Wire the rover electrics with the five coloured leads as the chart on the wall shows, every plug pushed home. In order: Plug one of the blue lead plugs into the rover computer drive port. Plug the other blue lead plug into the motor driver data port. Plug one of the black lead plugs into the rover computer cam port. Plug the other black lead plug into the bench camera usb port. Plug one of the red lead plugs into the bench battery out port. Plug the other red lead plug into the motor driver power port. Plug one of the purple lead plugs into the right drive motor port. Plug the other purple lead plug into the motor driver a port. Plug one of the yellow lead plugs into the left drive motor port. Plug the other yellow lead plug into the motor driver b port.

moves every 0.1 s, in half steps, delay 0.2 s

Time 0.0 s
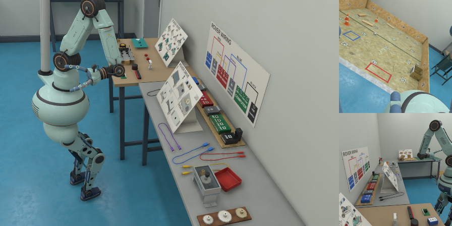C535 R389711604415507448448505585142t500418647i571541647m429541647e409628661

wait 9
R505500503t500501500i499500500m501500500
R527500516500506498500t500512500i490494500m510494500
R550500529499514494500
R562502534497522488500t500511499i491495499m509495499
R560506535496530484500t500507499i491495499m509495499
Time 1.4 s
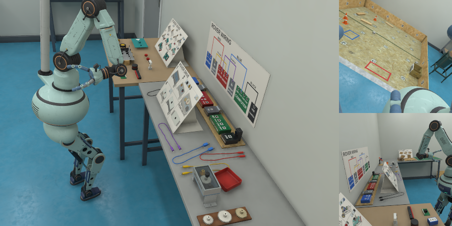C535 R392711606413508451451506587134t500425647i565538647m435538647e410629661

R555506532496532484500t500506500i490495500m510495500
R552506528496534484500t500505500i490494500m510494500
R547506525496534484500t500506500i489494500m511494500
R545508524496534484500t500507500i490494500m510494500
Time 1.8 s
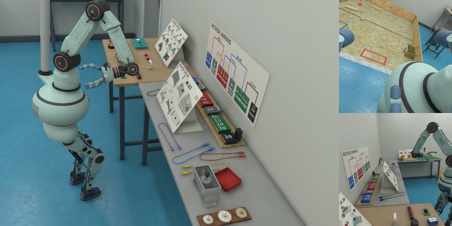C535 R404712613407516467469512594112t500434646i555532646m445532646e416632660

R543508522496534484500t500508500i490494500m510494500
R540506521496534483500t500508500i490494496m510494496
R538506522496534483500t500508500i490494493m510494493
R538508520496534484500t500509500i489494488m511494488
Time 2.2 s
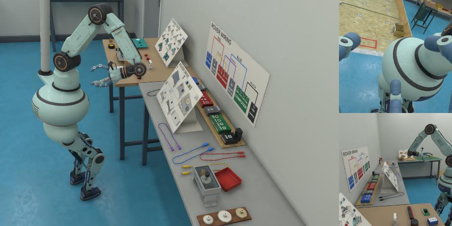C535 R415714620404528493498518598086t500444647i542524647m458524647e420635656

R535508518496534484500t500510499i489494489m511494489
R533508519496534484500t500512494i490494493m510494493
R534508521496534483500t500512490i490494497m510494497
R533510519496534483500t500512488i490494499m510494499
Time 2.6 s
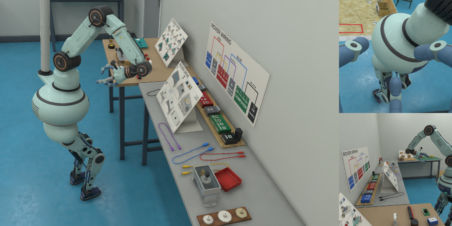C535 R424716625410540516526520595057t500455646i528516634m472516634e421637652

R531510517496532484500t500511492i495497500m505497500
R531510519496534484500t500509496i496497500m504497500
R533510519498534482500t500507498i498499500
R531510517498532482500t500505499m502499500
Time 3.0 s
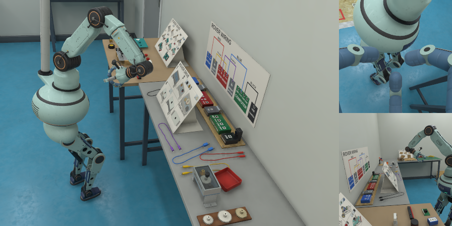C535 R431719630422551536551519584032t500470634i518511633m482511633e420637649

R530510520496534483500t500504500
R530512520496534483500t500503499m501500499
R531512517496534483500t500505498i496497497m504498497
R531512519496534483500t500504500i500499500m500500499
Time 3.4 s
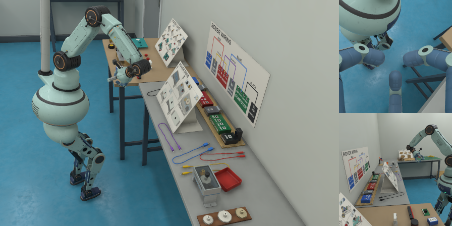C535 R439721635440562552572513568025t500477633i517510633m483510633e418636648

R530514520496534483500t500503499i496497498m504498498
R530516520496534483500t500501501i502501501m498501501
R530516520496534483500m498501502
R530518520496532484500
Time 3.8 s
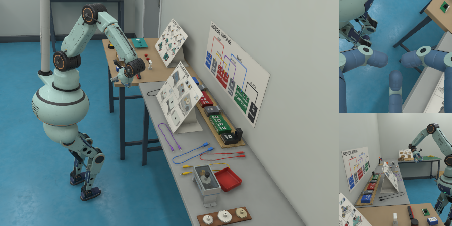C535 R446725639463570562588505547018t500481632i514508631m486508631e414633648

R530518521496534483500i501501501
R532520521496534483500
R532522521496534483500
R532526521496532483500
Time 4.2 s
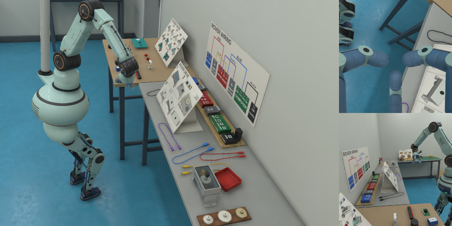C535 R453728643485574565596496526022t500481632i516509632m484510633e409630650

R532530523496534483500
R532532523496534483500
R532538523496534483500
R530544523496532483500
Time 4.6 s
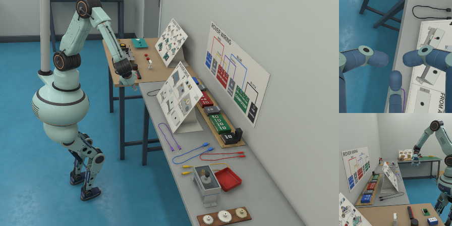C535 R462735648514577563598483499022t500481632i517509633m483510633e406628653

R528552522496532483500
R523558517496530484500
R515558511498520490500
R507552504497510495500
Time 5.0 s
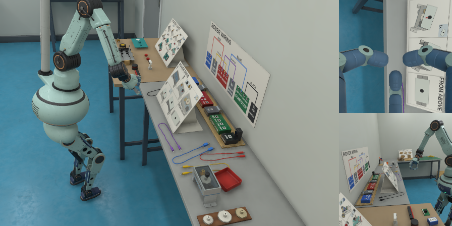C535 R469746653538575554592470476022t500481632i517509633m483510633e406627655

R504530501
R500510502
hold
hold
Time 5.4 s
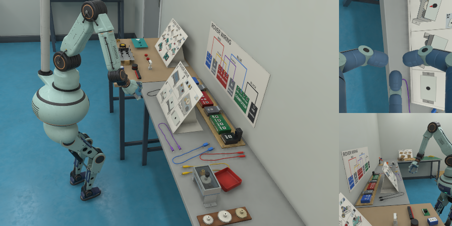C535 R471754654544575550589467470022t500481632i517509633m483510633e412631653

hold
B503498498
B508493494
B513488490
B518484486
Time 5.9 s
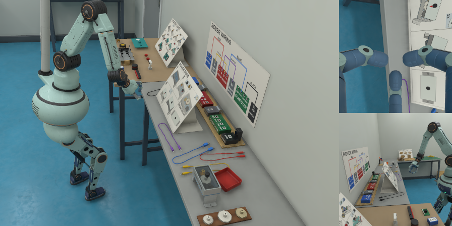C535 R471754654544575549589467470022t500481632i517509633m483510633e412631653

B523479483
B526475480
B530472476
B534469473
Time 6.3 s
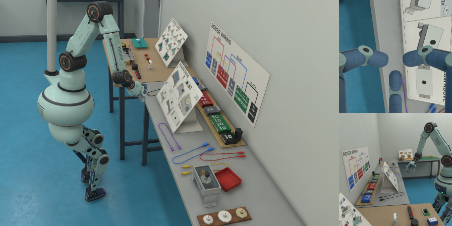C535 R481754649547575548588467466022t500481632i517509633m483510633e422631651

B537466471
B539464470
B540463469
B541462468
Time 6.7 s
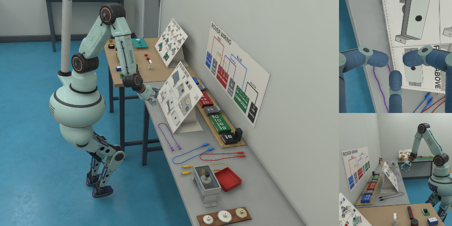C535 R498754638550575544585467459022t500481632i517509633m483510633e440631645

B540462468
B540462468
B538464470
B537466471
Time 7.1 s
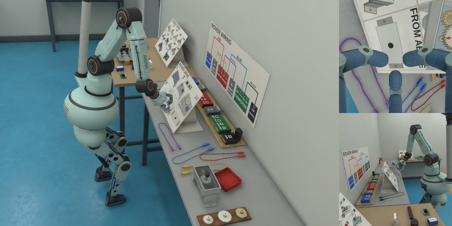C535 R519754623554575539581467451022t500481632i517509633m483510633e461631635

B534469474
B531471476
B527475479
B523479482
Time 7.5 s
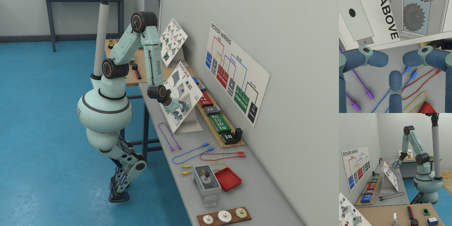C535 R534754610557575534577467445022t500481632i517509633m483510633e480631625

B519483485
B514487489
B508492493
hold
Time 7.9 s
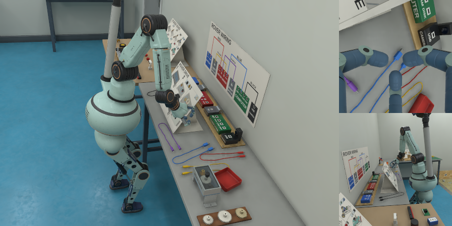C535 R546754597559575530573467440022t500481632i517509633m483510633e491631618

hold
hold
hold
hold
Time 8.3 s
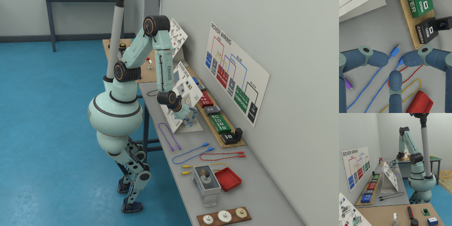C535 R548754595559575530572467439022t500481632i517509633m483510633e493631616

hold
hold
R523492488m501500500
R547488474t500504498i495497497m505497497
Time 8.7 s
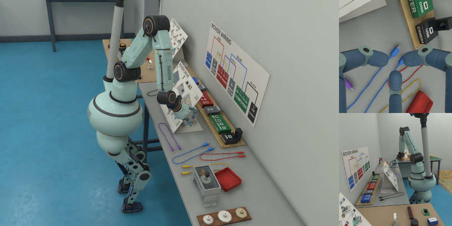C535 R548754595560575530572467439022t500481632i517509633m483510633e493631616

R563514465t500503500i497499500m503498500
R567544462t500505498i494497496m506496496
R558568468502502499500t500499501i501501501m499500501
R541578478500502497500t500503498i495497497m505497497
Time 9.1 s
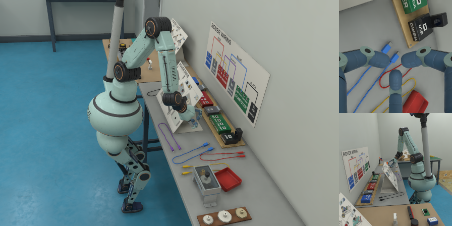C535 R557755590559575530572467439016t500484631i514508631m486508632e497634614

R521572488t500499501i502501502m498501502
R508558494
R503532498t500498502m497502502
hold
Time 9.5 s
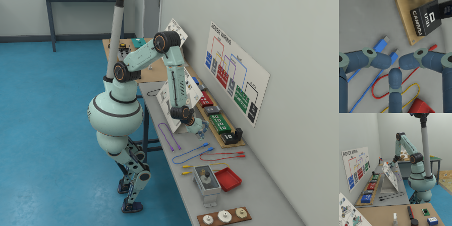C535 R566770585560574530572467439010t500486631i511507630m489506630e508647603

hold
hold
R506522505500498500500
R513544508
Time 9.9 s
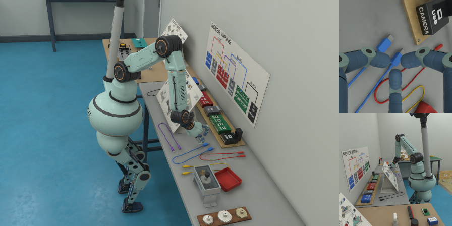C535 R567774585560574530572466439016t500484633i514508632m486508632e509649602

R515554507500498500500
R509554506500496500500
R504546502
R501534502
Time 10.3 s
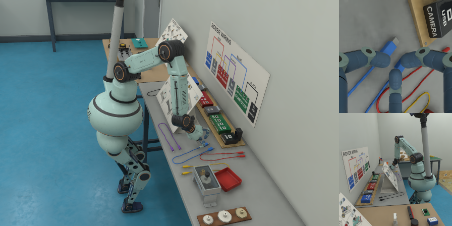C535 R569782586560574531573467440016t500484633i514508632m486508632e514655599

R500516500
hold
hold
hold
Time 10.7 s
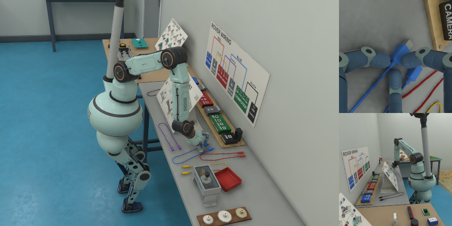C535 R569790587559574532573467441016t500484633i514508632m486508632e517662596

R500502500
R500506500
R500506500
R500500500
hold
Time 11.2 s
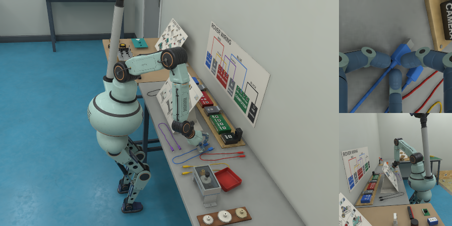C535 R569790586559574531573467441015t500485632i514508632m486508632e517662596

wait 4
Rt500505500i496498500m504498500
R500502500
Rt500505500i496498500m504497500
R500502500t500504500i496497500m504497500
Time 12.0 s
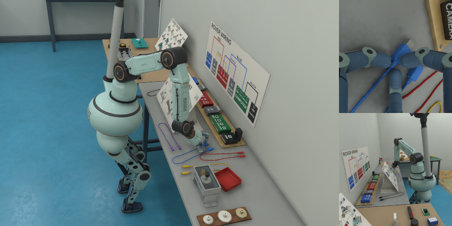C535 R569790586559574531573467441012t500486633i512507632m488507633e517662596

R500502500t500504500i496497500m504497500
R500504500t500499500i496497500m499500500
Rt500504497i496497497m505497496
Rt500511491i487492488m514491487
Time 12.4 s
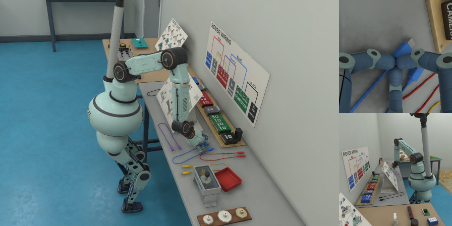C535 R569790586559574531573467441005t500490634i509505633m491506634e517662596

Rt500510493i488493490m513492489
Rt500510493i489494491m513492489
Rm513491489
Rt500510493i489494491m514491488
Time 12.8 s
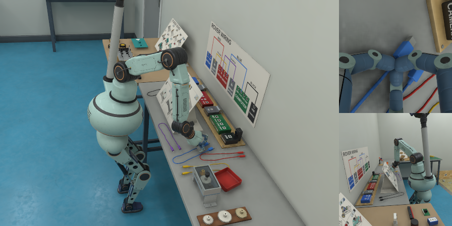C535 R569791586559574531573467441001t500491632i506503630m492506632e517662596

R503498500t500511492i488493490m515490487
R506484501497498500500i487493490
R510464503497494500500t500512491i487492489m516489485
R512440506493488500500t500513491i486492488
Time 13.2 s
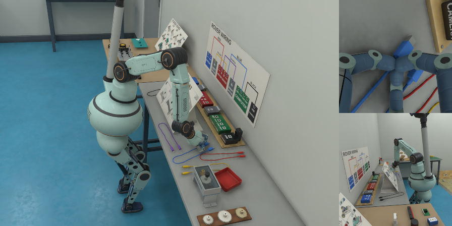C535 R569790586559574531573467441000t500492632i506503630m493506633e517662596

R513422508487482499500t500513490i485492487m517488484
R515410511483476500500
R516402513480470500500t500514489i484491486m518488482
R514406512480470500500t500515488i483490485m519487481
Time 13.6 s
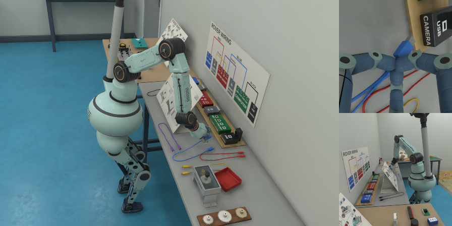C535 R572776588556577532579462452000t500492632i506504631m493506633e514653602

R514410510480470500500i483490484m520487480
R513416511478470501500t500516487i482489483
R511418509477470499500m521486478
R511418509479468498500t500515488i483490485m519487481
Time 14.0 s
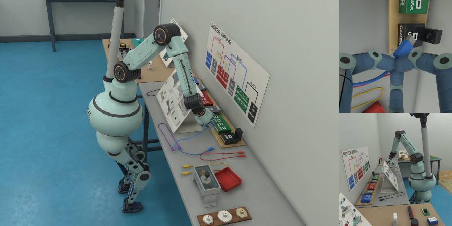C535 R575755590549581531587456477000t500492632i506503631m493506633e506640614

R509424509480470500500t500514490i485491487m518488483
R510426507479470498500t500515489i484491486m519487482
R510426507479470498500t500514489m518488483
R507426507479470498500
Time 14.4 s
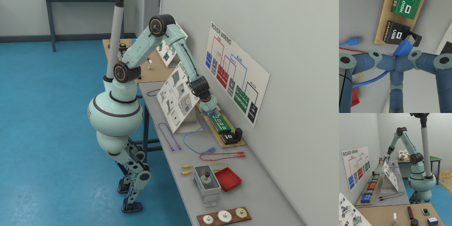C535 R577740591544585528589454502000t500492633i506503631m493506633e500632623

R505428507479470498500
R503428505479470498500
R502428503479472498500
R502428503479472498500
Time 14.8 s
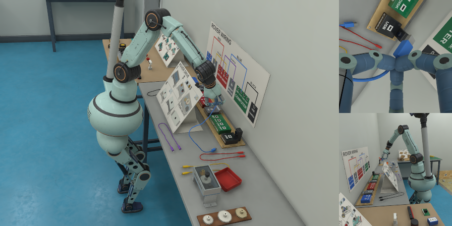C535 R579723593539589523584455530000t500492633i506504631m493506634e494628630

R500426503479470498500
R495426503479470498500
R492426503479472498500
R491424501478472496500
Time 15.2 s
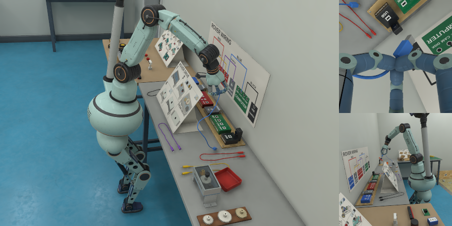C535 R579705593536592516572462558000t500492633i506504631m493506634e489624635

R490422500478472496500
R487422499479470498500
R483420497479470498500
R478418496479472498500
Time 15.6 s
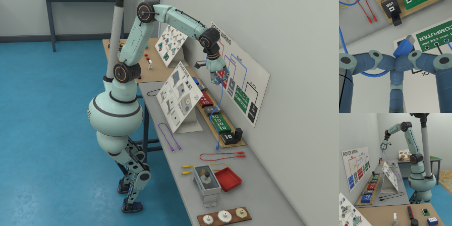C535 R577690593536593509558471576000t500492633i506504631m493506634e484622639

R467418499477472499500
R445430502477470499500
R424450503478472501500t500515488i483490485m519487481
R411486502481474504500
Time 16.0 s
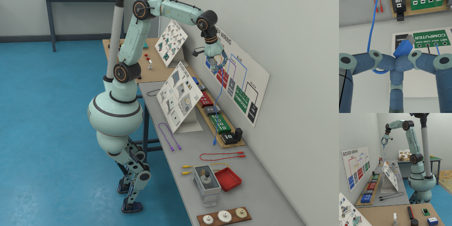C535 R571670592536593500536486592000t500492633i506504631m493506634e478620643

R406522503482476506500t500517486i481489482m521486478
R419554504483478504500t500518484i479488479m523485475
R439572507485476503500t500519483i478487477m524484473
R495566521488476501500
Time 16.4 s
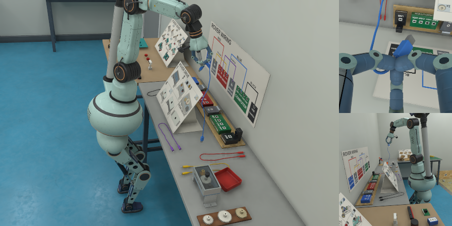C535 R551669593535593493518500598000t500492633i506504631m493506634e465618653

R549554531488476501500
R580546536485484506500
R584544536477494509500
R575552533471498508500
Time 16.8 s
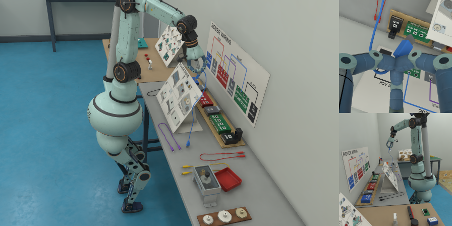C535 R553683598535593490500510599000t500492633i506504631m493506634e460618657

R561562527467498506500
R552566524464496501500
R548564522465492496500
R544562520467488489500
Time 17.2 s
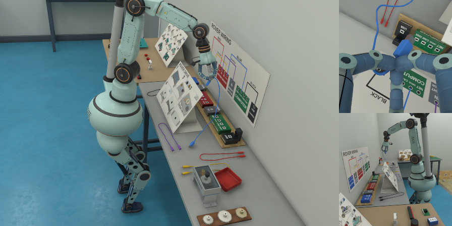C535 R569695604529591470495532594000t500492633i506504631m493506634e468618651

R541560520471486486500
R538558519478484483500
R536554516484482482500
R533552516490480483500
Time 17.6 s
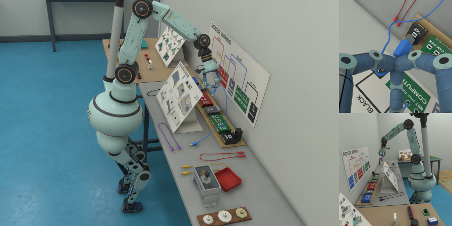C535 R579709609539579453490554583000t500492633i506503631m493506634e475619650

R533554516498480484500
R533552516505480487500
R533552516510478490500
R533552516517478496500
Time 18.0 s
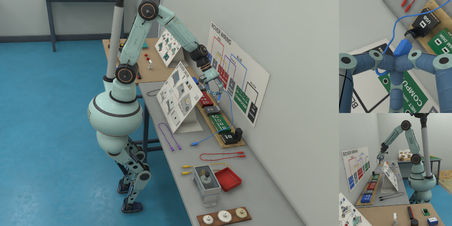C535 R587720613555572457484559579000t500493633i506503631m493506634e482621650

R534554517520480500500
R538560522523478505500
R539564527526476509500
R536564533527476510500
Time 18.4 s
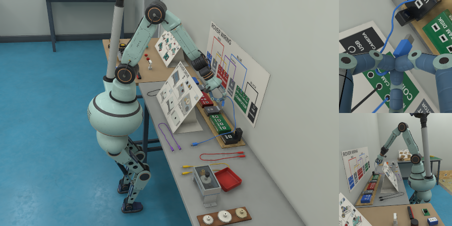C535 R593731617561574473473552581000t500493633i506504631m493506634e492624647

R532562538525476511500
R525560546523476515500
R519556550521478519500
R512560551516480523500
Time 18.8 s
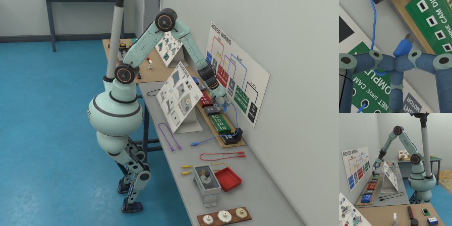C535 R601748627556583502453530583000t500493633i506504631m493506634e505632643

R508562546511482522500
R506558533506488518500t500518485i480488480m523485476
R503548518503494510500t500514488i484490485m519487481
R500528507t500514489m518487482
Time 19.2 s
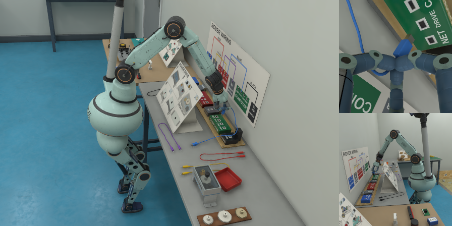C535 R603761638541590518438513577000t500492633i506504631m493506634e517640641

R501508502501498502500
R500500500
hold
R499500498
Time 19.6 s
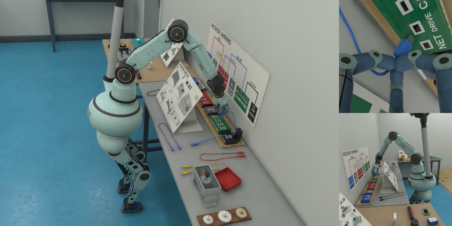C535 R603767639537591519436510576000t500492633i506503632m493506634e521645641

R495504496
R491508494
R491510494
R492512496
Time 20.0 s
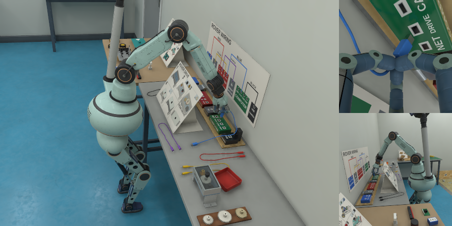C535 R602767639537591519436510576000t500492633i506503632m493506634e521645641

R497510500
R501508502
R502506503
R502506503
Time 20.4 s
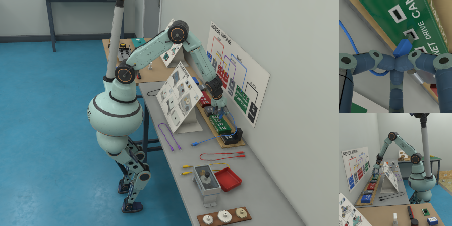C535 R601770638537591519436510576000t500492633i506503632m493506634e522645640

R501506502
R498506501
R494504499
R489502495t500515488i483490484m519487480
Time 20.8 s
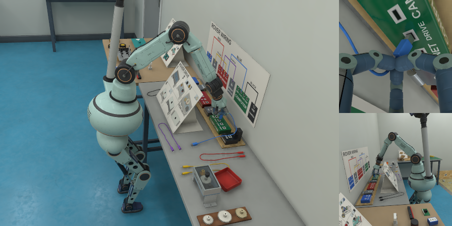C535 R601771639537591519436510576000t500492633i506503632m493506634e523646640

R487502492t500517486i481489481m521486477
R487502492t500519484i479488478m523485474
R484500492t500519483i478487477m524484473
R484500492
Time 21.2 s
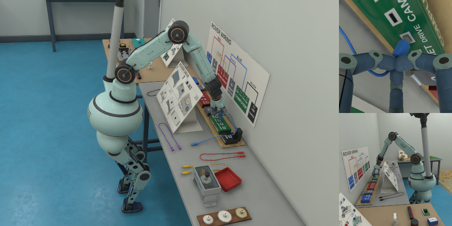C535 R599771638537591520436510576000t500492633i506503632m493506634e522645640

hold
Rt500517485i480488479m522485476
Rt500516487i481489480m521486479
Rt500517486i480489479m522486477
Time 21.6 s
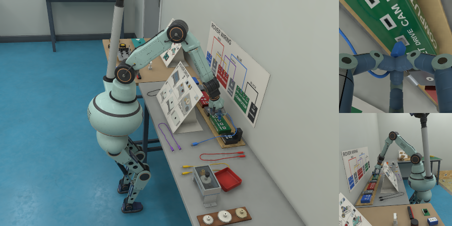C535 R597770637537591520436510576000t500493632i505503632m494505633e521644639

Rt500519484i478488476m523485474
R501506502
R502510503
R502514503
R501516502
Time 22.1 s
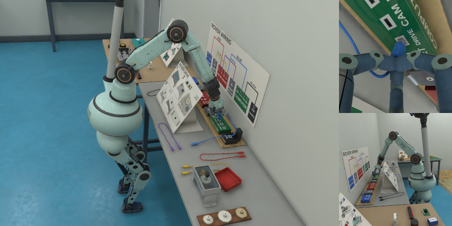C535 R597771637537591520436510576000t500494632i505503632m494506633e521644639

R500516500m523484475
R501520502t500518485
R501524502
R501526502
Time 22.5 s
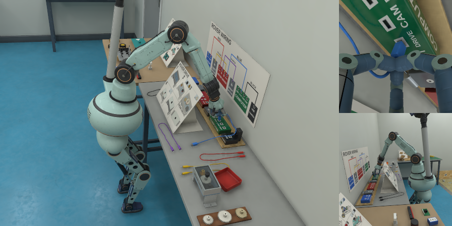C535 R597772637537591519436510576000t500494632i505503632m494506633e522645639

R500524500
R500528500
R500532500
R503502500500500500500
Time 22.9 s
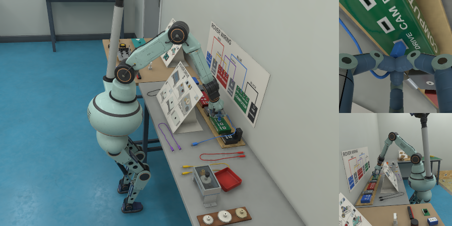C535 R597773637538590520436510576000t500494632i505503632m494506632e523646639

R502502499500500503500i479488478m523484477
R503504500i479488477m523484476
hold
hold
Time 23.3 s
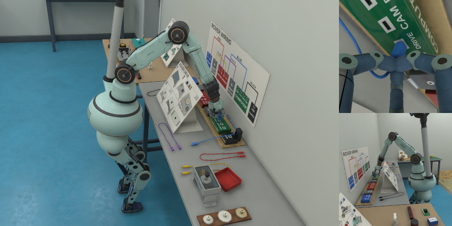C535 R597773637537591519436510576000t500494632i505503632m494506632e522646639

hold
R500500500
hold
hold
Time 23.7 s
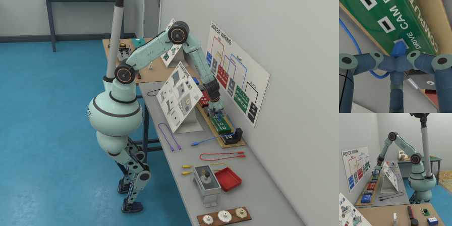C535 R597773637537591519436510576000t500494632i505503632m494506632e522646639

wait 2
R500502500t500513488i484490482m518487481
R498502501t500501496i497498493m505495492
Rt500489501i509505500m492502499
Rt500487502i512507501m489504500
R499500498t500488502m488505502
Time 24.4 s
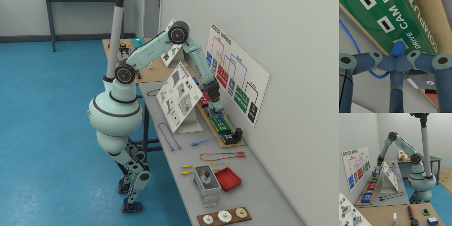C535 R597773637537591519436510576000t500492631i506503631m494505632e522646640

Rt500495500i506504502m493504502
Rm498501501
hold
Rt500501500
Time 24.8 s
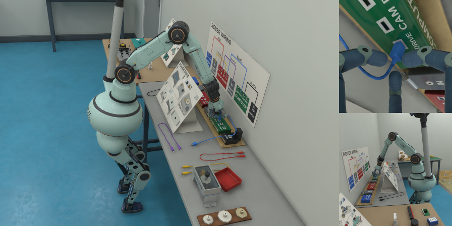C535 R597773637537591519436510576023t500480632i516509633m483510633e522646639

R500496500
R487476495
R471452486
R469428488495500493500
R477412492490498485500
R486410498482496478500
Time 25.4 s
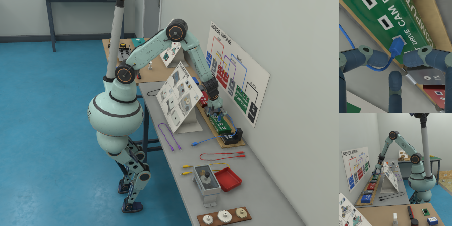C535 R594768636537591519436510576022t500481633i516509633m483509633e518642639

R493416500477496475500
R494422502474496474500
R496428501472496478500
R496430501469498480500
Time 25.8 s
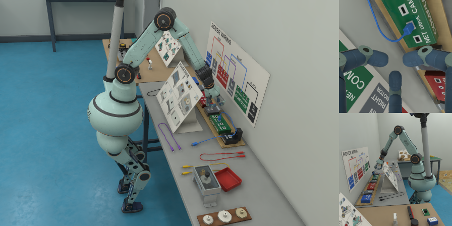C535 R591748635551586509437529572022t500481633i516509633m483509633e502629644

R496428501466498483500
R492430496467500484500
R491432491467502484500
R488436484465504488500
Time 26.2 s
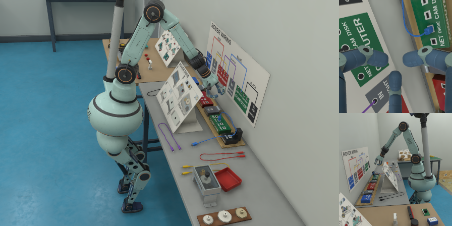C535 R591732634563577491442555560022t500481633i516510633m483509633e487623649

R484440474464508494500
R478448466466512500500
R475456461466514507500
R473468455470516514500
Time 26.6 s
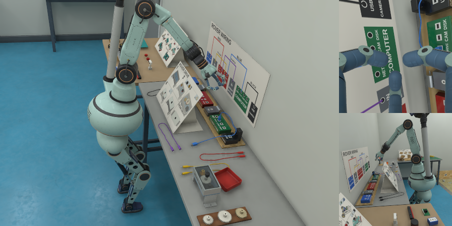C535 R589718631569567473448572546022t500481633i516510633m483509633e477620651

R472476454474518519500
R472484451477520523500
R474492453480520527500
R475500454484520529500
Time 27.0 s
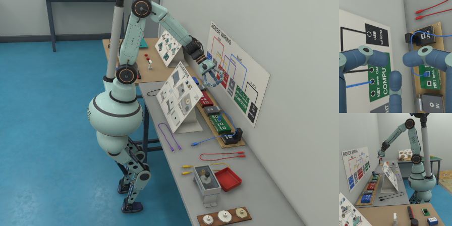C535 R582708620559562448446578533022t500481633i516510633m483509633e473619651

R478506459488520531500
R479514461493520535500
R483520466497518534500
R485526469500516534500
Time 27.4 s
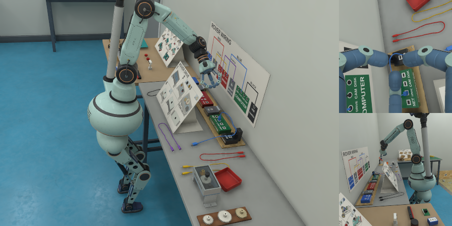C535 R576708611540565435437571532022t500481633i516510633m483509633e478620651

R487530472500516534500
R490534475503514535500
R492538479507514534500
R493540480509514533500
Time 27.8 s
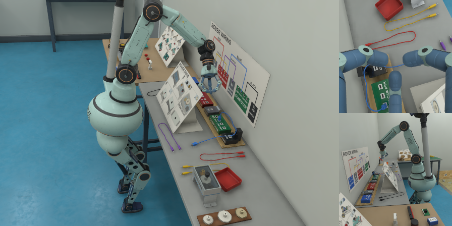C535 R571713602510571430424551540022t500481633i516510633m483509633e489624650

R494542482512512533500
R496544483514512534500
R497544485516512530500
R498548487519510530500
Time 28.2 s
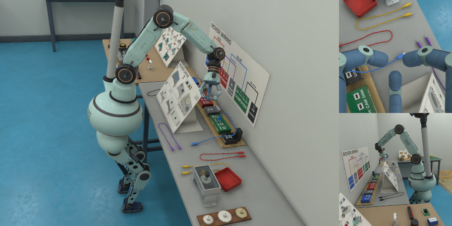C535 R568721598487574434419530550022t500481633i516510633m483509633e503630647

R498550487521510529500
R498554487523510528500
R496556488524510527500
R497562490526510526500
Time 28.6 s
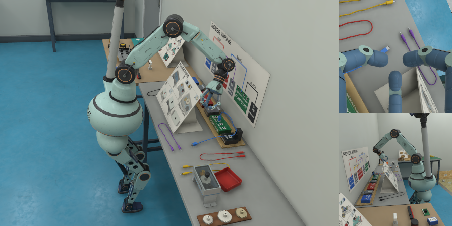C535 R567733595461577449420499560022t500481633i516510633m483509633e517640642

R500568490526508523500
R499584488519506516500
R497600492509502509500
R498602494
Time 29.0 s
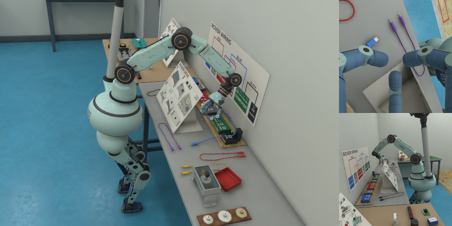C535 R565747593443575467427472563022t500481633i516510633m483509633e529654635

R498598497
R499582498
R500562500
R500536500
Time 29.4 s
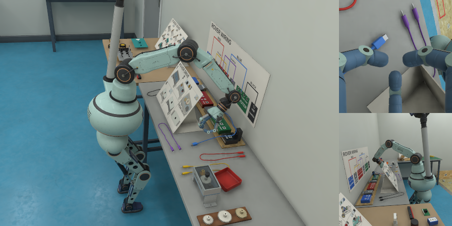C535 R565766592439574471429466562022t500481633i516510633m483509633e537668631

R500512500
hold
hold
R490516493500502500500
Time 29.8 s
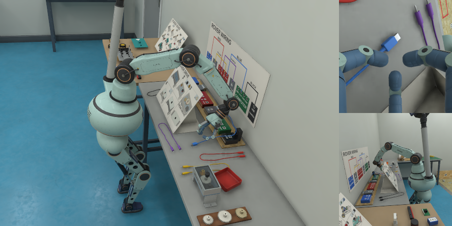C535 R564778592439574471429467562022t500481633i516510633m483509633e539673630

R480534485
R481544487500502500500
R489546491
R495540496
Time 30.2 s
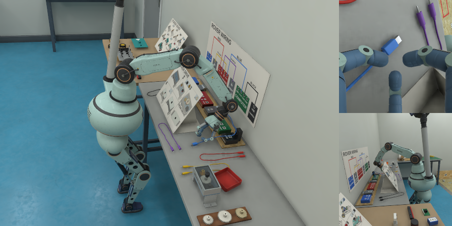C535 R562781590439574471430467563022t500481633i516510633m483509633e540674629

R499526498
R500514500
hold
hold
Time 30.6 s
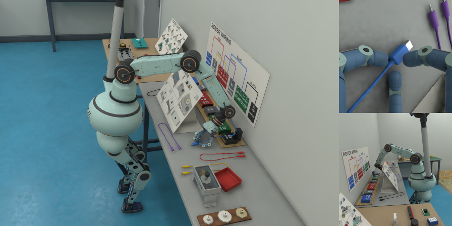C535 R561789589439574471430467563022t500481633i516510633m483509633e542679628

Rt500504501i496497500m504497500
R498504501
R498504501t500504500i496497500m504497500
Rt500504500i495498500m504497500
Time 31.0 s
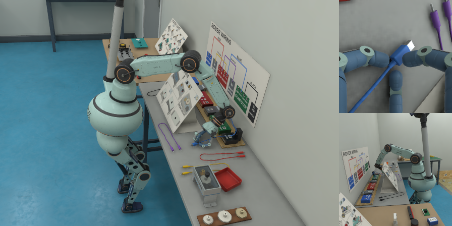C535 R561790589440574471430467563018t500484633i515508633m485509633e541679627

Rt500504500i495498500m504497500
Rt500504500i495498500m504497500
R500502500t500504500i495497500m504497500
Rt500503498i496497497m504497497
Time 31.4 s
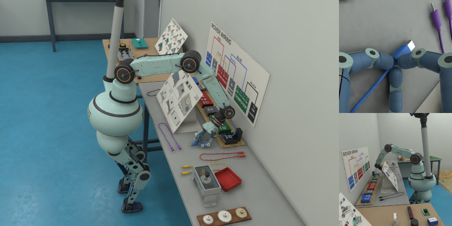C535 R561790589439574471430467563006t500489633i509506633m490506633e542680628

Rt500509492i486492488m513492488
Rt500516486i479487478m521488478
Rt500518484i478487478m523486475
Rt500515489i484491486m519488482
Rt500513491i486492489m517489485
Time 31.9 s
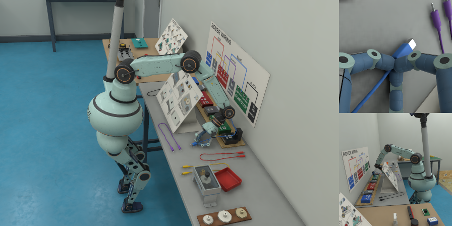C535 R561790589439574471430467563001t500490632i505503630m492506632e542680628

R500502500
Rt500513490i486492488
Rt500514489i485491486m518488482
Rt500516487i483490483m520486479
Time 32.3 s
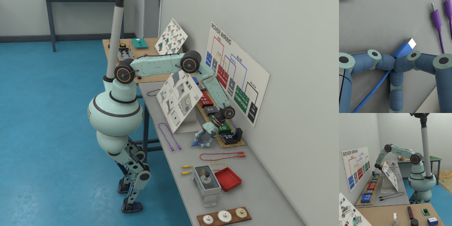C535 R561790589439574472430467563001t500491633i505503630m492506633e542680627

Rt500518486i481489481m522485477
Rt500518484i480488479m523485475
hold
Rt500518484
hold
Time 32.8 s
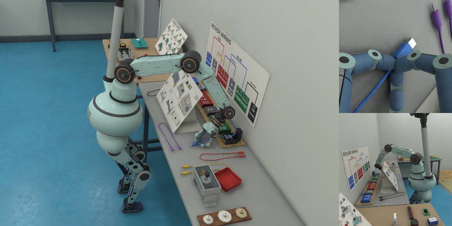C535 R561790589439574472430467563000t500491633i505503630m492507633e542680627

hold
R504486502
R511470505499500498500
R523450508499502491500t500515487i483490484m520486480
R535438512497502482500t500514489i485491487m518488483
R549428514496502473500
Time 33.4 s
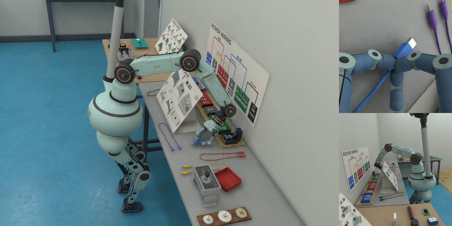C535 R563786590440575471429468563000t500491633i505503630m492507633e541678628

R559424517496504466500
R560428519496504463500
R557436518499504464500
R560436519499504464500
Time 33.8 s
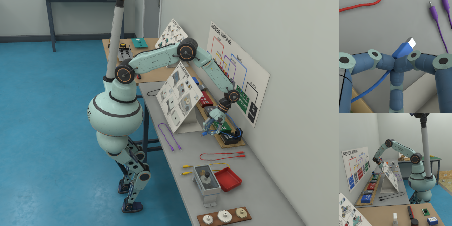C535 R573772593455584470426483565000t500491633i505503630m492506633e536665632

R558440520499506464500
R557442525500506463500
R555444532502504462500
R551446547503504463500
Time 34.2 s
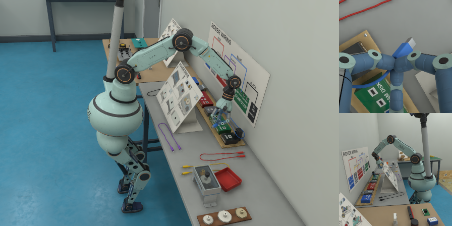C535 R588757597481594470428507569000t500491633i505503630m492506633e529654635

R546452565507504465500
R536464582508502467500
R523478594511500470500i484491486m519487482
R508492600514500475500i485491486
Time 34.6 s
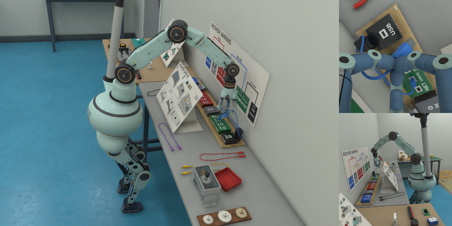C535 R600746610507596473434524571000t500491633i505503630m492506633e521645640

R497504603516500481500t500516487i483490484m520487480
R486514601516500484500t500517486i481489482m522486477
R478522599517500486500t500519484i479488479m524485474
R474526597517502490500
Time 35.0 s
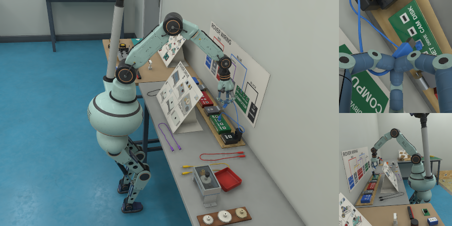C535 R602745632523596483439528574000t500491633i505503631m492506633e514638648

R471528597517500490500
R472530596516500491500m524484474
R471534594515498494500
R471536594515496497500
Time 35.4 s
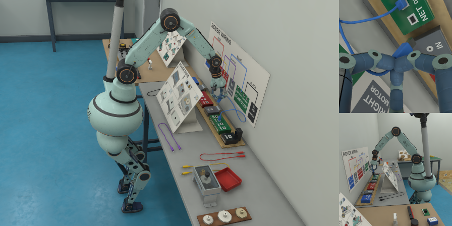C535 R597751654532595494442525577000t500491633i505503631m492506634e510635654

R473538593513496498500
R476540586512496499500
R477542578510494500500
R483544559507496503500
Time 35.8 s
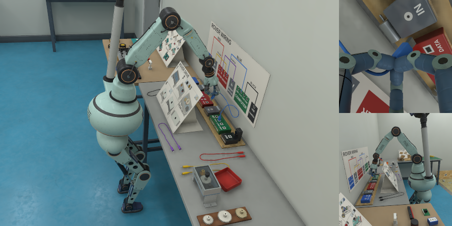C535 R591759675534594504441519578000t500491633i505503631m492506634e510636660

R488542538
R494524519501498502500t500518485i480488481m523485476
Rt500515489i484491486m519487482
hold
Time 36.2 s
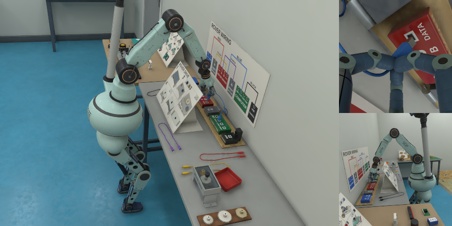C535 R588768687533594508439515578000t500491633i505503631m492506634e514640665

R500500500
Rt500515488
R504504502
R508508501
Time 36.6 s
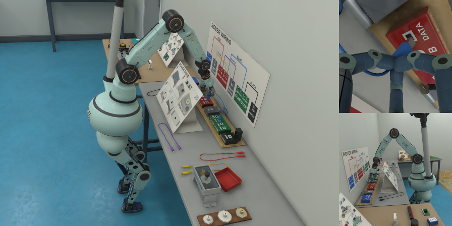C535 R588768687533594508438515577000t500491634i505503631m492506634e514640666

R508512501
R506512501
R504510502
R503508505
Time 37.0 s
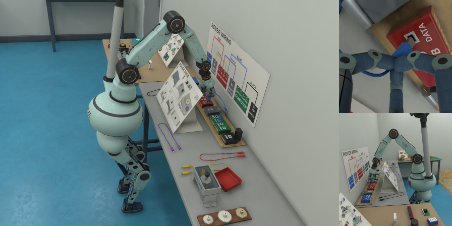C535 R589770687533594508438515577000t500491634i505503631m492506634e516642666

R503506505
R502506503
R498506501
R497508500t500516487i483490484m520487480
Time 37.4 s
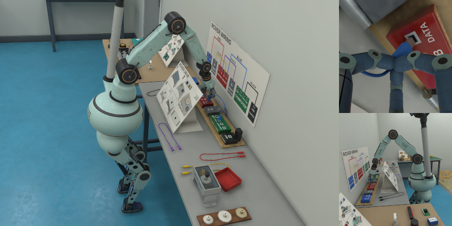C535 R590772688533594508438515577000t500491634i504503631m492506634e517643667

R494506499t500515488i484491485m519487481
R488504497t500516487i483490484m520487480
R484502494500500500500t500518485i481489481m522486477
R481504494t500519483i479488478m524485474
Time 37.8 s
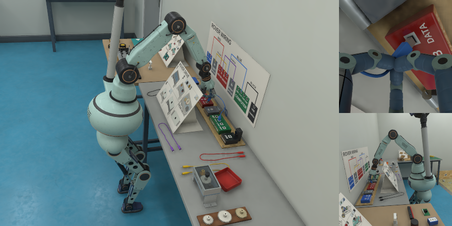C535 R589772688533594508438515577000t500491634i504503631m492506634e517643667

R478504493t500520483i479487477m525484473
R480504492
R487506495
hold
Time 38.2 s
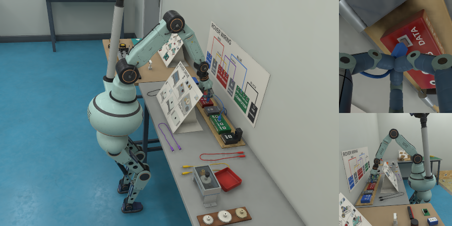C535 R586772687534594509438515577000t500491634i504503631m492506634e515641667

hold
hold
hold
hold
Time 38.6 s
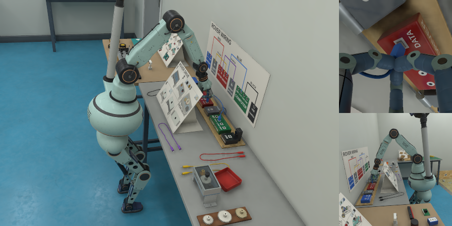C535 R584772687533594508438515577000t500491634i504503632m492506634e515641666

hold
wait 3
R500508497
R500512497
R500516497
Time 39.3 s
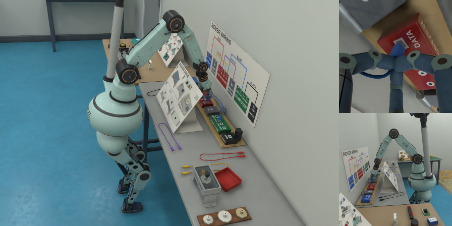C535 R584772687533594508438515577000t500491634i504503632m492506634e515641666

R499518498
R499522498
R502520499
R500524500
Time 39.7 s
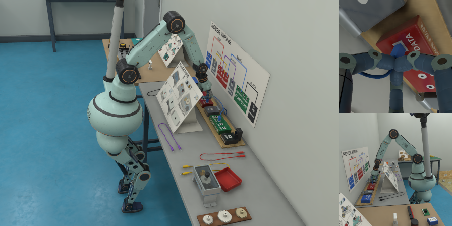C535 R584774686534594509438515577000t500491634i504503632m492506634e516642667

R500528500
R500532500
R503502500500500500500
R502500499500500503500
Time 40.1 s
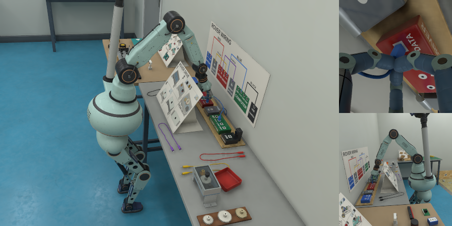C535 R585774687535593509439515577000t500491633i504503631m492506634e516642667

hold
R500504500
hold
hold
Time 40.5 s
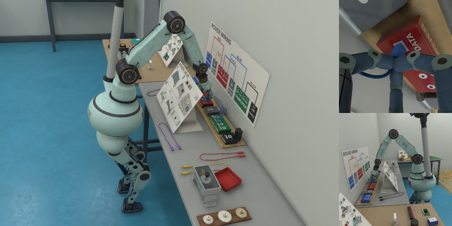C535 R585774687534594509438515577000t500491634i504503631m492506634e516642666

R500502500
R499502498498500501500t500515487i484490484m520487480
R499500498t500504494i497498494m507494491
R497496500t500495499i508504501m496501498
R485474496t500493499i510506501m494502498
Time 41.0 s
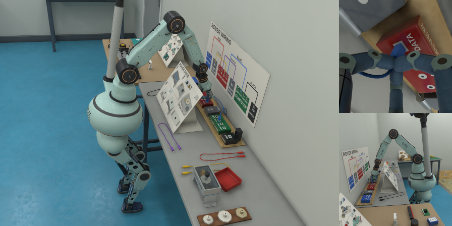C535 R585774686534594508438515577000t500491634i504503632m492506634e516642667

R472448495t500493500m493503499
R463436514499496498500m495502500
R463436538498490497500t500499500i502501501m498501501
R466448563495482496500m500500501
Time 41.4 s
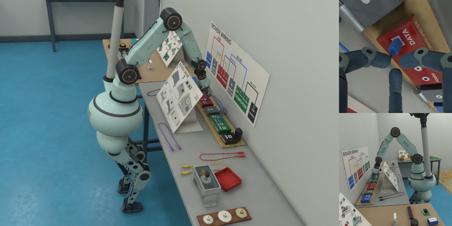C535 R580766686534594508438515577015t500484632i513508632m487508632e511638665

R468460582494478495500
R468464589491474491500
R469464591490472490500
R469466591491470491500
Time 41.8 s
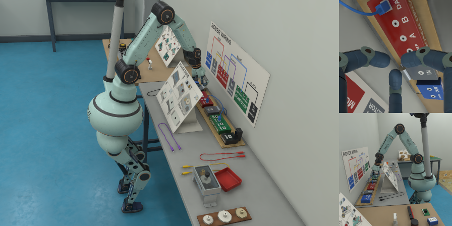C535 R573755701537593509429521567017t500483632i514508633m486508633e500631667

R468468589491468491500
R468470586490466490500
R469472581490468490500
R469472581490468490500
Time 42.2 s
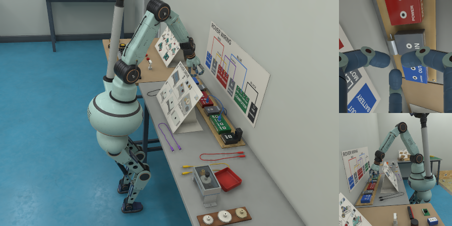C535 R567748719541591511418530549017t500484632i514508633m486508633e494629672

R468476579490466490500
R464480577490466490500
R460484575492468489500
R453494572492468489500
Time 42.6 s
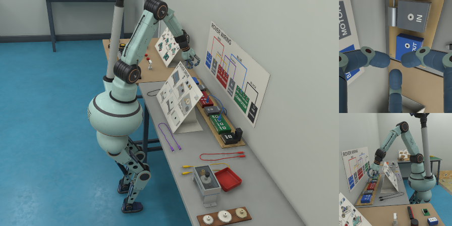C535 R560742739545588515412542521017t500484632i514508633m486508633e490629677

R444508567490466490500
R438528547490466490500
R433548526490468490500
R434566500492468489500
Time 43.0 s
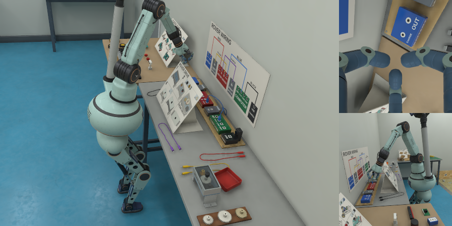C535 R550741753548586519413549499017t500484632i514508633m486508633e487630683

R442574480493470490500
R448578468491472491500
R451582469491472491500
R453582472494476492500
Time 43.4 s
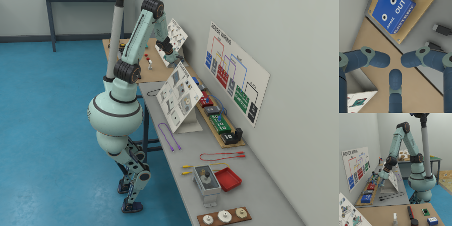C535 R535756754549583525421555472017t500484632i514508633m486508633e486632688

R461576476497482495500
R474566484498488497500
R484552492499494498500
R492530496
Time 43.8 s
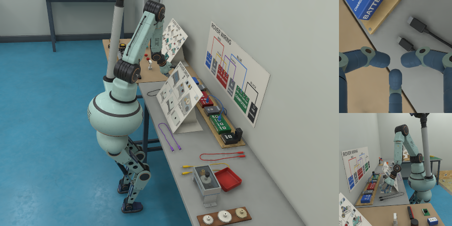C535 R525774748549582529430557458017t500484632i514508633m486508633e488639697

hold
hold
hold
R511516505500506500500
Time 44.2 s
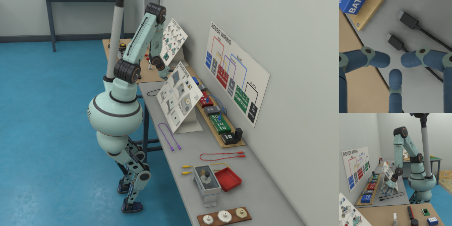C535 R523779747549582530431557456017t500484632i514508633m486508633e490643703

R520532510500512500500
R519544509500512500500
R511544505500508500500
R504538502
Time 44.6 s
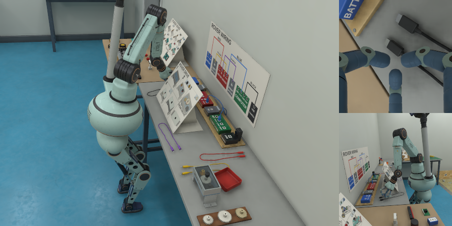C535 R526784748550582527428557460017t500484632i514508633m486508633e491647705

R500528500
R500512500
R500504500
hold
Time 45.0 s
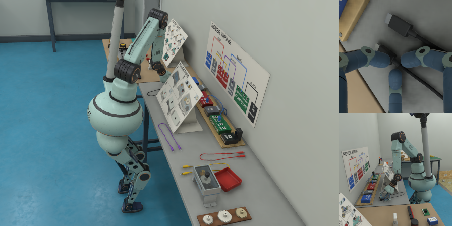C535 R527791748551582526427557462017t500484632i514508633m486508633e494654711

hold
Rt500505500i495498500m504499500
hold
Rt500505500m504499500
Rt500504500i495498500m504499500
Rt500504500i495498500m504499501
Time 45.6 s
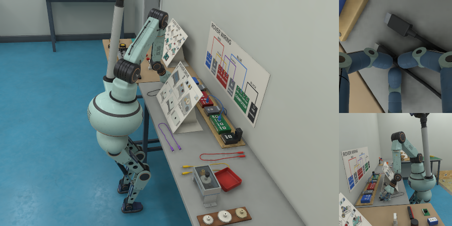C535 R527791748551582526427557462008t500488632i511505633m489505632e494654711

Rt500502500i495498500m504499501
R502502499t500503498i495498496m505498497
Rt500505497i493497494m506497495
Ri493497494m507497494
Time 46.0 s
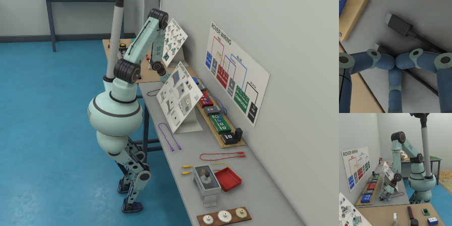C535 R527791748551582526427557462003t500490633i508504634m491505634e494654711

Rt500504498i492496494
R500502500t500504498i491496494m509497494
Rt500505498i491496493m509496494
Ri490495493m510496493
Rt500506497i489495492m511496492
hold
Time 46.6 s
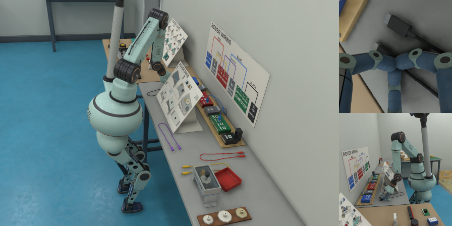C535 R527791748551582526427557462001t500493631i508503633m491504633e494654711

Rt500506496i488494490m512495491
Rt500507496i487493490m513494490
Rt500507495i486493489
Rt500508495i486493488m514493489
R502492503500502500500i485492487m515493488
R506474508
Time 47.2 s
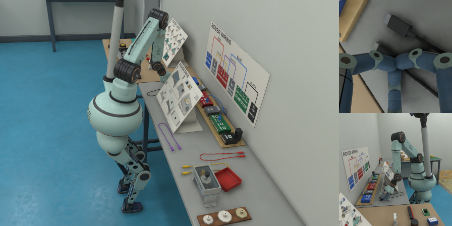C535 R527791748551582526427557462001t500493631i508503634m491504633e494654711

R509450513502506503500t500509494i484491486m516492487
R514426517505512507500t500510493i483491485m517492486
R518410519507516507500m518492485
R520402520509520509500t500511492i481490484m518491484
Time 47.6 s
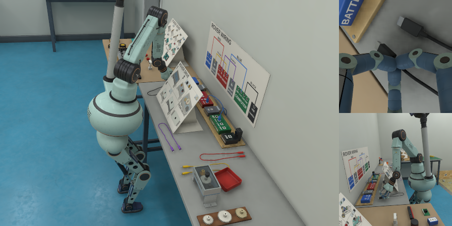C535 R529783750550583525425556466001t500494631i508504634m491504634e492649708

R521398522507522510500
R522396521508524511500t500512491i480489482m519490482
R521398519509526513500
R520396518511528512500t500513490i479489480m521490480
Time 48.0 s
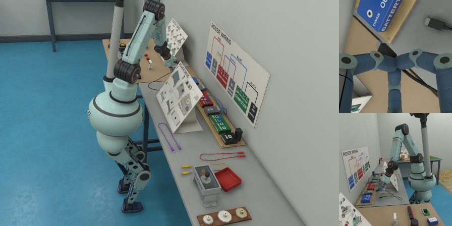C535 R533764755549584523418554479000t500494631i508504634m491504634e487637695

R517400517511528512500
R517398520512528513500t500514489i478488478m522489479
R518396519513530515500
R516398516513530515500i477487477m523488477
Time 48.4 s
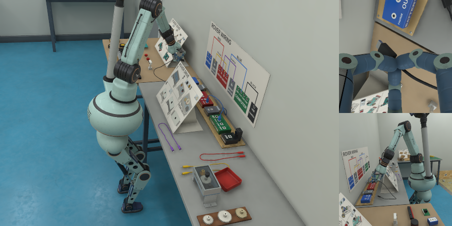C535 R538738760546587520411546504000t500494631i508504634m491504634e483629684

R515394514512530513500t500515488i476487476
R513396511512532513500i476486475m524488475
R508398504513532515500
R504396499513532515500t500516487i475486474m525487474
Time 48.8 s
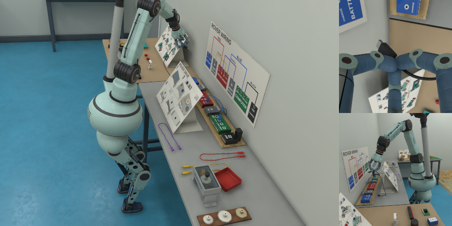C535 R542715763541589519411535529000t500494631i508504634m491504634e481626678

R503396493512532513500
R500398490512532513500
R499400488512532513500
R498400487512532513500
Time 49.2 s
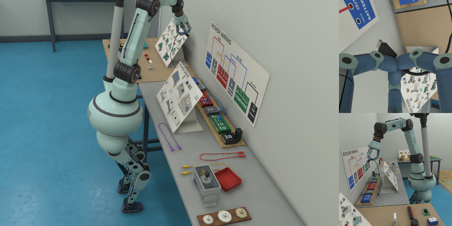C535 R542692762536591519418521553000t500494631i508504634m491504634e479624674

R504408485514532512500
R513414484514534512500
R528434477511534512500
R541466468510534510500
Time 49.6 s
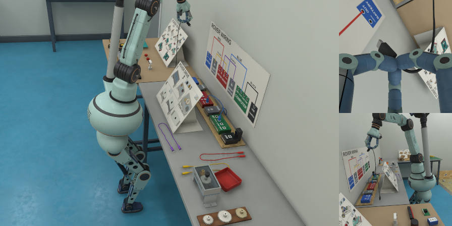C535 R542673760532593520430509571000t500494631i508504634m491504634e478623672

R544488454510536510500
R533498440509534509500
R522500431509534509500
R513500425509536509500
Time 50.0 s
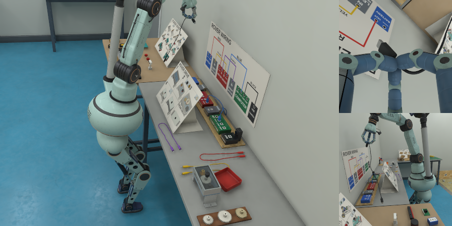C535 R551663751529594519455496589000t500494631i508504634m491504634e481624671

R510500424509536509500
R508500421509536509500
R504500423507536510500
R501500426507536510500
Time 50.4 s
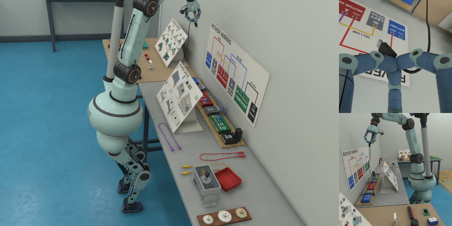C535 R554663734528594518481487597000t500494631i508504634m491504634e477621661

R501500428507534507500
R501500428507534507500
R501500428509536509500
R500500431507536507500
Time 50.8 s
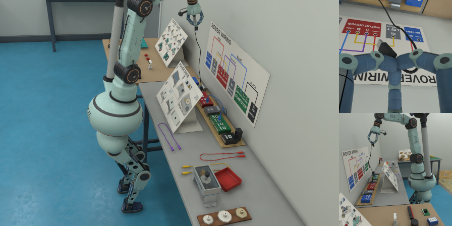C535 R554663717527595517508480598000t500494631i508504634m491504634e470618653

R500500434507536507500
R498500435507536507500
R499500437507536507500
R500500438506536505500
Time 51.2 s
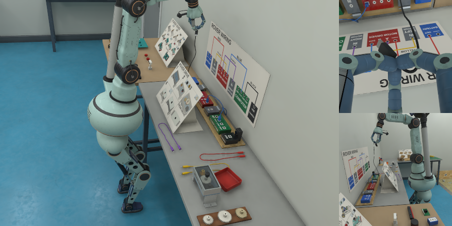C535 R554663704527595517533475591000t500494631i508504634m491504634e463617648

R499500440508536504500
R500500441508536504500
R500500441508536504500
R503500442507536503500
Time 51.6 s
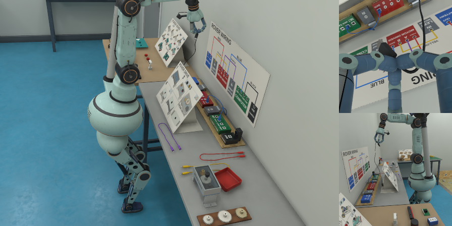C535 R554663688527595516560470574000t500494631i508504634m491504634e456617646

R504500443507536503500
R505500445507536503500
R507500444508538501500
R508500445508536501500
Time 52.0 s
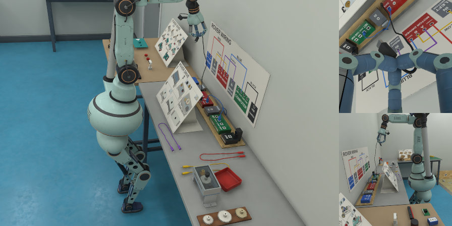C535 R554663677529595514577468556000t500494631i508504634m491504634e451617647

R509500444507536500500
R512500445507536500500
R515500442507536500500
R519500440506536498500
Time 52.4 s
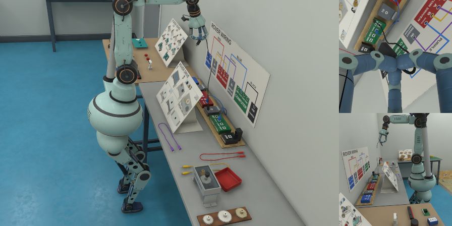C535 R556663662532594512590466526000t500494631i508504634m491504634e449617650

R523500429503536498500
R530500415502532499500
R532500404500528497500
R530500400499526496500
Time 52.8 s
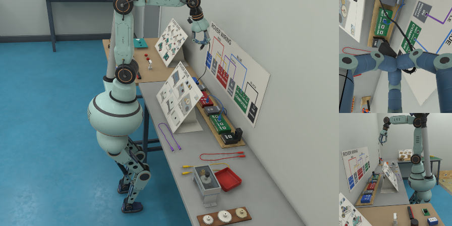C535 R560663649535593508593464502000t500494631i508504634m491504634e451617653

R520500397498524497500
R506500395496524498500
R485502400497526500500
R461506407498526501500
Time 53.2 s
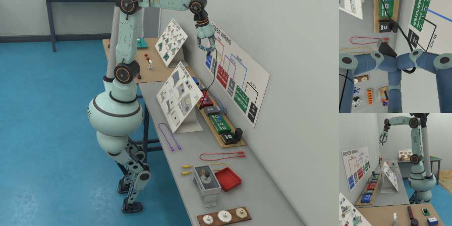C535 R566663624538592500591463481000t500494631i508504634m491504634e459617654

R450522416498524501500
R448544424498522501500
R463566441498518501500
R488580462498510501500
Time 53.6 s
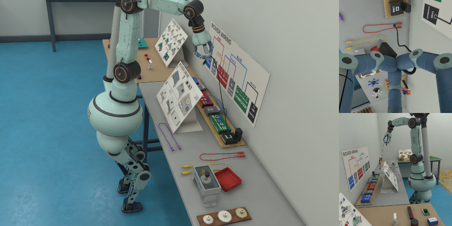C535 R559665606538592494587463466000t500494631i508504634m491504634e461618655

R520574493497498500500
R555550529498482497500
R558524540498480497500
R531510522
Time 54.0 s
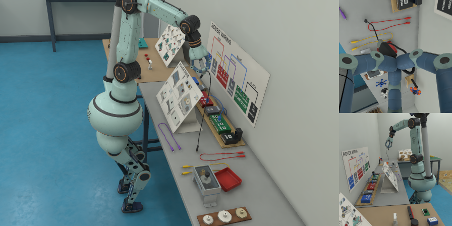C535 R556681597537592491584462461000t500494631i508504634m491504634e462618655

R506502505499496498500
hold
R498498501
hold
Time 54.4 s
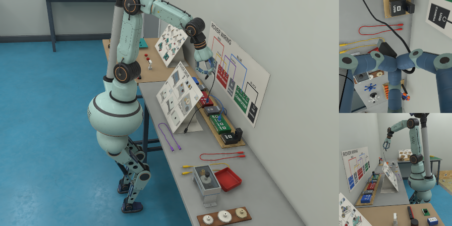C535 R564684602539592493587461469000t500494631i508504634m491504634e465618653

hold
hold
hold
hold
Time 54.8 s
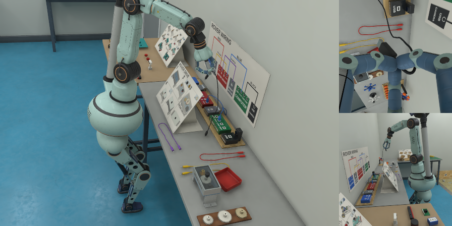C535 R564684602539592494587461469000t500494631i508504634m491504634e464618653

hold
R527532517500490500500
R554564535500480497500
R559582539499476496500
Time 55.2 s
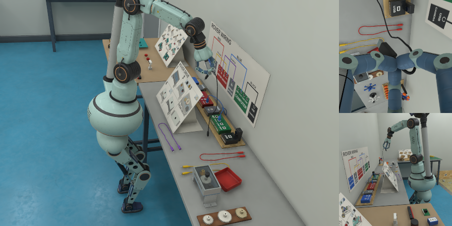C535 R564685603540592494587460470000t500494631i508504634m491504634e464618653

R554588535499476496500
R548592532500478497500
R546590531500480497500
R548590530500480497500
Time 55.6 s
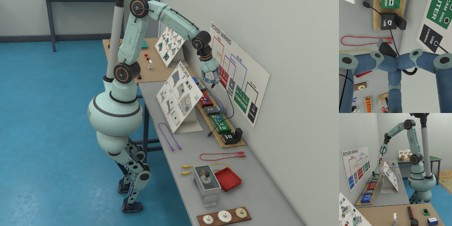C535 R577703611541591501590459486000t500494631i508504634m491504634e474619648

R550590528499478498500
R548590530499480498500
R549590531502480499500
R551592530502480499500
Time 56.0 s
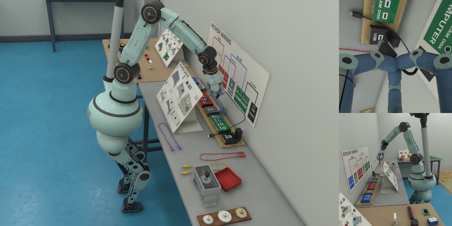C535 R586721617541591506591459499000t500494631i508504634m491504634e488623643

R551592530500482500500
R549590531499484498500
R546590531500484497500
R539590524502486499500
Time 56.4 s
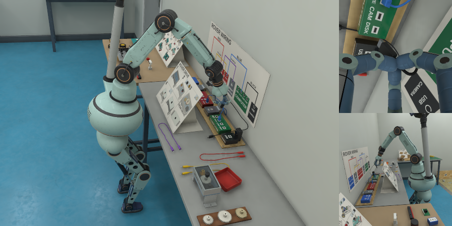C535 R598744625539591513591460513000t500494631i508504634m491504634e505632639

R532586517500488500500
R519574509
R505556504
R500528500
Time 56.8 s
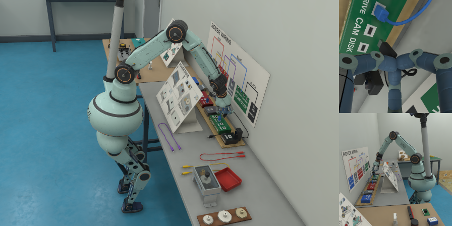C535 R605764629537591517589460522000t500494631i508504634m491504634e520644638

hold
hold
R494484495
R486466488500504500500
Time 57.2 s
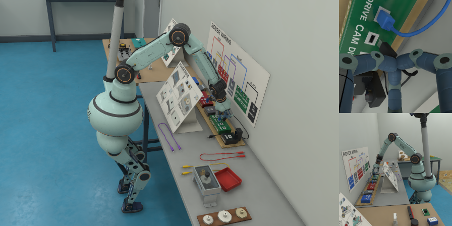C535 R606769629538591517589459522000t500494631i508504634m491504634e524648637

R477444482499510498500
R472428478497514500500
R467416474496518501500
R465408471494522499500
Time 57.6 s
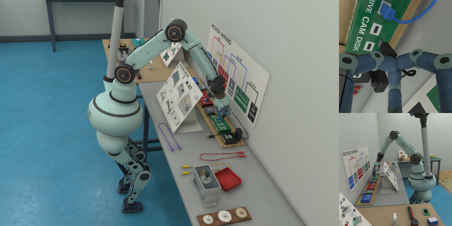C535 R603762627539591515589459519000t500494631i508504634m491504634e519643637

R462406471494524499500
R460406472494524502500
R460406475494526502500
R458404476493528500500
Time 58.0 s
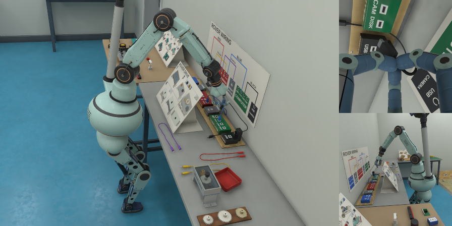C535 R594739620542591504591458504000t500494631i508504634m491504634e503631640

R457406477493526500500
R455406478494526502500
R455406478493526505500
R457404477493526505500
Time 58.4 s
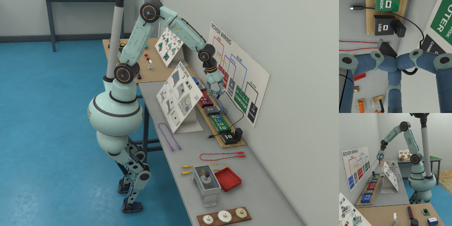C535 R586721615542591493590458490000t500494631i508504634m491504634e486622645

R457404477495524503500
R458404479495522503500
R460402479495518503500
R463404482498514504500
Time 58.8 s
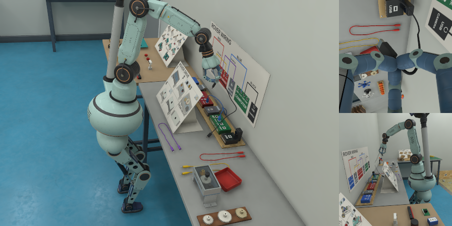C535 R575697610537591481587459473000t500494631i508504634m491504634e472619649

R460412479499510506500
R458428479501508504500
R456452480501508504500
R453474479501510504500
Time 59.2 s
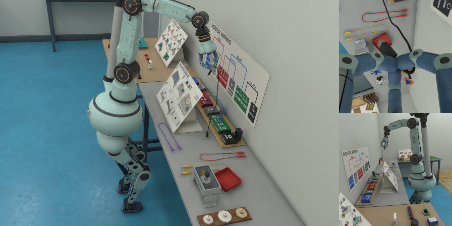C535 R566677605533591476585460466000t500494631i508504634m491504634e464618652

R452488480501510504500
R451494479501510504500
R450498479501510504500
R451500479501510504500
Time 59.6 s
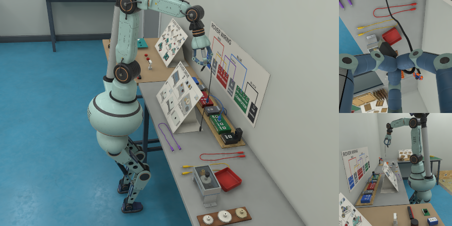C535 R555672601529592475584463460000t500494631i508504634m491504634e459618655

R451504479501512504500
R453510479500512503500
R456518480501510502500
R461526483501508502500
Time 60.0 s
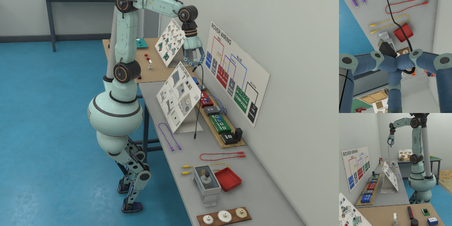C535 R544672596525593474581465452000t500494631i508504634m491504634e455618659

R475540489500504503500
R488552494
R506558498500496500500
R522564504499492498500
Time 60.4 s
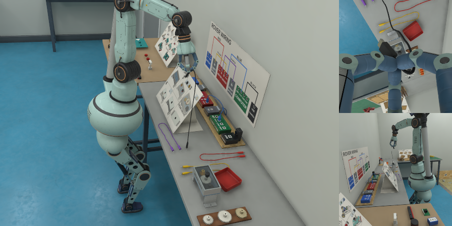C535 R537680593522594473579466449000t500494631i508504634m491504634e452618662

R541572510499486498500
R558576515499480498500
R568578520499476496500
R572574525499476496500
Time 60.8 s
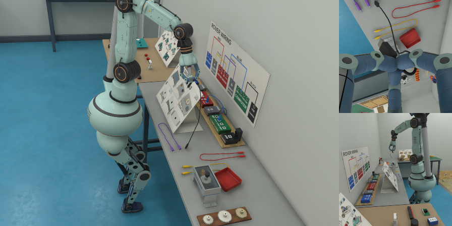C535 R542693593524593474582466454000t500494631i508504634m491504634e455618659

R574572528499476496500
R575572530499474496500
R575570533499474496500
R573566534500476497500
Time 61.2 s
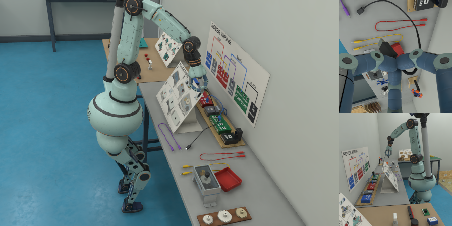C535 R559712600531593479589464471000t500494631i508504634m491504634e467618651

R573566534500476497500
R577568536499476498500
R576568537500476500500
R574568538502476499500
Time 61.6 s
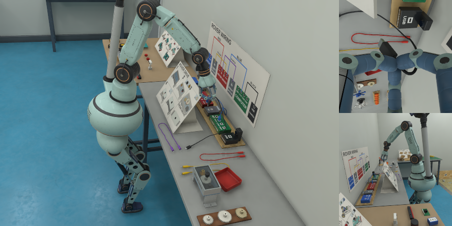C535 R576727607535592485592463488000t500494631i508504634m491504634e483621645

R571568541502478499500
R569568544500480500500
R563572551501480502500
R557574553501480502500
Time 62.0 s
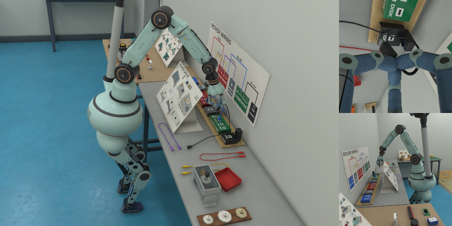C535 R590741614536593490593464502000t500494631i508504634m491504634e500629642

R548576550500480500500
R537574542500484500500
R524566527500490500500
R510554510
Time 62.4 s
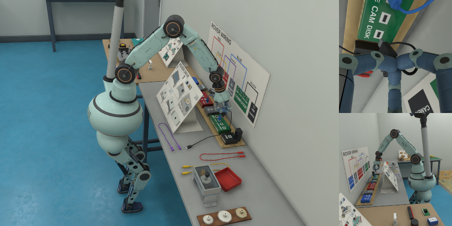C535 R602759627535593496592466517000t500494631i508504634m491504634e515639642

R501530502
hold
hold
hold
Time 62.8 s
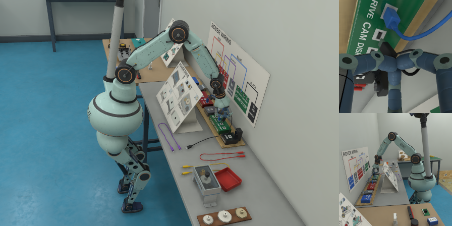C535 R605769629535593497592466519000t500494631i508504634m491504634e523646643

hold
hold
R500504503
R496508505
R496510505
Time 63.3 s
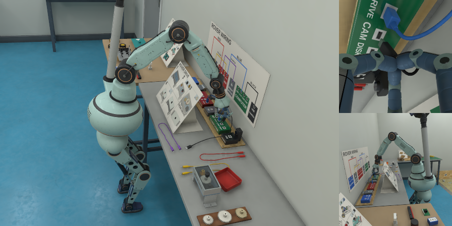C535 R605769629536593497592466520000t500494631i508504634m491504634e523646643

R498510504
R500510500
R502508496
R504506495
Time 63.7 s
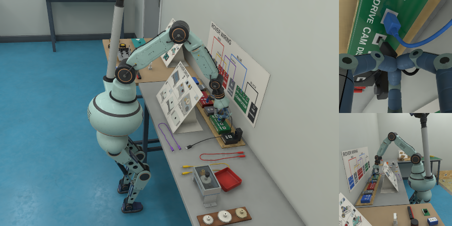C535 R604770630536593497592466520000t500494631i508504634m491504634e523647643

R503504498
R502504499
R500504500
R494504499
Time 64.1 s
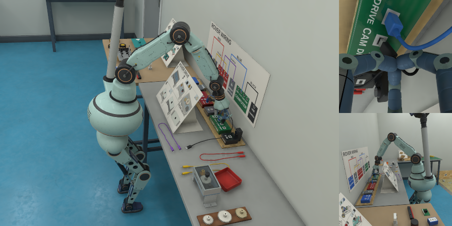C535 R605772629536593497592466520000t500495631i508504634m491504634e524648643

R490502497
R488500497t500516486i474485473m525487473
R485502496
R482502496
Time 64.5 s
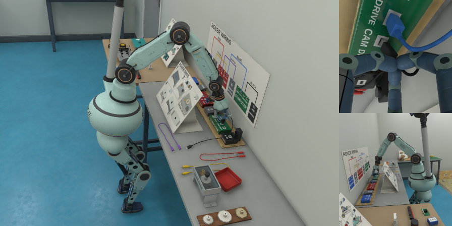C535 R604772629536593497592465520000t500495631i508505634m491504634e524647642

R482502496
hold
hold
hold
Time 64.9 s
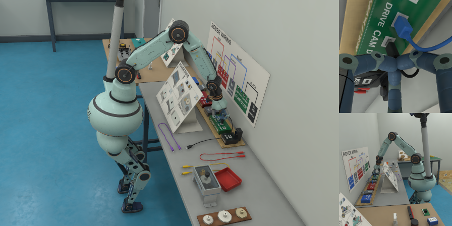C535 R601772628536593497592465519000t500495632i507505634m491504634e522646642

hold
R497508500
R498512501
R498516501
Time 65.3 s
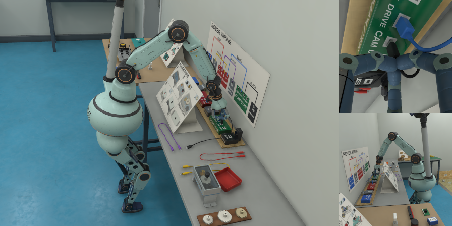C535 R600772628536593497592465519000t500495632i507504634m491504634e522646642

R498518501
R497522500
R497526500
R498522501
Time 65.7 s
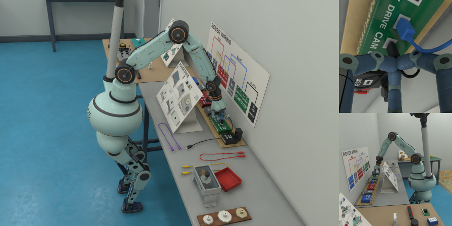C535 R600772628537593497592465520000t500495631i507505634m491504634e523646642

R498528501
R498532501
R500500500501500502500
R500500500
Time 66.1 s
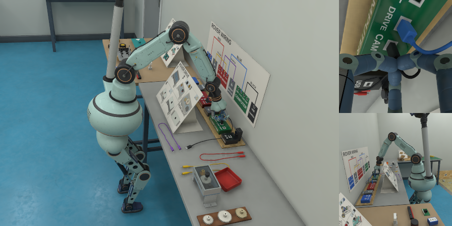C535 R600774628537593497591464520000t500495631i507505633m491504634e524647642

hold
hold
hold
hold
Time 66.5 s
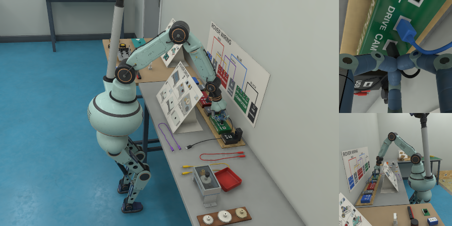C535 R601773628537593497591465519000t500495631i507505634m491504634e523647642

R500500500
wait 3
Ri475485474m525487474
Rt500509491i483490483m518491482
R497502500t500496498i498498494m503499493
R497502500500500503500t500487501i508504499m493505498
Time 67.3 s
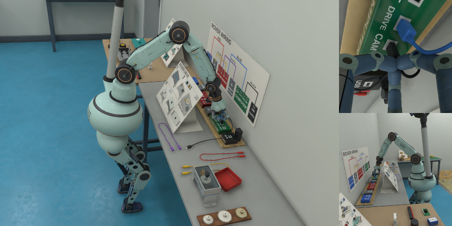C535 R601773628536593497592465519000t500495632i507505634m491504634e523646642

Rt500486502i510506500m492507499
Rt500490502i511507501m491508501
Ri509505501m496504501
Rm499501500
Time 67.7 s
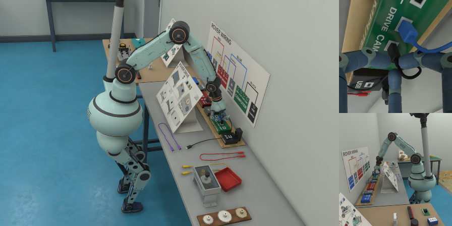C535 R600774628535594497592466519017t500482632i514508632m486508632e523647642

Rm501499500
hold
R496494501i500500501
R482470498i499499500
R471448494i498499500
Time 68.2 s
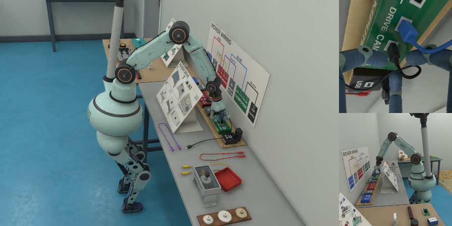C535 R600774628535594497592466519025t500481632i520512633m483510632e523647642

R479436478499498506500
R494438457498496514500i497498500
R513448432495496523500
R521462416493494532500
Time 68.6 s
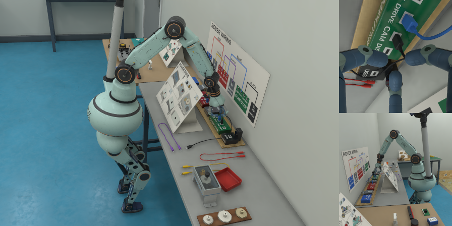C535 R596766627535594497592466520024t500481632i519511633m484510632e516640642

R513476412491494536500
R495488417491494536500
R472502434493494535500
R455514444491494536500
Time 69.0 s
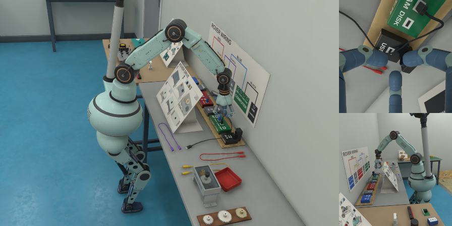C535 R598755609513599494596489525022t500481632i517509633m484509632e520644636

R445522458490492534500
R441528469490492534500
R437532476491494536500
R433534479493494535500
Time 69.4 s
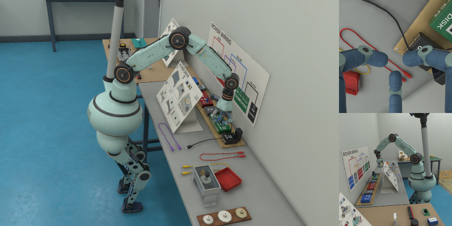C535 R588757596488599488594515530022t500481632i517509633m484509632e525650631

R429540479493494535500
R424546480491494536500
R427552481493494532500
R436556482494496526500
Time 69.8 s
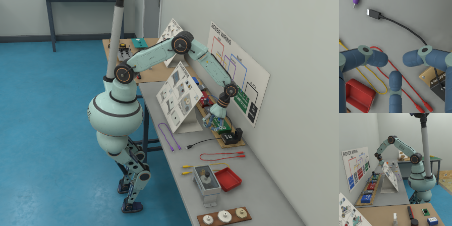C535 R572764591463591482585541533022t500481632i517509633m484509632e529655629

R455552488496498515500
R474544494497498507500
R486526498
hold
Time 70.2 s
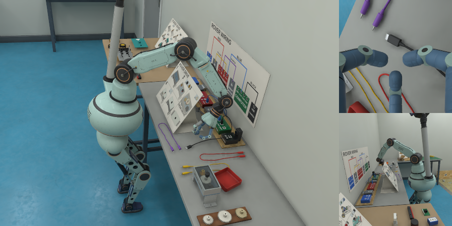C535 R559774587448582477575557534022t500481632i517509633m484509632e533662626

R500500500
hold
R499502498500498500500
R487514492500492500500
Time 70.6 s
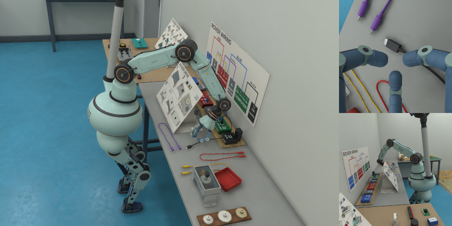C535 R556779587447581476574558534022t500481632i517509633m484509632e534664626

R478528486500486500500
R479540488500486500500
R484546492500488500500
R491540494
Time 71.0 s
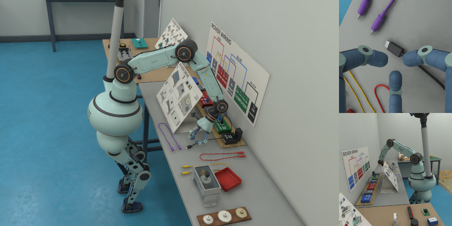C535 R554782585448581473572558538022t500481632i517509633m484509632e534664626

R499528498
R502514499
R500504500
Rm499501501
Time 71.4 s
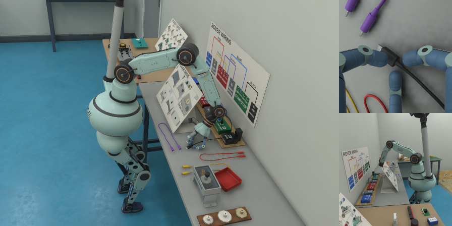C535 R552791584450581471570558542021t500481632i517509633m484508632e536668624

Ri500502500m499502501
Rt500504500i495499500m504499501
hold
Rt500504500
Rt500504500i495498500m505499500
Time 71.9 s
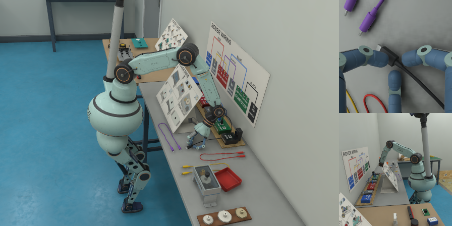C535 R552791584450582471570558542018t500483632i515508633m485508632e536668625

Rt500504500i496498500m505499500
Rt500504500i496498500m505499500
R500502500t500504500i495498500m504498500
Rt500504500i495498500m504498500
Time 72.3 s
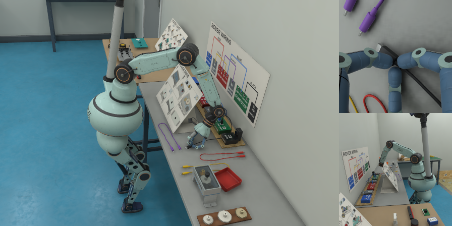C535 R552791584450582471570558542007t500488632i510505633m490505632e536669624

Rt500502501i500501500m500501500
Rt500507495i489494491m511495491
Rt500513491i482490483m519490483
Rt500511492i483490485m518490485
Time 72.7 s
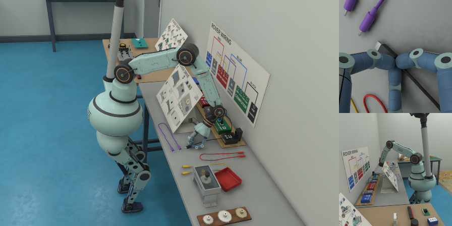C535 R552791584450581471570558542004t500490632i509504634m491504634e536669625

Ri482491485
Rt500509494i482491484m518491484
R499502498t500510493i481491483m519491483
Ri480490482
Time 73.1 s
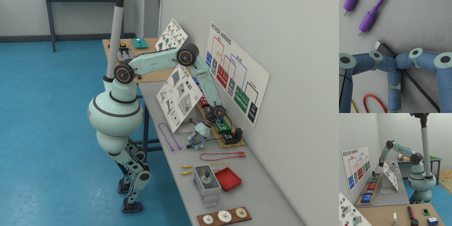C535 R552791584450581471570558542001t500493630i509503633m491503633e536669624

R500504500t500511492m520490482
Ri479490481m521490481
Rt500512491i479490480m521490480
Rt500513490i478489479m522490479
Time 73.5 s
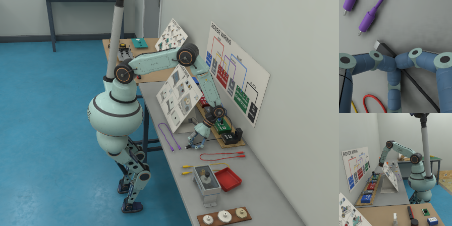C535 R552791584450582471570558542000t500493630i508503633m491503633e536669624

hold
Ri477489478m523489478
Rt500514489i476489477m524489477
Ri476488476m524489476
Rt500515488i475488475
R499500498i475488474m525488474
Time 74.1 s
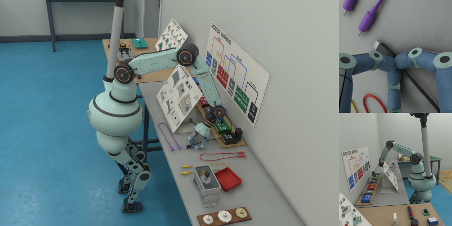C535 R552791584450582471570558542000t500493631i508502633m491502633e536669624

R500486500
R504470502500500497500
R516454506505502489500
R530444508507504483500
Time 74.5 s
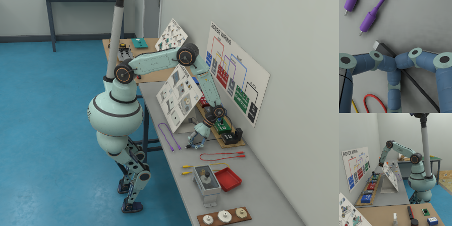C535 R552790584450581471570558542000t500494631i508503633m492503633e536668625

R541446510513506476500
R548454512514506471500
R550462511514506468500
R548468512516506467500
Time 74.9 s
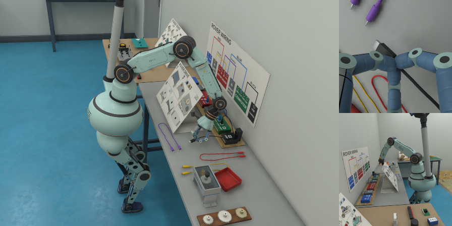C535 R558779586460589477578546543000t500494631i508503633m492503633e530658626

R550474511516508467500
R550478511517508468500
R548482512515506470500
R546486514514506468500
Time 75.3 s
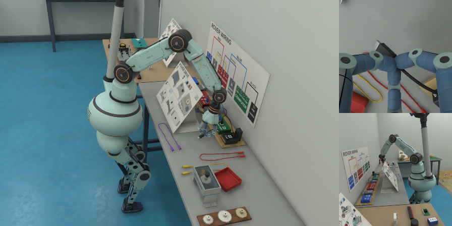C535 R569773588480597486587524542000t500494631i508503633m492503633e524651626

R546488514516506467500
R549488514516506467500
R554488513516508467500
R554490513516508467500
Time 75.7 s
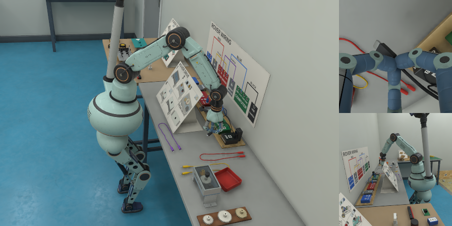C535 R581769592506600499592495538000t500494631i508503633m492503633e521647625

R556494514516506467500
R560496516516506467500
R567498518514506468500
R570502519512506472500
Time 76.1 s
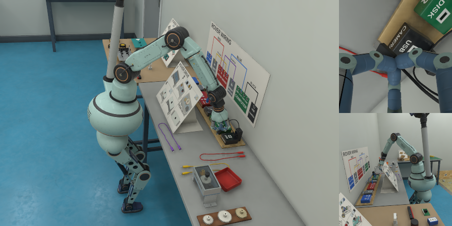C535 R594766595530595509590469531000t500494631i508503633m492503633e520647623

R562512517509504481500
R546516514505502489500
R526512509
hold
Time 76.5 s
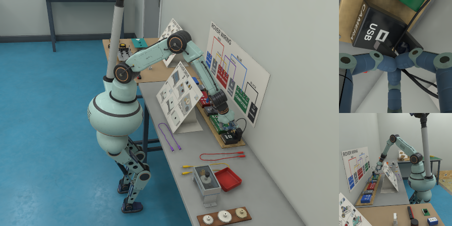C535 R607766598547587514584451524000t500494630i508503634m492503633e524652622

hold
hold
hold
R498506501
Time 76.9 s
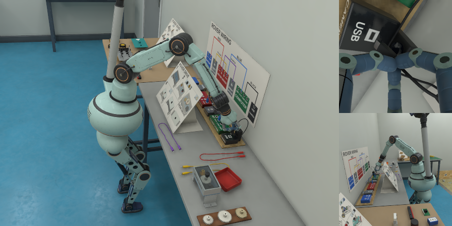C535 R612768600549586515582448523000t500494630i508503634m492503633e525654622

R497512502
R498514501
R498514501
R502512499
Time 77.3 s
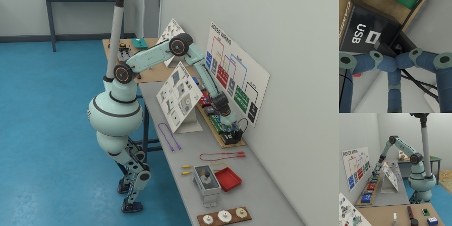C535 R612770600550586515582448523000t500494630i508503634m492503634e526655622

R505510497
R506506498
R504504499
R502506499
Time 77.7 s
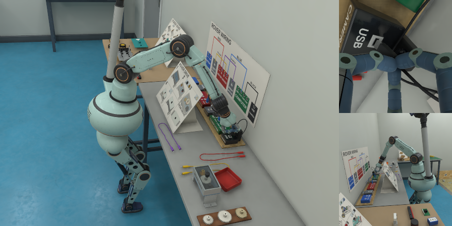C535 R612772600550586515582448523000t500494630i508503634m492503634e527656621

R499506498
R493504497
R489502498
R486500498
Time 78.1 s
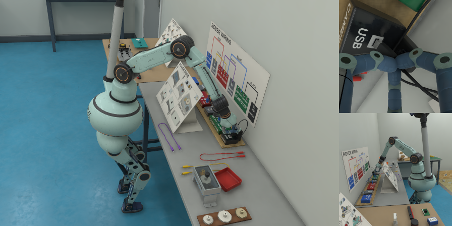C535 R613773599550586515582448523000t500494630i508504634m491503634e528657621

R485500496
R482502496
R482502496
R488504497
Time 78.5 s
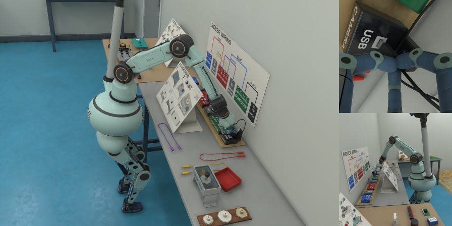C535 R610773599550585515582448523000t500494630i508504634m492503634e526656621

Rt500515487i474486473
R498504501
hold
hold
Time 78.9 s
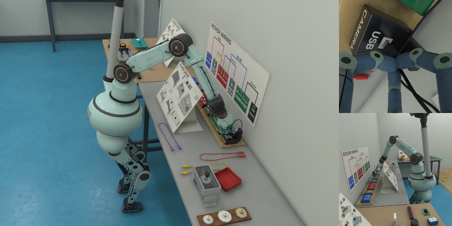C535 R608772598550585515582448523000t500494631i508504634m491503633e525655620

hold
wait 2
R500506500500498500500
R500510500500492500500
R501514502500490500500
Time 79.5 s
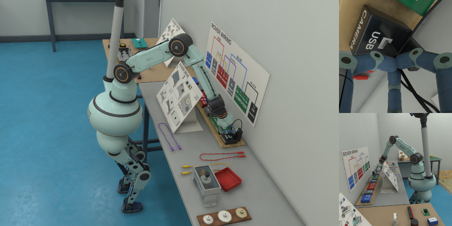C535 R608772598550585515582448523000t500494631i508503634m491503633e525655620

R501518502
R500520500
R498524501
R500522500
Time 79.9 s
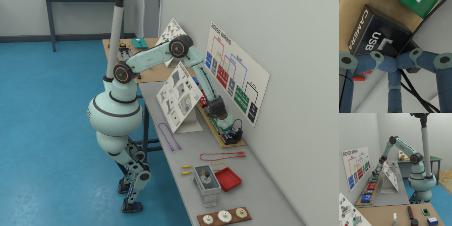C535 R608773598550585518580447527000t500494631i508504634m491503633e526656619

R500524500
R500530500
R502502499500500500500
R502500499501500502500
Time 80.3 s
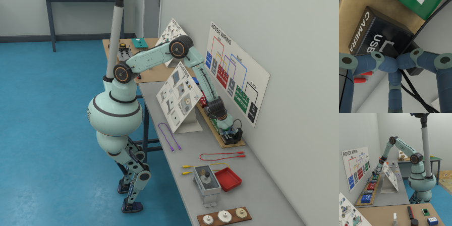C535 R608774598550585517580447527000t500495630i508505633m491505633e526657619

R503502500
hold
hold
hold
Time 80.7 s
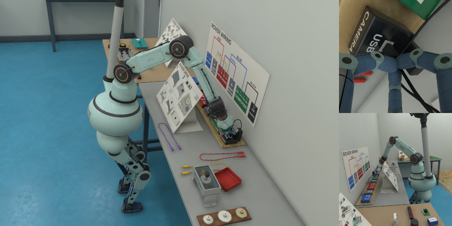C535 R608774598550585518580447527000t500495631i508504634m491504633e526656619

R500500500
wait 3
Rm526486474
Rt500512490i478488477m522488478
R500502500t500502497i490494490m510495490
R498502501500498503500t500492501i502502497m498502497
Rt500489502i506504499m495504499
R500502500500500500500i507505500m494505500
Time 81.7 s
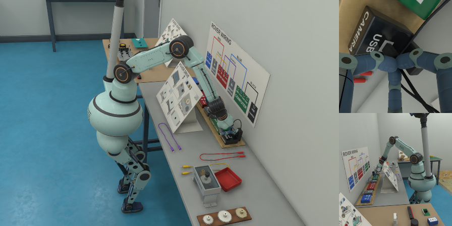C535 R608774598550585518580447527000t500494631i508504634m492504634e526656619

Ri506504501m495504501
Ri502502500
Rm500500501
Ri499500500m501500500
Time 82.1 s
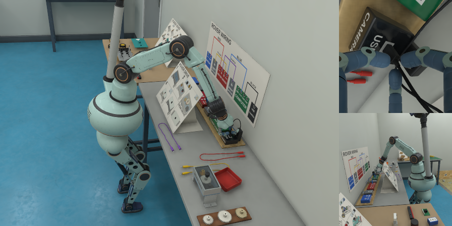C535 R608775599549585518581448527016t500484633i514508632m486508632e526656619

R500498500t500501500
R487482495
R467462489
R468454476504504502500
R483456463508512504500
R502470454515520507500
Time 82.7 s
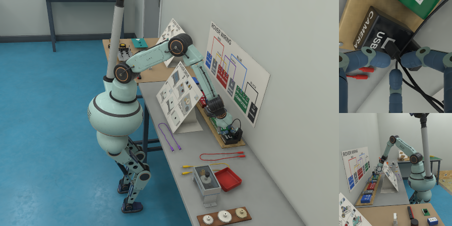C535 R606772598549585518581448528016t500484633i514508632m486508632e523653619

R517486451520524508500
R521496451520526508500
R520498456520528508500
R518498460520528508500
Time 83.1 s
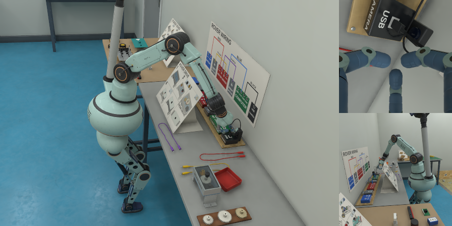C535 R604763588548585520585449511016t500484633i514508632m486508632e521652615

R518498460520528508500
R518502460519528506500
R518508460521528505500
R518516463522526507500
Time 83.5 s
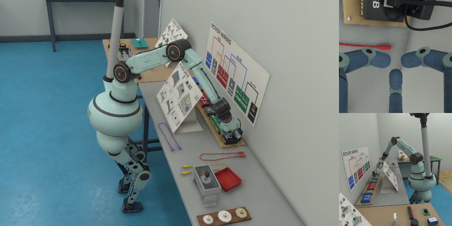C535 R608763579548585523588455484016t500484633i514508632m486508632e523658609

R518524463520528508500
R516534467519528506500
R511544475518524504500
R509550481515518504500
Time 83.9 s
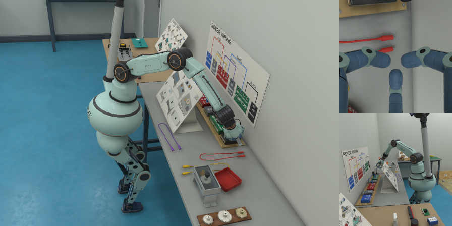C535 R612766571548584526585463462016t500484633i514508632m486508632e525667603

R505550489508512501500
R502536496
hold
R500502500500500500500
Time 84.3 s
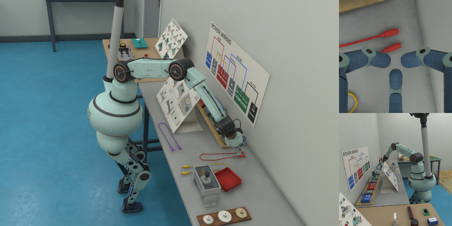C535 R614777566549582528578472444016t500484633i514508632m486508632e528678598

hold
hold
R508510504
R519526509
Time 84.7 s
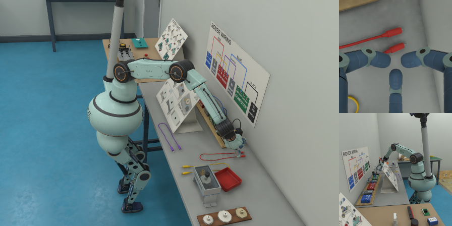C535 R614779566550582528578472444016t500484633i514508632m486508632e528679597

R521540509
R517548507500502500500
R510542503
R503530500
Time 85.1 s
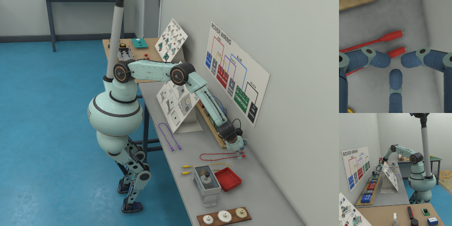C535 R616783567550582528578472444016t500484633i514508632m486508632e530684597

R500518500
hold
hold
Rt500499500
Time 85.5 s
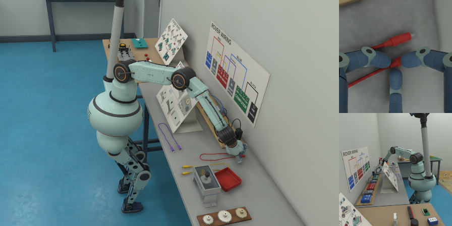C535 R618791568550582528578472443016t500484633i514508632m486508632e532689597

Rt500502500i498499500m502499500
Rt500504500i496497500m504497500
hold
Rt500504500i496497500m504497500
Rt500504500i496498500m504497500
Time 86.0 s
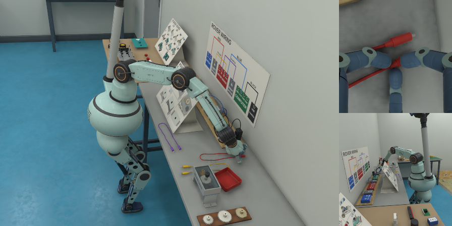C535 R618791568550582528577472443013t500486632i513508632m488508633e532689597

R500502500t500504500i496498500m502499500
Rt500501499i498499499m503499498
Rt500509493i488493491m513492490
Rt500515488i481489482m521488481
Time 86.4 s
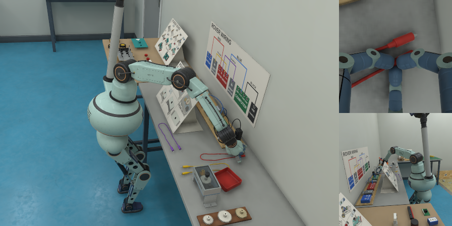C535 R618791568550582528577472443005t500490633i509505633m490506634e532689597

Ri484491485m518489483
Rt500513490i486492488m517489484
Rt500513490
R502502499
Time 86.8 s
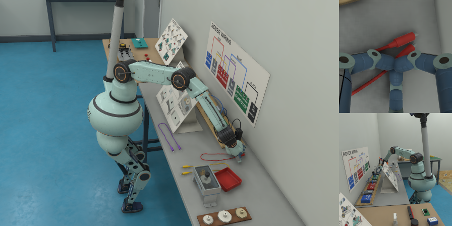C535 R618791568550582528577472443000t500491632i505503630m492506633e532689597

hold
R500504500
Rt500515489i484491486m519488482
Rt500516487i482490483m521486479
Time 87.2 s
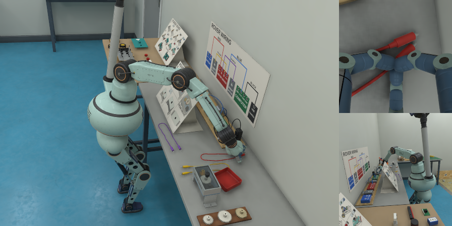C535 R618791568550582528577472443000t500491632i505503630m493506633e532690597

Rt500518485i480488480m523485475
Ri479488479
hold
hold
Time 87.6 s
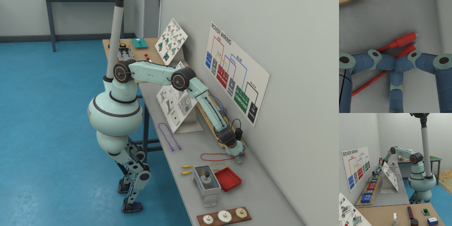C535 R618791568550582528577472443000t500491633i505503630m493506633e532690597

R501496502
R500486500
R500474500t500517486i481489481m522486477
R500468500t500514490i485491487m518488483
R500478500
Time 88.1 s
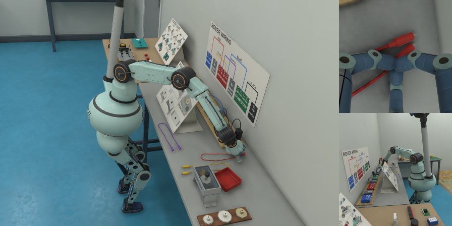C535 R618791568550582528577472443000t500491633i505503631m493506633e531689597

R500492500
Rt500514489
hold
R500496500
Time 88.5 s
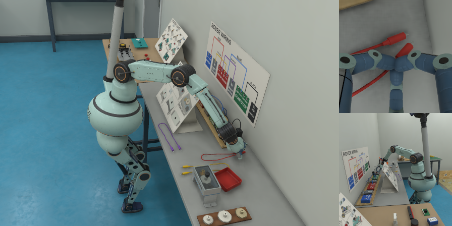C535 R618786568550582528577472443000t500492633i505503631m493506634e531685598

R500480503498498501500
R499460508497494500500
R498436514494490499500
R497418517490484500500
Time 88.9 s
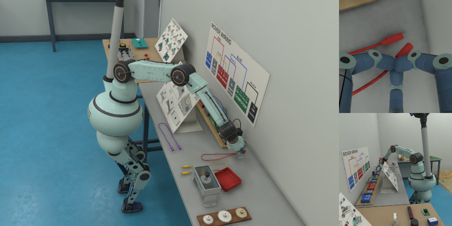C535 R618784568550582528578472444000t500492633i505503631m493506634e531684598

R497406520486480500500t500515488i483490485m520487481
R495400521486478500500t500517486i481489482m521486478
R495396523486476500500t500518484i480488479m523485475
R495394523483474500500t500519483i479488477m524484473
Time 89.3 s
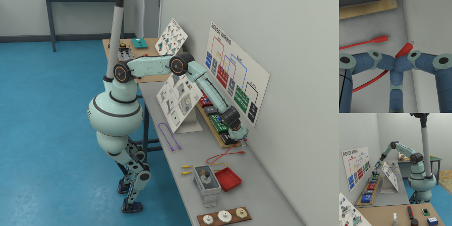C535 R618767571547584527583468455000t500492633i505503631m493506634e528672603

R495394523483472500500
R493396522483472500500
R492396520480472500500
R491396521480470500500
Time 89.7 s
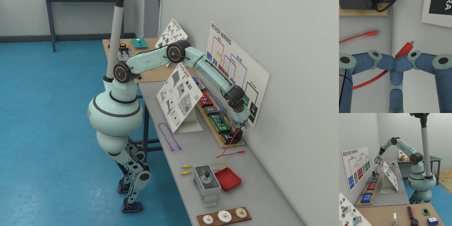C535 R617744576543587525590463476000t500492633i505503631m493506634e523659609

R491398521480470500500
R491396519480470500500
R492398516478468501500
R489402513477470499500
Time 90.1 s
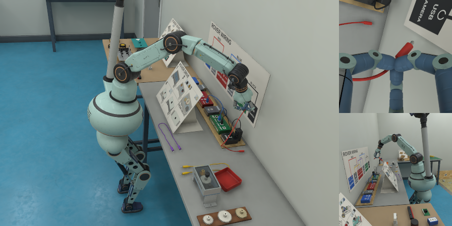C535 R615718581538591519592461506000t500492633i505503631m493506634e518649616

R487402509479470498500
R487398509479470498500t500518485i480488480m523485476
R487404506480470500500t500518484i479488479m523485475
R486402505478470501500t500518485i480488480m523485476
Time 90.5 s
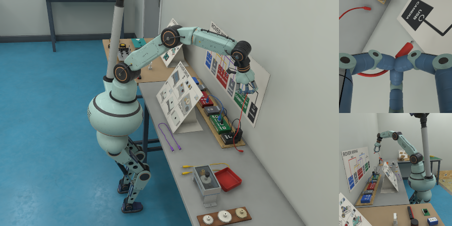C535 R612698583535593513588462530000t500492633i505503631m493506634e515644620

R480404507477470499500i479488479m524485475
R474408511479470498500t500519483i478487477m524484473
R453422521479470498500t500518484i480488479m523485475
R436440531480470500500t500519484i479488478m524485474
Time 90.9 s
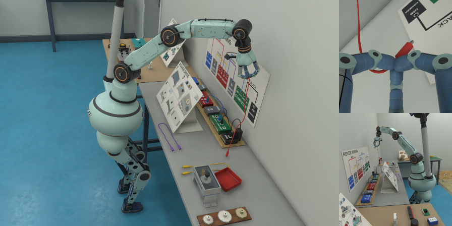C535 R609676584533594506578469555000t500492633i505503631m493506634e514643621

R426464548480470500500t500517486i481489481m522486477
R427490559482470498500t500519484i479488478m524485474
R436500565482468498500t500520483i478487477m525484473
R447502567483468500500
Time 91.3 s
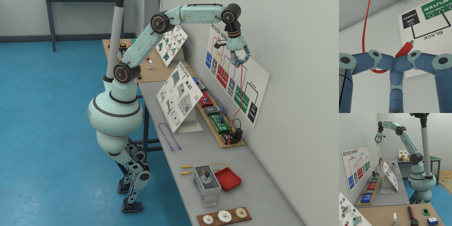C535 R597663591534594499562479576000t500492633i505503632m493506634e501631631

R456502569484468499500
R460500568486466498500m525484472
R460500568484466499500
R462500567484468499500
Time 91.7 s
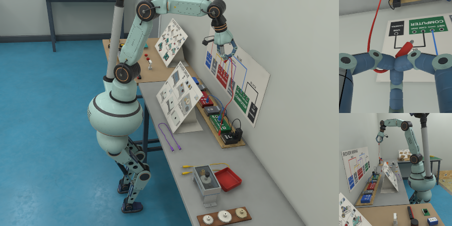C535 R584663608537593495538490592000t500492634i505503632m493506634e482621644

R460500565486466498500
R463500561488466497500
R463500561488466497500
R463500561488466497500
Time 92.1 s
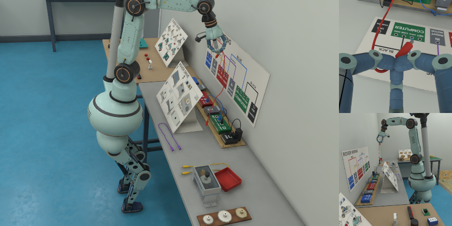C535 R575663623541591494513501599000t500492634i505503632m493506634e468618651

R463500558488466497500
R463500558489466495500
R465500554489466495500t500518484i479488479m523485475
R465500554489464495500t500517486i481489482m521486478
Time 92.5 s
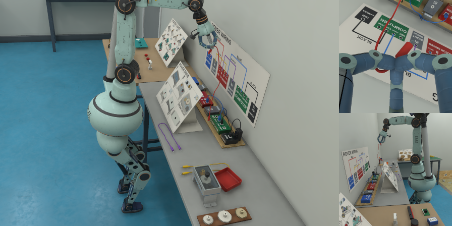C535 R568663635544590496490510599000t500492634i505503632m493506634e454617653

R468502555490464497500t500518484i479488479m523485475
R471500555492466496500t500517486i481489482m521486478
R473500561494466495500t500518484i479488479m523485475
R474500570495466496500t500520482i478487476m525484472
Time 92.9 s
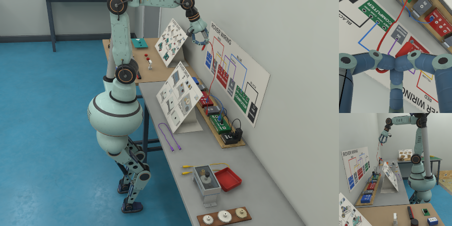C535 R560663649548588501462520590000t500492634i505503632m493506634e443618652

R473500583496468498500t500518484i479488479m523485475
R473500593500472500500t500520482i478487476m525484472
R470500600501472502500
R472500601503470500500
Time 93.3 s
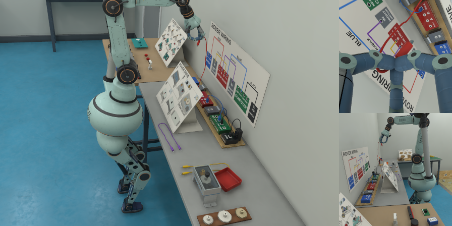C535 R554663666550586509442525577000t500492634i505503632m493506634e437619647

R473500600503470500500
R473500600501472502500
R474500602501472502500
R473500603503472500500
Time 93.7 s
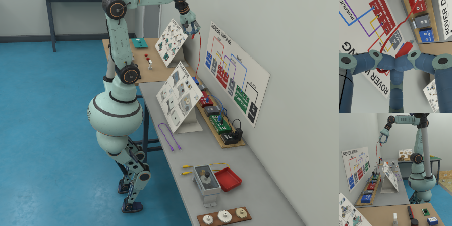C535 R548663689546586520427525563000t500492634i505503632m493506634e440619638

R469502598503474500500
R463502593503474500500
R460504578503478500500
R457506560501480502500
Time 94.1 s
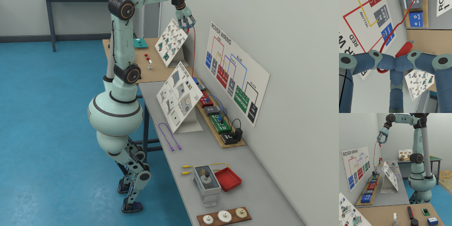C535 R541663711541587528415525547000t500492634i505503632m493506634e449618635

R452508549501482502500
R451510538501484502500
R445512529501484502500
R440512523503484500500
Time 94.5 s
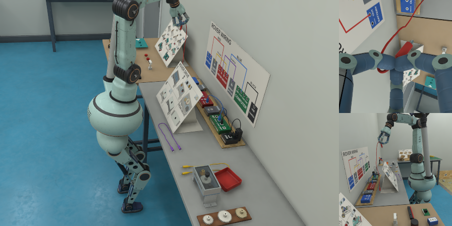C535 R531665725537587534409525534000t500492634i505503632m493506634e454618634

R440512513501484502500
R445512505501486502500
R446512499501488502500
R445514492501488502500
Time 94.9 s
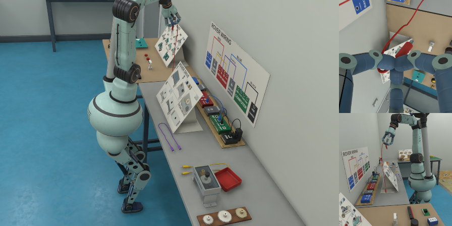C535 R519667729533586538406525525000t500492634i505503632m493506634e455619629

R447516488500490500500
R452520488498490501500
R456528487500490503500t500518484i479488479m523485475
R463538490500490503500t500520482i478487476m525484472
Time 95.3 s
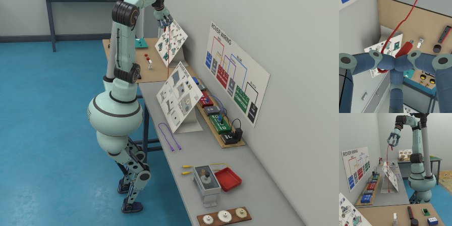C535 R506671728529586542404525516000t500492634i505503632m493506634e455621621

R478548493498494501500t500518484i479488479m523485475
R493554500498496501500t500515487i483490484m520487480
R509558506498498501500t500515488i483490485m519487481
R519556509498500501500
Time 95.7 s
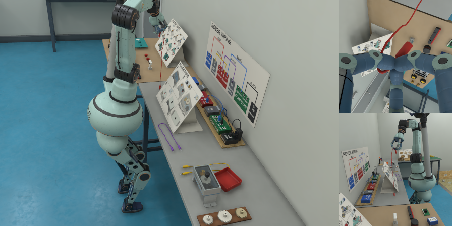C535 R499680726526587542403524510000t500492634i505503632m493506634e456623615

R513534505t500516487i482490483m520487479
R506510501t500518485i480489480m522485476
Ri481489481m522486477
Rt500515488i483490485m519487481
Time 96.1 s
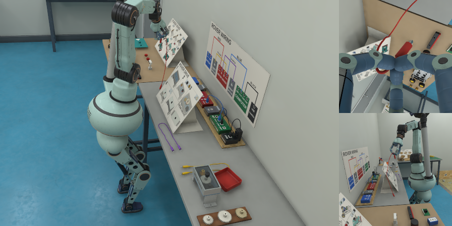C535 R502689727525587542403523509000t500492634i505503632m493506634e455621619

hold
hold
R526532513498502501500
R556566527496504501500
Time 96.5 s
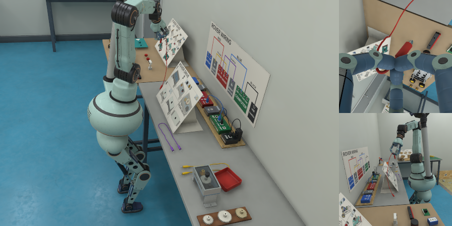C535 R502689727525587542403523510000t500492634i505503632m493506635e455621620

R570576533496504501500t500516487i482490483m521486479
R572570535497504502500t500518485i480489480m522485476
R572570532497504502500t500519483i478487477m524484473
R573570534496502501500t500520482i478487476m525484472
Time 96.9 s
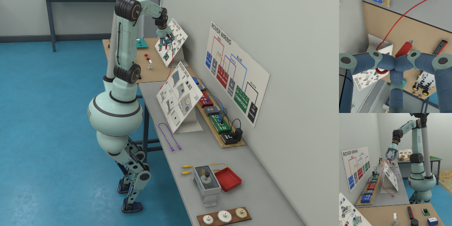C535 R514703732525589539403522511000t500492634i505503632m493506635e457618632

R574568535
R574570535496500501500
R573570534497500502500
R574570535497500502500
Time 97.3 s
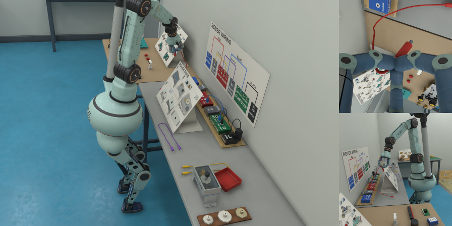C535 R530718740523590536403521511000t500492634i505503632m493506635e468618652

R574568535
R574570535497500500500
R572570535496500501500
R572570535497500502500
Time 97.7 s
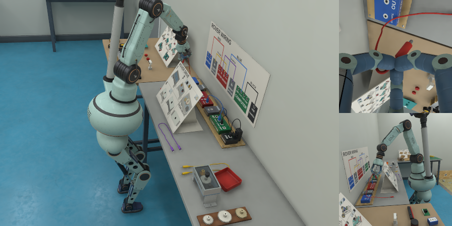C535 R546734747521592533402519510000t500492634i505503632m493506635e484624669

R570574536498498501500
R568578533498498501500
R554578528
R542578521499500498500
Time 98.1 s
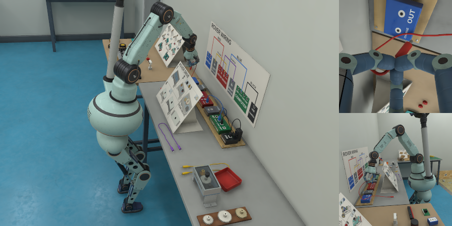C535 R559748753519593530402517509000t500492634i505503632m493506635e499636683

R524566513499500498500
R509552506
R501530502t500519484i479488478m524485474
Rt500515487i483490484m520487480
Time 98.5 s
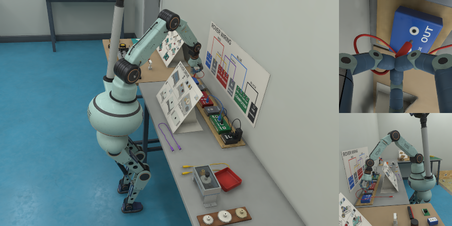C535 R568766758518594529402516508000t500492634i505503632m493506635e509648692

Rt500515488
hold
hold
R500504500
R502510499
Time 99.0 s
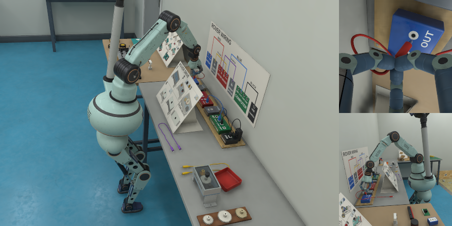C535 R568768758519594529402517509000t500492634i505503632m493506635e510650693

R502512499
R502510499
R498510501
R498508504
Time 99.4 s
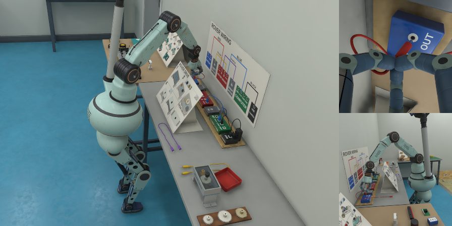C535 R569770758518594529402517508000t500492634i505503632m493506635e511651694

R499506506
R498508504
R498508501
R500508500
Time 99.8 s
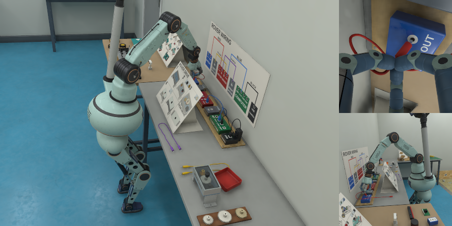C535 R568772758519594529402517509000t500492634i505503632m493506635e512652694

R498506497t500517486i481489482m522486478
R497504492t500519484i479488479m523485475
R496502488t500520482i478487476m525484472
R494502485
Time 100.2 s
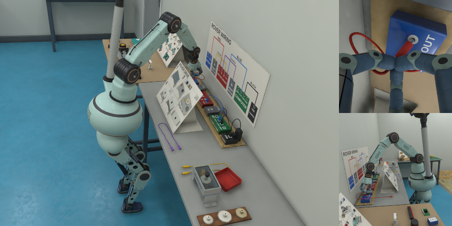C535 R568772759519594529402517509000t500492634i505503632m493506635e512653695

R494502485
R494502485
R493504483
R494504485501498502500
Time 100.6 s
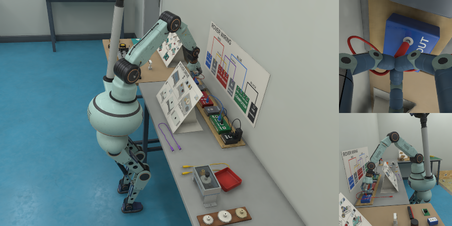C535 R567772756519594530402517509000t500492634i505503632m493506634e511651693

R495504489509498499500
R498506494514500495500
R500506497509500496500
R502504499
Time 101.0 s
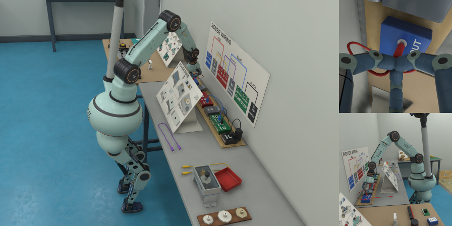C535 R566771754519593533402517508000t500492634i505503632m493506634e511649691

hold
hold
hold
hold
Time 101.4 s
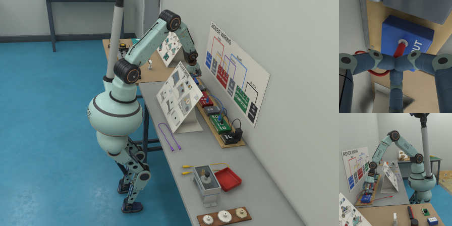C535 R566772753521591537402519509000t500492634i505503632m493506634e511648690

hold
R502506499
R503512500
R503516500
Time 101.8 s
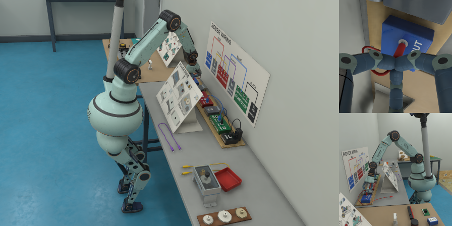C535 R566772753521591537402519509000t500492634i505503632m493506634e511648690

R503518500
R500522500
R500524500
R500522500
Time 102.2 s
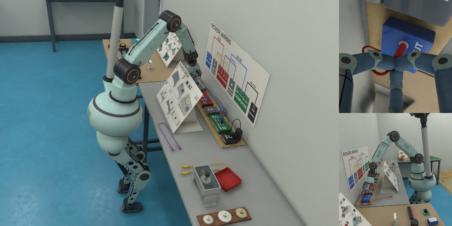C535 R567773753521591537402519509000t500492634i505503632m493506634e511649691

R500528500
R501502502500500500500
R500502500
hold
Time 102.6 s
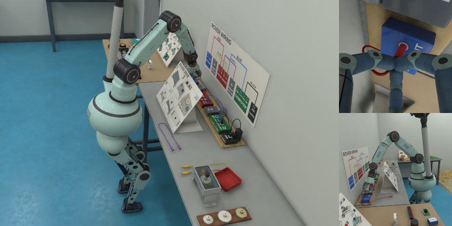C535 R566773753522590537402520509000t500492633i505503632m493506634e512650691

hold
hold
hold
R500500500
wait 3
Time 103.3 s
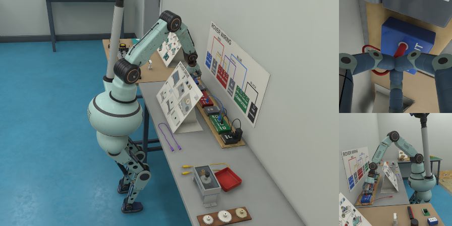C535 R567773753521590537402519509000t500492634i505503632m493506634e511650691

hold
Rt500518484i479488478m523485474
Rt500508491i490494488m513491485
R500502497498500501500t500495498i504502498m498500495
Rt500489500i511506500m491504498
Rt500488501i511507502m490505499
R500498500t500491501m491505502
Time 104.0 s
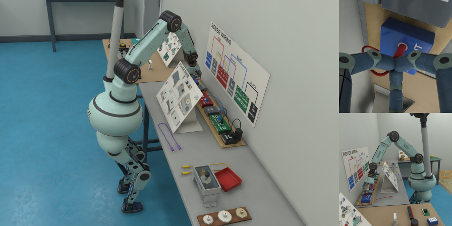C535 R567774753521591537402519509002t500490632i506503630m492505632e511650691

Rt500497500m496502501
Rt500501500m499500501
hold
hold
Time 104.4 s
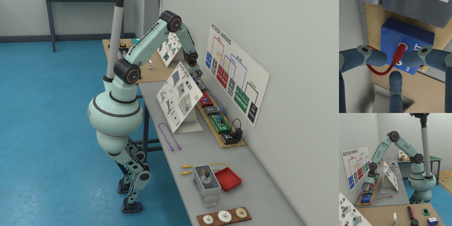C535 R567773753521591537402519509023t500480633i516509632m483510632e511650691

R495488493
R487462478
R480436472502504503500
R480416482504508509500
R475424493501510519500
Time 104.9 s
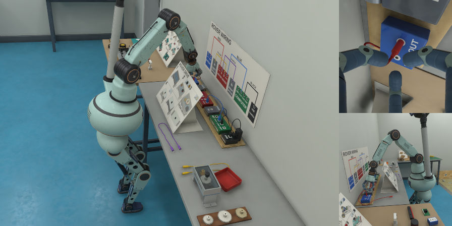C535 R565768750521591537402519509022t500481633i516510632m483510633e509646688

R460458496496512530500
R450492496490512534500
R451508493487512534500
R454516491484512533500
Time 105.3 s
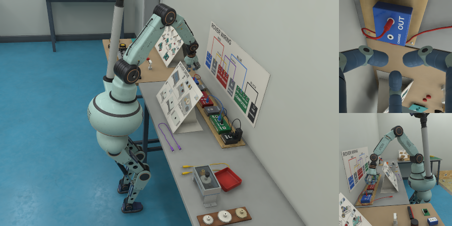C535 R559755749512592536402506517022t500481633i516510632m483510633e503638682

R457518491483512532500
R460520492480512531500
R463520492479512530500
R461520491476512529500
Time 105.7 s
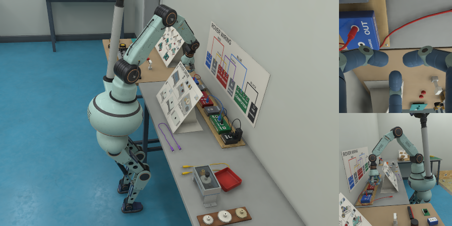C535 R547758746490596524406483528022t500481633i516510633m483510633e504640685

R461520491475512527500
R463522492473512524500
R463524492472510523500
R460526492472508523500
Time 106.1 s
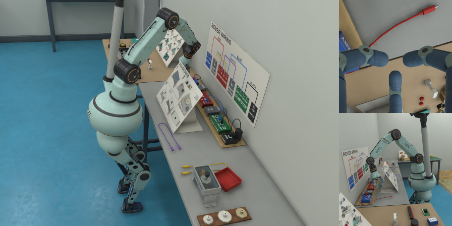C535 R538763744471595509414470542022t500481633i516510633m483510633e508646690

R461528491471508521500
R461530491468506518500
R460536492467504516500
R464542494473504514500
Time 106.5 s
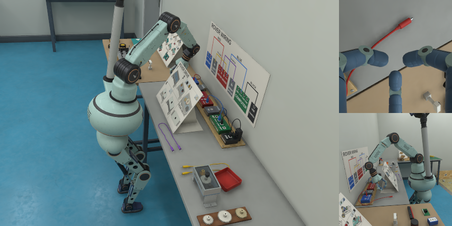C535 R528768741456589490423468555022t500481633i516510633m483510633e511654697

R472544495483502510500
R482536496489500505500
R493518497
hold
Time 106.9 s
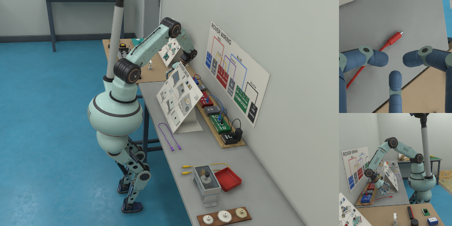C535 R521776740448582477427471561022t500481633i516510633m483510633e513664705

hold
R489514491501502502500
R476532483500504500500
R477542485500504500500
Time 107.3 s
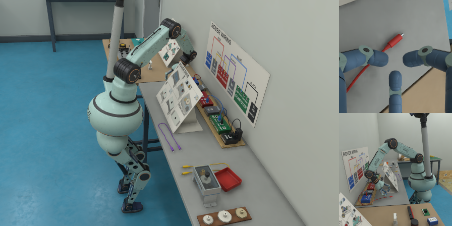C535 R520778739448581475427472562022t500481633i516510633m483510633e513666706

R483546490
R494540495502502499500
R499530498
R499516498
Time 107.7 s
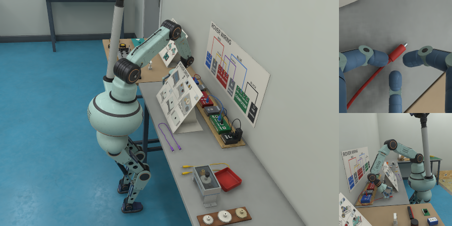C535 R516787736446581476428471563022t500481633i516510633m483510633e514668707

hold
Rt500499500
hold
Rt500505500i496497500m505497500
hold
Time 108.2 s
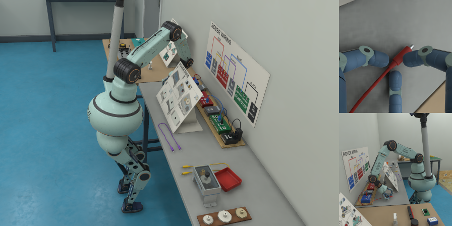C535 R516791736447582477428472564022t500482632i516510633m483510633e515670707

R500504500i496497500
Rt500504500i495498500m505497499
Rt500504501i496498500m505497500
Ri495498500
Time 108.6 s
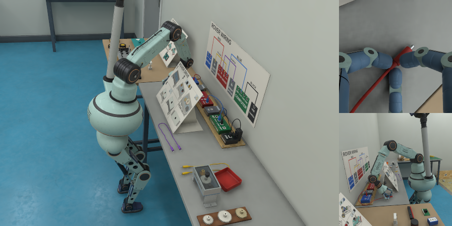C535 R516791736447582477428471564012t500487632i513507633m488507633e515670707

Rt500504500i500500499m500500499
Rt500503498i495497497m505497497
Rt500504497i494497496m506496496
Rt500504497i494496497m507496496
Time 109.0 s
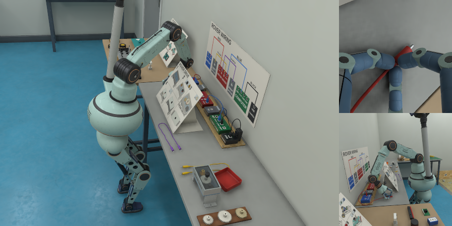C535 R516791736447582477429471564006t500490633i511506633m490506634e515670707

Rt500505496i494496497m508495495
R500504500i494497497m508495494
Rt500506495i494497497m509495493
Rt500506495i495497497m509494493
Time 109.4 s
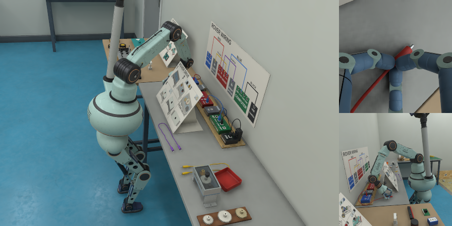C535 R516791736447582477429471564003t500490633i508504630m491506633e515670707

Rt500507495i495497497
Ri494497497m510493492
Rt500508495i494496496m511492491
Rt500508494i493496495
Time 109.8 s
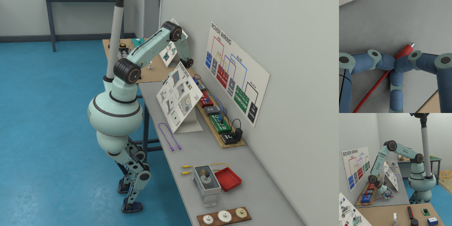C535 R516791736447582477429471564001t500491632i506503629m492506633e515671708

Rt500509494i492495495m512491490
hold
Rt500510493i491495494m513490489
R501500502t500511492i490494492m514490487
R504488502
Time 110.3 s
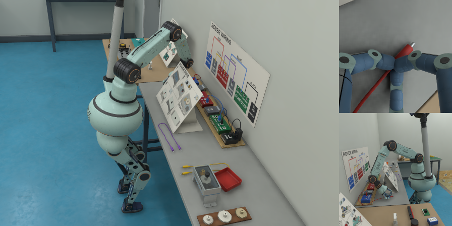C535 R516791736447582477429471564001t500491633i505503630m492506633e515671708

R510472503t500512491i489494491m516489486
R523456505501502494500i488493490m516489485
R539444509503506490500t500513490m517488484
R552434514504508485500i487492489
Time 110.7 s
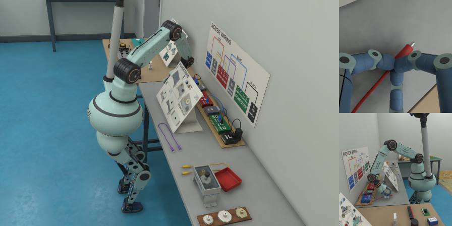C535 R517788736447582477429471564001t500491633i505503630m492506633e515669707

R563430516503510480500t500514490m518488483
R570428519505514477500
R573432519507514475500
R576434520507516473500
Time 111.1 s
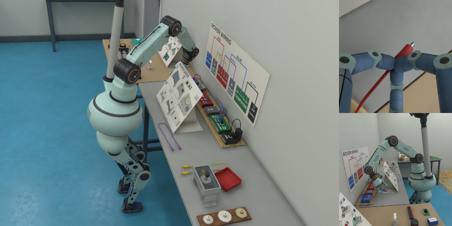C535 R528775739455588483430478567000t500491633i505503630m492506634e513660701

R572438518508516470500t500515488i485491487m520486481
R573440517507516468500t500514489i486492488m519487482
R573444512507516468500
R578448506508516470500t500516487i485491486m520486480
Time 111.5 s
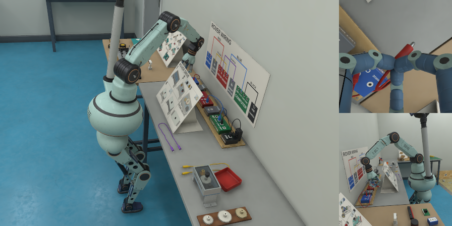C535 R547759744476597493435489576000t500492633i505503630m493506634e510652696

R581452496510518469500t500517486i483490484m522485478
R580470478508518470500t500516487i485491486m520486480
R577486460507516468500t500517486i483490484m522485477
R564512438507516468500t500519484i481489481m524484474
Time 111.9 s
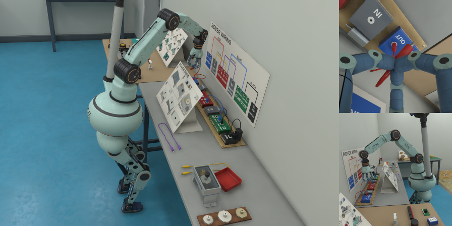C535 R565748745498600501444498583000t500492633i505503630m493506634e508647691

R546534423508516470500t500520483i480488480m524484473
R530552417506514471500
R521560419506514474500
R518564426504512478500
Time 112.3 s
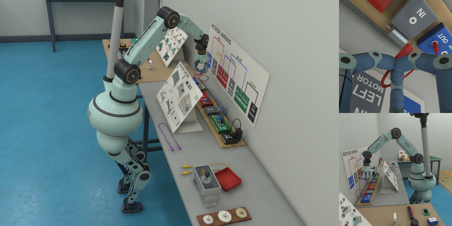C535 R579752730521598505455505589000t500492633i505503630m493507634e508642683

R515566435503510483500
R509560457502506489500
R504548475501502494500
R502528489
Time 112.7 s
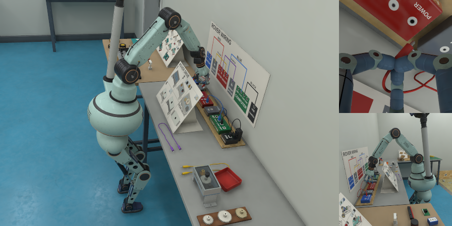C535 R583766715536593506464508593000t500492633i505503630m493507634e510642679

Rt500517486i483490484m521485478
Rt500515488i486491487m519486481
R500500500
R499500498499502498500
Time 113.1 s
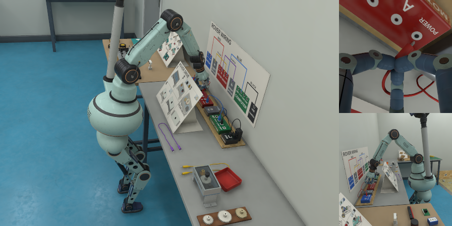C535 R583770713537593506464508593000t500492633i505503630m493507634e513644679

R497498495499508498500
R494496495500514497500
R493498497499522496500
R496500498498528494500
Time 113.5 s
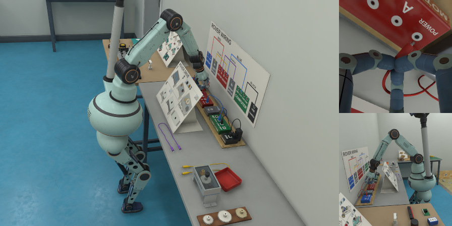C535 R583770713538592505467509594000t500492634i505503630m493507634e512644679

R497500500497532492500
R498498501499534491500
R498500501499536491500
R497500500497536492500
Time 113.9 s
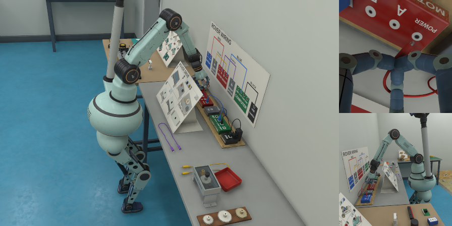C535 R582770712542590494489511599000t500492634i505503630m493507634e511644682

R497500500497536492500
R497500500497534492500
R497502500497534492500
R497500500497532492500
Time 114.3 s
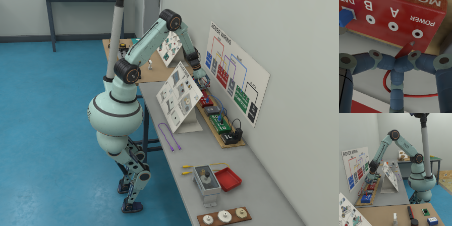C535 R582770712544588483514513598000t500492634i505503630m493507634e511646686

R497502500498524494500
R496502498499518496500
hold
R499500498
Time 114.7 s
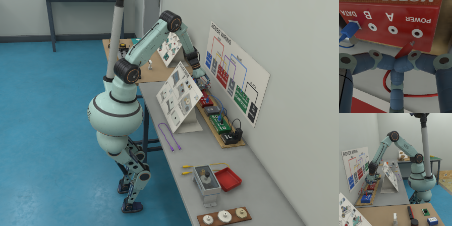C535 R581770711544585470538513592000t500492634i505503630m493507634e512649690

hold
hold
R496502501
R488506501
R488508501
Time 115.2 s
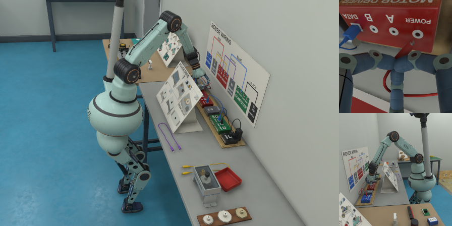C535 R580770711543585469540513591000t500492634i505503630m493507634e512650691

R491508501
R498506501
R504506499
R507506500
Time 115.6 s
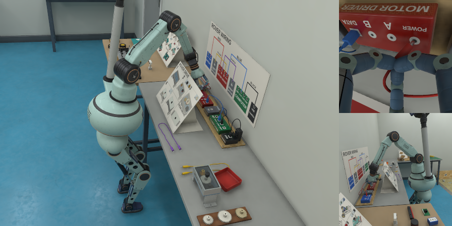C535 R578772711544585469540513591000t500492634i505503630m493507634e511650692

R506506501
R503508500
R500506500
R497504502t500516487i485491486m520486480
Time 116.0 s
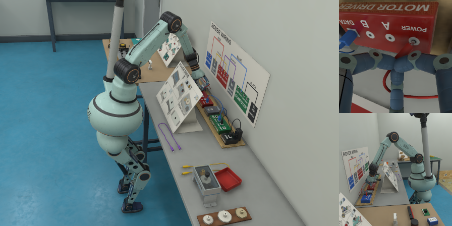C535 R580773711543585469540513591000t500492634i505503630m493507634e512651692

R495502506t500517486i483489484m522485477
R493500510t500519484i481488481m524484474
R490500514t500520483i480488480m524483473
R489500515i480488479m525483472
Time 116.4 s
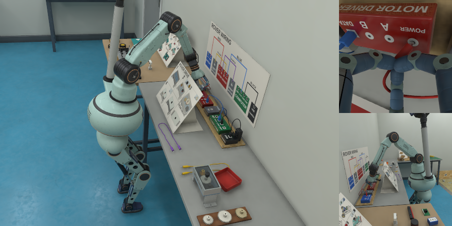C535 R579773711544584469540513591000t500492634i505503630m493507634e512651692

R489502515
R494502512492500496500
R497504507486500490500
R498504504490500493500
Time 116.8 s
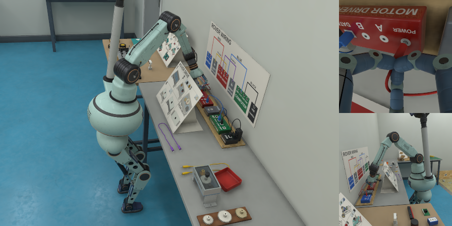C535 R577773714544584469540513591000t500492634i505503631m493507634e511651694

hold
hold
hold
R500508500
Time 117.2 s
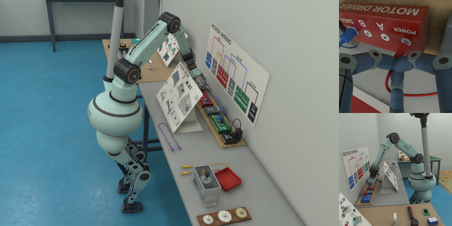C535 R577773714548580463541517589000t500492634i505503631m493507635e511654697

R500512500
R500516500
R500518500
R500522500
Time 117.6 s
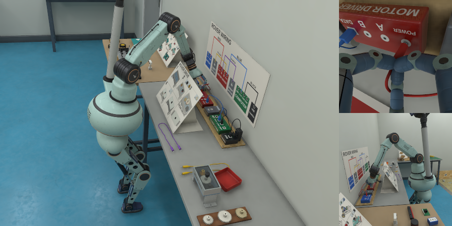C535 R577773714548580463541517590000t500492634i505503631m493507635e511654697

R501522502
R500524500500500503500
R501502502500500500500
R501500502501500502500
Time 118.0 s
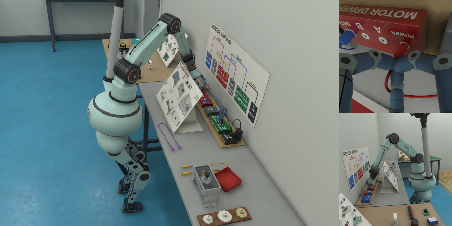C535 R577775714548579463541517589000t500492633i505503630m493507634e511655698

hold
R500502500
R500502500500500500500
hold
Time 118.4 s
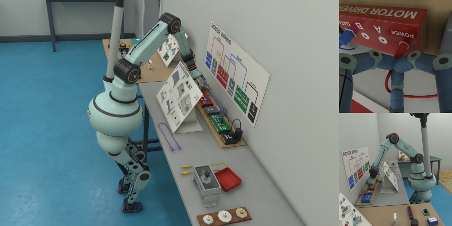C535 R577774715548580463541517589000t500492634i505503631m493507635e511655697

hold
Rt500517485i483490483m521484476
Rt500506493i494496493m509491488
R500502500500500503500t500493498i507504500m495500496
Rt500489499i512506502m491502498
R500500500500500500500t500489500m489503499
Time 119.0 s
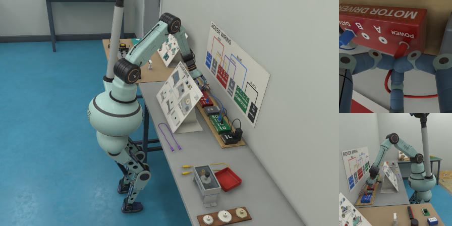C535 R577775714547580463541517589001t500491633i505503630m493507634e511655697

Rt500493501m490504501
Rt500498500i503502501m492503501
Rt500501500
hold
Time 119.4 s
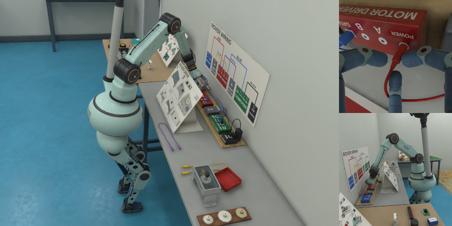C535 R577775714547580463541518589022t500480632i516509632m483510632e512655697

R500498500m499501501
R489484508m500500501
R472464523m501500501
R470440524
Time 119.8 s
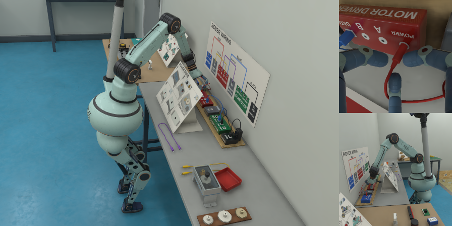C535 R577774715547580462541518589024t500481632i516509632m480511633e511655697

R483418514500500503500m502499500
R504408499499498506500m503499499
R524404485497498507500
R533412464496498508500
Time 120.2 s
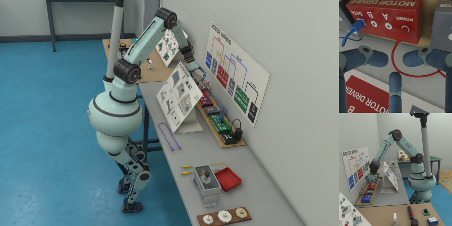C535 R572762719547580463541518590024t500481632i516509632m481511633e505647695

R531422444496498508500
R525436425497498507500
R522448413497496507500
R518458408496496508500
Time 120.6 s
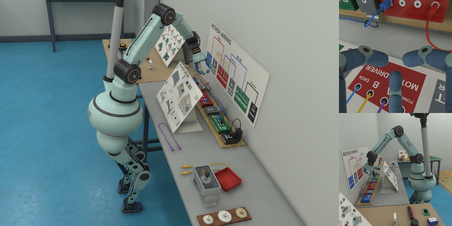C535 R578743711543582462538522590022t500481632i516509632m483510632e501638685

R516464405494496509500
R516468402494496509500
R515470401494496509500
R512472400494496509500
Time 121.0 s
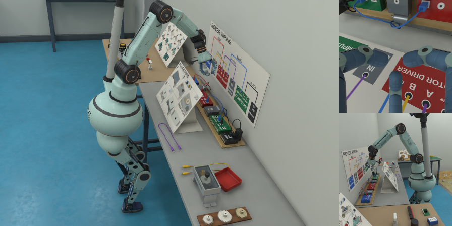C535 R582732691539584462533526591022t500481632i516509632m483510632e498631672

R511474399494496509500
R511476399494496509500
R511478399495496511500
R510478400494496512500
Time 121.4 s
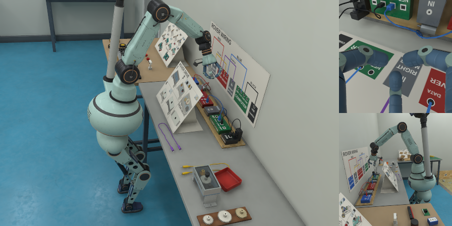C535 R585725666534585460527532591022t500481632i516509632m483510632e494627663

R510480400493496510500
R508482398494496509500
R506486395495496511500
R500490397494496512500
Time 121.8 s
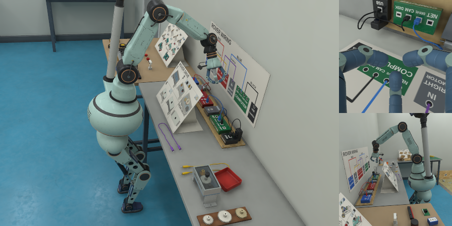C535 R587721643528586458521537590022t500481632i516509632m483510632e493625657

R496494397493496510500
R490500397493496510500
R484508398494496512500
R475518403495494511500
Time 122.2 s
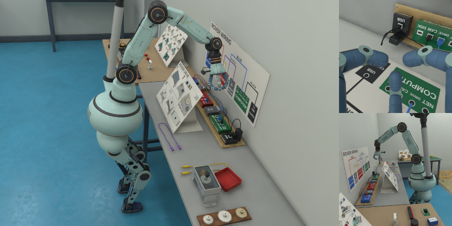C535 R587719620523587456515542590022t500481632i516509632m483510632e493625651

R465528410494494509500
R453542420493496510500
R444552435493496510500
R437562449494496509500
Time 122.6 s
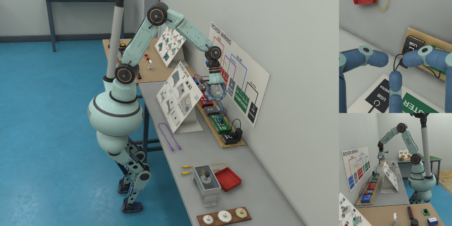C535 R580724599517587454507546589022t500481632i516509632m483510632e494626646

R431570466494496509500
R430572481495496511500
R429574489497498510500
R429576494496498508500
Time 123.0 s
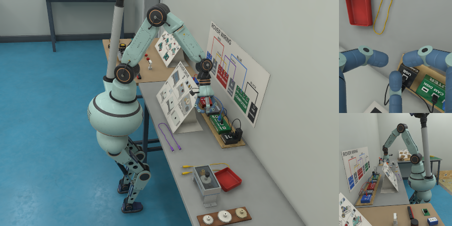C535 R565738589513586451501550587022t500481632i516509632m483510632e495626643

R430576496496496508500
R432576494496496508500
R430580496496498508500
R437578498496498505500
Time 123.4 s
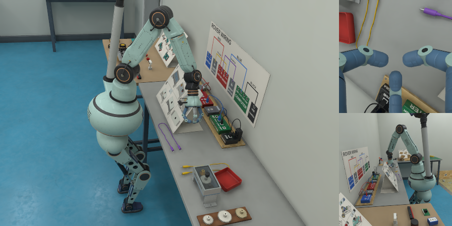C535 R549755587508586449495552586022t500481632i516509632m483510632e498628641

R443578499498498504500
R457568501500498503500
R471558504
R485534503
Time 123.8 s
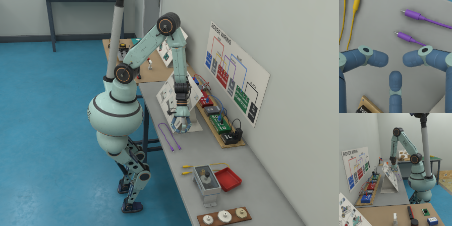C535 R537770587506585448492553585022t500481632i516509632m483510632e508634636

R494514502
R498502501
hold
hold
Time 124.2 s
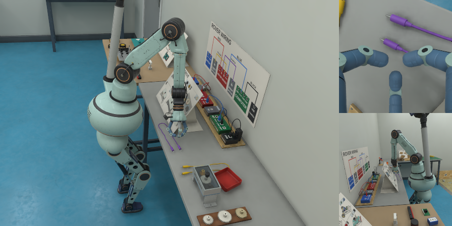C535 R532779588505585448491553584022t500481632i516509632m483510632e515640633

R503510490498498501500
R504524475498496501500
R506536471
R505544477500498500500
R503542488
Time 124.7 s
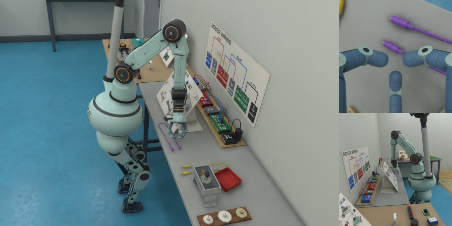C535 R533781585506585447489553584022t500481632i516509632m483510632e517642631

R502534496
R500522500
hold
hold
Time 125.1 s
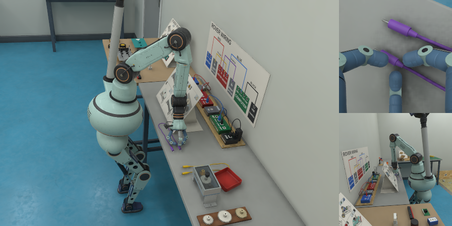C535 R533790582506585447489553584022t500481632i516509632m483510632e523650626

Ri499501501m500502501
Rt500504500i496499501m504500501
hold
Rt500504500i496499500m504499500
Rt500504500i495499500m505499500
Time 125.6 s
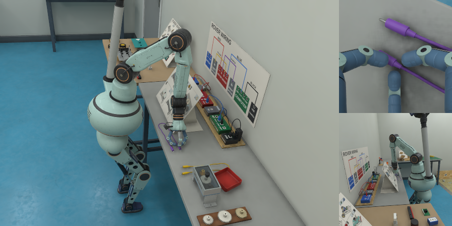C535 R533791582506585448489553584021t500481632i516508632m483508632e524650626

Rt500499500i495498500
Rm504499500
Ri496498500m504498500
Ri499500499m501501500
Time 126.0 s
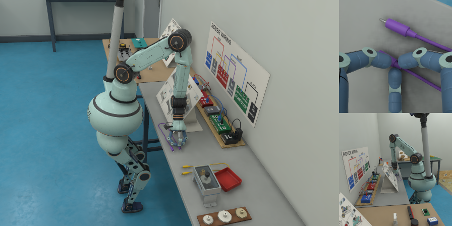C535 R533791582506585447489553584010t500485632i510506633m489506632e524651626

Rt500504498i496499497m504499497
Ri495498497m504499497
hold
Ri495498497m505499497
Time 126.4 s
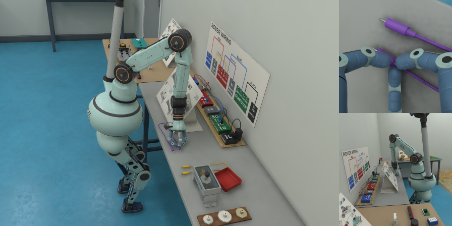C535 R533791582506585447489553584008t500484632i508504632m490505632e524651626

R502504499t500503500i495498496m506498497
Rt500503500i494497496
Rt500503499i493497495m507497496
hold
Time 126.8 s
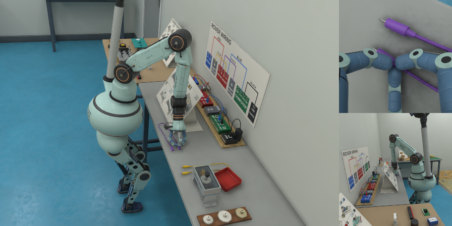C535 R533791582506585447489553584006t500487630i508504632m490504632e524651626

Rt500504499i491496494m508497495
Ri491496493m509496494
R499504498500500500500t500504499i490496492m510496493
R499502498t500503499i489496492m511496493
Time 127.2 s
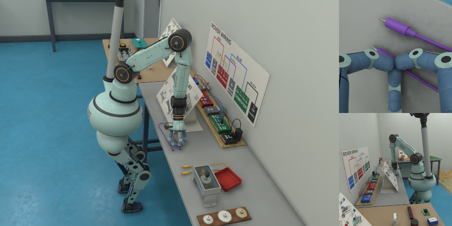C535 R533791582506585447489553584003t500490629i508502632m490503632e524651626

Rt500504499i488496491m512496492
Ri488495491
Rt500505498i487495490m513495490
R500490497t500505498i486494489m514495490
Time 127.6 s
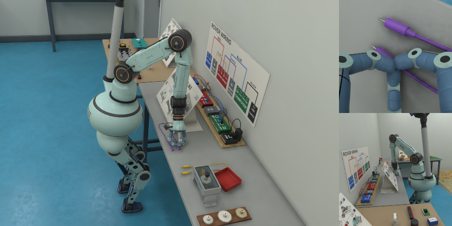C535 R533791582506585447489553584002t500491629i508502632m491502632e524651626

R500474493500502500500t500506497i485494488m515495489
R499450488502506496500t500506497i484493488m515494488
R498428484504512495500t500507496i483493487m516493487
R497412482504516492500i483492486m517493487
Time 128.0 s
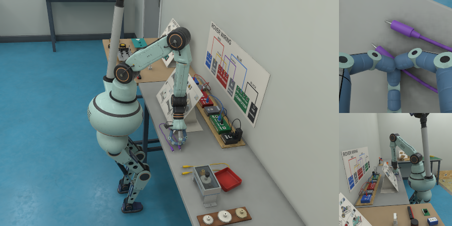C535 R534789581506585447489553584001t500492629i508502632m491503632e522649626

R496402481506518491500t500508495i482492484m518492485
R493404480506520491500t500509495i481491484
R496406481506520491500t500509494i480491483m519492483
R496408481504520492500t500510494i480490482m520491483
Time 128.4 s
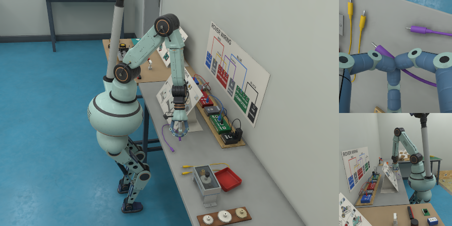C535 R533770577506586450502550586001t500492629i508502633m491502633e506634630

R497404482506522491500t500510493i479490481m520491482
R496402483507522490500t500511493i478489480m521490481
R496400483507522490500t500512492i478489479m522490480
R494400485509524489500i477489478m522490478
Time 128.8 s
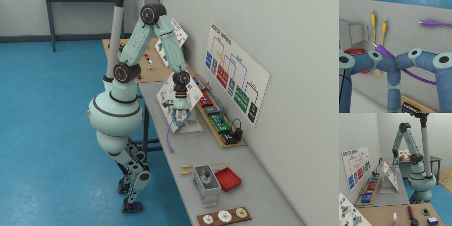C535 R532746572505588452522546586001t500492630i508503633m491502633e488624638

R496398483509524489500t500513491i476488477m523489478
R496396483508526487500t500513490i476488476m524489476
R496396483508526487500t500514490i475487475
R496398483506526488500t500514489i475487474m525488474
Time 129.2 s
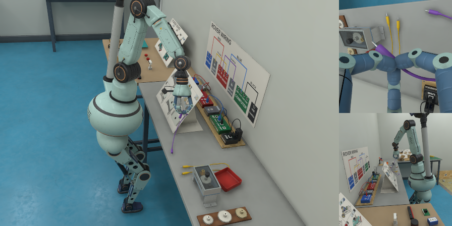C535 R531723569505590457541538583000t500493630i508503634m491503634e475619645

R496396483506528488500i474487473
R497396485508528487500t500515488m526488473
R501394487510528486500
R506394488508528487500
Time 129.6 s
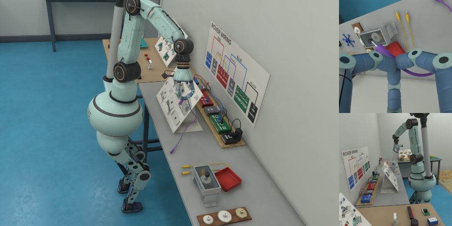C535 R530699565506592460561528574000t500493630i508503634m491503634e468618651

R512398489508528487500
R523408488508528487500
R538424485508526487500i474486473m526487473
R549452482506522488500
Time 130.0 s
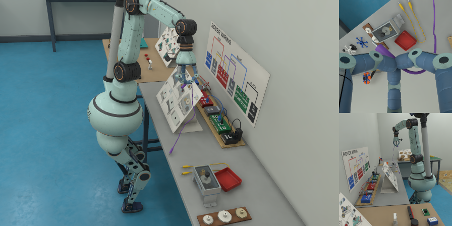C535 R532676563508593465578516560000t500493630i508503634m491503634e468618651

R555478481505518489500
R554500483506518491500
R551518486506518491500i473486472
R541538493503516490500
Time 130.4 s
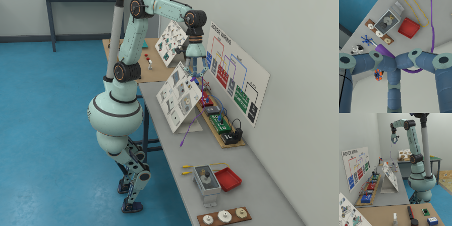C535 R543667559511594468588506547000t500493630i508503634m491503634e475619643

R527552500503518490500
R518560512505518489500
R512560521505516489500
R514560534505518489500
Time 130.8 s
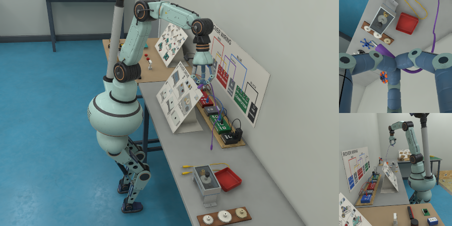C535 R551676558512594469594499534000t500493630i508503634m491502634e480621639

R519558550506522488500
R526556567508524487500
R531550581508526487500
R534546589508526487500
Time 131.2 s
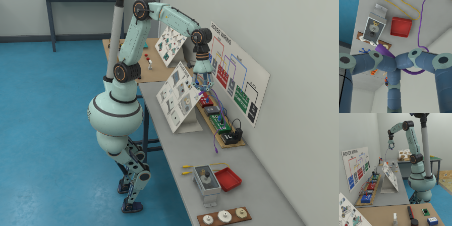C535 R555690567516594471598490519000t500493630i508503634m491502634e479620641

R533542592510526486500
R532540593510524486500
R531540591508524487500
R527542593508524487500
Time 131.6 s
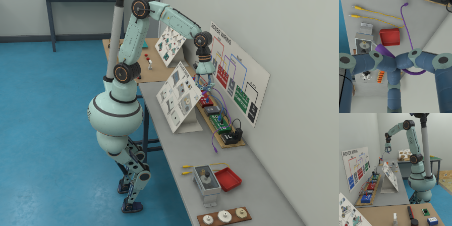C535 R563700587520594472598479499000t500493630i507503634m491502634e476620646

R527544593510524486500
R525546593510524486500
R523546591509522489500
R525548590509522489500
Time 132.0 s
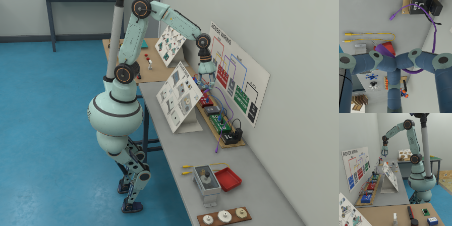C535 R570709608524593473593470480000t500493630i507503634m491502634e475619649

R527550589508522487500
R530554587506522488500
R532558583507522490500
R533562577509522489500
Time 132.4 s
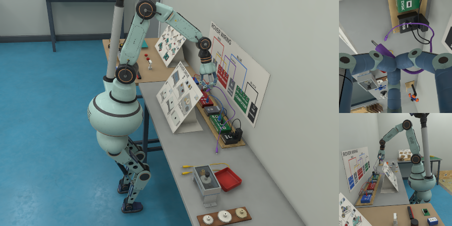C535 R575720628528592473585463463000t500493630i507503634m491502634e479620650

R535566573508520487500
R536570568506518488500
R538574567507520490500
R537576562507520490500
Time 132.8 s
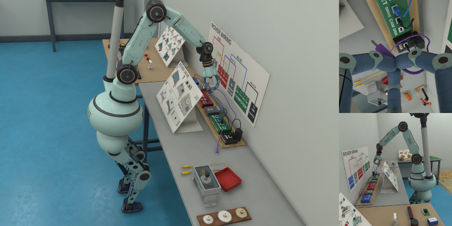C535 R583734645531591472575459448000t500493630i507503634m491502634e491624654

R536580558505518489500
R532584548505516489500
R528586536506516491500
R520576520504512492500
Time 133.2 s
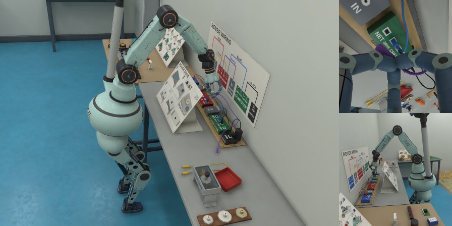C535 R590749657533590471565456438000t500493630i507503634m491502634e506633660

R509562509504506495500
R501540502502502496500
hold
hold
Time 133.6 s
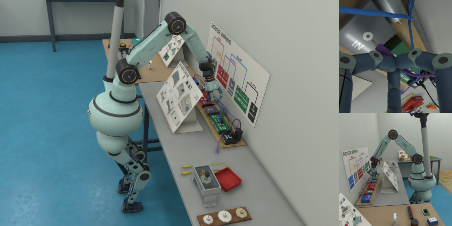C535 R594768663535589471556455430000t500493630i507503634m491502634e517643666

hold
hold
hold
R500502500
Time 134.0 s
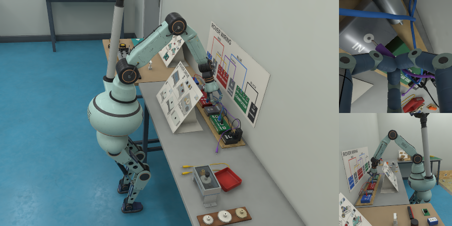C535 R594768663536589471556455430000t500493630i507503634m491502634e518644666

R500504500
R497508500
R497510500
R499510498
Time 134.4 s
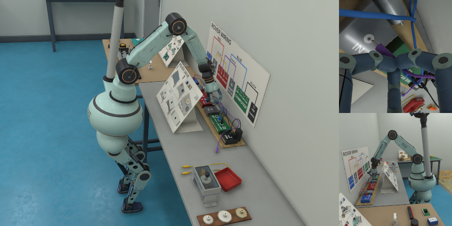C535 R594769663536589471556455430000t500493630i507503634m491502634e518644666

R499508496
R498508494
R499508496
R500508497
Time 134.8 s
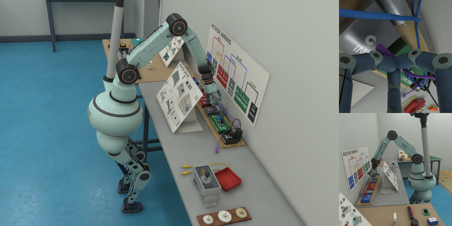C535 R594771662536589471556455430000t500493630i507503634m491502634e519645666

R502508499
R500506500
R497504502493500497500
R496500505488500494500
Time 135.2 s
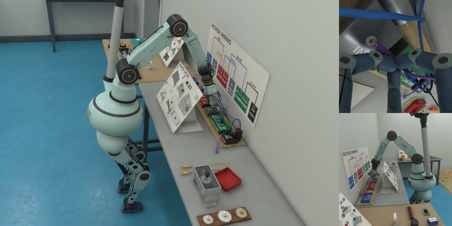C535 R594773661536589471556455430000t500493630i507503634m491502634e520646666

R497500507486500490500
R497500507487500492500
R494498509491500494500
R494498509
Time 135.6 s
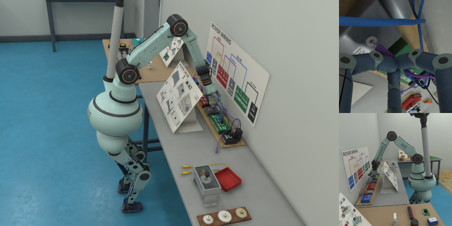C535 R593773662540584464554447435000t500494630i507504634m491503635e521647669

R494498512
R493500515t500515488
R490500517
R490502517m527487472
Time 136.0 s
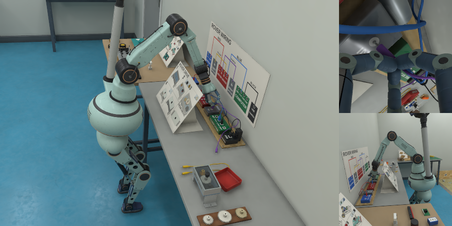C535 R592772664542582462553444436000t500494630i507504634m491503635e520647671

R494502512492500496500
R497504507487500492500m527486471
R500504503491500494500
Rt500515487
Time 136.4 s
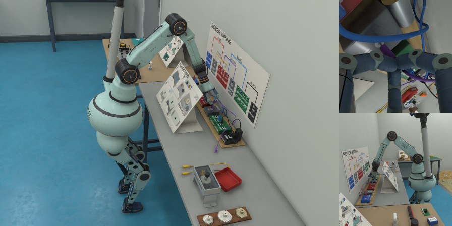C535 R591771667543580458551440439000t500494631i507504634m491503635e519647673

hold
hold
hold
R502498496512500503500
R501494492523500505500
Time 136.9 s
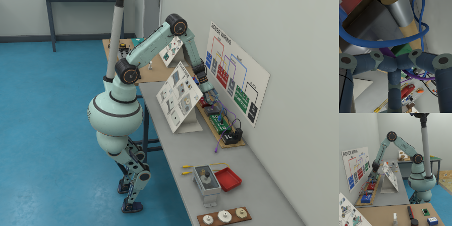C535 R591772667545578456550437440000t500494631i507504634m491503635e520648675

R501494494518500502500
R500498503
R499502506501500502500
R500506503
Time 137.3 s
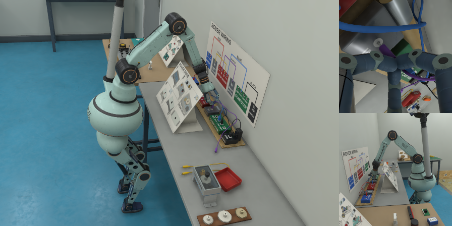C535 R591771666543583464551445434000t500494631i507504634m491503635e518645671

R501510502
R501512502
hold
hold
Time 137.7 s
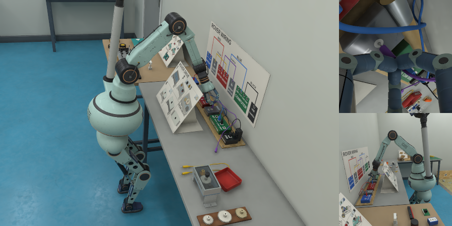C535 R591771666543583465551445434000t500494631i507504634m491504635e518645671

hold
hold
hold
hold
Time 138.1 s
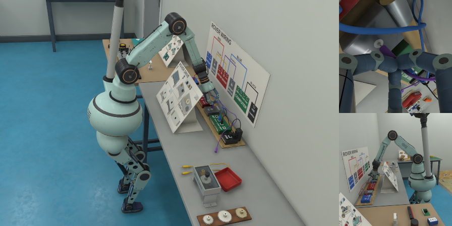C535 R591771666543583464551445434000t500494631i507504634m491504635e518646671

R500512503
R499516506
R499520508
R500518507t500515487i473484471
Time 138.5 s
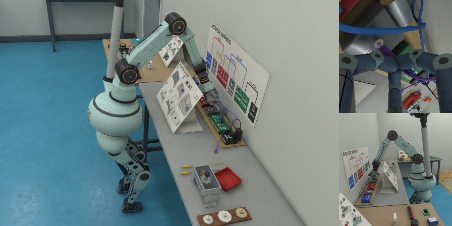C535 R591771666543583465551445434000t500494631i507504634m491504635e518646671

R498516504
R498520501
R500522500
R503522500
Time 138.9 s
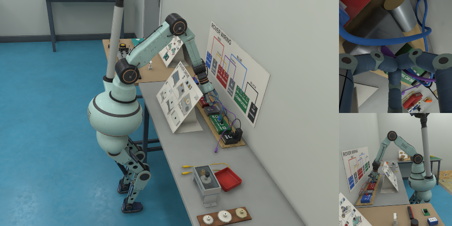C535 R590773667543583464551445434000t500494631i507504634m491504635e519647672

R501500502
hold
hold
R500502500t500516486
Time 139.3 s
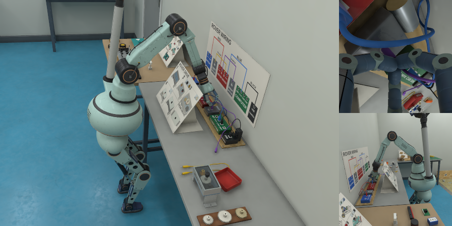C535 R590774667543583465551445434000t500494631i507504635m491504635e520647672

hold
hold
Rt500514487i474485472m526487472
Rt500505493i485492484m516492483
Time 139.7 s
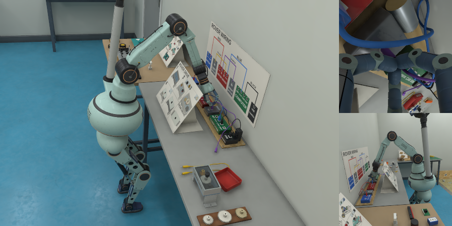C535 R590774667543583465551445434000t500494631i507504635m491503635e520647672

Rt500491501i502502495m499502494
Rt500485501i510507498m491507497
Ri512509500m490509499
Ri511508501m490508501
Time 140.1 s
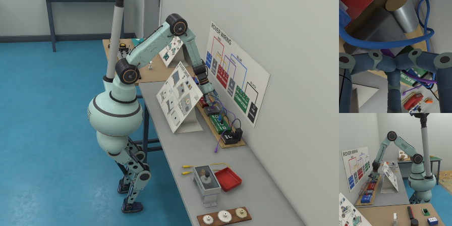C535 R591774667543583465551446434003t500491630i508503632m491503632e520647672

Ri505503501m496503501
Ri501500500
hold
hold
R493490505m500499500
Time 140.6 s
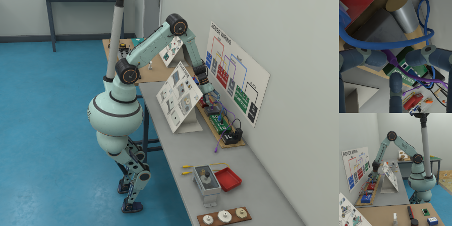C535 R591774667543583465551446434027t500479632i519511632m481511632e520647672

R478470518
R470448519
R477432499500502500500
R490422475497502500500
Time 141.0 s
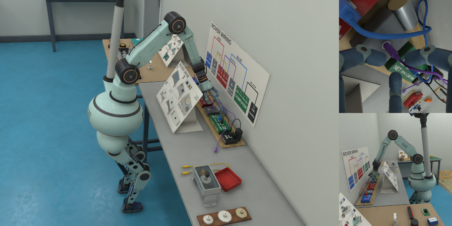C535 R588771669543583465551445434027t500479632i519511632m481511632e517645672

R501420453496502501500
R509420437495502503500
R512424427495500506500
R510434421494500509500
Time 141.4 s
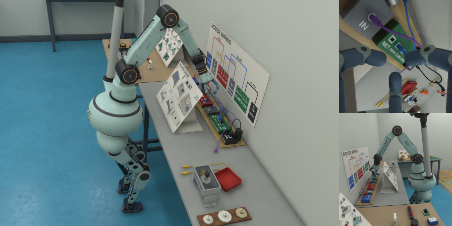C535 R586752663543582463551444434027t500479632i519511632m481510632e506635667

R508448415494500512500
R510458407493500515500
R508468401496500518500
R507478399497498520500
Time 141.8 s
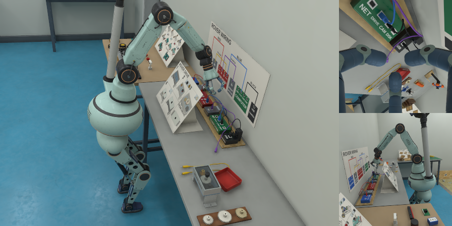C535 R588738645537584460555446437027t500479632i519511632m481510632e499629658

R505486400500496520500
R504492399502494520500
R503496397504494519500
R502502400506492518500
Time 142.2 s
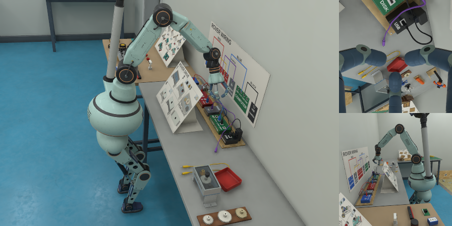C535 R589734622525588460564454438027t500479632i519511632m481510632e500629651

R501510398510490517500
R501522398512488516500
R501534401512486513500
R501550411515484514500
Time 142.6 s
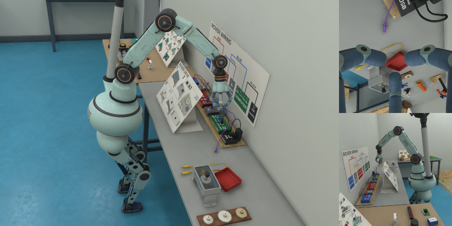C535 R589735599515594468573468440027t500479632i519511632m481510632e505632642

R499570427518482514500
R500586448519480513500
R498596470520478510500
R498600484520478510500
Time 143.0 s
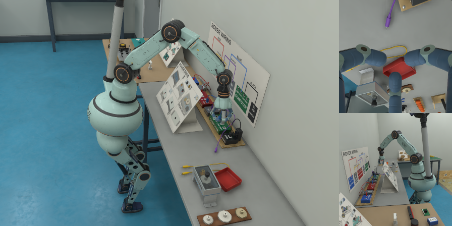C535 R588746583508598480582482445027t500479632i519511632m481510632e515641629

R497598490519480509500
R499590491515486507500
R498570494510492503500
R499548498
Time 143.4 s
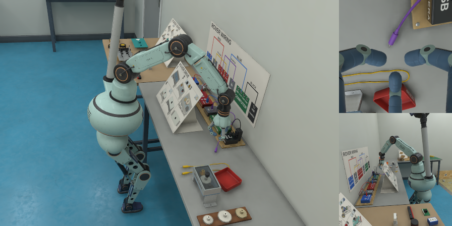C535 R587768579501600496590497457027t500479632i519511632m481510632e525655619

R500524500
hold
hold
hold
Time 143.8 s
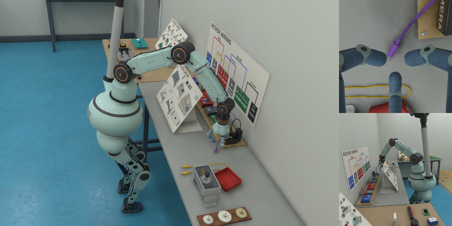C535 R587779578500600500592500461027t500479632i519511632m481510632e529662615

R499516496500496500500
R497534492500494500500
R497546492500496500500
R498546494500496500500
R499538496
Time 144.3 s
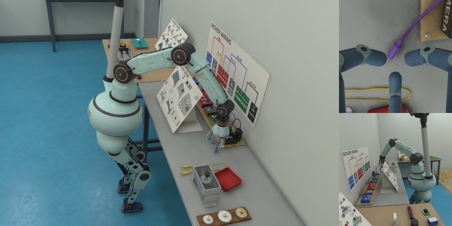C535 R587783577500600500593500463027t500479632i519511632m481510632e530664614

R500528497
R500514500
R500504500
hold
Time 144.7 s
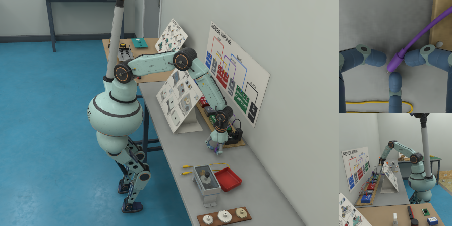C535 R587791576500600500594500465027t500479632i519511632m481510632e532670612

hold
hold
hold
Rt500502500i498499500m502499500
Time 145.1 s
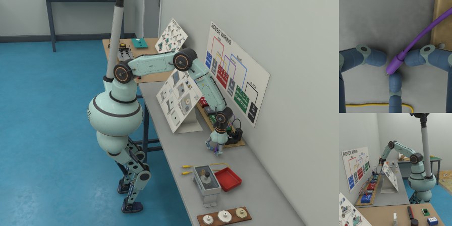C535 R586792576500600500593500465027t500479632i519511632m481510632e532670612

Rt500505500i496498500m504498500
hold
Rt500504500i496498500m504498500
Rt500503500i496498500m504498500
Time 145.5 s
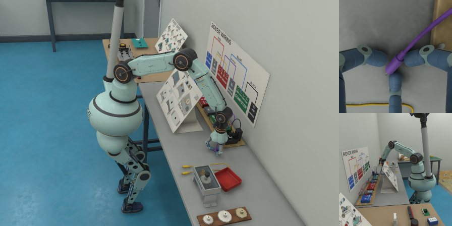C535 R586792576500600500593500465025t500480632i518510632m482510632e532670612

Rt500498500i500500501m504498500
Rt500503497i494496496m505497496
Rt500511492i486491488m513492489
Rt500518488i479487480m519488482
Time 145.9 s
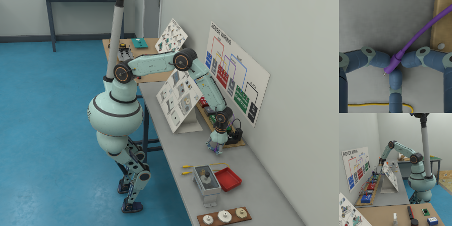C535 R586792576500600500593500465016t500484633i514509633m487508633e532670612

Ri482488483m518488482
Rt500517489i484487485m515487484
hold
Rm515486484
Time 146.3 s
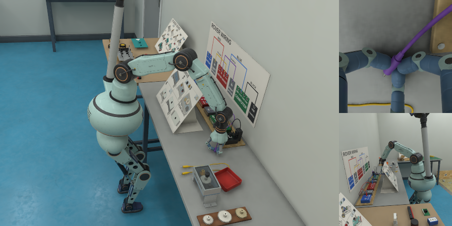C535 R586792576500600500593500465007t500485630i507508628m494508629e532670612

Ri485486484m515486483
hold
hold
hold
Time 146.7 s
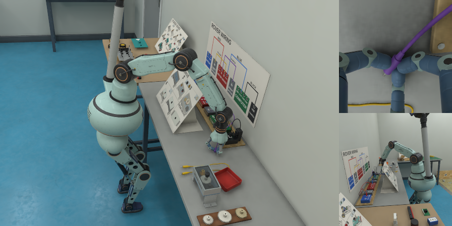C535 R586792576500600500593500465006t500486631i506508630m494508630e532670612

hold
R493494497
R485492496
R471496491i484487483
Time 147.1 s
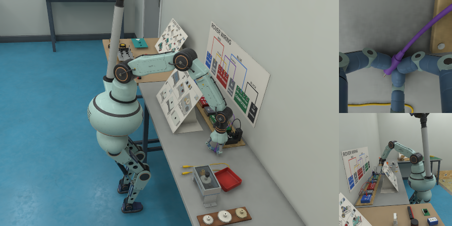C535 R586792576500600500593500465006t500486631i506508630m494508630e532670612

R459502487
R460504489
R470502492
R481502494
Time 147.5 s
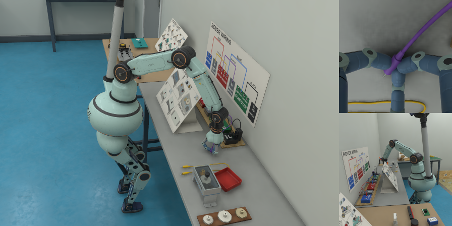C535 R580791575500600500593500464006t500486631i506508630m494508630e530667611

hold
hold
hold
Rt500515490i486489485m514489484
Rt500507496i495494494m505494493
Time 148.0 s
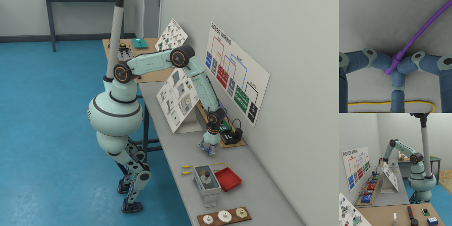C535 R576792573500600500593500464006t500486631i506508630m494508630e528665610

Rt500498501i505500501m494500501
Rt500495502i510502503m490503503
Rt500494502i511503503m489503503
Ri511502503m490502502
Rt500499501i504501501m496500501
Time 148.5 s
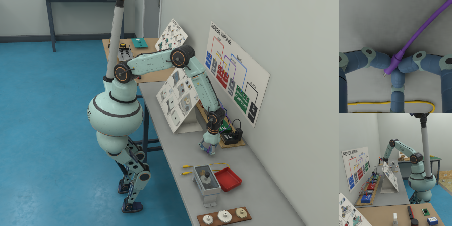C535 R576792573500600500593500465009t500485631i508508630m493508630e528665610

Ri500499500m499499500
Rt500501500m501499500
hold
hold
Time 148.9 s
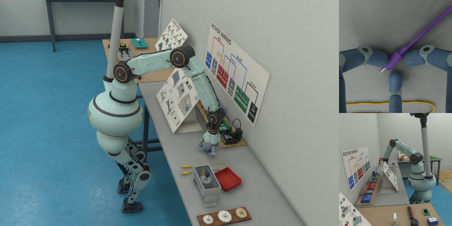C535 R576792573500600500593500465025t500480633i518510633m482510633e528665610

hold
hold
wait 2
R500494500
R500470500
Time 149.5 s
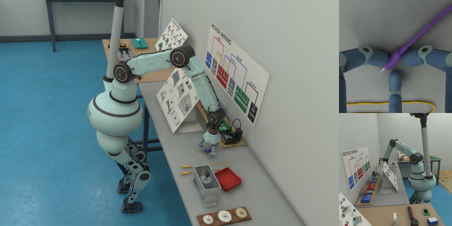C535 R576792573500600500593500465022t500481633i517509632m483510633e528665610

R500446500500498500500
R500450500497488507500
R500470500496476515500
R503482500496470518500
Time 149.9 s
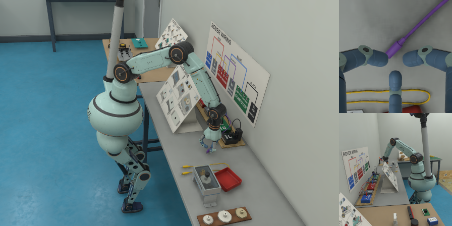C535 R576785573500600500594500465022t500481633i517509632m483510633e526661611

R503486500496468515500
R502488503496468515500
R502488506494468516500
R503490505494470516500
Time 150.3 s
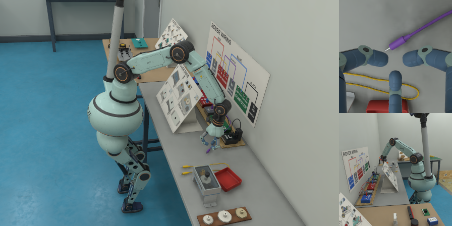C535 R576780573489599496598510485022t500481633i517509632m483510633e527661614

R505492507496470518500
R504494509496470518500
R504494509494468516500
R504494509494468516500
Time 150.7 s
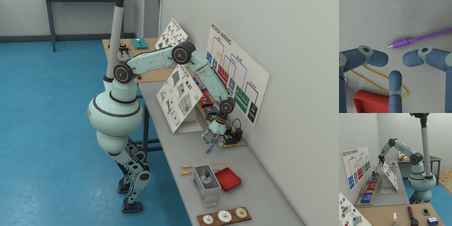C535 R577777575477597488596524511022t500481633i517509632m483509633e530663617

R504494509494468516500
R505494511494470516500
R505494511494470516500
R505494511496468515500
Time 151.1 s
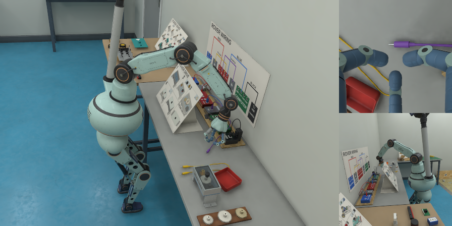C535 R577776576471593479589535530022t500481633i517509632m483509633e533665621

R505494511496468515500
R505496511494470516500
R504496512494470516500
R505498514494470516500
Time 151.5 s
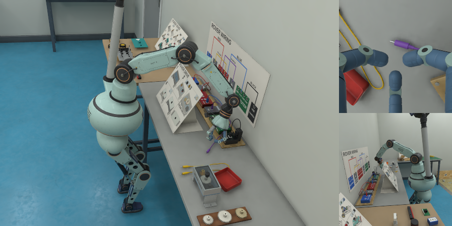C535 R579774578466588467572547551022t500481633i517509632m483509633e535666625

R506504515496472515500
R506518515497482510500
R504526512498492504500
R503520508500496503500
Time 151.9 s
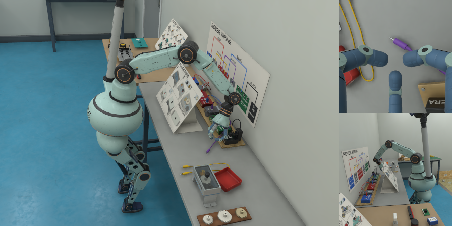C535 R580774581464583457555556562022t500481633i517509632m483509633e537668630

hold
hold
hold
R492516486
R485534476500498500500
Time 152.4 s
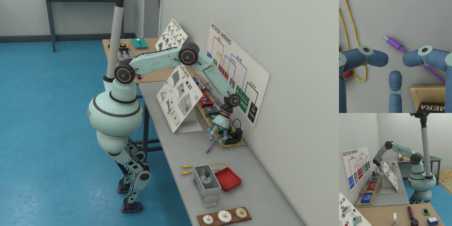C535 R580778583464582455551558564022t500481633i517509632m483510633e538670631

R485544476
R490546485
R495542493
R499530498
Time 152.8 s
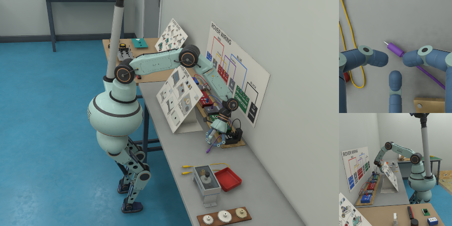C535 R578784579464582455550558564022t500481633i517509632m483509633e539673628

R500516500
hold
hold
R499502498t500505500i496498500m505499500
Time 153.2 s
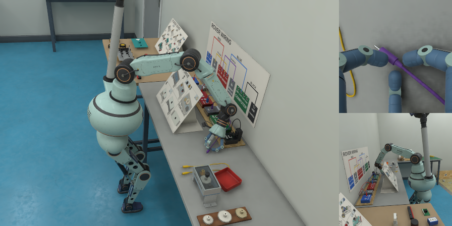C535 R577791578464582455550557564022t500481633i517509632m484509632e541677627

hold
R499504498i496498500m505498500
Rt500504500i495498500m504498500
Rt500504500m504498500
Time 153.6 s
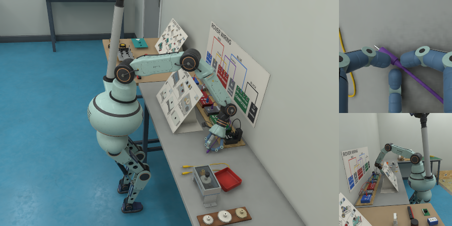C535 R577791578465582455551557565014t500485633i514507632m487507632e541677627

Rt500502500i496498500m504498500
Rt500499500i496498500m504498500
Rt500500499i499500500m501500500
Rt500504497i495498496m505498496
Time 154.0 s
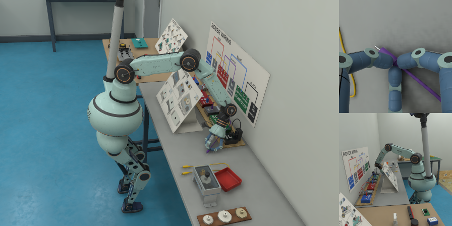C535 R577791578464582455550557564007t500488633i510505633m491505633e541677627

Rt500505498
R500502500i495498496m505498496
R500504500i494497496m506497496
Rt500503499i493497495m507497495
Rt500504499i493496495
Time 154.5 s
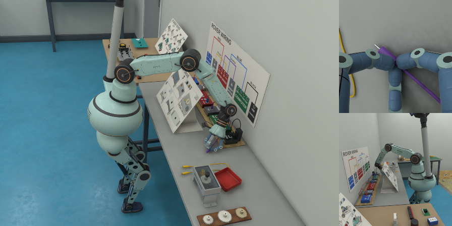C535 R577791578464582455550558564005t500489630i510505633m491505633e541678627

Ri492496494m508496494
hold
Rt500504499i491496493m510495493
Rt500504499i490496493m510496493
Ri489496492m511495492
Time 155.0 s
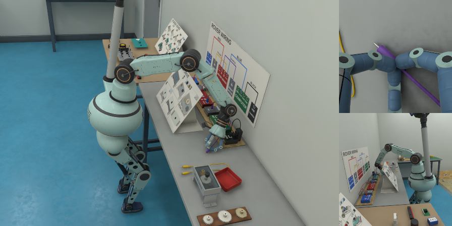C535 R577791578464582455550557564002t500492629i509503632m491503632e541678627

Rt500504498i488495491m512495491
Rt500505497i487495490m513494490
R500500500
R498486501t500506497i486494489m514494489
R500468503499500498500i485494488m515493488
R503444508499504496500t500507496i484493488
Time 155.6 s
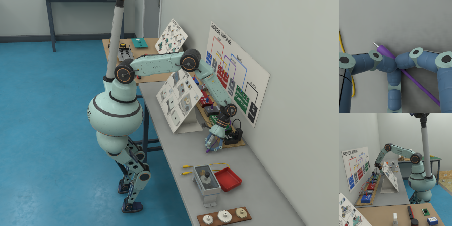C535 R577791578464582455550557564001t500493629i509503632m491503632e541678627

R505428514501508494500i484493487m516492487
R505414521501512492500t500508495i483492486m517492486
R506404523500514490500t500509495i482492485m518491485
R507398527501516487500t500509494i482491484m519491484
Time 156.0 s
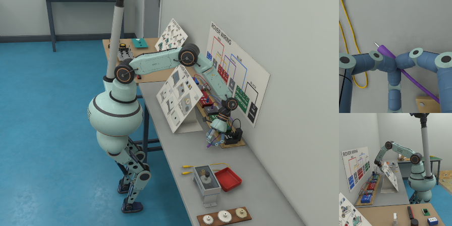C535 R578782579466583455553556563001t500493630i509503633m491503633e537669629

R508400531501518487500t500510493i481491483m519491483
R510404535501520487500i480490482m520490482
R511404539502522486500
R510406542503522483500t500511492i479490480m521489480
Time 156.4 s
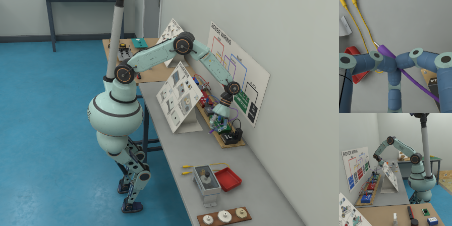C535 R579761585469586459565551557001t500494630i509503633m491503633e529655633

R510410545501522484500
R509410550501524484500t500512491i478489479m522489479
R509410555502524482500t500513491i477489478m523488478
R509412555502524482500t500513490i477488477m523488477
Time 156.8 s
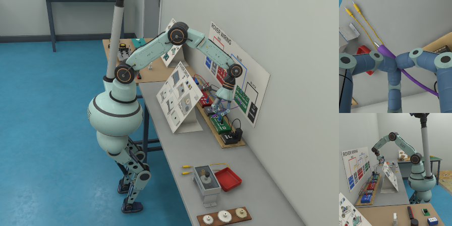C535 R582738595474590465580541544000t500494630i509503633m491503633e521645637

R509414557502526482500i476488476m524488476
R509418560503526480500t500514489m525487475
R508422566502526479500i475487474m525487474
R506430570500526480500
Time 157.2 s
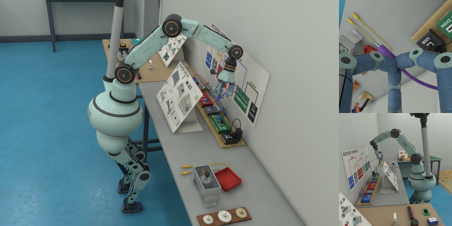C535 R585718607481593470592528528000t500494630i509503633m491503634e513637642

R504436578502528479500
R500446586502528479500
R496460591503526480500
R492476599503526480500
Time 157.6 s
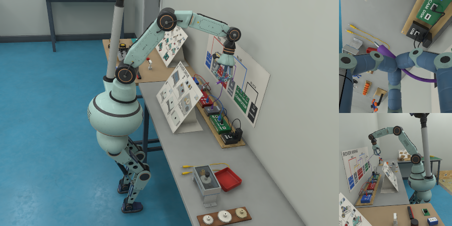C535 R587704621490596473598514511000t500494630i509503634m492503634e505632648

R490490600502528479500
R488506600502528479500
R486520598502526479500
R487536595502526479500
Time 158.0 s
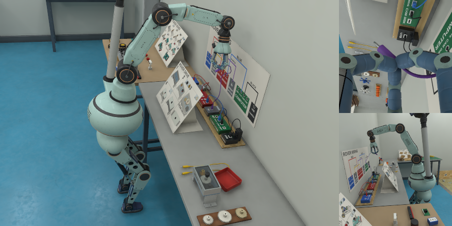C535 R586696642500597475600498491000t500494630i509503634m492503634e498628653

R489548589503526480500
R491558580502526482500
R493568576502524482500
R496576567503522480500
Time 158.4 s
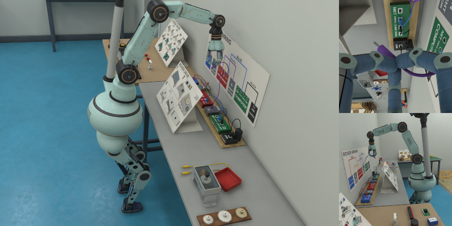C535 R584703666512596474593480468000t500494630i509503634m492503634e493626658

R497584561503524480500
R498588556503522483500
R500590549501520484500
R503590545501520484500
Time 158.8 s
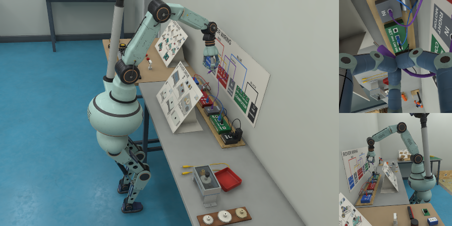C535 R583718680520594472583469454000t500494630i509503634m492503634e496628665

R501592543503518483500
R500594542502516486500
R499592540501516487500
R501592536501514487500
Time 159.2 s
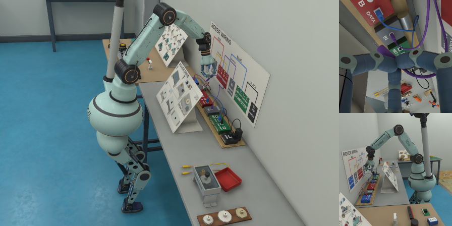C535 R583741692527591469569459440000t500494630i509503634m492503634e504635673

R502584530502510489500
R501570522503506493500
R499552513500504497500
R499528506
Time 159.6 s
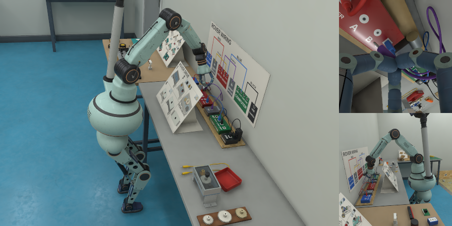C535 R583761700531589466558454433000t500494630i509503634m492503634e512645683

hold
R500500500
hold
hold
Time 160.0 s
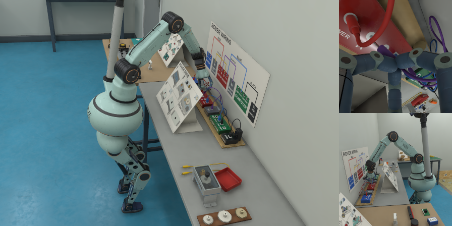C535 R583768702532588465557453432000t500494630i509503634m492503634e514649686

R501504502
R501510504
R501512504
R501510504
R500510500
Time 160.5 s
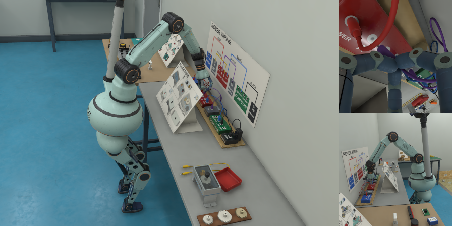C535 R583770702532588465557453432000t500494630i509503634m492503634e515650687

R499510496
R500508493
R501506494
R500506497
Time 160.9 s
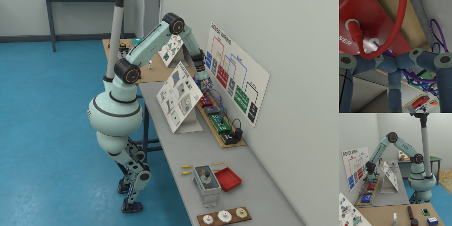C535 R583772702532588465557453432000t500494630i509503634m492503634e516651687

R499506498
R497502502
R493500507
R491500511
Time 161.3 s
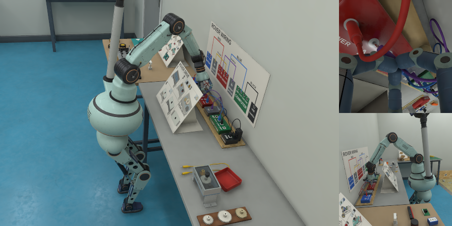C535 R583773701532588465557453432000t500495630i509504634m492504634e516652687

R489500515
R487500516
R486502515500500500500t500515488m525486473
R490504510494500495500
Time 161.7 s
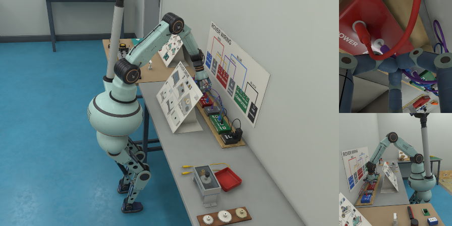C535 R581772704532588465557453432000t500495630i509504634m492504634e515651688

R496504505487500489500
R500504503491500491500
hold
hold
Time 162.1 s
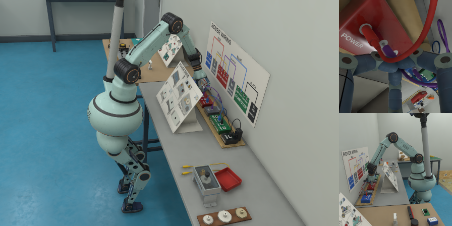C535 R580772705536585461554447435000t500495630i509504634m492504634e514652691

R498502501
R498502501i474486473m526486473
hold
hold
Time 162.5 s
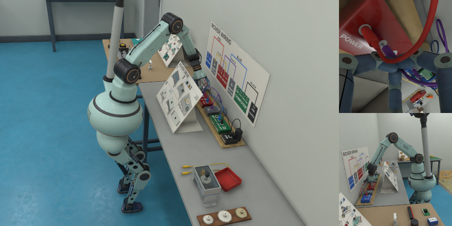C535 R580772705537584460554446435000t500495630i509504634m492504634e514653691

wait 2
R498508501
R497512502
R497516502
R498514501
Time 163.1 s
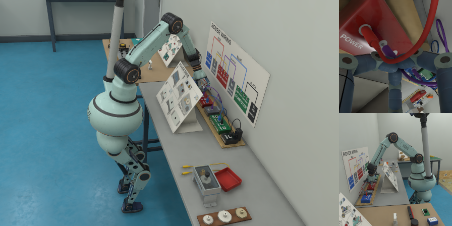C535 R580772705537584460554446435000t500495630i509504634m492504634e514653692

R499518498
R499520498
R500522500
R500522500
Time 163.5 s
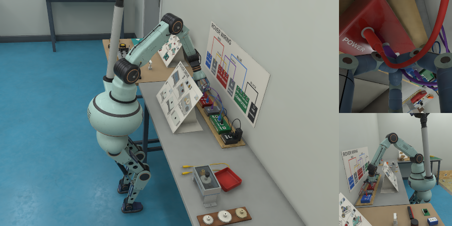C535 R580774705537584460553446435000t500495630i509504634m492505634e515654692

R500526500
R503502500500500500500
R502500499t500513489
Rt500514488
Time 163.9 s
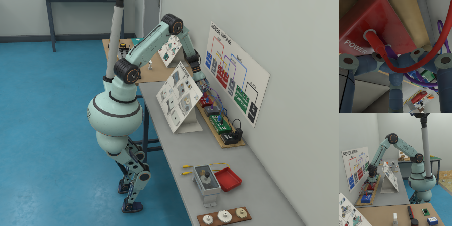C535 R580775705538584460553445435000t500497630i509505634m492506634e515655693

R500502500
hold
hold
R500502500500500503500
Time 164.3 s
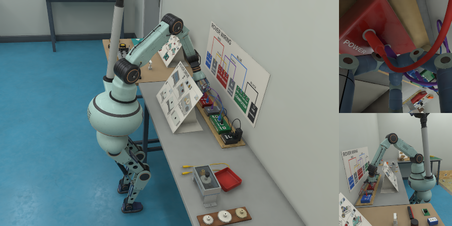C535 R580775705538584460553445435000t500496630i509505634m492505634e515654693

Rt500508493i480489481m520488481
Rt500497499i493497492m506496492
Rt500489502i504503498m496502498
Rt500489503i506504499m494504499
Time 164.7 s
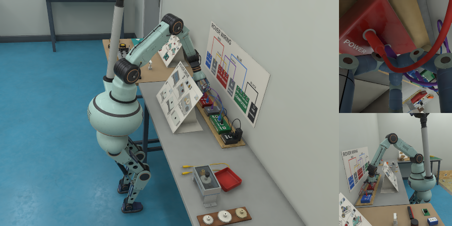C535 R580775705537584460554445436000t500496630i509505634m492505634e515654693

Rt500492503i506505500m494505500
hold
R499498498t500499500i501501500m499501500
hold
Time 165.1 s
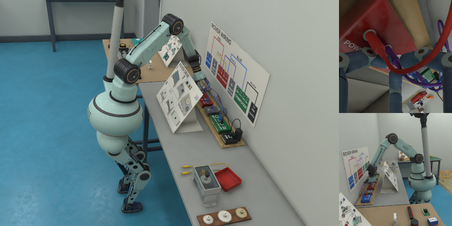C535 R580775705537584460554446436015t500485633i514508632m486508632e515654693

hold
R498496504
R484476516
R473450527
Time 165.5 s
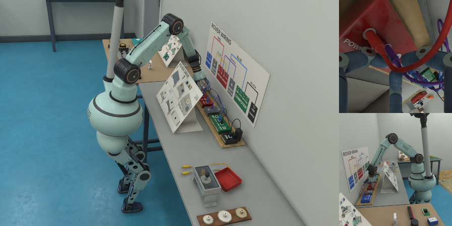C535 R580775705537584460554446436016t500484633i514508632m486508632e515654692

R479426525502498503500
R492408516502496506500
R507400500501494509500
R518402484503490510500
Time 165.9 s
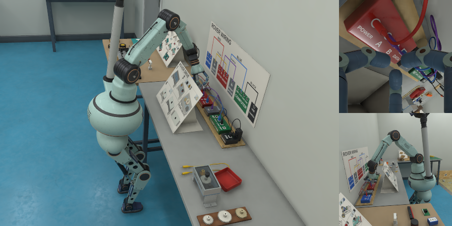C535 R576762710536585461555447436016t500484633i514508632m486508632e509648691

R524410461504490512500
R525420438503490515500
R523434422503488515500
R521444412503488515500
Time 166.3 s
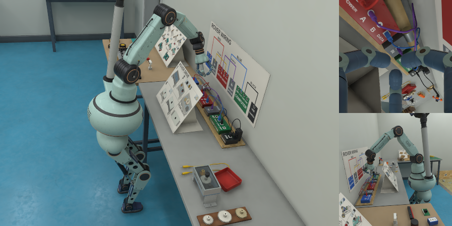C535 R579741705532588466564453439016t500484633i514508632m486508632e503638681

R520454404503486518500
R519460403503486518500
R518464401504486517500
R515470401504484519500
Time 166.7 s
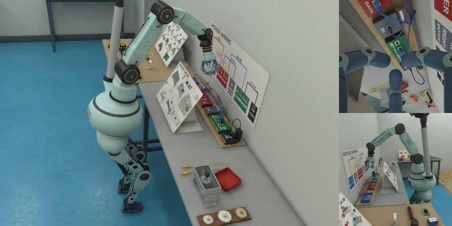C535 R583730688525592471574462444016t500484633i514508632m486508632e499631669

R513476397504484519500
R513480397504484519500
R512484396504484519500
R511490394504482519500
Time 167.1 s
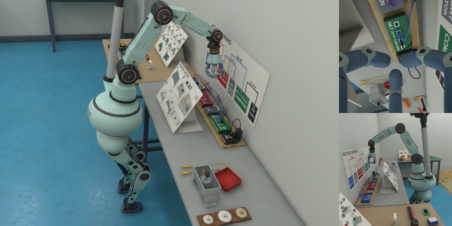C535 R587723662513597478585477453016t500484633i514508632m486508632e499629659

R507494392504482519500
R505498393503482522500
R503502394503482522500
R503506394504482519500
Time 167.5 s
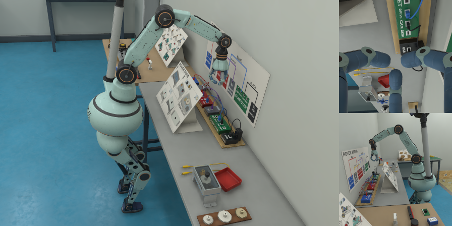C535 R588721639501598483593492464016t500484633i514508632m486508632e503630652

R501510394504482519500
R498514394503482522500
R496518395503482522500
R493522397504484519500
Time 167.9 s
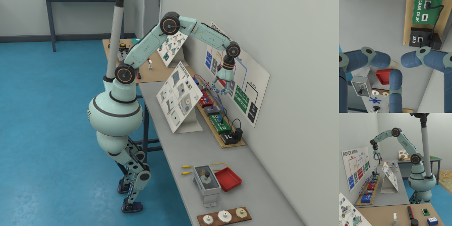C535 R588722618489598486597507476016t500484633i514508632m486508632e511636643

R487528399504484519500
R481534401504484519500
R475540407504484519500
R471546410503484518500
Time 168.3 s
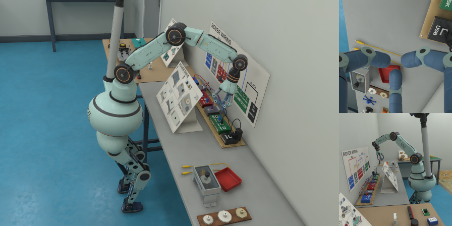C535 R584728592474596488596525491016t500484633i514508632m486508632e520645632

R465552412503484518500
R459558419503484518500
R454562429503486518500
R450564437502486516500
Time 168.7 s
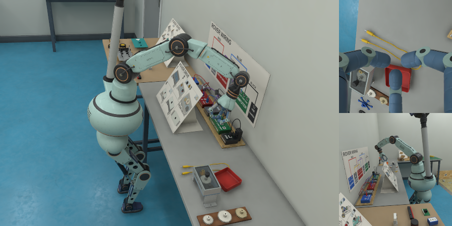C535 R577738572462592488592539503016t500484633i514508632m486508632e525655621

R448568441502486516500
R445572443502488513500
R446574448502488513500
R447576449502488513500
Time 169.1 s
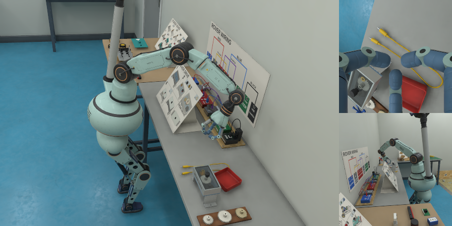C535 R565753559452587486586550514016t500484633i514508632m486508632e527662612

R452576453503490510500
R459572460501492509500
R469566470
R483552483500498503500
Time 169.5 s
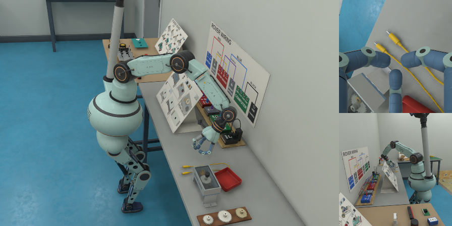C535 R553769548446583484580556522016t500484633i514508632m486508632e528670605

R493528493
hold
R500500500
hold
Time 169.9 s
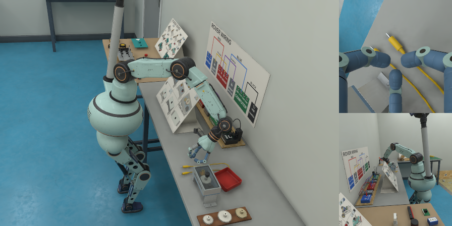C535 R550779544444581484578558523016t500484633i514508632m486508632e529677601

R499502498
R488516494
R479532488
R481542487500502500500
R489544491
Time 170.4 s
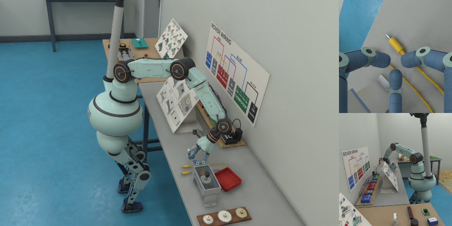C535 R548780544444581483578558523016t500484633i514508632m486508632e529677600

R495538496
R497528500
R500516500
hold
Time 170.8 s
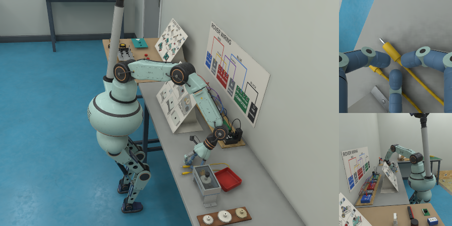C535 R545790542444581484578558523016t500484633i514508632m486508632e530682598

hold
Rt500505500i496498501m504499501
hold
Rt500505500i496498500
Rt500499500i495498500m505498500
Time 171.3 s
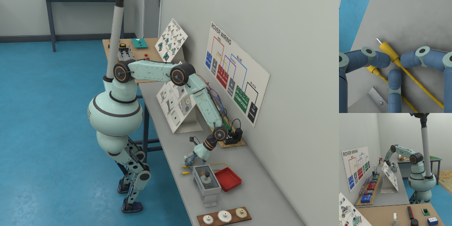C535 R546791542445582484578558523015t500485633i514507632m486507632e530683597

Rt500499500i495498500m505497500
Ri499500500
Ri498499499m501500499
Rt500504498i494497496m505498496
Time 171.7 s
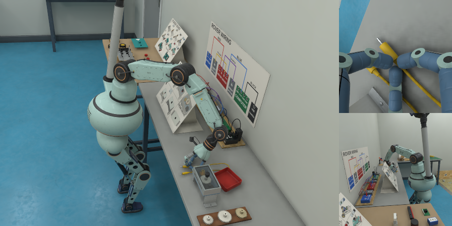C535 R545791542444581484578558523006t500487632i509505633m491505633e530684597

hold
R500502500i493497495m506497496
Rt500504498m507497495
R500504500i492496494
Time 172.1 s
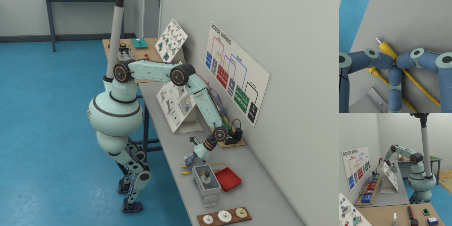C535 R545791542444581484578558523005t500488632i509505634m492504633e530684597

Rt500503499i491497494m508497494
Rt500503499i490497494m509497494
Ri490496493m510497493
Rt500504498i489496492
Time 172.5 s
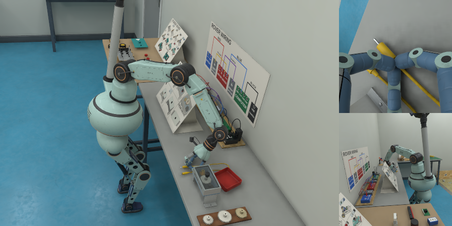C535 R545791542444581484578558523002t500491630i509503633m492503632e530684597

Ri488495492m511496492
Rt500505498i487495491m512495492
Rt500505497i487495490m513495491
Rt500506497i486494489m514494490
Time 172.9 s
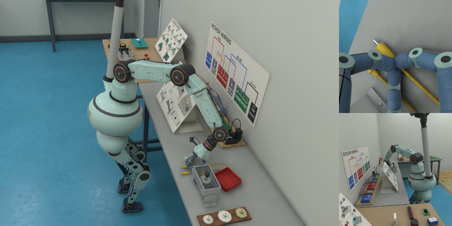C535 R545791542444581484578558523001t500492630i509503633m492503633e530684597

R499494498
R499486498t500507496i484493488m515494488
R498474501t500508495i483493487m516493487
R500468503i483492486
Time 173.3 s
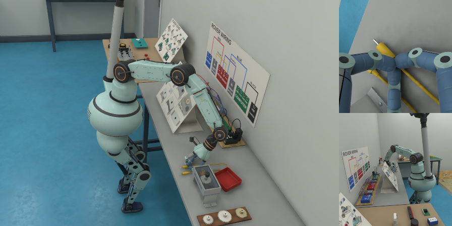C535 R545791542444582484578558523001t500492630i509503633m492502633e530684597

R500478500t500509494i482492485m518492485
hold
Rt500510493i481491483m519491484
hold
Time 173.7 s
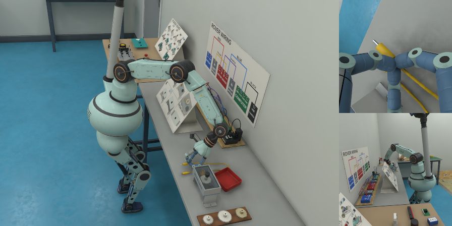C535 R545786542444582484578558523001t500493630i508503634m492503633e529680598

R500496500t500511492i480491481m520491482
R497480500499502498500i479490481m521490482
R493458497499504496500t500512491i478490480m521490480
R485432496497510490500i478490479m522489480
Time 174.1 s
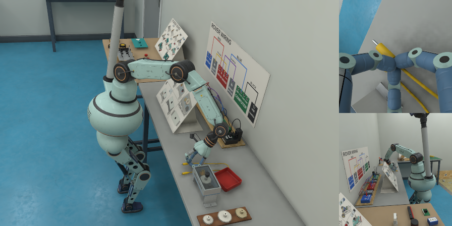C535 R545785542444581484578558523000t500493631i508502634m492503633e529679598

R482414496497514485500t500513490i477489478m522489479
R480402497496518481500m523489478
R479396498494522477500t500514489i476489476
R479392498493524476500i476488476m524488477
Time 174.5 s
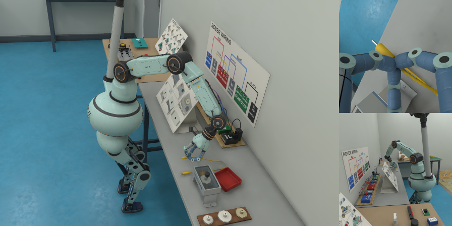C535 R543774541448584485583554517000t500493631i508502634m492503633e523667600

R479394498494524475500i475488475m525488476
R479396498494524475500t500515488i475488474m525488475
R479398498493524473500t500516487i474488473m526487474
R482402498493524473500
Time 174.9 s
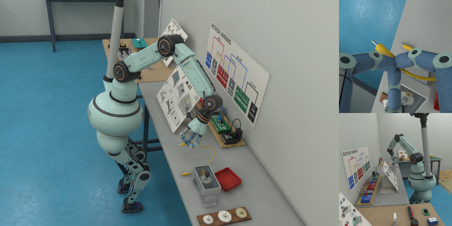C535 R539748541464593488593536499000t500493631i508502634m492503633e510647606

R483404500491524474500i474487473m526487473
R484406502491524474500
R487406502493524473500
R491402504492524471500
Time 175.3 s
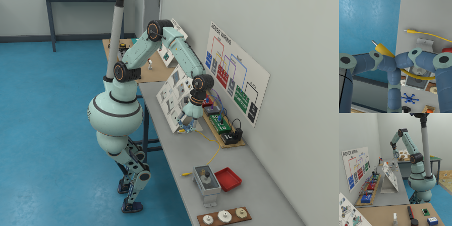C535 R535726540482597487597515479000t500493631i508502634m492503634e497634614

R493400507490522473500
R497400510490522473500
R501398512490522473500
R505396514490520473500
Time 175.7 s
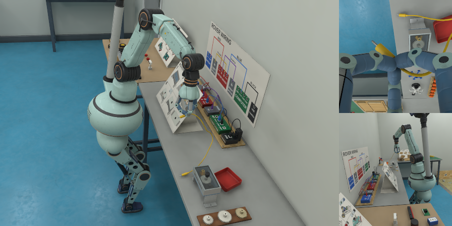C535 R534708541498598483593495464000t500493631i508502634m492503634e486625625

R511396519490518473500
R519400526491516474500
R527408535493512476500
R543426550493506476500
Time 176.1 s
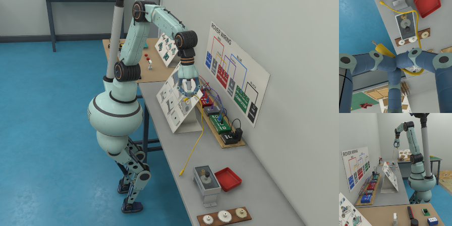C535 R535682544517595472581470450000t500493631i508502634m492503634e477620636

R559450561494498477500t500515488i475488474m525487475
R568472572496494481500t500511492i479490481m521490482
R572492574498490484500t500513490i477489478m523489479
R575500574497484490500t500514489i475488475m524488476
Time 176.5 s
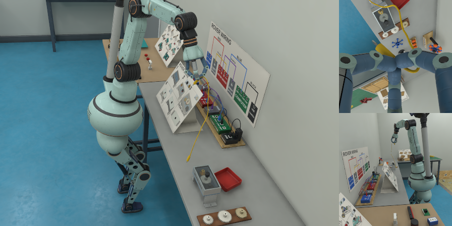C535 R543666552530589466572455447000t500493631i508503634m492503634e472619645

R575500574498480494500t500516486i473487471m526486472
R573500575500478497500
R569502576500476497500
R558502584500476497500t500516487i473487472
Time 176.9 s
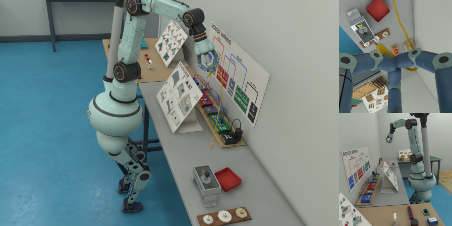C535 R562663571543585468573447457000t500493631i508503634m492503634e470618649

R541500596500476500500
R514500603501478502500
R493502603502478503500
R476500601503478505500
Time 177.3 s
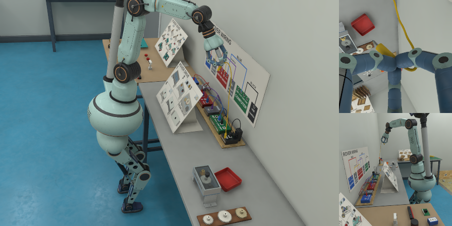C535 R574664587548584474578446468000t500493631i508503635m492503634e469618650

R468500599505478507500
R464502602505478507500
R465502603502478506500
R464500602502476506500
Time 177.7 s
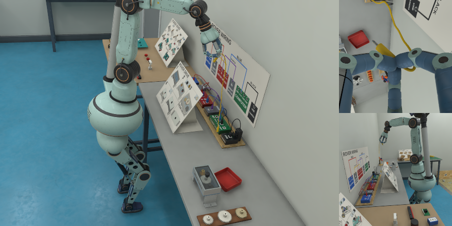C535 R572663613549586484584449482000t500493631i508503635m492503634e459617654

R464500602502474506500
R466502600502474506500
R468502599502474506500
R467502602502472506500
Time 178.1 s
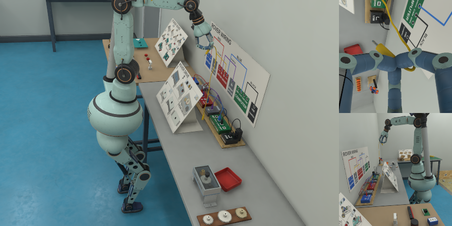C535 R564663636547588493588452497000t500493631i508503635m492503634e448618654

R468500599501470504500
R469500601501470502500
R470500600502470503500
R472502601502470503500
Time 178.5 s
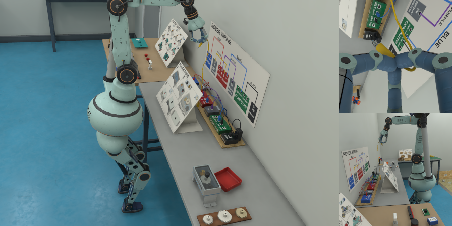C535 R557663659545589502588455515000t500493631i508503635m492503634e442618648

R471502604503470500500
R473502603502470499500
R473502600502472499500
R473502603503472500500
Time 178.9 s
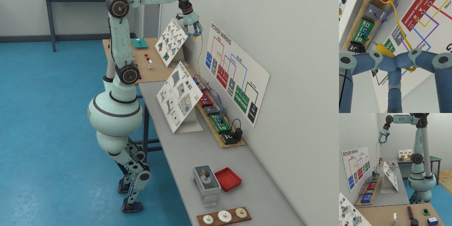C535 R551663682543589512583455533000t500493631i508503635m492503634e443618640

R472500601503472500500
R468502599503472498500
R463506590503474498500
R460506575502476499500
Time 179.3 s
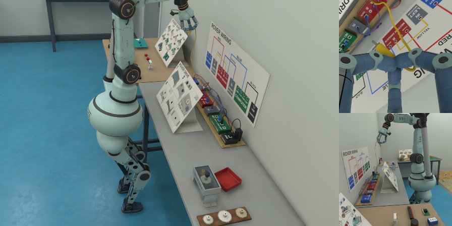C535 R545663705541589521574454549000t500493631i508503635m492503634e451618637

R460506561503480500500
R457508550501482502500
R452510546501482502500
R449510542501482502500t500515488i475487474m525487475
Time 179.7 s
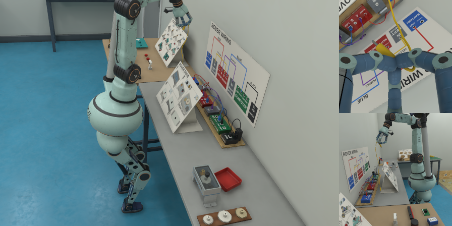C535 R536664723538588529564453561000t500493631i508503635m492503634e456618637

R444510535500484503500i474487473m526487474
R441510525500484503500t500516487i473487471m526486472
R442510515498484501500
R444508503497486502500
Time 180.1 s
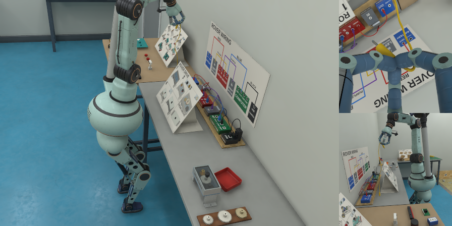C535 R525667732533589533556454569000t500493631i508503635m492503634e459618636

R444508498498488504500t500515488i475487473m525487474
R445510492498490504500i474487472m526487473
R447514488498490504500t500514489i476488475m524488476
R452524488497490502500t500516487i474487472m526487473
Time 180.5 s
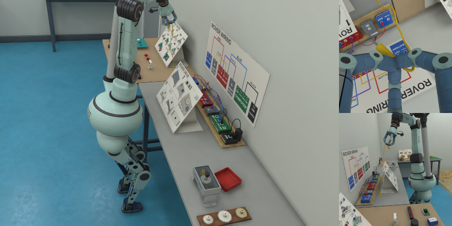C535 R512669734529589535549455575000t500493631i508503635m492503634e459619631

R459534487497490502500i473487471m526486472
R473544493t500513490i476488477m523488478
R489554498
R510562503t500511492i479490480m521489481
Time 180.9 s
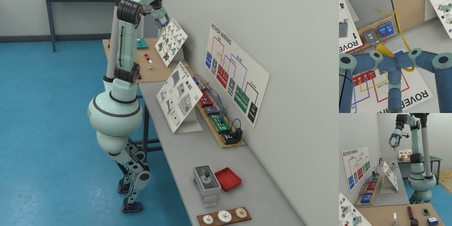C535 R502673732525590535545457579000t500493631i508503635m492503634e460620625

R525560507500502500500t500512490i478489478m522489479
R519534506t500514489i476488475m524488476
R506510501t500516487i474487472m526487473
Ri474487473m525487474
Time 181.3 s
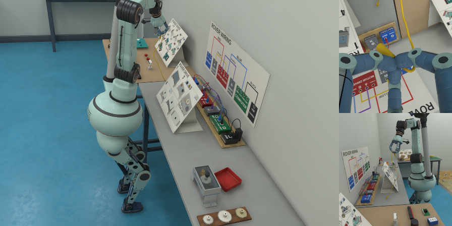C535 R502687732524591534544458579000t500493631i508503635m492503634e459619627

Rt500512491i478490479m521489480
Ri479490480m521489481
hold
hold
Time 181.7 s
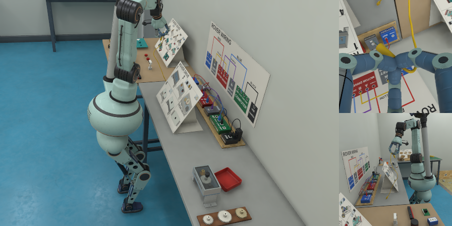C535 R503688732525591535544458579000t500493631i508503635m492503634e459619627

hold
R533530508503500498500
R569558517506500498500
R587566522506498498500i478489478m522489479
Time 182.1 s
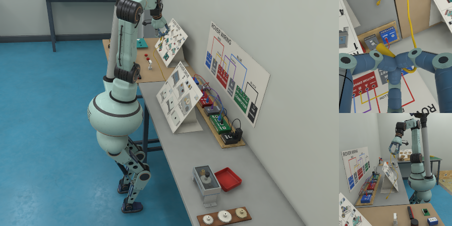C535 R503688732525591535544458579000t500493631i508503635m492503634e459619627

R592558518507498495500t500514489i476488475m524488476
R594550514507496493500t500516487i474487472m526487473
R598544514507494493500t500517486i473486470m527486471
R601540514507494495500
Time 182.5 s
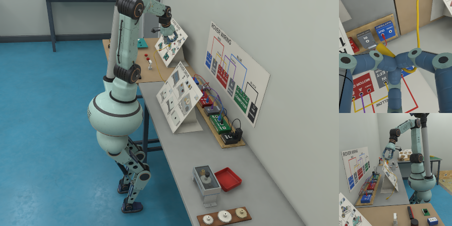C535 R517699735525589538543455578000t500493631i508503635m492503634e461618640

R604538512505494497500
R603534510504492495500
R602532508502490496500
R602536508500490497500
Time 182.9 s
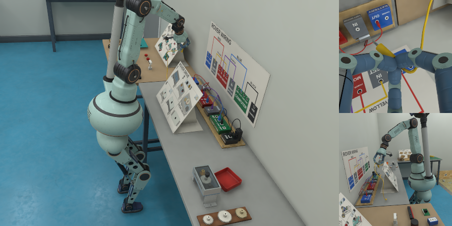C535 R542710738526586543538450578000t500493631i508503635m492503634e470619654

R600544510500490497500
R587558509499488498500
R573574507499486498500
R548590502500484500500
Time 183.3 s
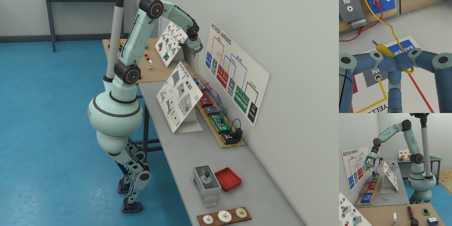C535 R564719740523586546531449580000t500493631i508503635m492503634e486624665

R523600498500484500500
R508608497499482498500
R499606496499482498500
R497600495500486500500
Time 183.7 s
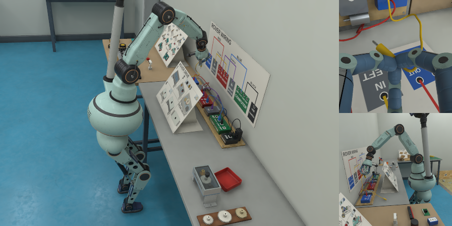C535 R575738741517586547522450584000t500493631i508503635m492503634e502634672

R495592496500488500500
R493576497500492500500
R493556497500496500500
R495528496
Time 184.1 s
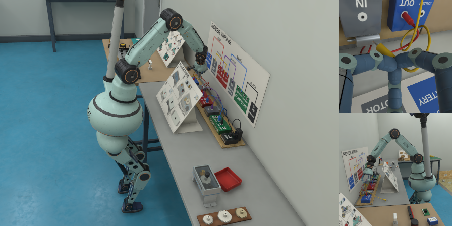C535 R574758740512587548513450586000t500493631i508503635m492503634e513643678

hold
R500500500
hold
hold
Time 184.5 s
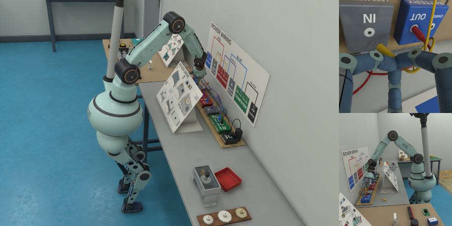C535 R573768739510587549510450586000t500493631i508503635m492503634e516647679

hold
hold
hold
hold
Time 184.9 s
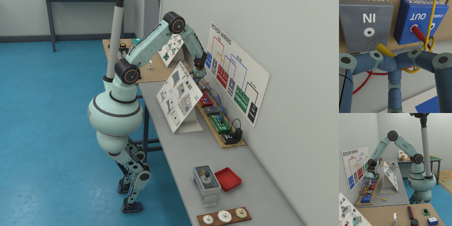C535 R573768739510587549510451586000t500493631i508503635m492503634e516647679

hold
hold
hold
hold
hold
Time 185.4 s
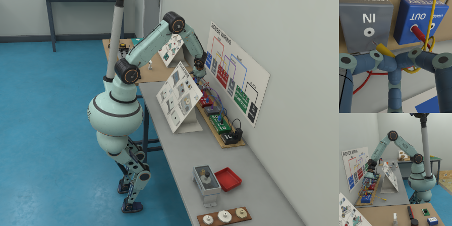C535 R573768739510587549510451586000t500493631i508503635m492503634e516647679

hold
hold
hold
hold
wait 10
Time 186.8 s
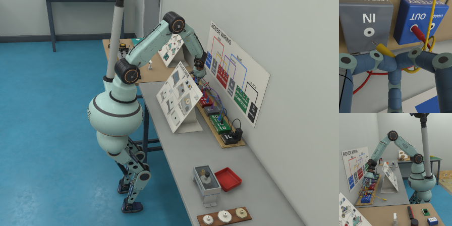C535 R573768739510587549510451586000t500493631i508503635m492503634e516647679

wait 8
R496504498
R492510496
R492512496
R495512496
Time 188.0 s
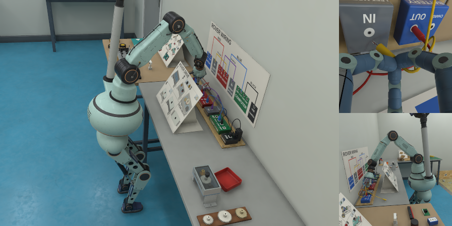C535 R573768739510587549510451586000t500493631i508503635m492503634e516647679

R500510500
R502508503
R505506504
R505506504
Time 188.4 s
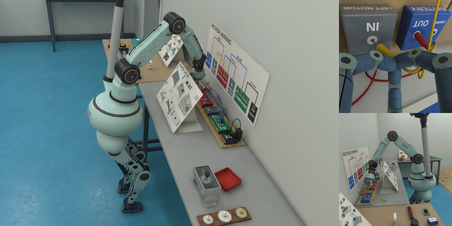C535 R572771738510587549510451586000t500493631i508503635m492503634e517648680

R503508500
R500508500
R500504497509500499500
R500502493516500498500
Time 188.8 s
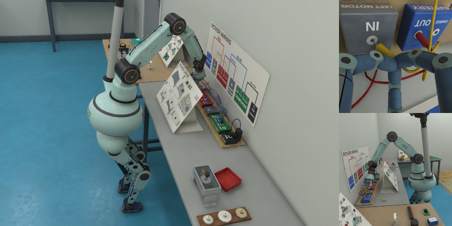C535 R572772739510587549510451586000t500494631i508503635m492503634e518649680

R500500490512500499500
R501500487
R500500486
R498500484
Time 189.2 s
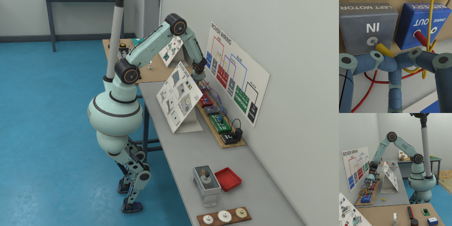C535 R572772738511583555510444582000t500494631i508503635m492504635e519649678

R497502482
R497502482503500500500
R499502488510500500500
R501504494516500498500
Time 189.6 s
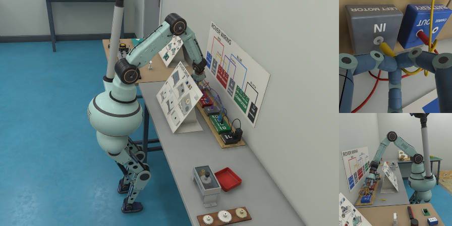C535 R572771735511583555510444582000t500494631i508503635m492504634e519648677

R500504497512500499500
hold
hold
hold
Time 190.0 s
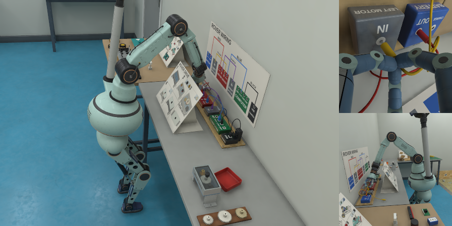C535 R572771733511577562509437577000t500494632i508503635m492503634e520649674

hold
hold
R501506502
R501512502
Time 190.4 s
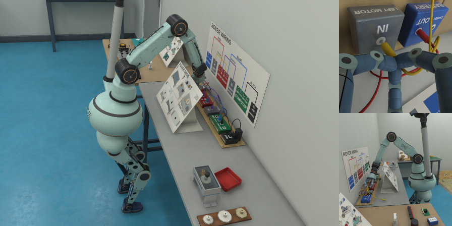C535 R572771733511577562509437577000t500494632i508503635m492503634e520649674

R500516503
R501514502
R501516502
R501520502
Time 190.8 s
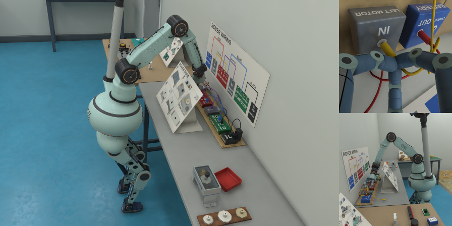C535 R572773733511577563509437577000t500494631i508503635m492504634e521650675

R501522502
R500520500
R501524502
R501502502500500500500i472485471
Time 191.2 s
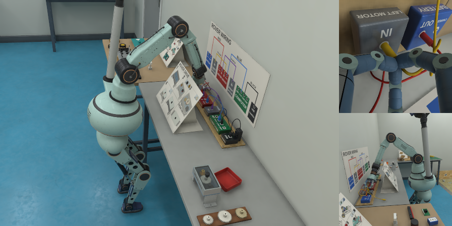C535 R572774733511577563509436576000t500495631i508504635m492504634e522651675

Rm527484472
Rm527484471
hold
hold
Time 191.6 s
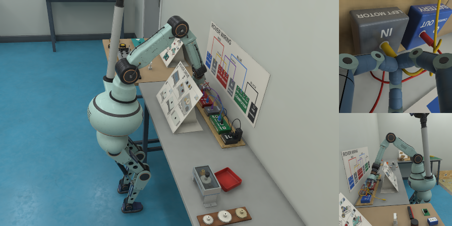C535 R572774733511577563509436576000t500495631i508504635m492504635e522651675

hold
R500500500
hold
hold
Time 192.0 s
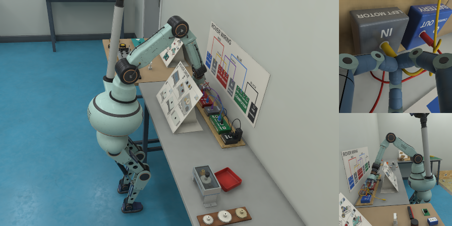C535 R572774733511577563509436576000t500495631i508504635m492504635e522651675

hold
hold
Rt500514487i475486473m525486474
Rt500503494i487493485m513493486
R500502503498500501500t500491501i502502495m497502496
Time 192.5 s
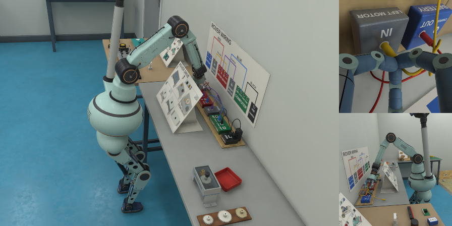C535 R572774733511577563509436576000t500495632i508504635m492504635e522651675

Rt500487502i508506497m491506498
Rt500488503i509508499m490507500
Rt500493501m491506501
Ri504502501m497502501
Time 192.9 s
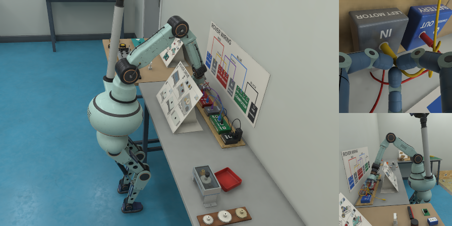C535 R572774734511577562509437577011t500485632i512506631m488506631e522651675

Ri501500501
hold
R500498500
R501482494
R504456485
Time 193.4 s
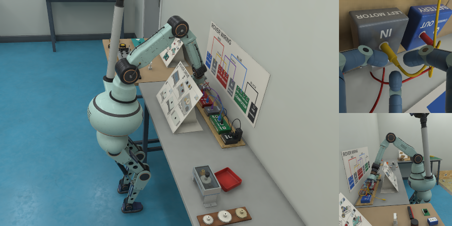C535 R572774734511577562509437577023t500481633i517510633m483510633e522651675

R506432491498496501500
R506418513493490505500
R501418536490484510500
R486438556486476515500
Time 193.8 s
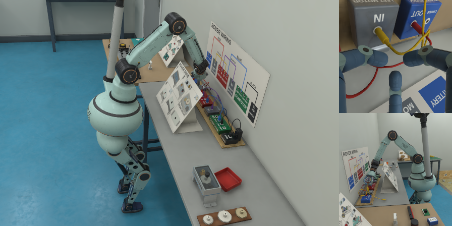C535 R573763732509578562508437578023t500481633i517510633m483510633e518646672

R470458558484472516500
R453476548482472516500
R441488535482472516500
R438496527483470517500
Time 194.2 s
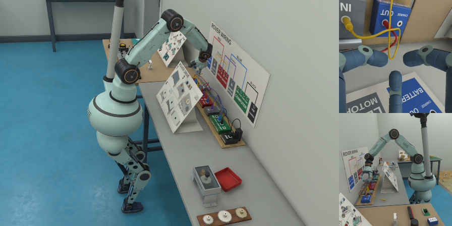C535 R570751742493583555501445584023t500481633i517510633m483510633e514643676

R440504523484470516500
R442512522484470516500
R442520519483472517500
R443530516483472517500
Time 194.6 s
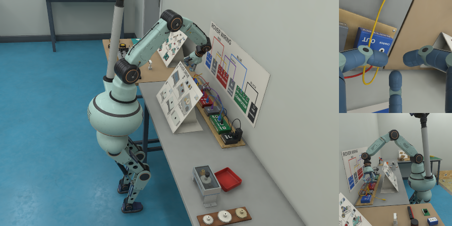C535 R554751749470588537486457589023t500481633i517510633m483510633e513646682

R448542510484470516500
R455556505483470517500
R461568503484474516500
R464578501485474513500
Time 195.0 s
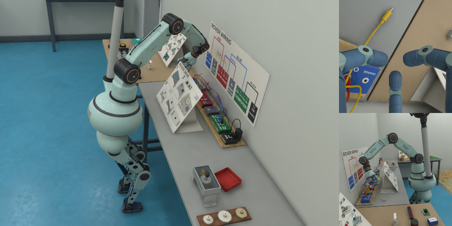C535 R542758751453587518471466589023t500481633i517510633m483510633e515653691

R473578500488480511500
R483566500493488507500
R492546499
R497520500
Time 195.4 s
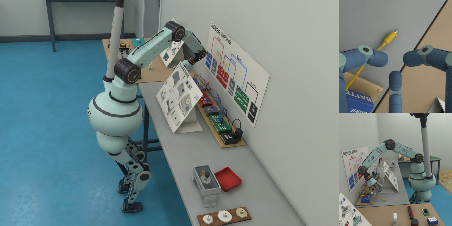C535 R534774751443582500459472587023t500481633i517510633m483510633e519668701

hold
hold
R487514499500494500500
R476532500500486500500
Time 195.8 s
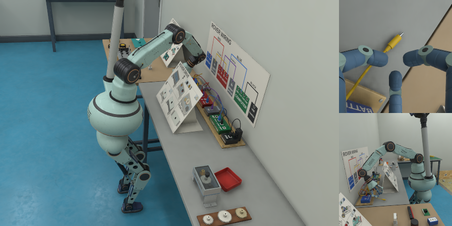C535 R534778751443582499458472586023t500481633i517510633m483510633e520672703

R476544500500486500500
R484546502500492500500
R493538500
R497528500
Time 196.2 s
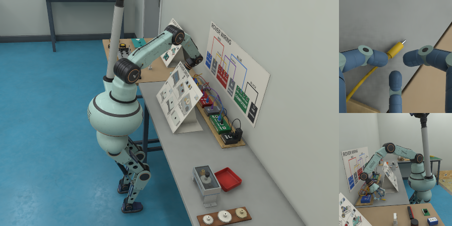C535 R529786751443582494451472583023t500481633i517510633m483510633e519675706

R500514500
R500506500
hold
hold
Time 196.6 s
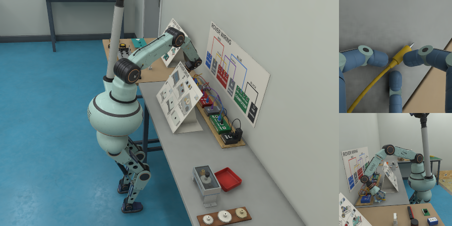C535 R529791751443582494451472582023t500481632i517510633m483510633e520680707

Rt500505500i495498500m504497500
R500502500
R500504500i495497500m505497500
Rt500504500i495497500m505498500
R500504500t500504501i496497500m505498500
Ri495497500m505497500
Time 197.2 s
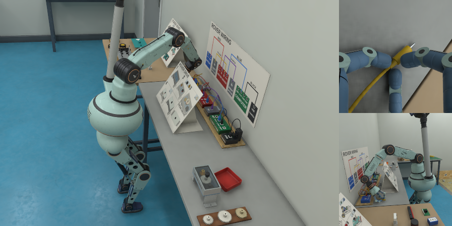C535 R529791751443582494451472582013t500486632i513508633m487507633e520680707

Rt500499500i499500500m505497500
Rm505497499
Rt500505497i494497496m505497496
hold
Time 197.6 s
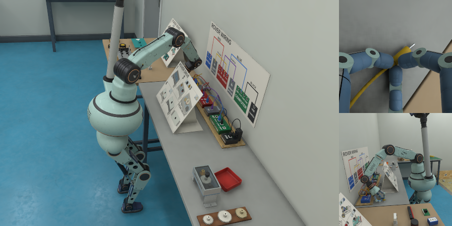C535 R529791751443582494451472582007t500488634i511506633m491505634e520680707

hold
R500504500t500505497i495497497m505496495
Rt500505497i495497498
Rt500506496i495496497m506495494
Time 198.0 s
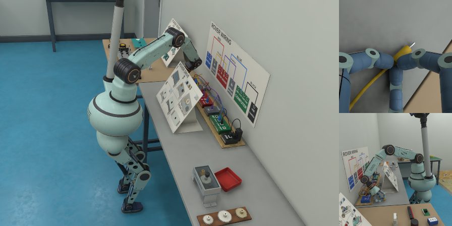C535 R529791751443582494451472582005t500489633i509506631m492506633e520680707

hold
Rt500507495i494496497m508494493
Ri495498498
Rt500507495i494497497m509493492
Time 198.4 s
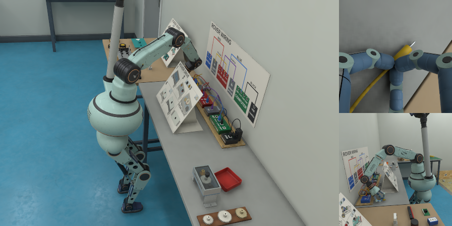C535 R529791751443582494451472582002t500490632i506503629m493506633e520680708

Rt500508495m510493491
Ri493497496m511492491
Rt500509494i493496495m511492490
R498498501t500509494i492496495m512491490
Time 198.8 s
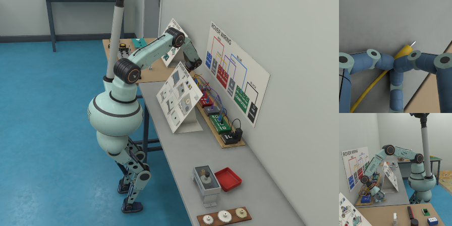C535 R529791751443582494451472582001t500490632i506502629m493506633e520680708

R498492501t500510493i491496494m513491488
R500480500i491495493m514490488
R500468500t500511492i490495492m514490487
R499472498t500512492i489494492m515489486
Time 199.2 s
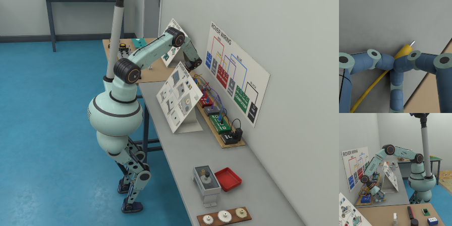C535 R529791751443582494451472582001t500490632i505503629m493506633e520679707

Rt500512491i489494491m516489485
R500496500t500513491i488493491m516488485
Rt500513490i487493489m517488483
hold
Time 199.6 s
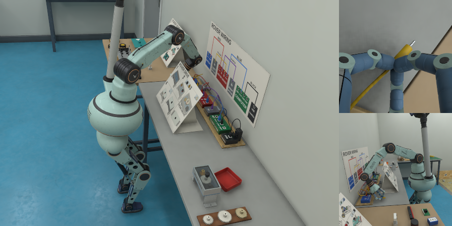C535 R529786751443582494451472582001t500491633i505503630m493507633e519676706

Rt500514489i486492488m518487482
R500490500
R503470500499500498500
R506446498498502494500
R509426499497506492500
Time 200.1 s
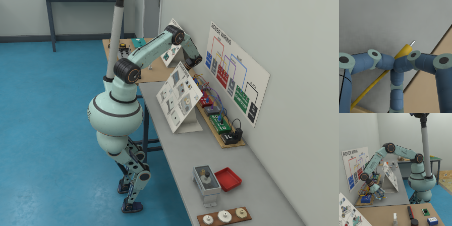C535 R529785751443582494451472582000t500491633i505503630m493507634e519675706

R513414498495510489500
R518406497495514486500
R523400494493516483500t500515489i485492487m519486481
R529402489492516481500t500517487i484491484m521485478
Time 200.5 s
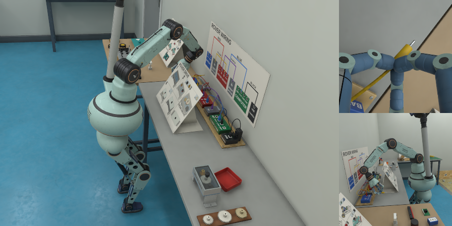C535 R531772751447585495452475584000t500491633i505503630m493507634e515664702

R534406483493518480500t500518485i482490482m523484475
R543416474492520479500t500519484i481489480m524484473
R550422467491520477500
R555428461491520477500m524483473
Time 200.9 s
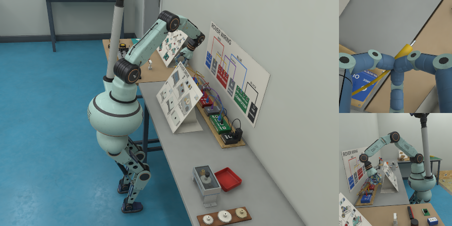C535 R538748748460592497462487592000t500491633i505503630m493507634e509650694

R561434454490522475500
R563442450489522474500t500517486i482490483m522484476
R565452446489522474500t500519484i480489480m524483473
R564460442491522474500
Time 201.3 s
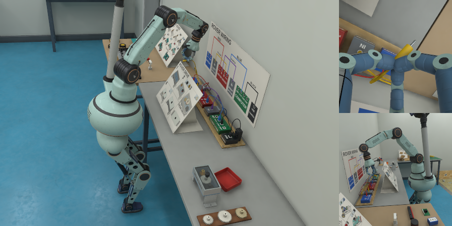C535 R549734741474597496474497597000t500491633i505503630m493507634e505641686

R564472435491522474500
R564488428489524474500i480488480
R559506424489524474500
R551522424490522473500
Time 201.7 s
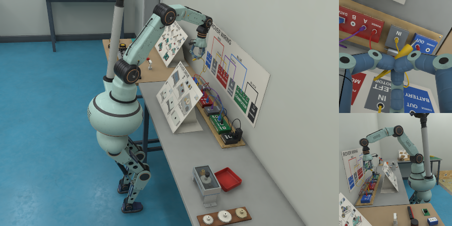C535 R566723726495599491494509599000t500491633i505503630m493507634e502636679

R544536424491520474500
R540550425490520475500
R536564430490520475500
R530574439491520477500
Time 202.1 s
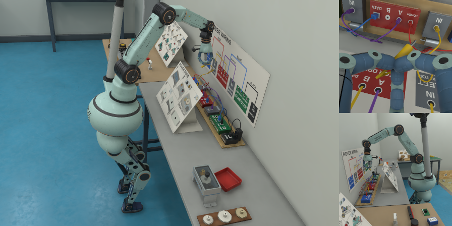C535 R576726711510598484512514598000t500491633i505503630m493507634e502634674

R521584453492518479500
R511596467493516480500
R506598481493514483500
R502596489494512485500
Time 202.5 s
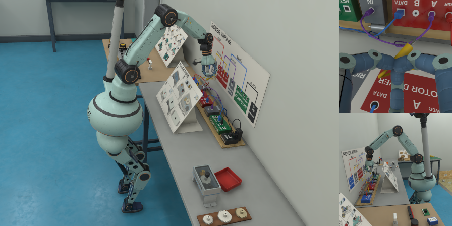C535 R585743695525593474531517594000t500491633i505503630m493507634e505636674

R498586494496508488500
R498568497498504494500
R499544498499502498500
R500520500t500518485i481489482m523484475
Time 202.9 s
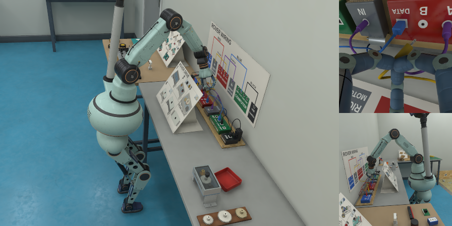C535 R586763692532589468541517590000t500491633i505503630m493507634e513644679

R498504501t500515489i485492488m519486481
hold
hold
Rt500515488i485491487
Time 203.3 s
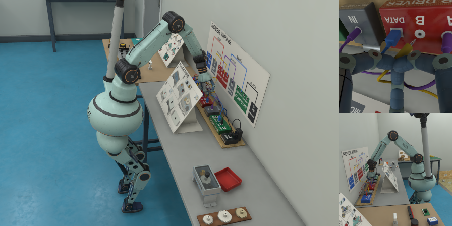C535 R586768692532589467542517589000t500491633i505503630m494507635e515647681

R500504500
R501510502
R502514503
R502514503
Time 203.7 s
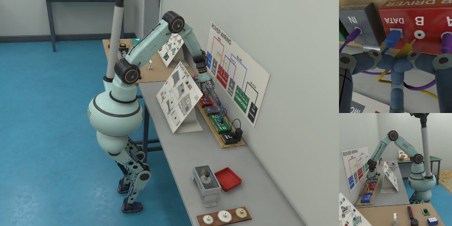C535 R585769692532589468542517589000t500491634i505503631m494507635e515647681

R504512502
R506508501
R506508501
R506506501
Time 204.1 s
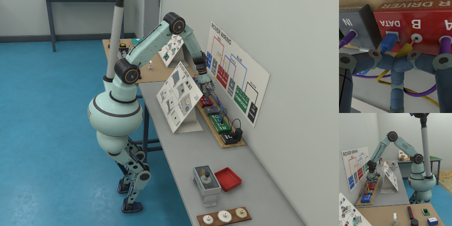C535 R586772692532589467542517589000t500491634i505503631m494507635e517649682

R504508499
R503508500
R498506501497500495500t500516487i484491485m520485478
R493506505491500487500t500518486i482490483m522484476
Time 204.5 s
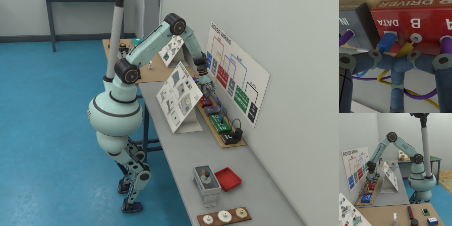C535 R587773692532589467542517589000t500491634i505503631m494507635e518650682

R492504506490500485500t500519484i480489481m524483473
R489504508t500520483i480488479m524483471
R487504509
R485504510
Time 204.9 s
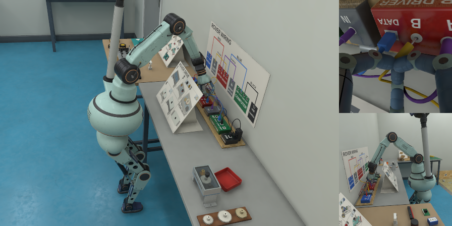C535 R587773692538585464543518588000t500491633i505503630m494507635e517651684

R482504513
R482504516
R485506510495500496500
R491506504490500490500
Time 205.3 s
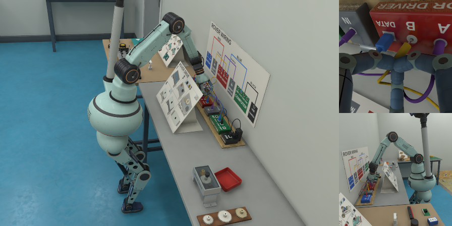C535 R584772695540584463543519588000t500492633i505503631m493507635e516650686

R497504502490500490500
R498504501
R500504500499500498500
hold
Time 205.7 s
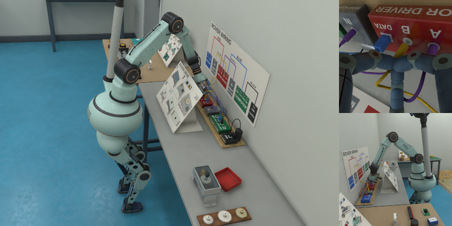C535 R582772696544579458544521587000t500491633i505503631m493507635e515651689

hold
hold
R497506500
R497510500
R500514500
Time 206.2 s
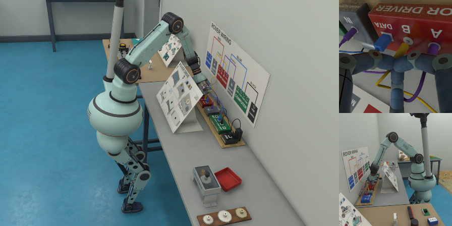C535 R582772696545579458545521587000t500492633i505503631m493507635e515651689

R500514500
R497518500
R497522500
R500522500
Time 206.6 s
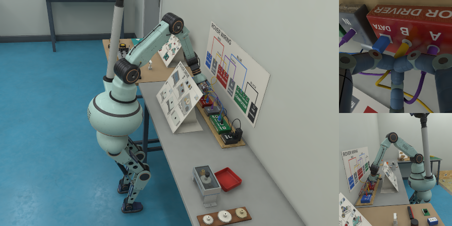C535 R582773696545579458545521587000t500491633i505503631m493507635e515652689

R500522500
R502526499
R502500499
hold
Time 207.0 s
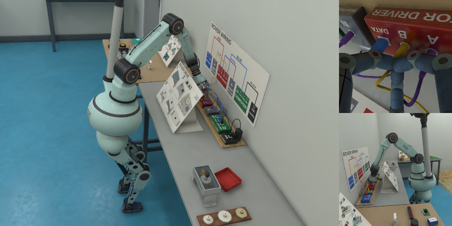C535 R582775696546578458545521587000t500491633i505503630m493507635e516653690

hold
hold
R500502500
hold
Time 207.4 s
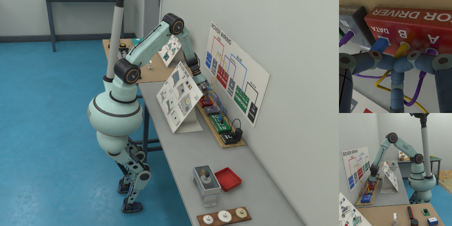C535 R582774696545579458544521587000t500492633i505503631m493507635e515653690

Rt500517485i482490482m522484475
R499502498t500504493i496497493m508492487
Rt500487499i513507500m490503496
R500500500t500482500i519511502m483507498
Rt500479502i519512504m480508500
Rt500489501i512507503m487506502
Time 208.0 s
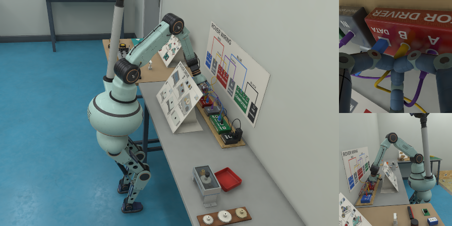C535 R582775696545579458544521587002t500490631i506503628m493507632e516653690

Rt500497500i505503501m495502501
hold
hold
Rm501500500
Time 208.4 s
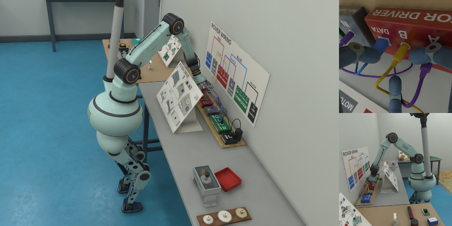C535 R582774696545579458544521587040t500471633i524514632m475514632e515653690

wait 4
R500484500
R502454503
R505428504501500502500
R508410504505496504500
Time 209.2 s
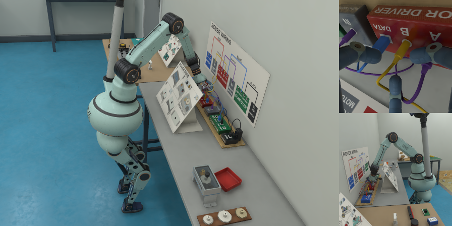C535 R582772696545579458544521587040t500472633i524514632m476514633e515652689

R507400500507492507500
R505396494513488511500
R497398490518484514500
R485398489519482516500
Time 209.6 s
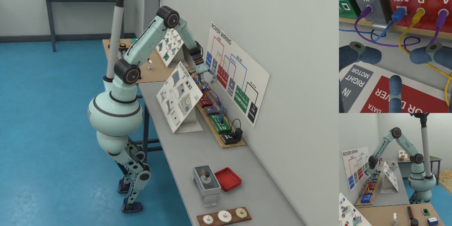C535 R584754697544581462541519589040t500472633i524514632m476514633e507641682

R476402487519484516500
R475408489516486513500
R476422490511488509500
R480436492506494508500
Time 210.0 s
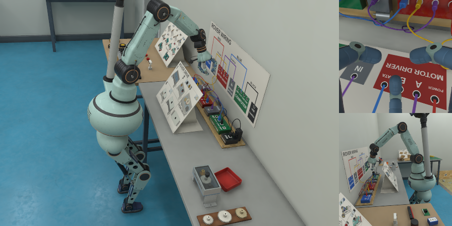C535 R581732695538590479528510595040t500472633i524514633m476514633e494628668

R487458495502498503500
hold
hold
R500500500
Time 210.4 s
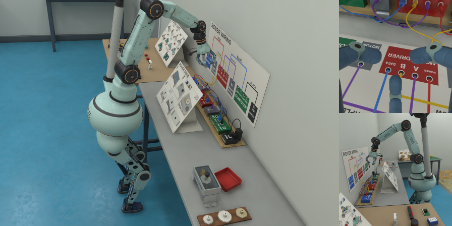C535 R577717693536593487522505597040t500472633i524514633m476514633e485623661

hold
R500500500
hold
hold
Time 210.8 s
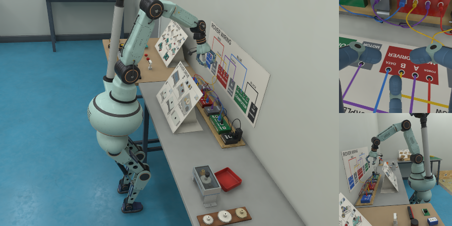C535 R577717693535593487522505597040t500472633i524514633m476514633e485623661

hold
hold
hold
hold
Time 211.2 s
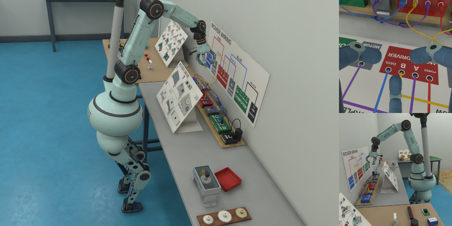C535 R577717693535593487522505597040t500472633i524514633m476514633e485623661

hold
hold
hold
hold
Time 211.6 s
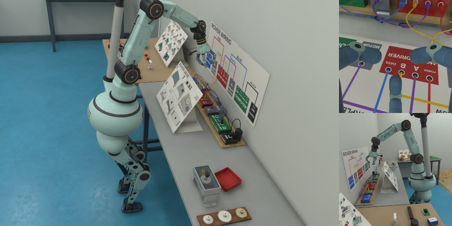C535 R577717693535593487522505597040t500472633i524514633m476514633e485623661

done
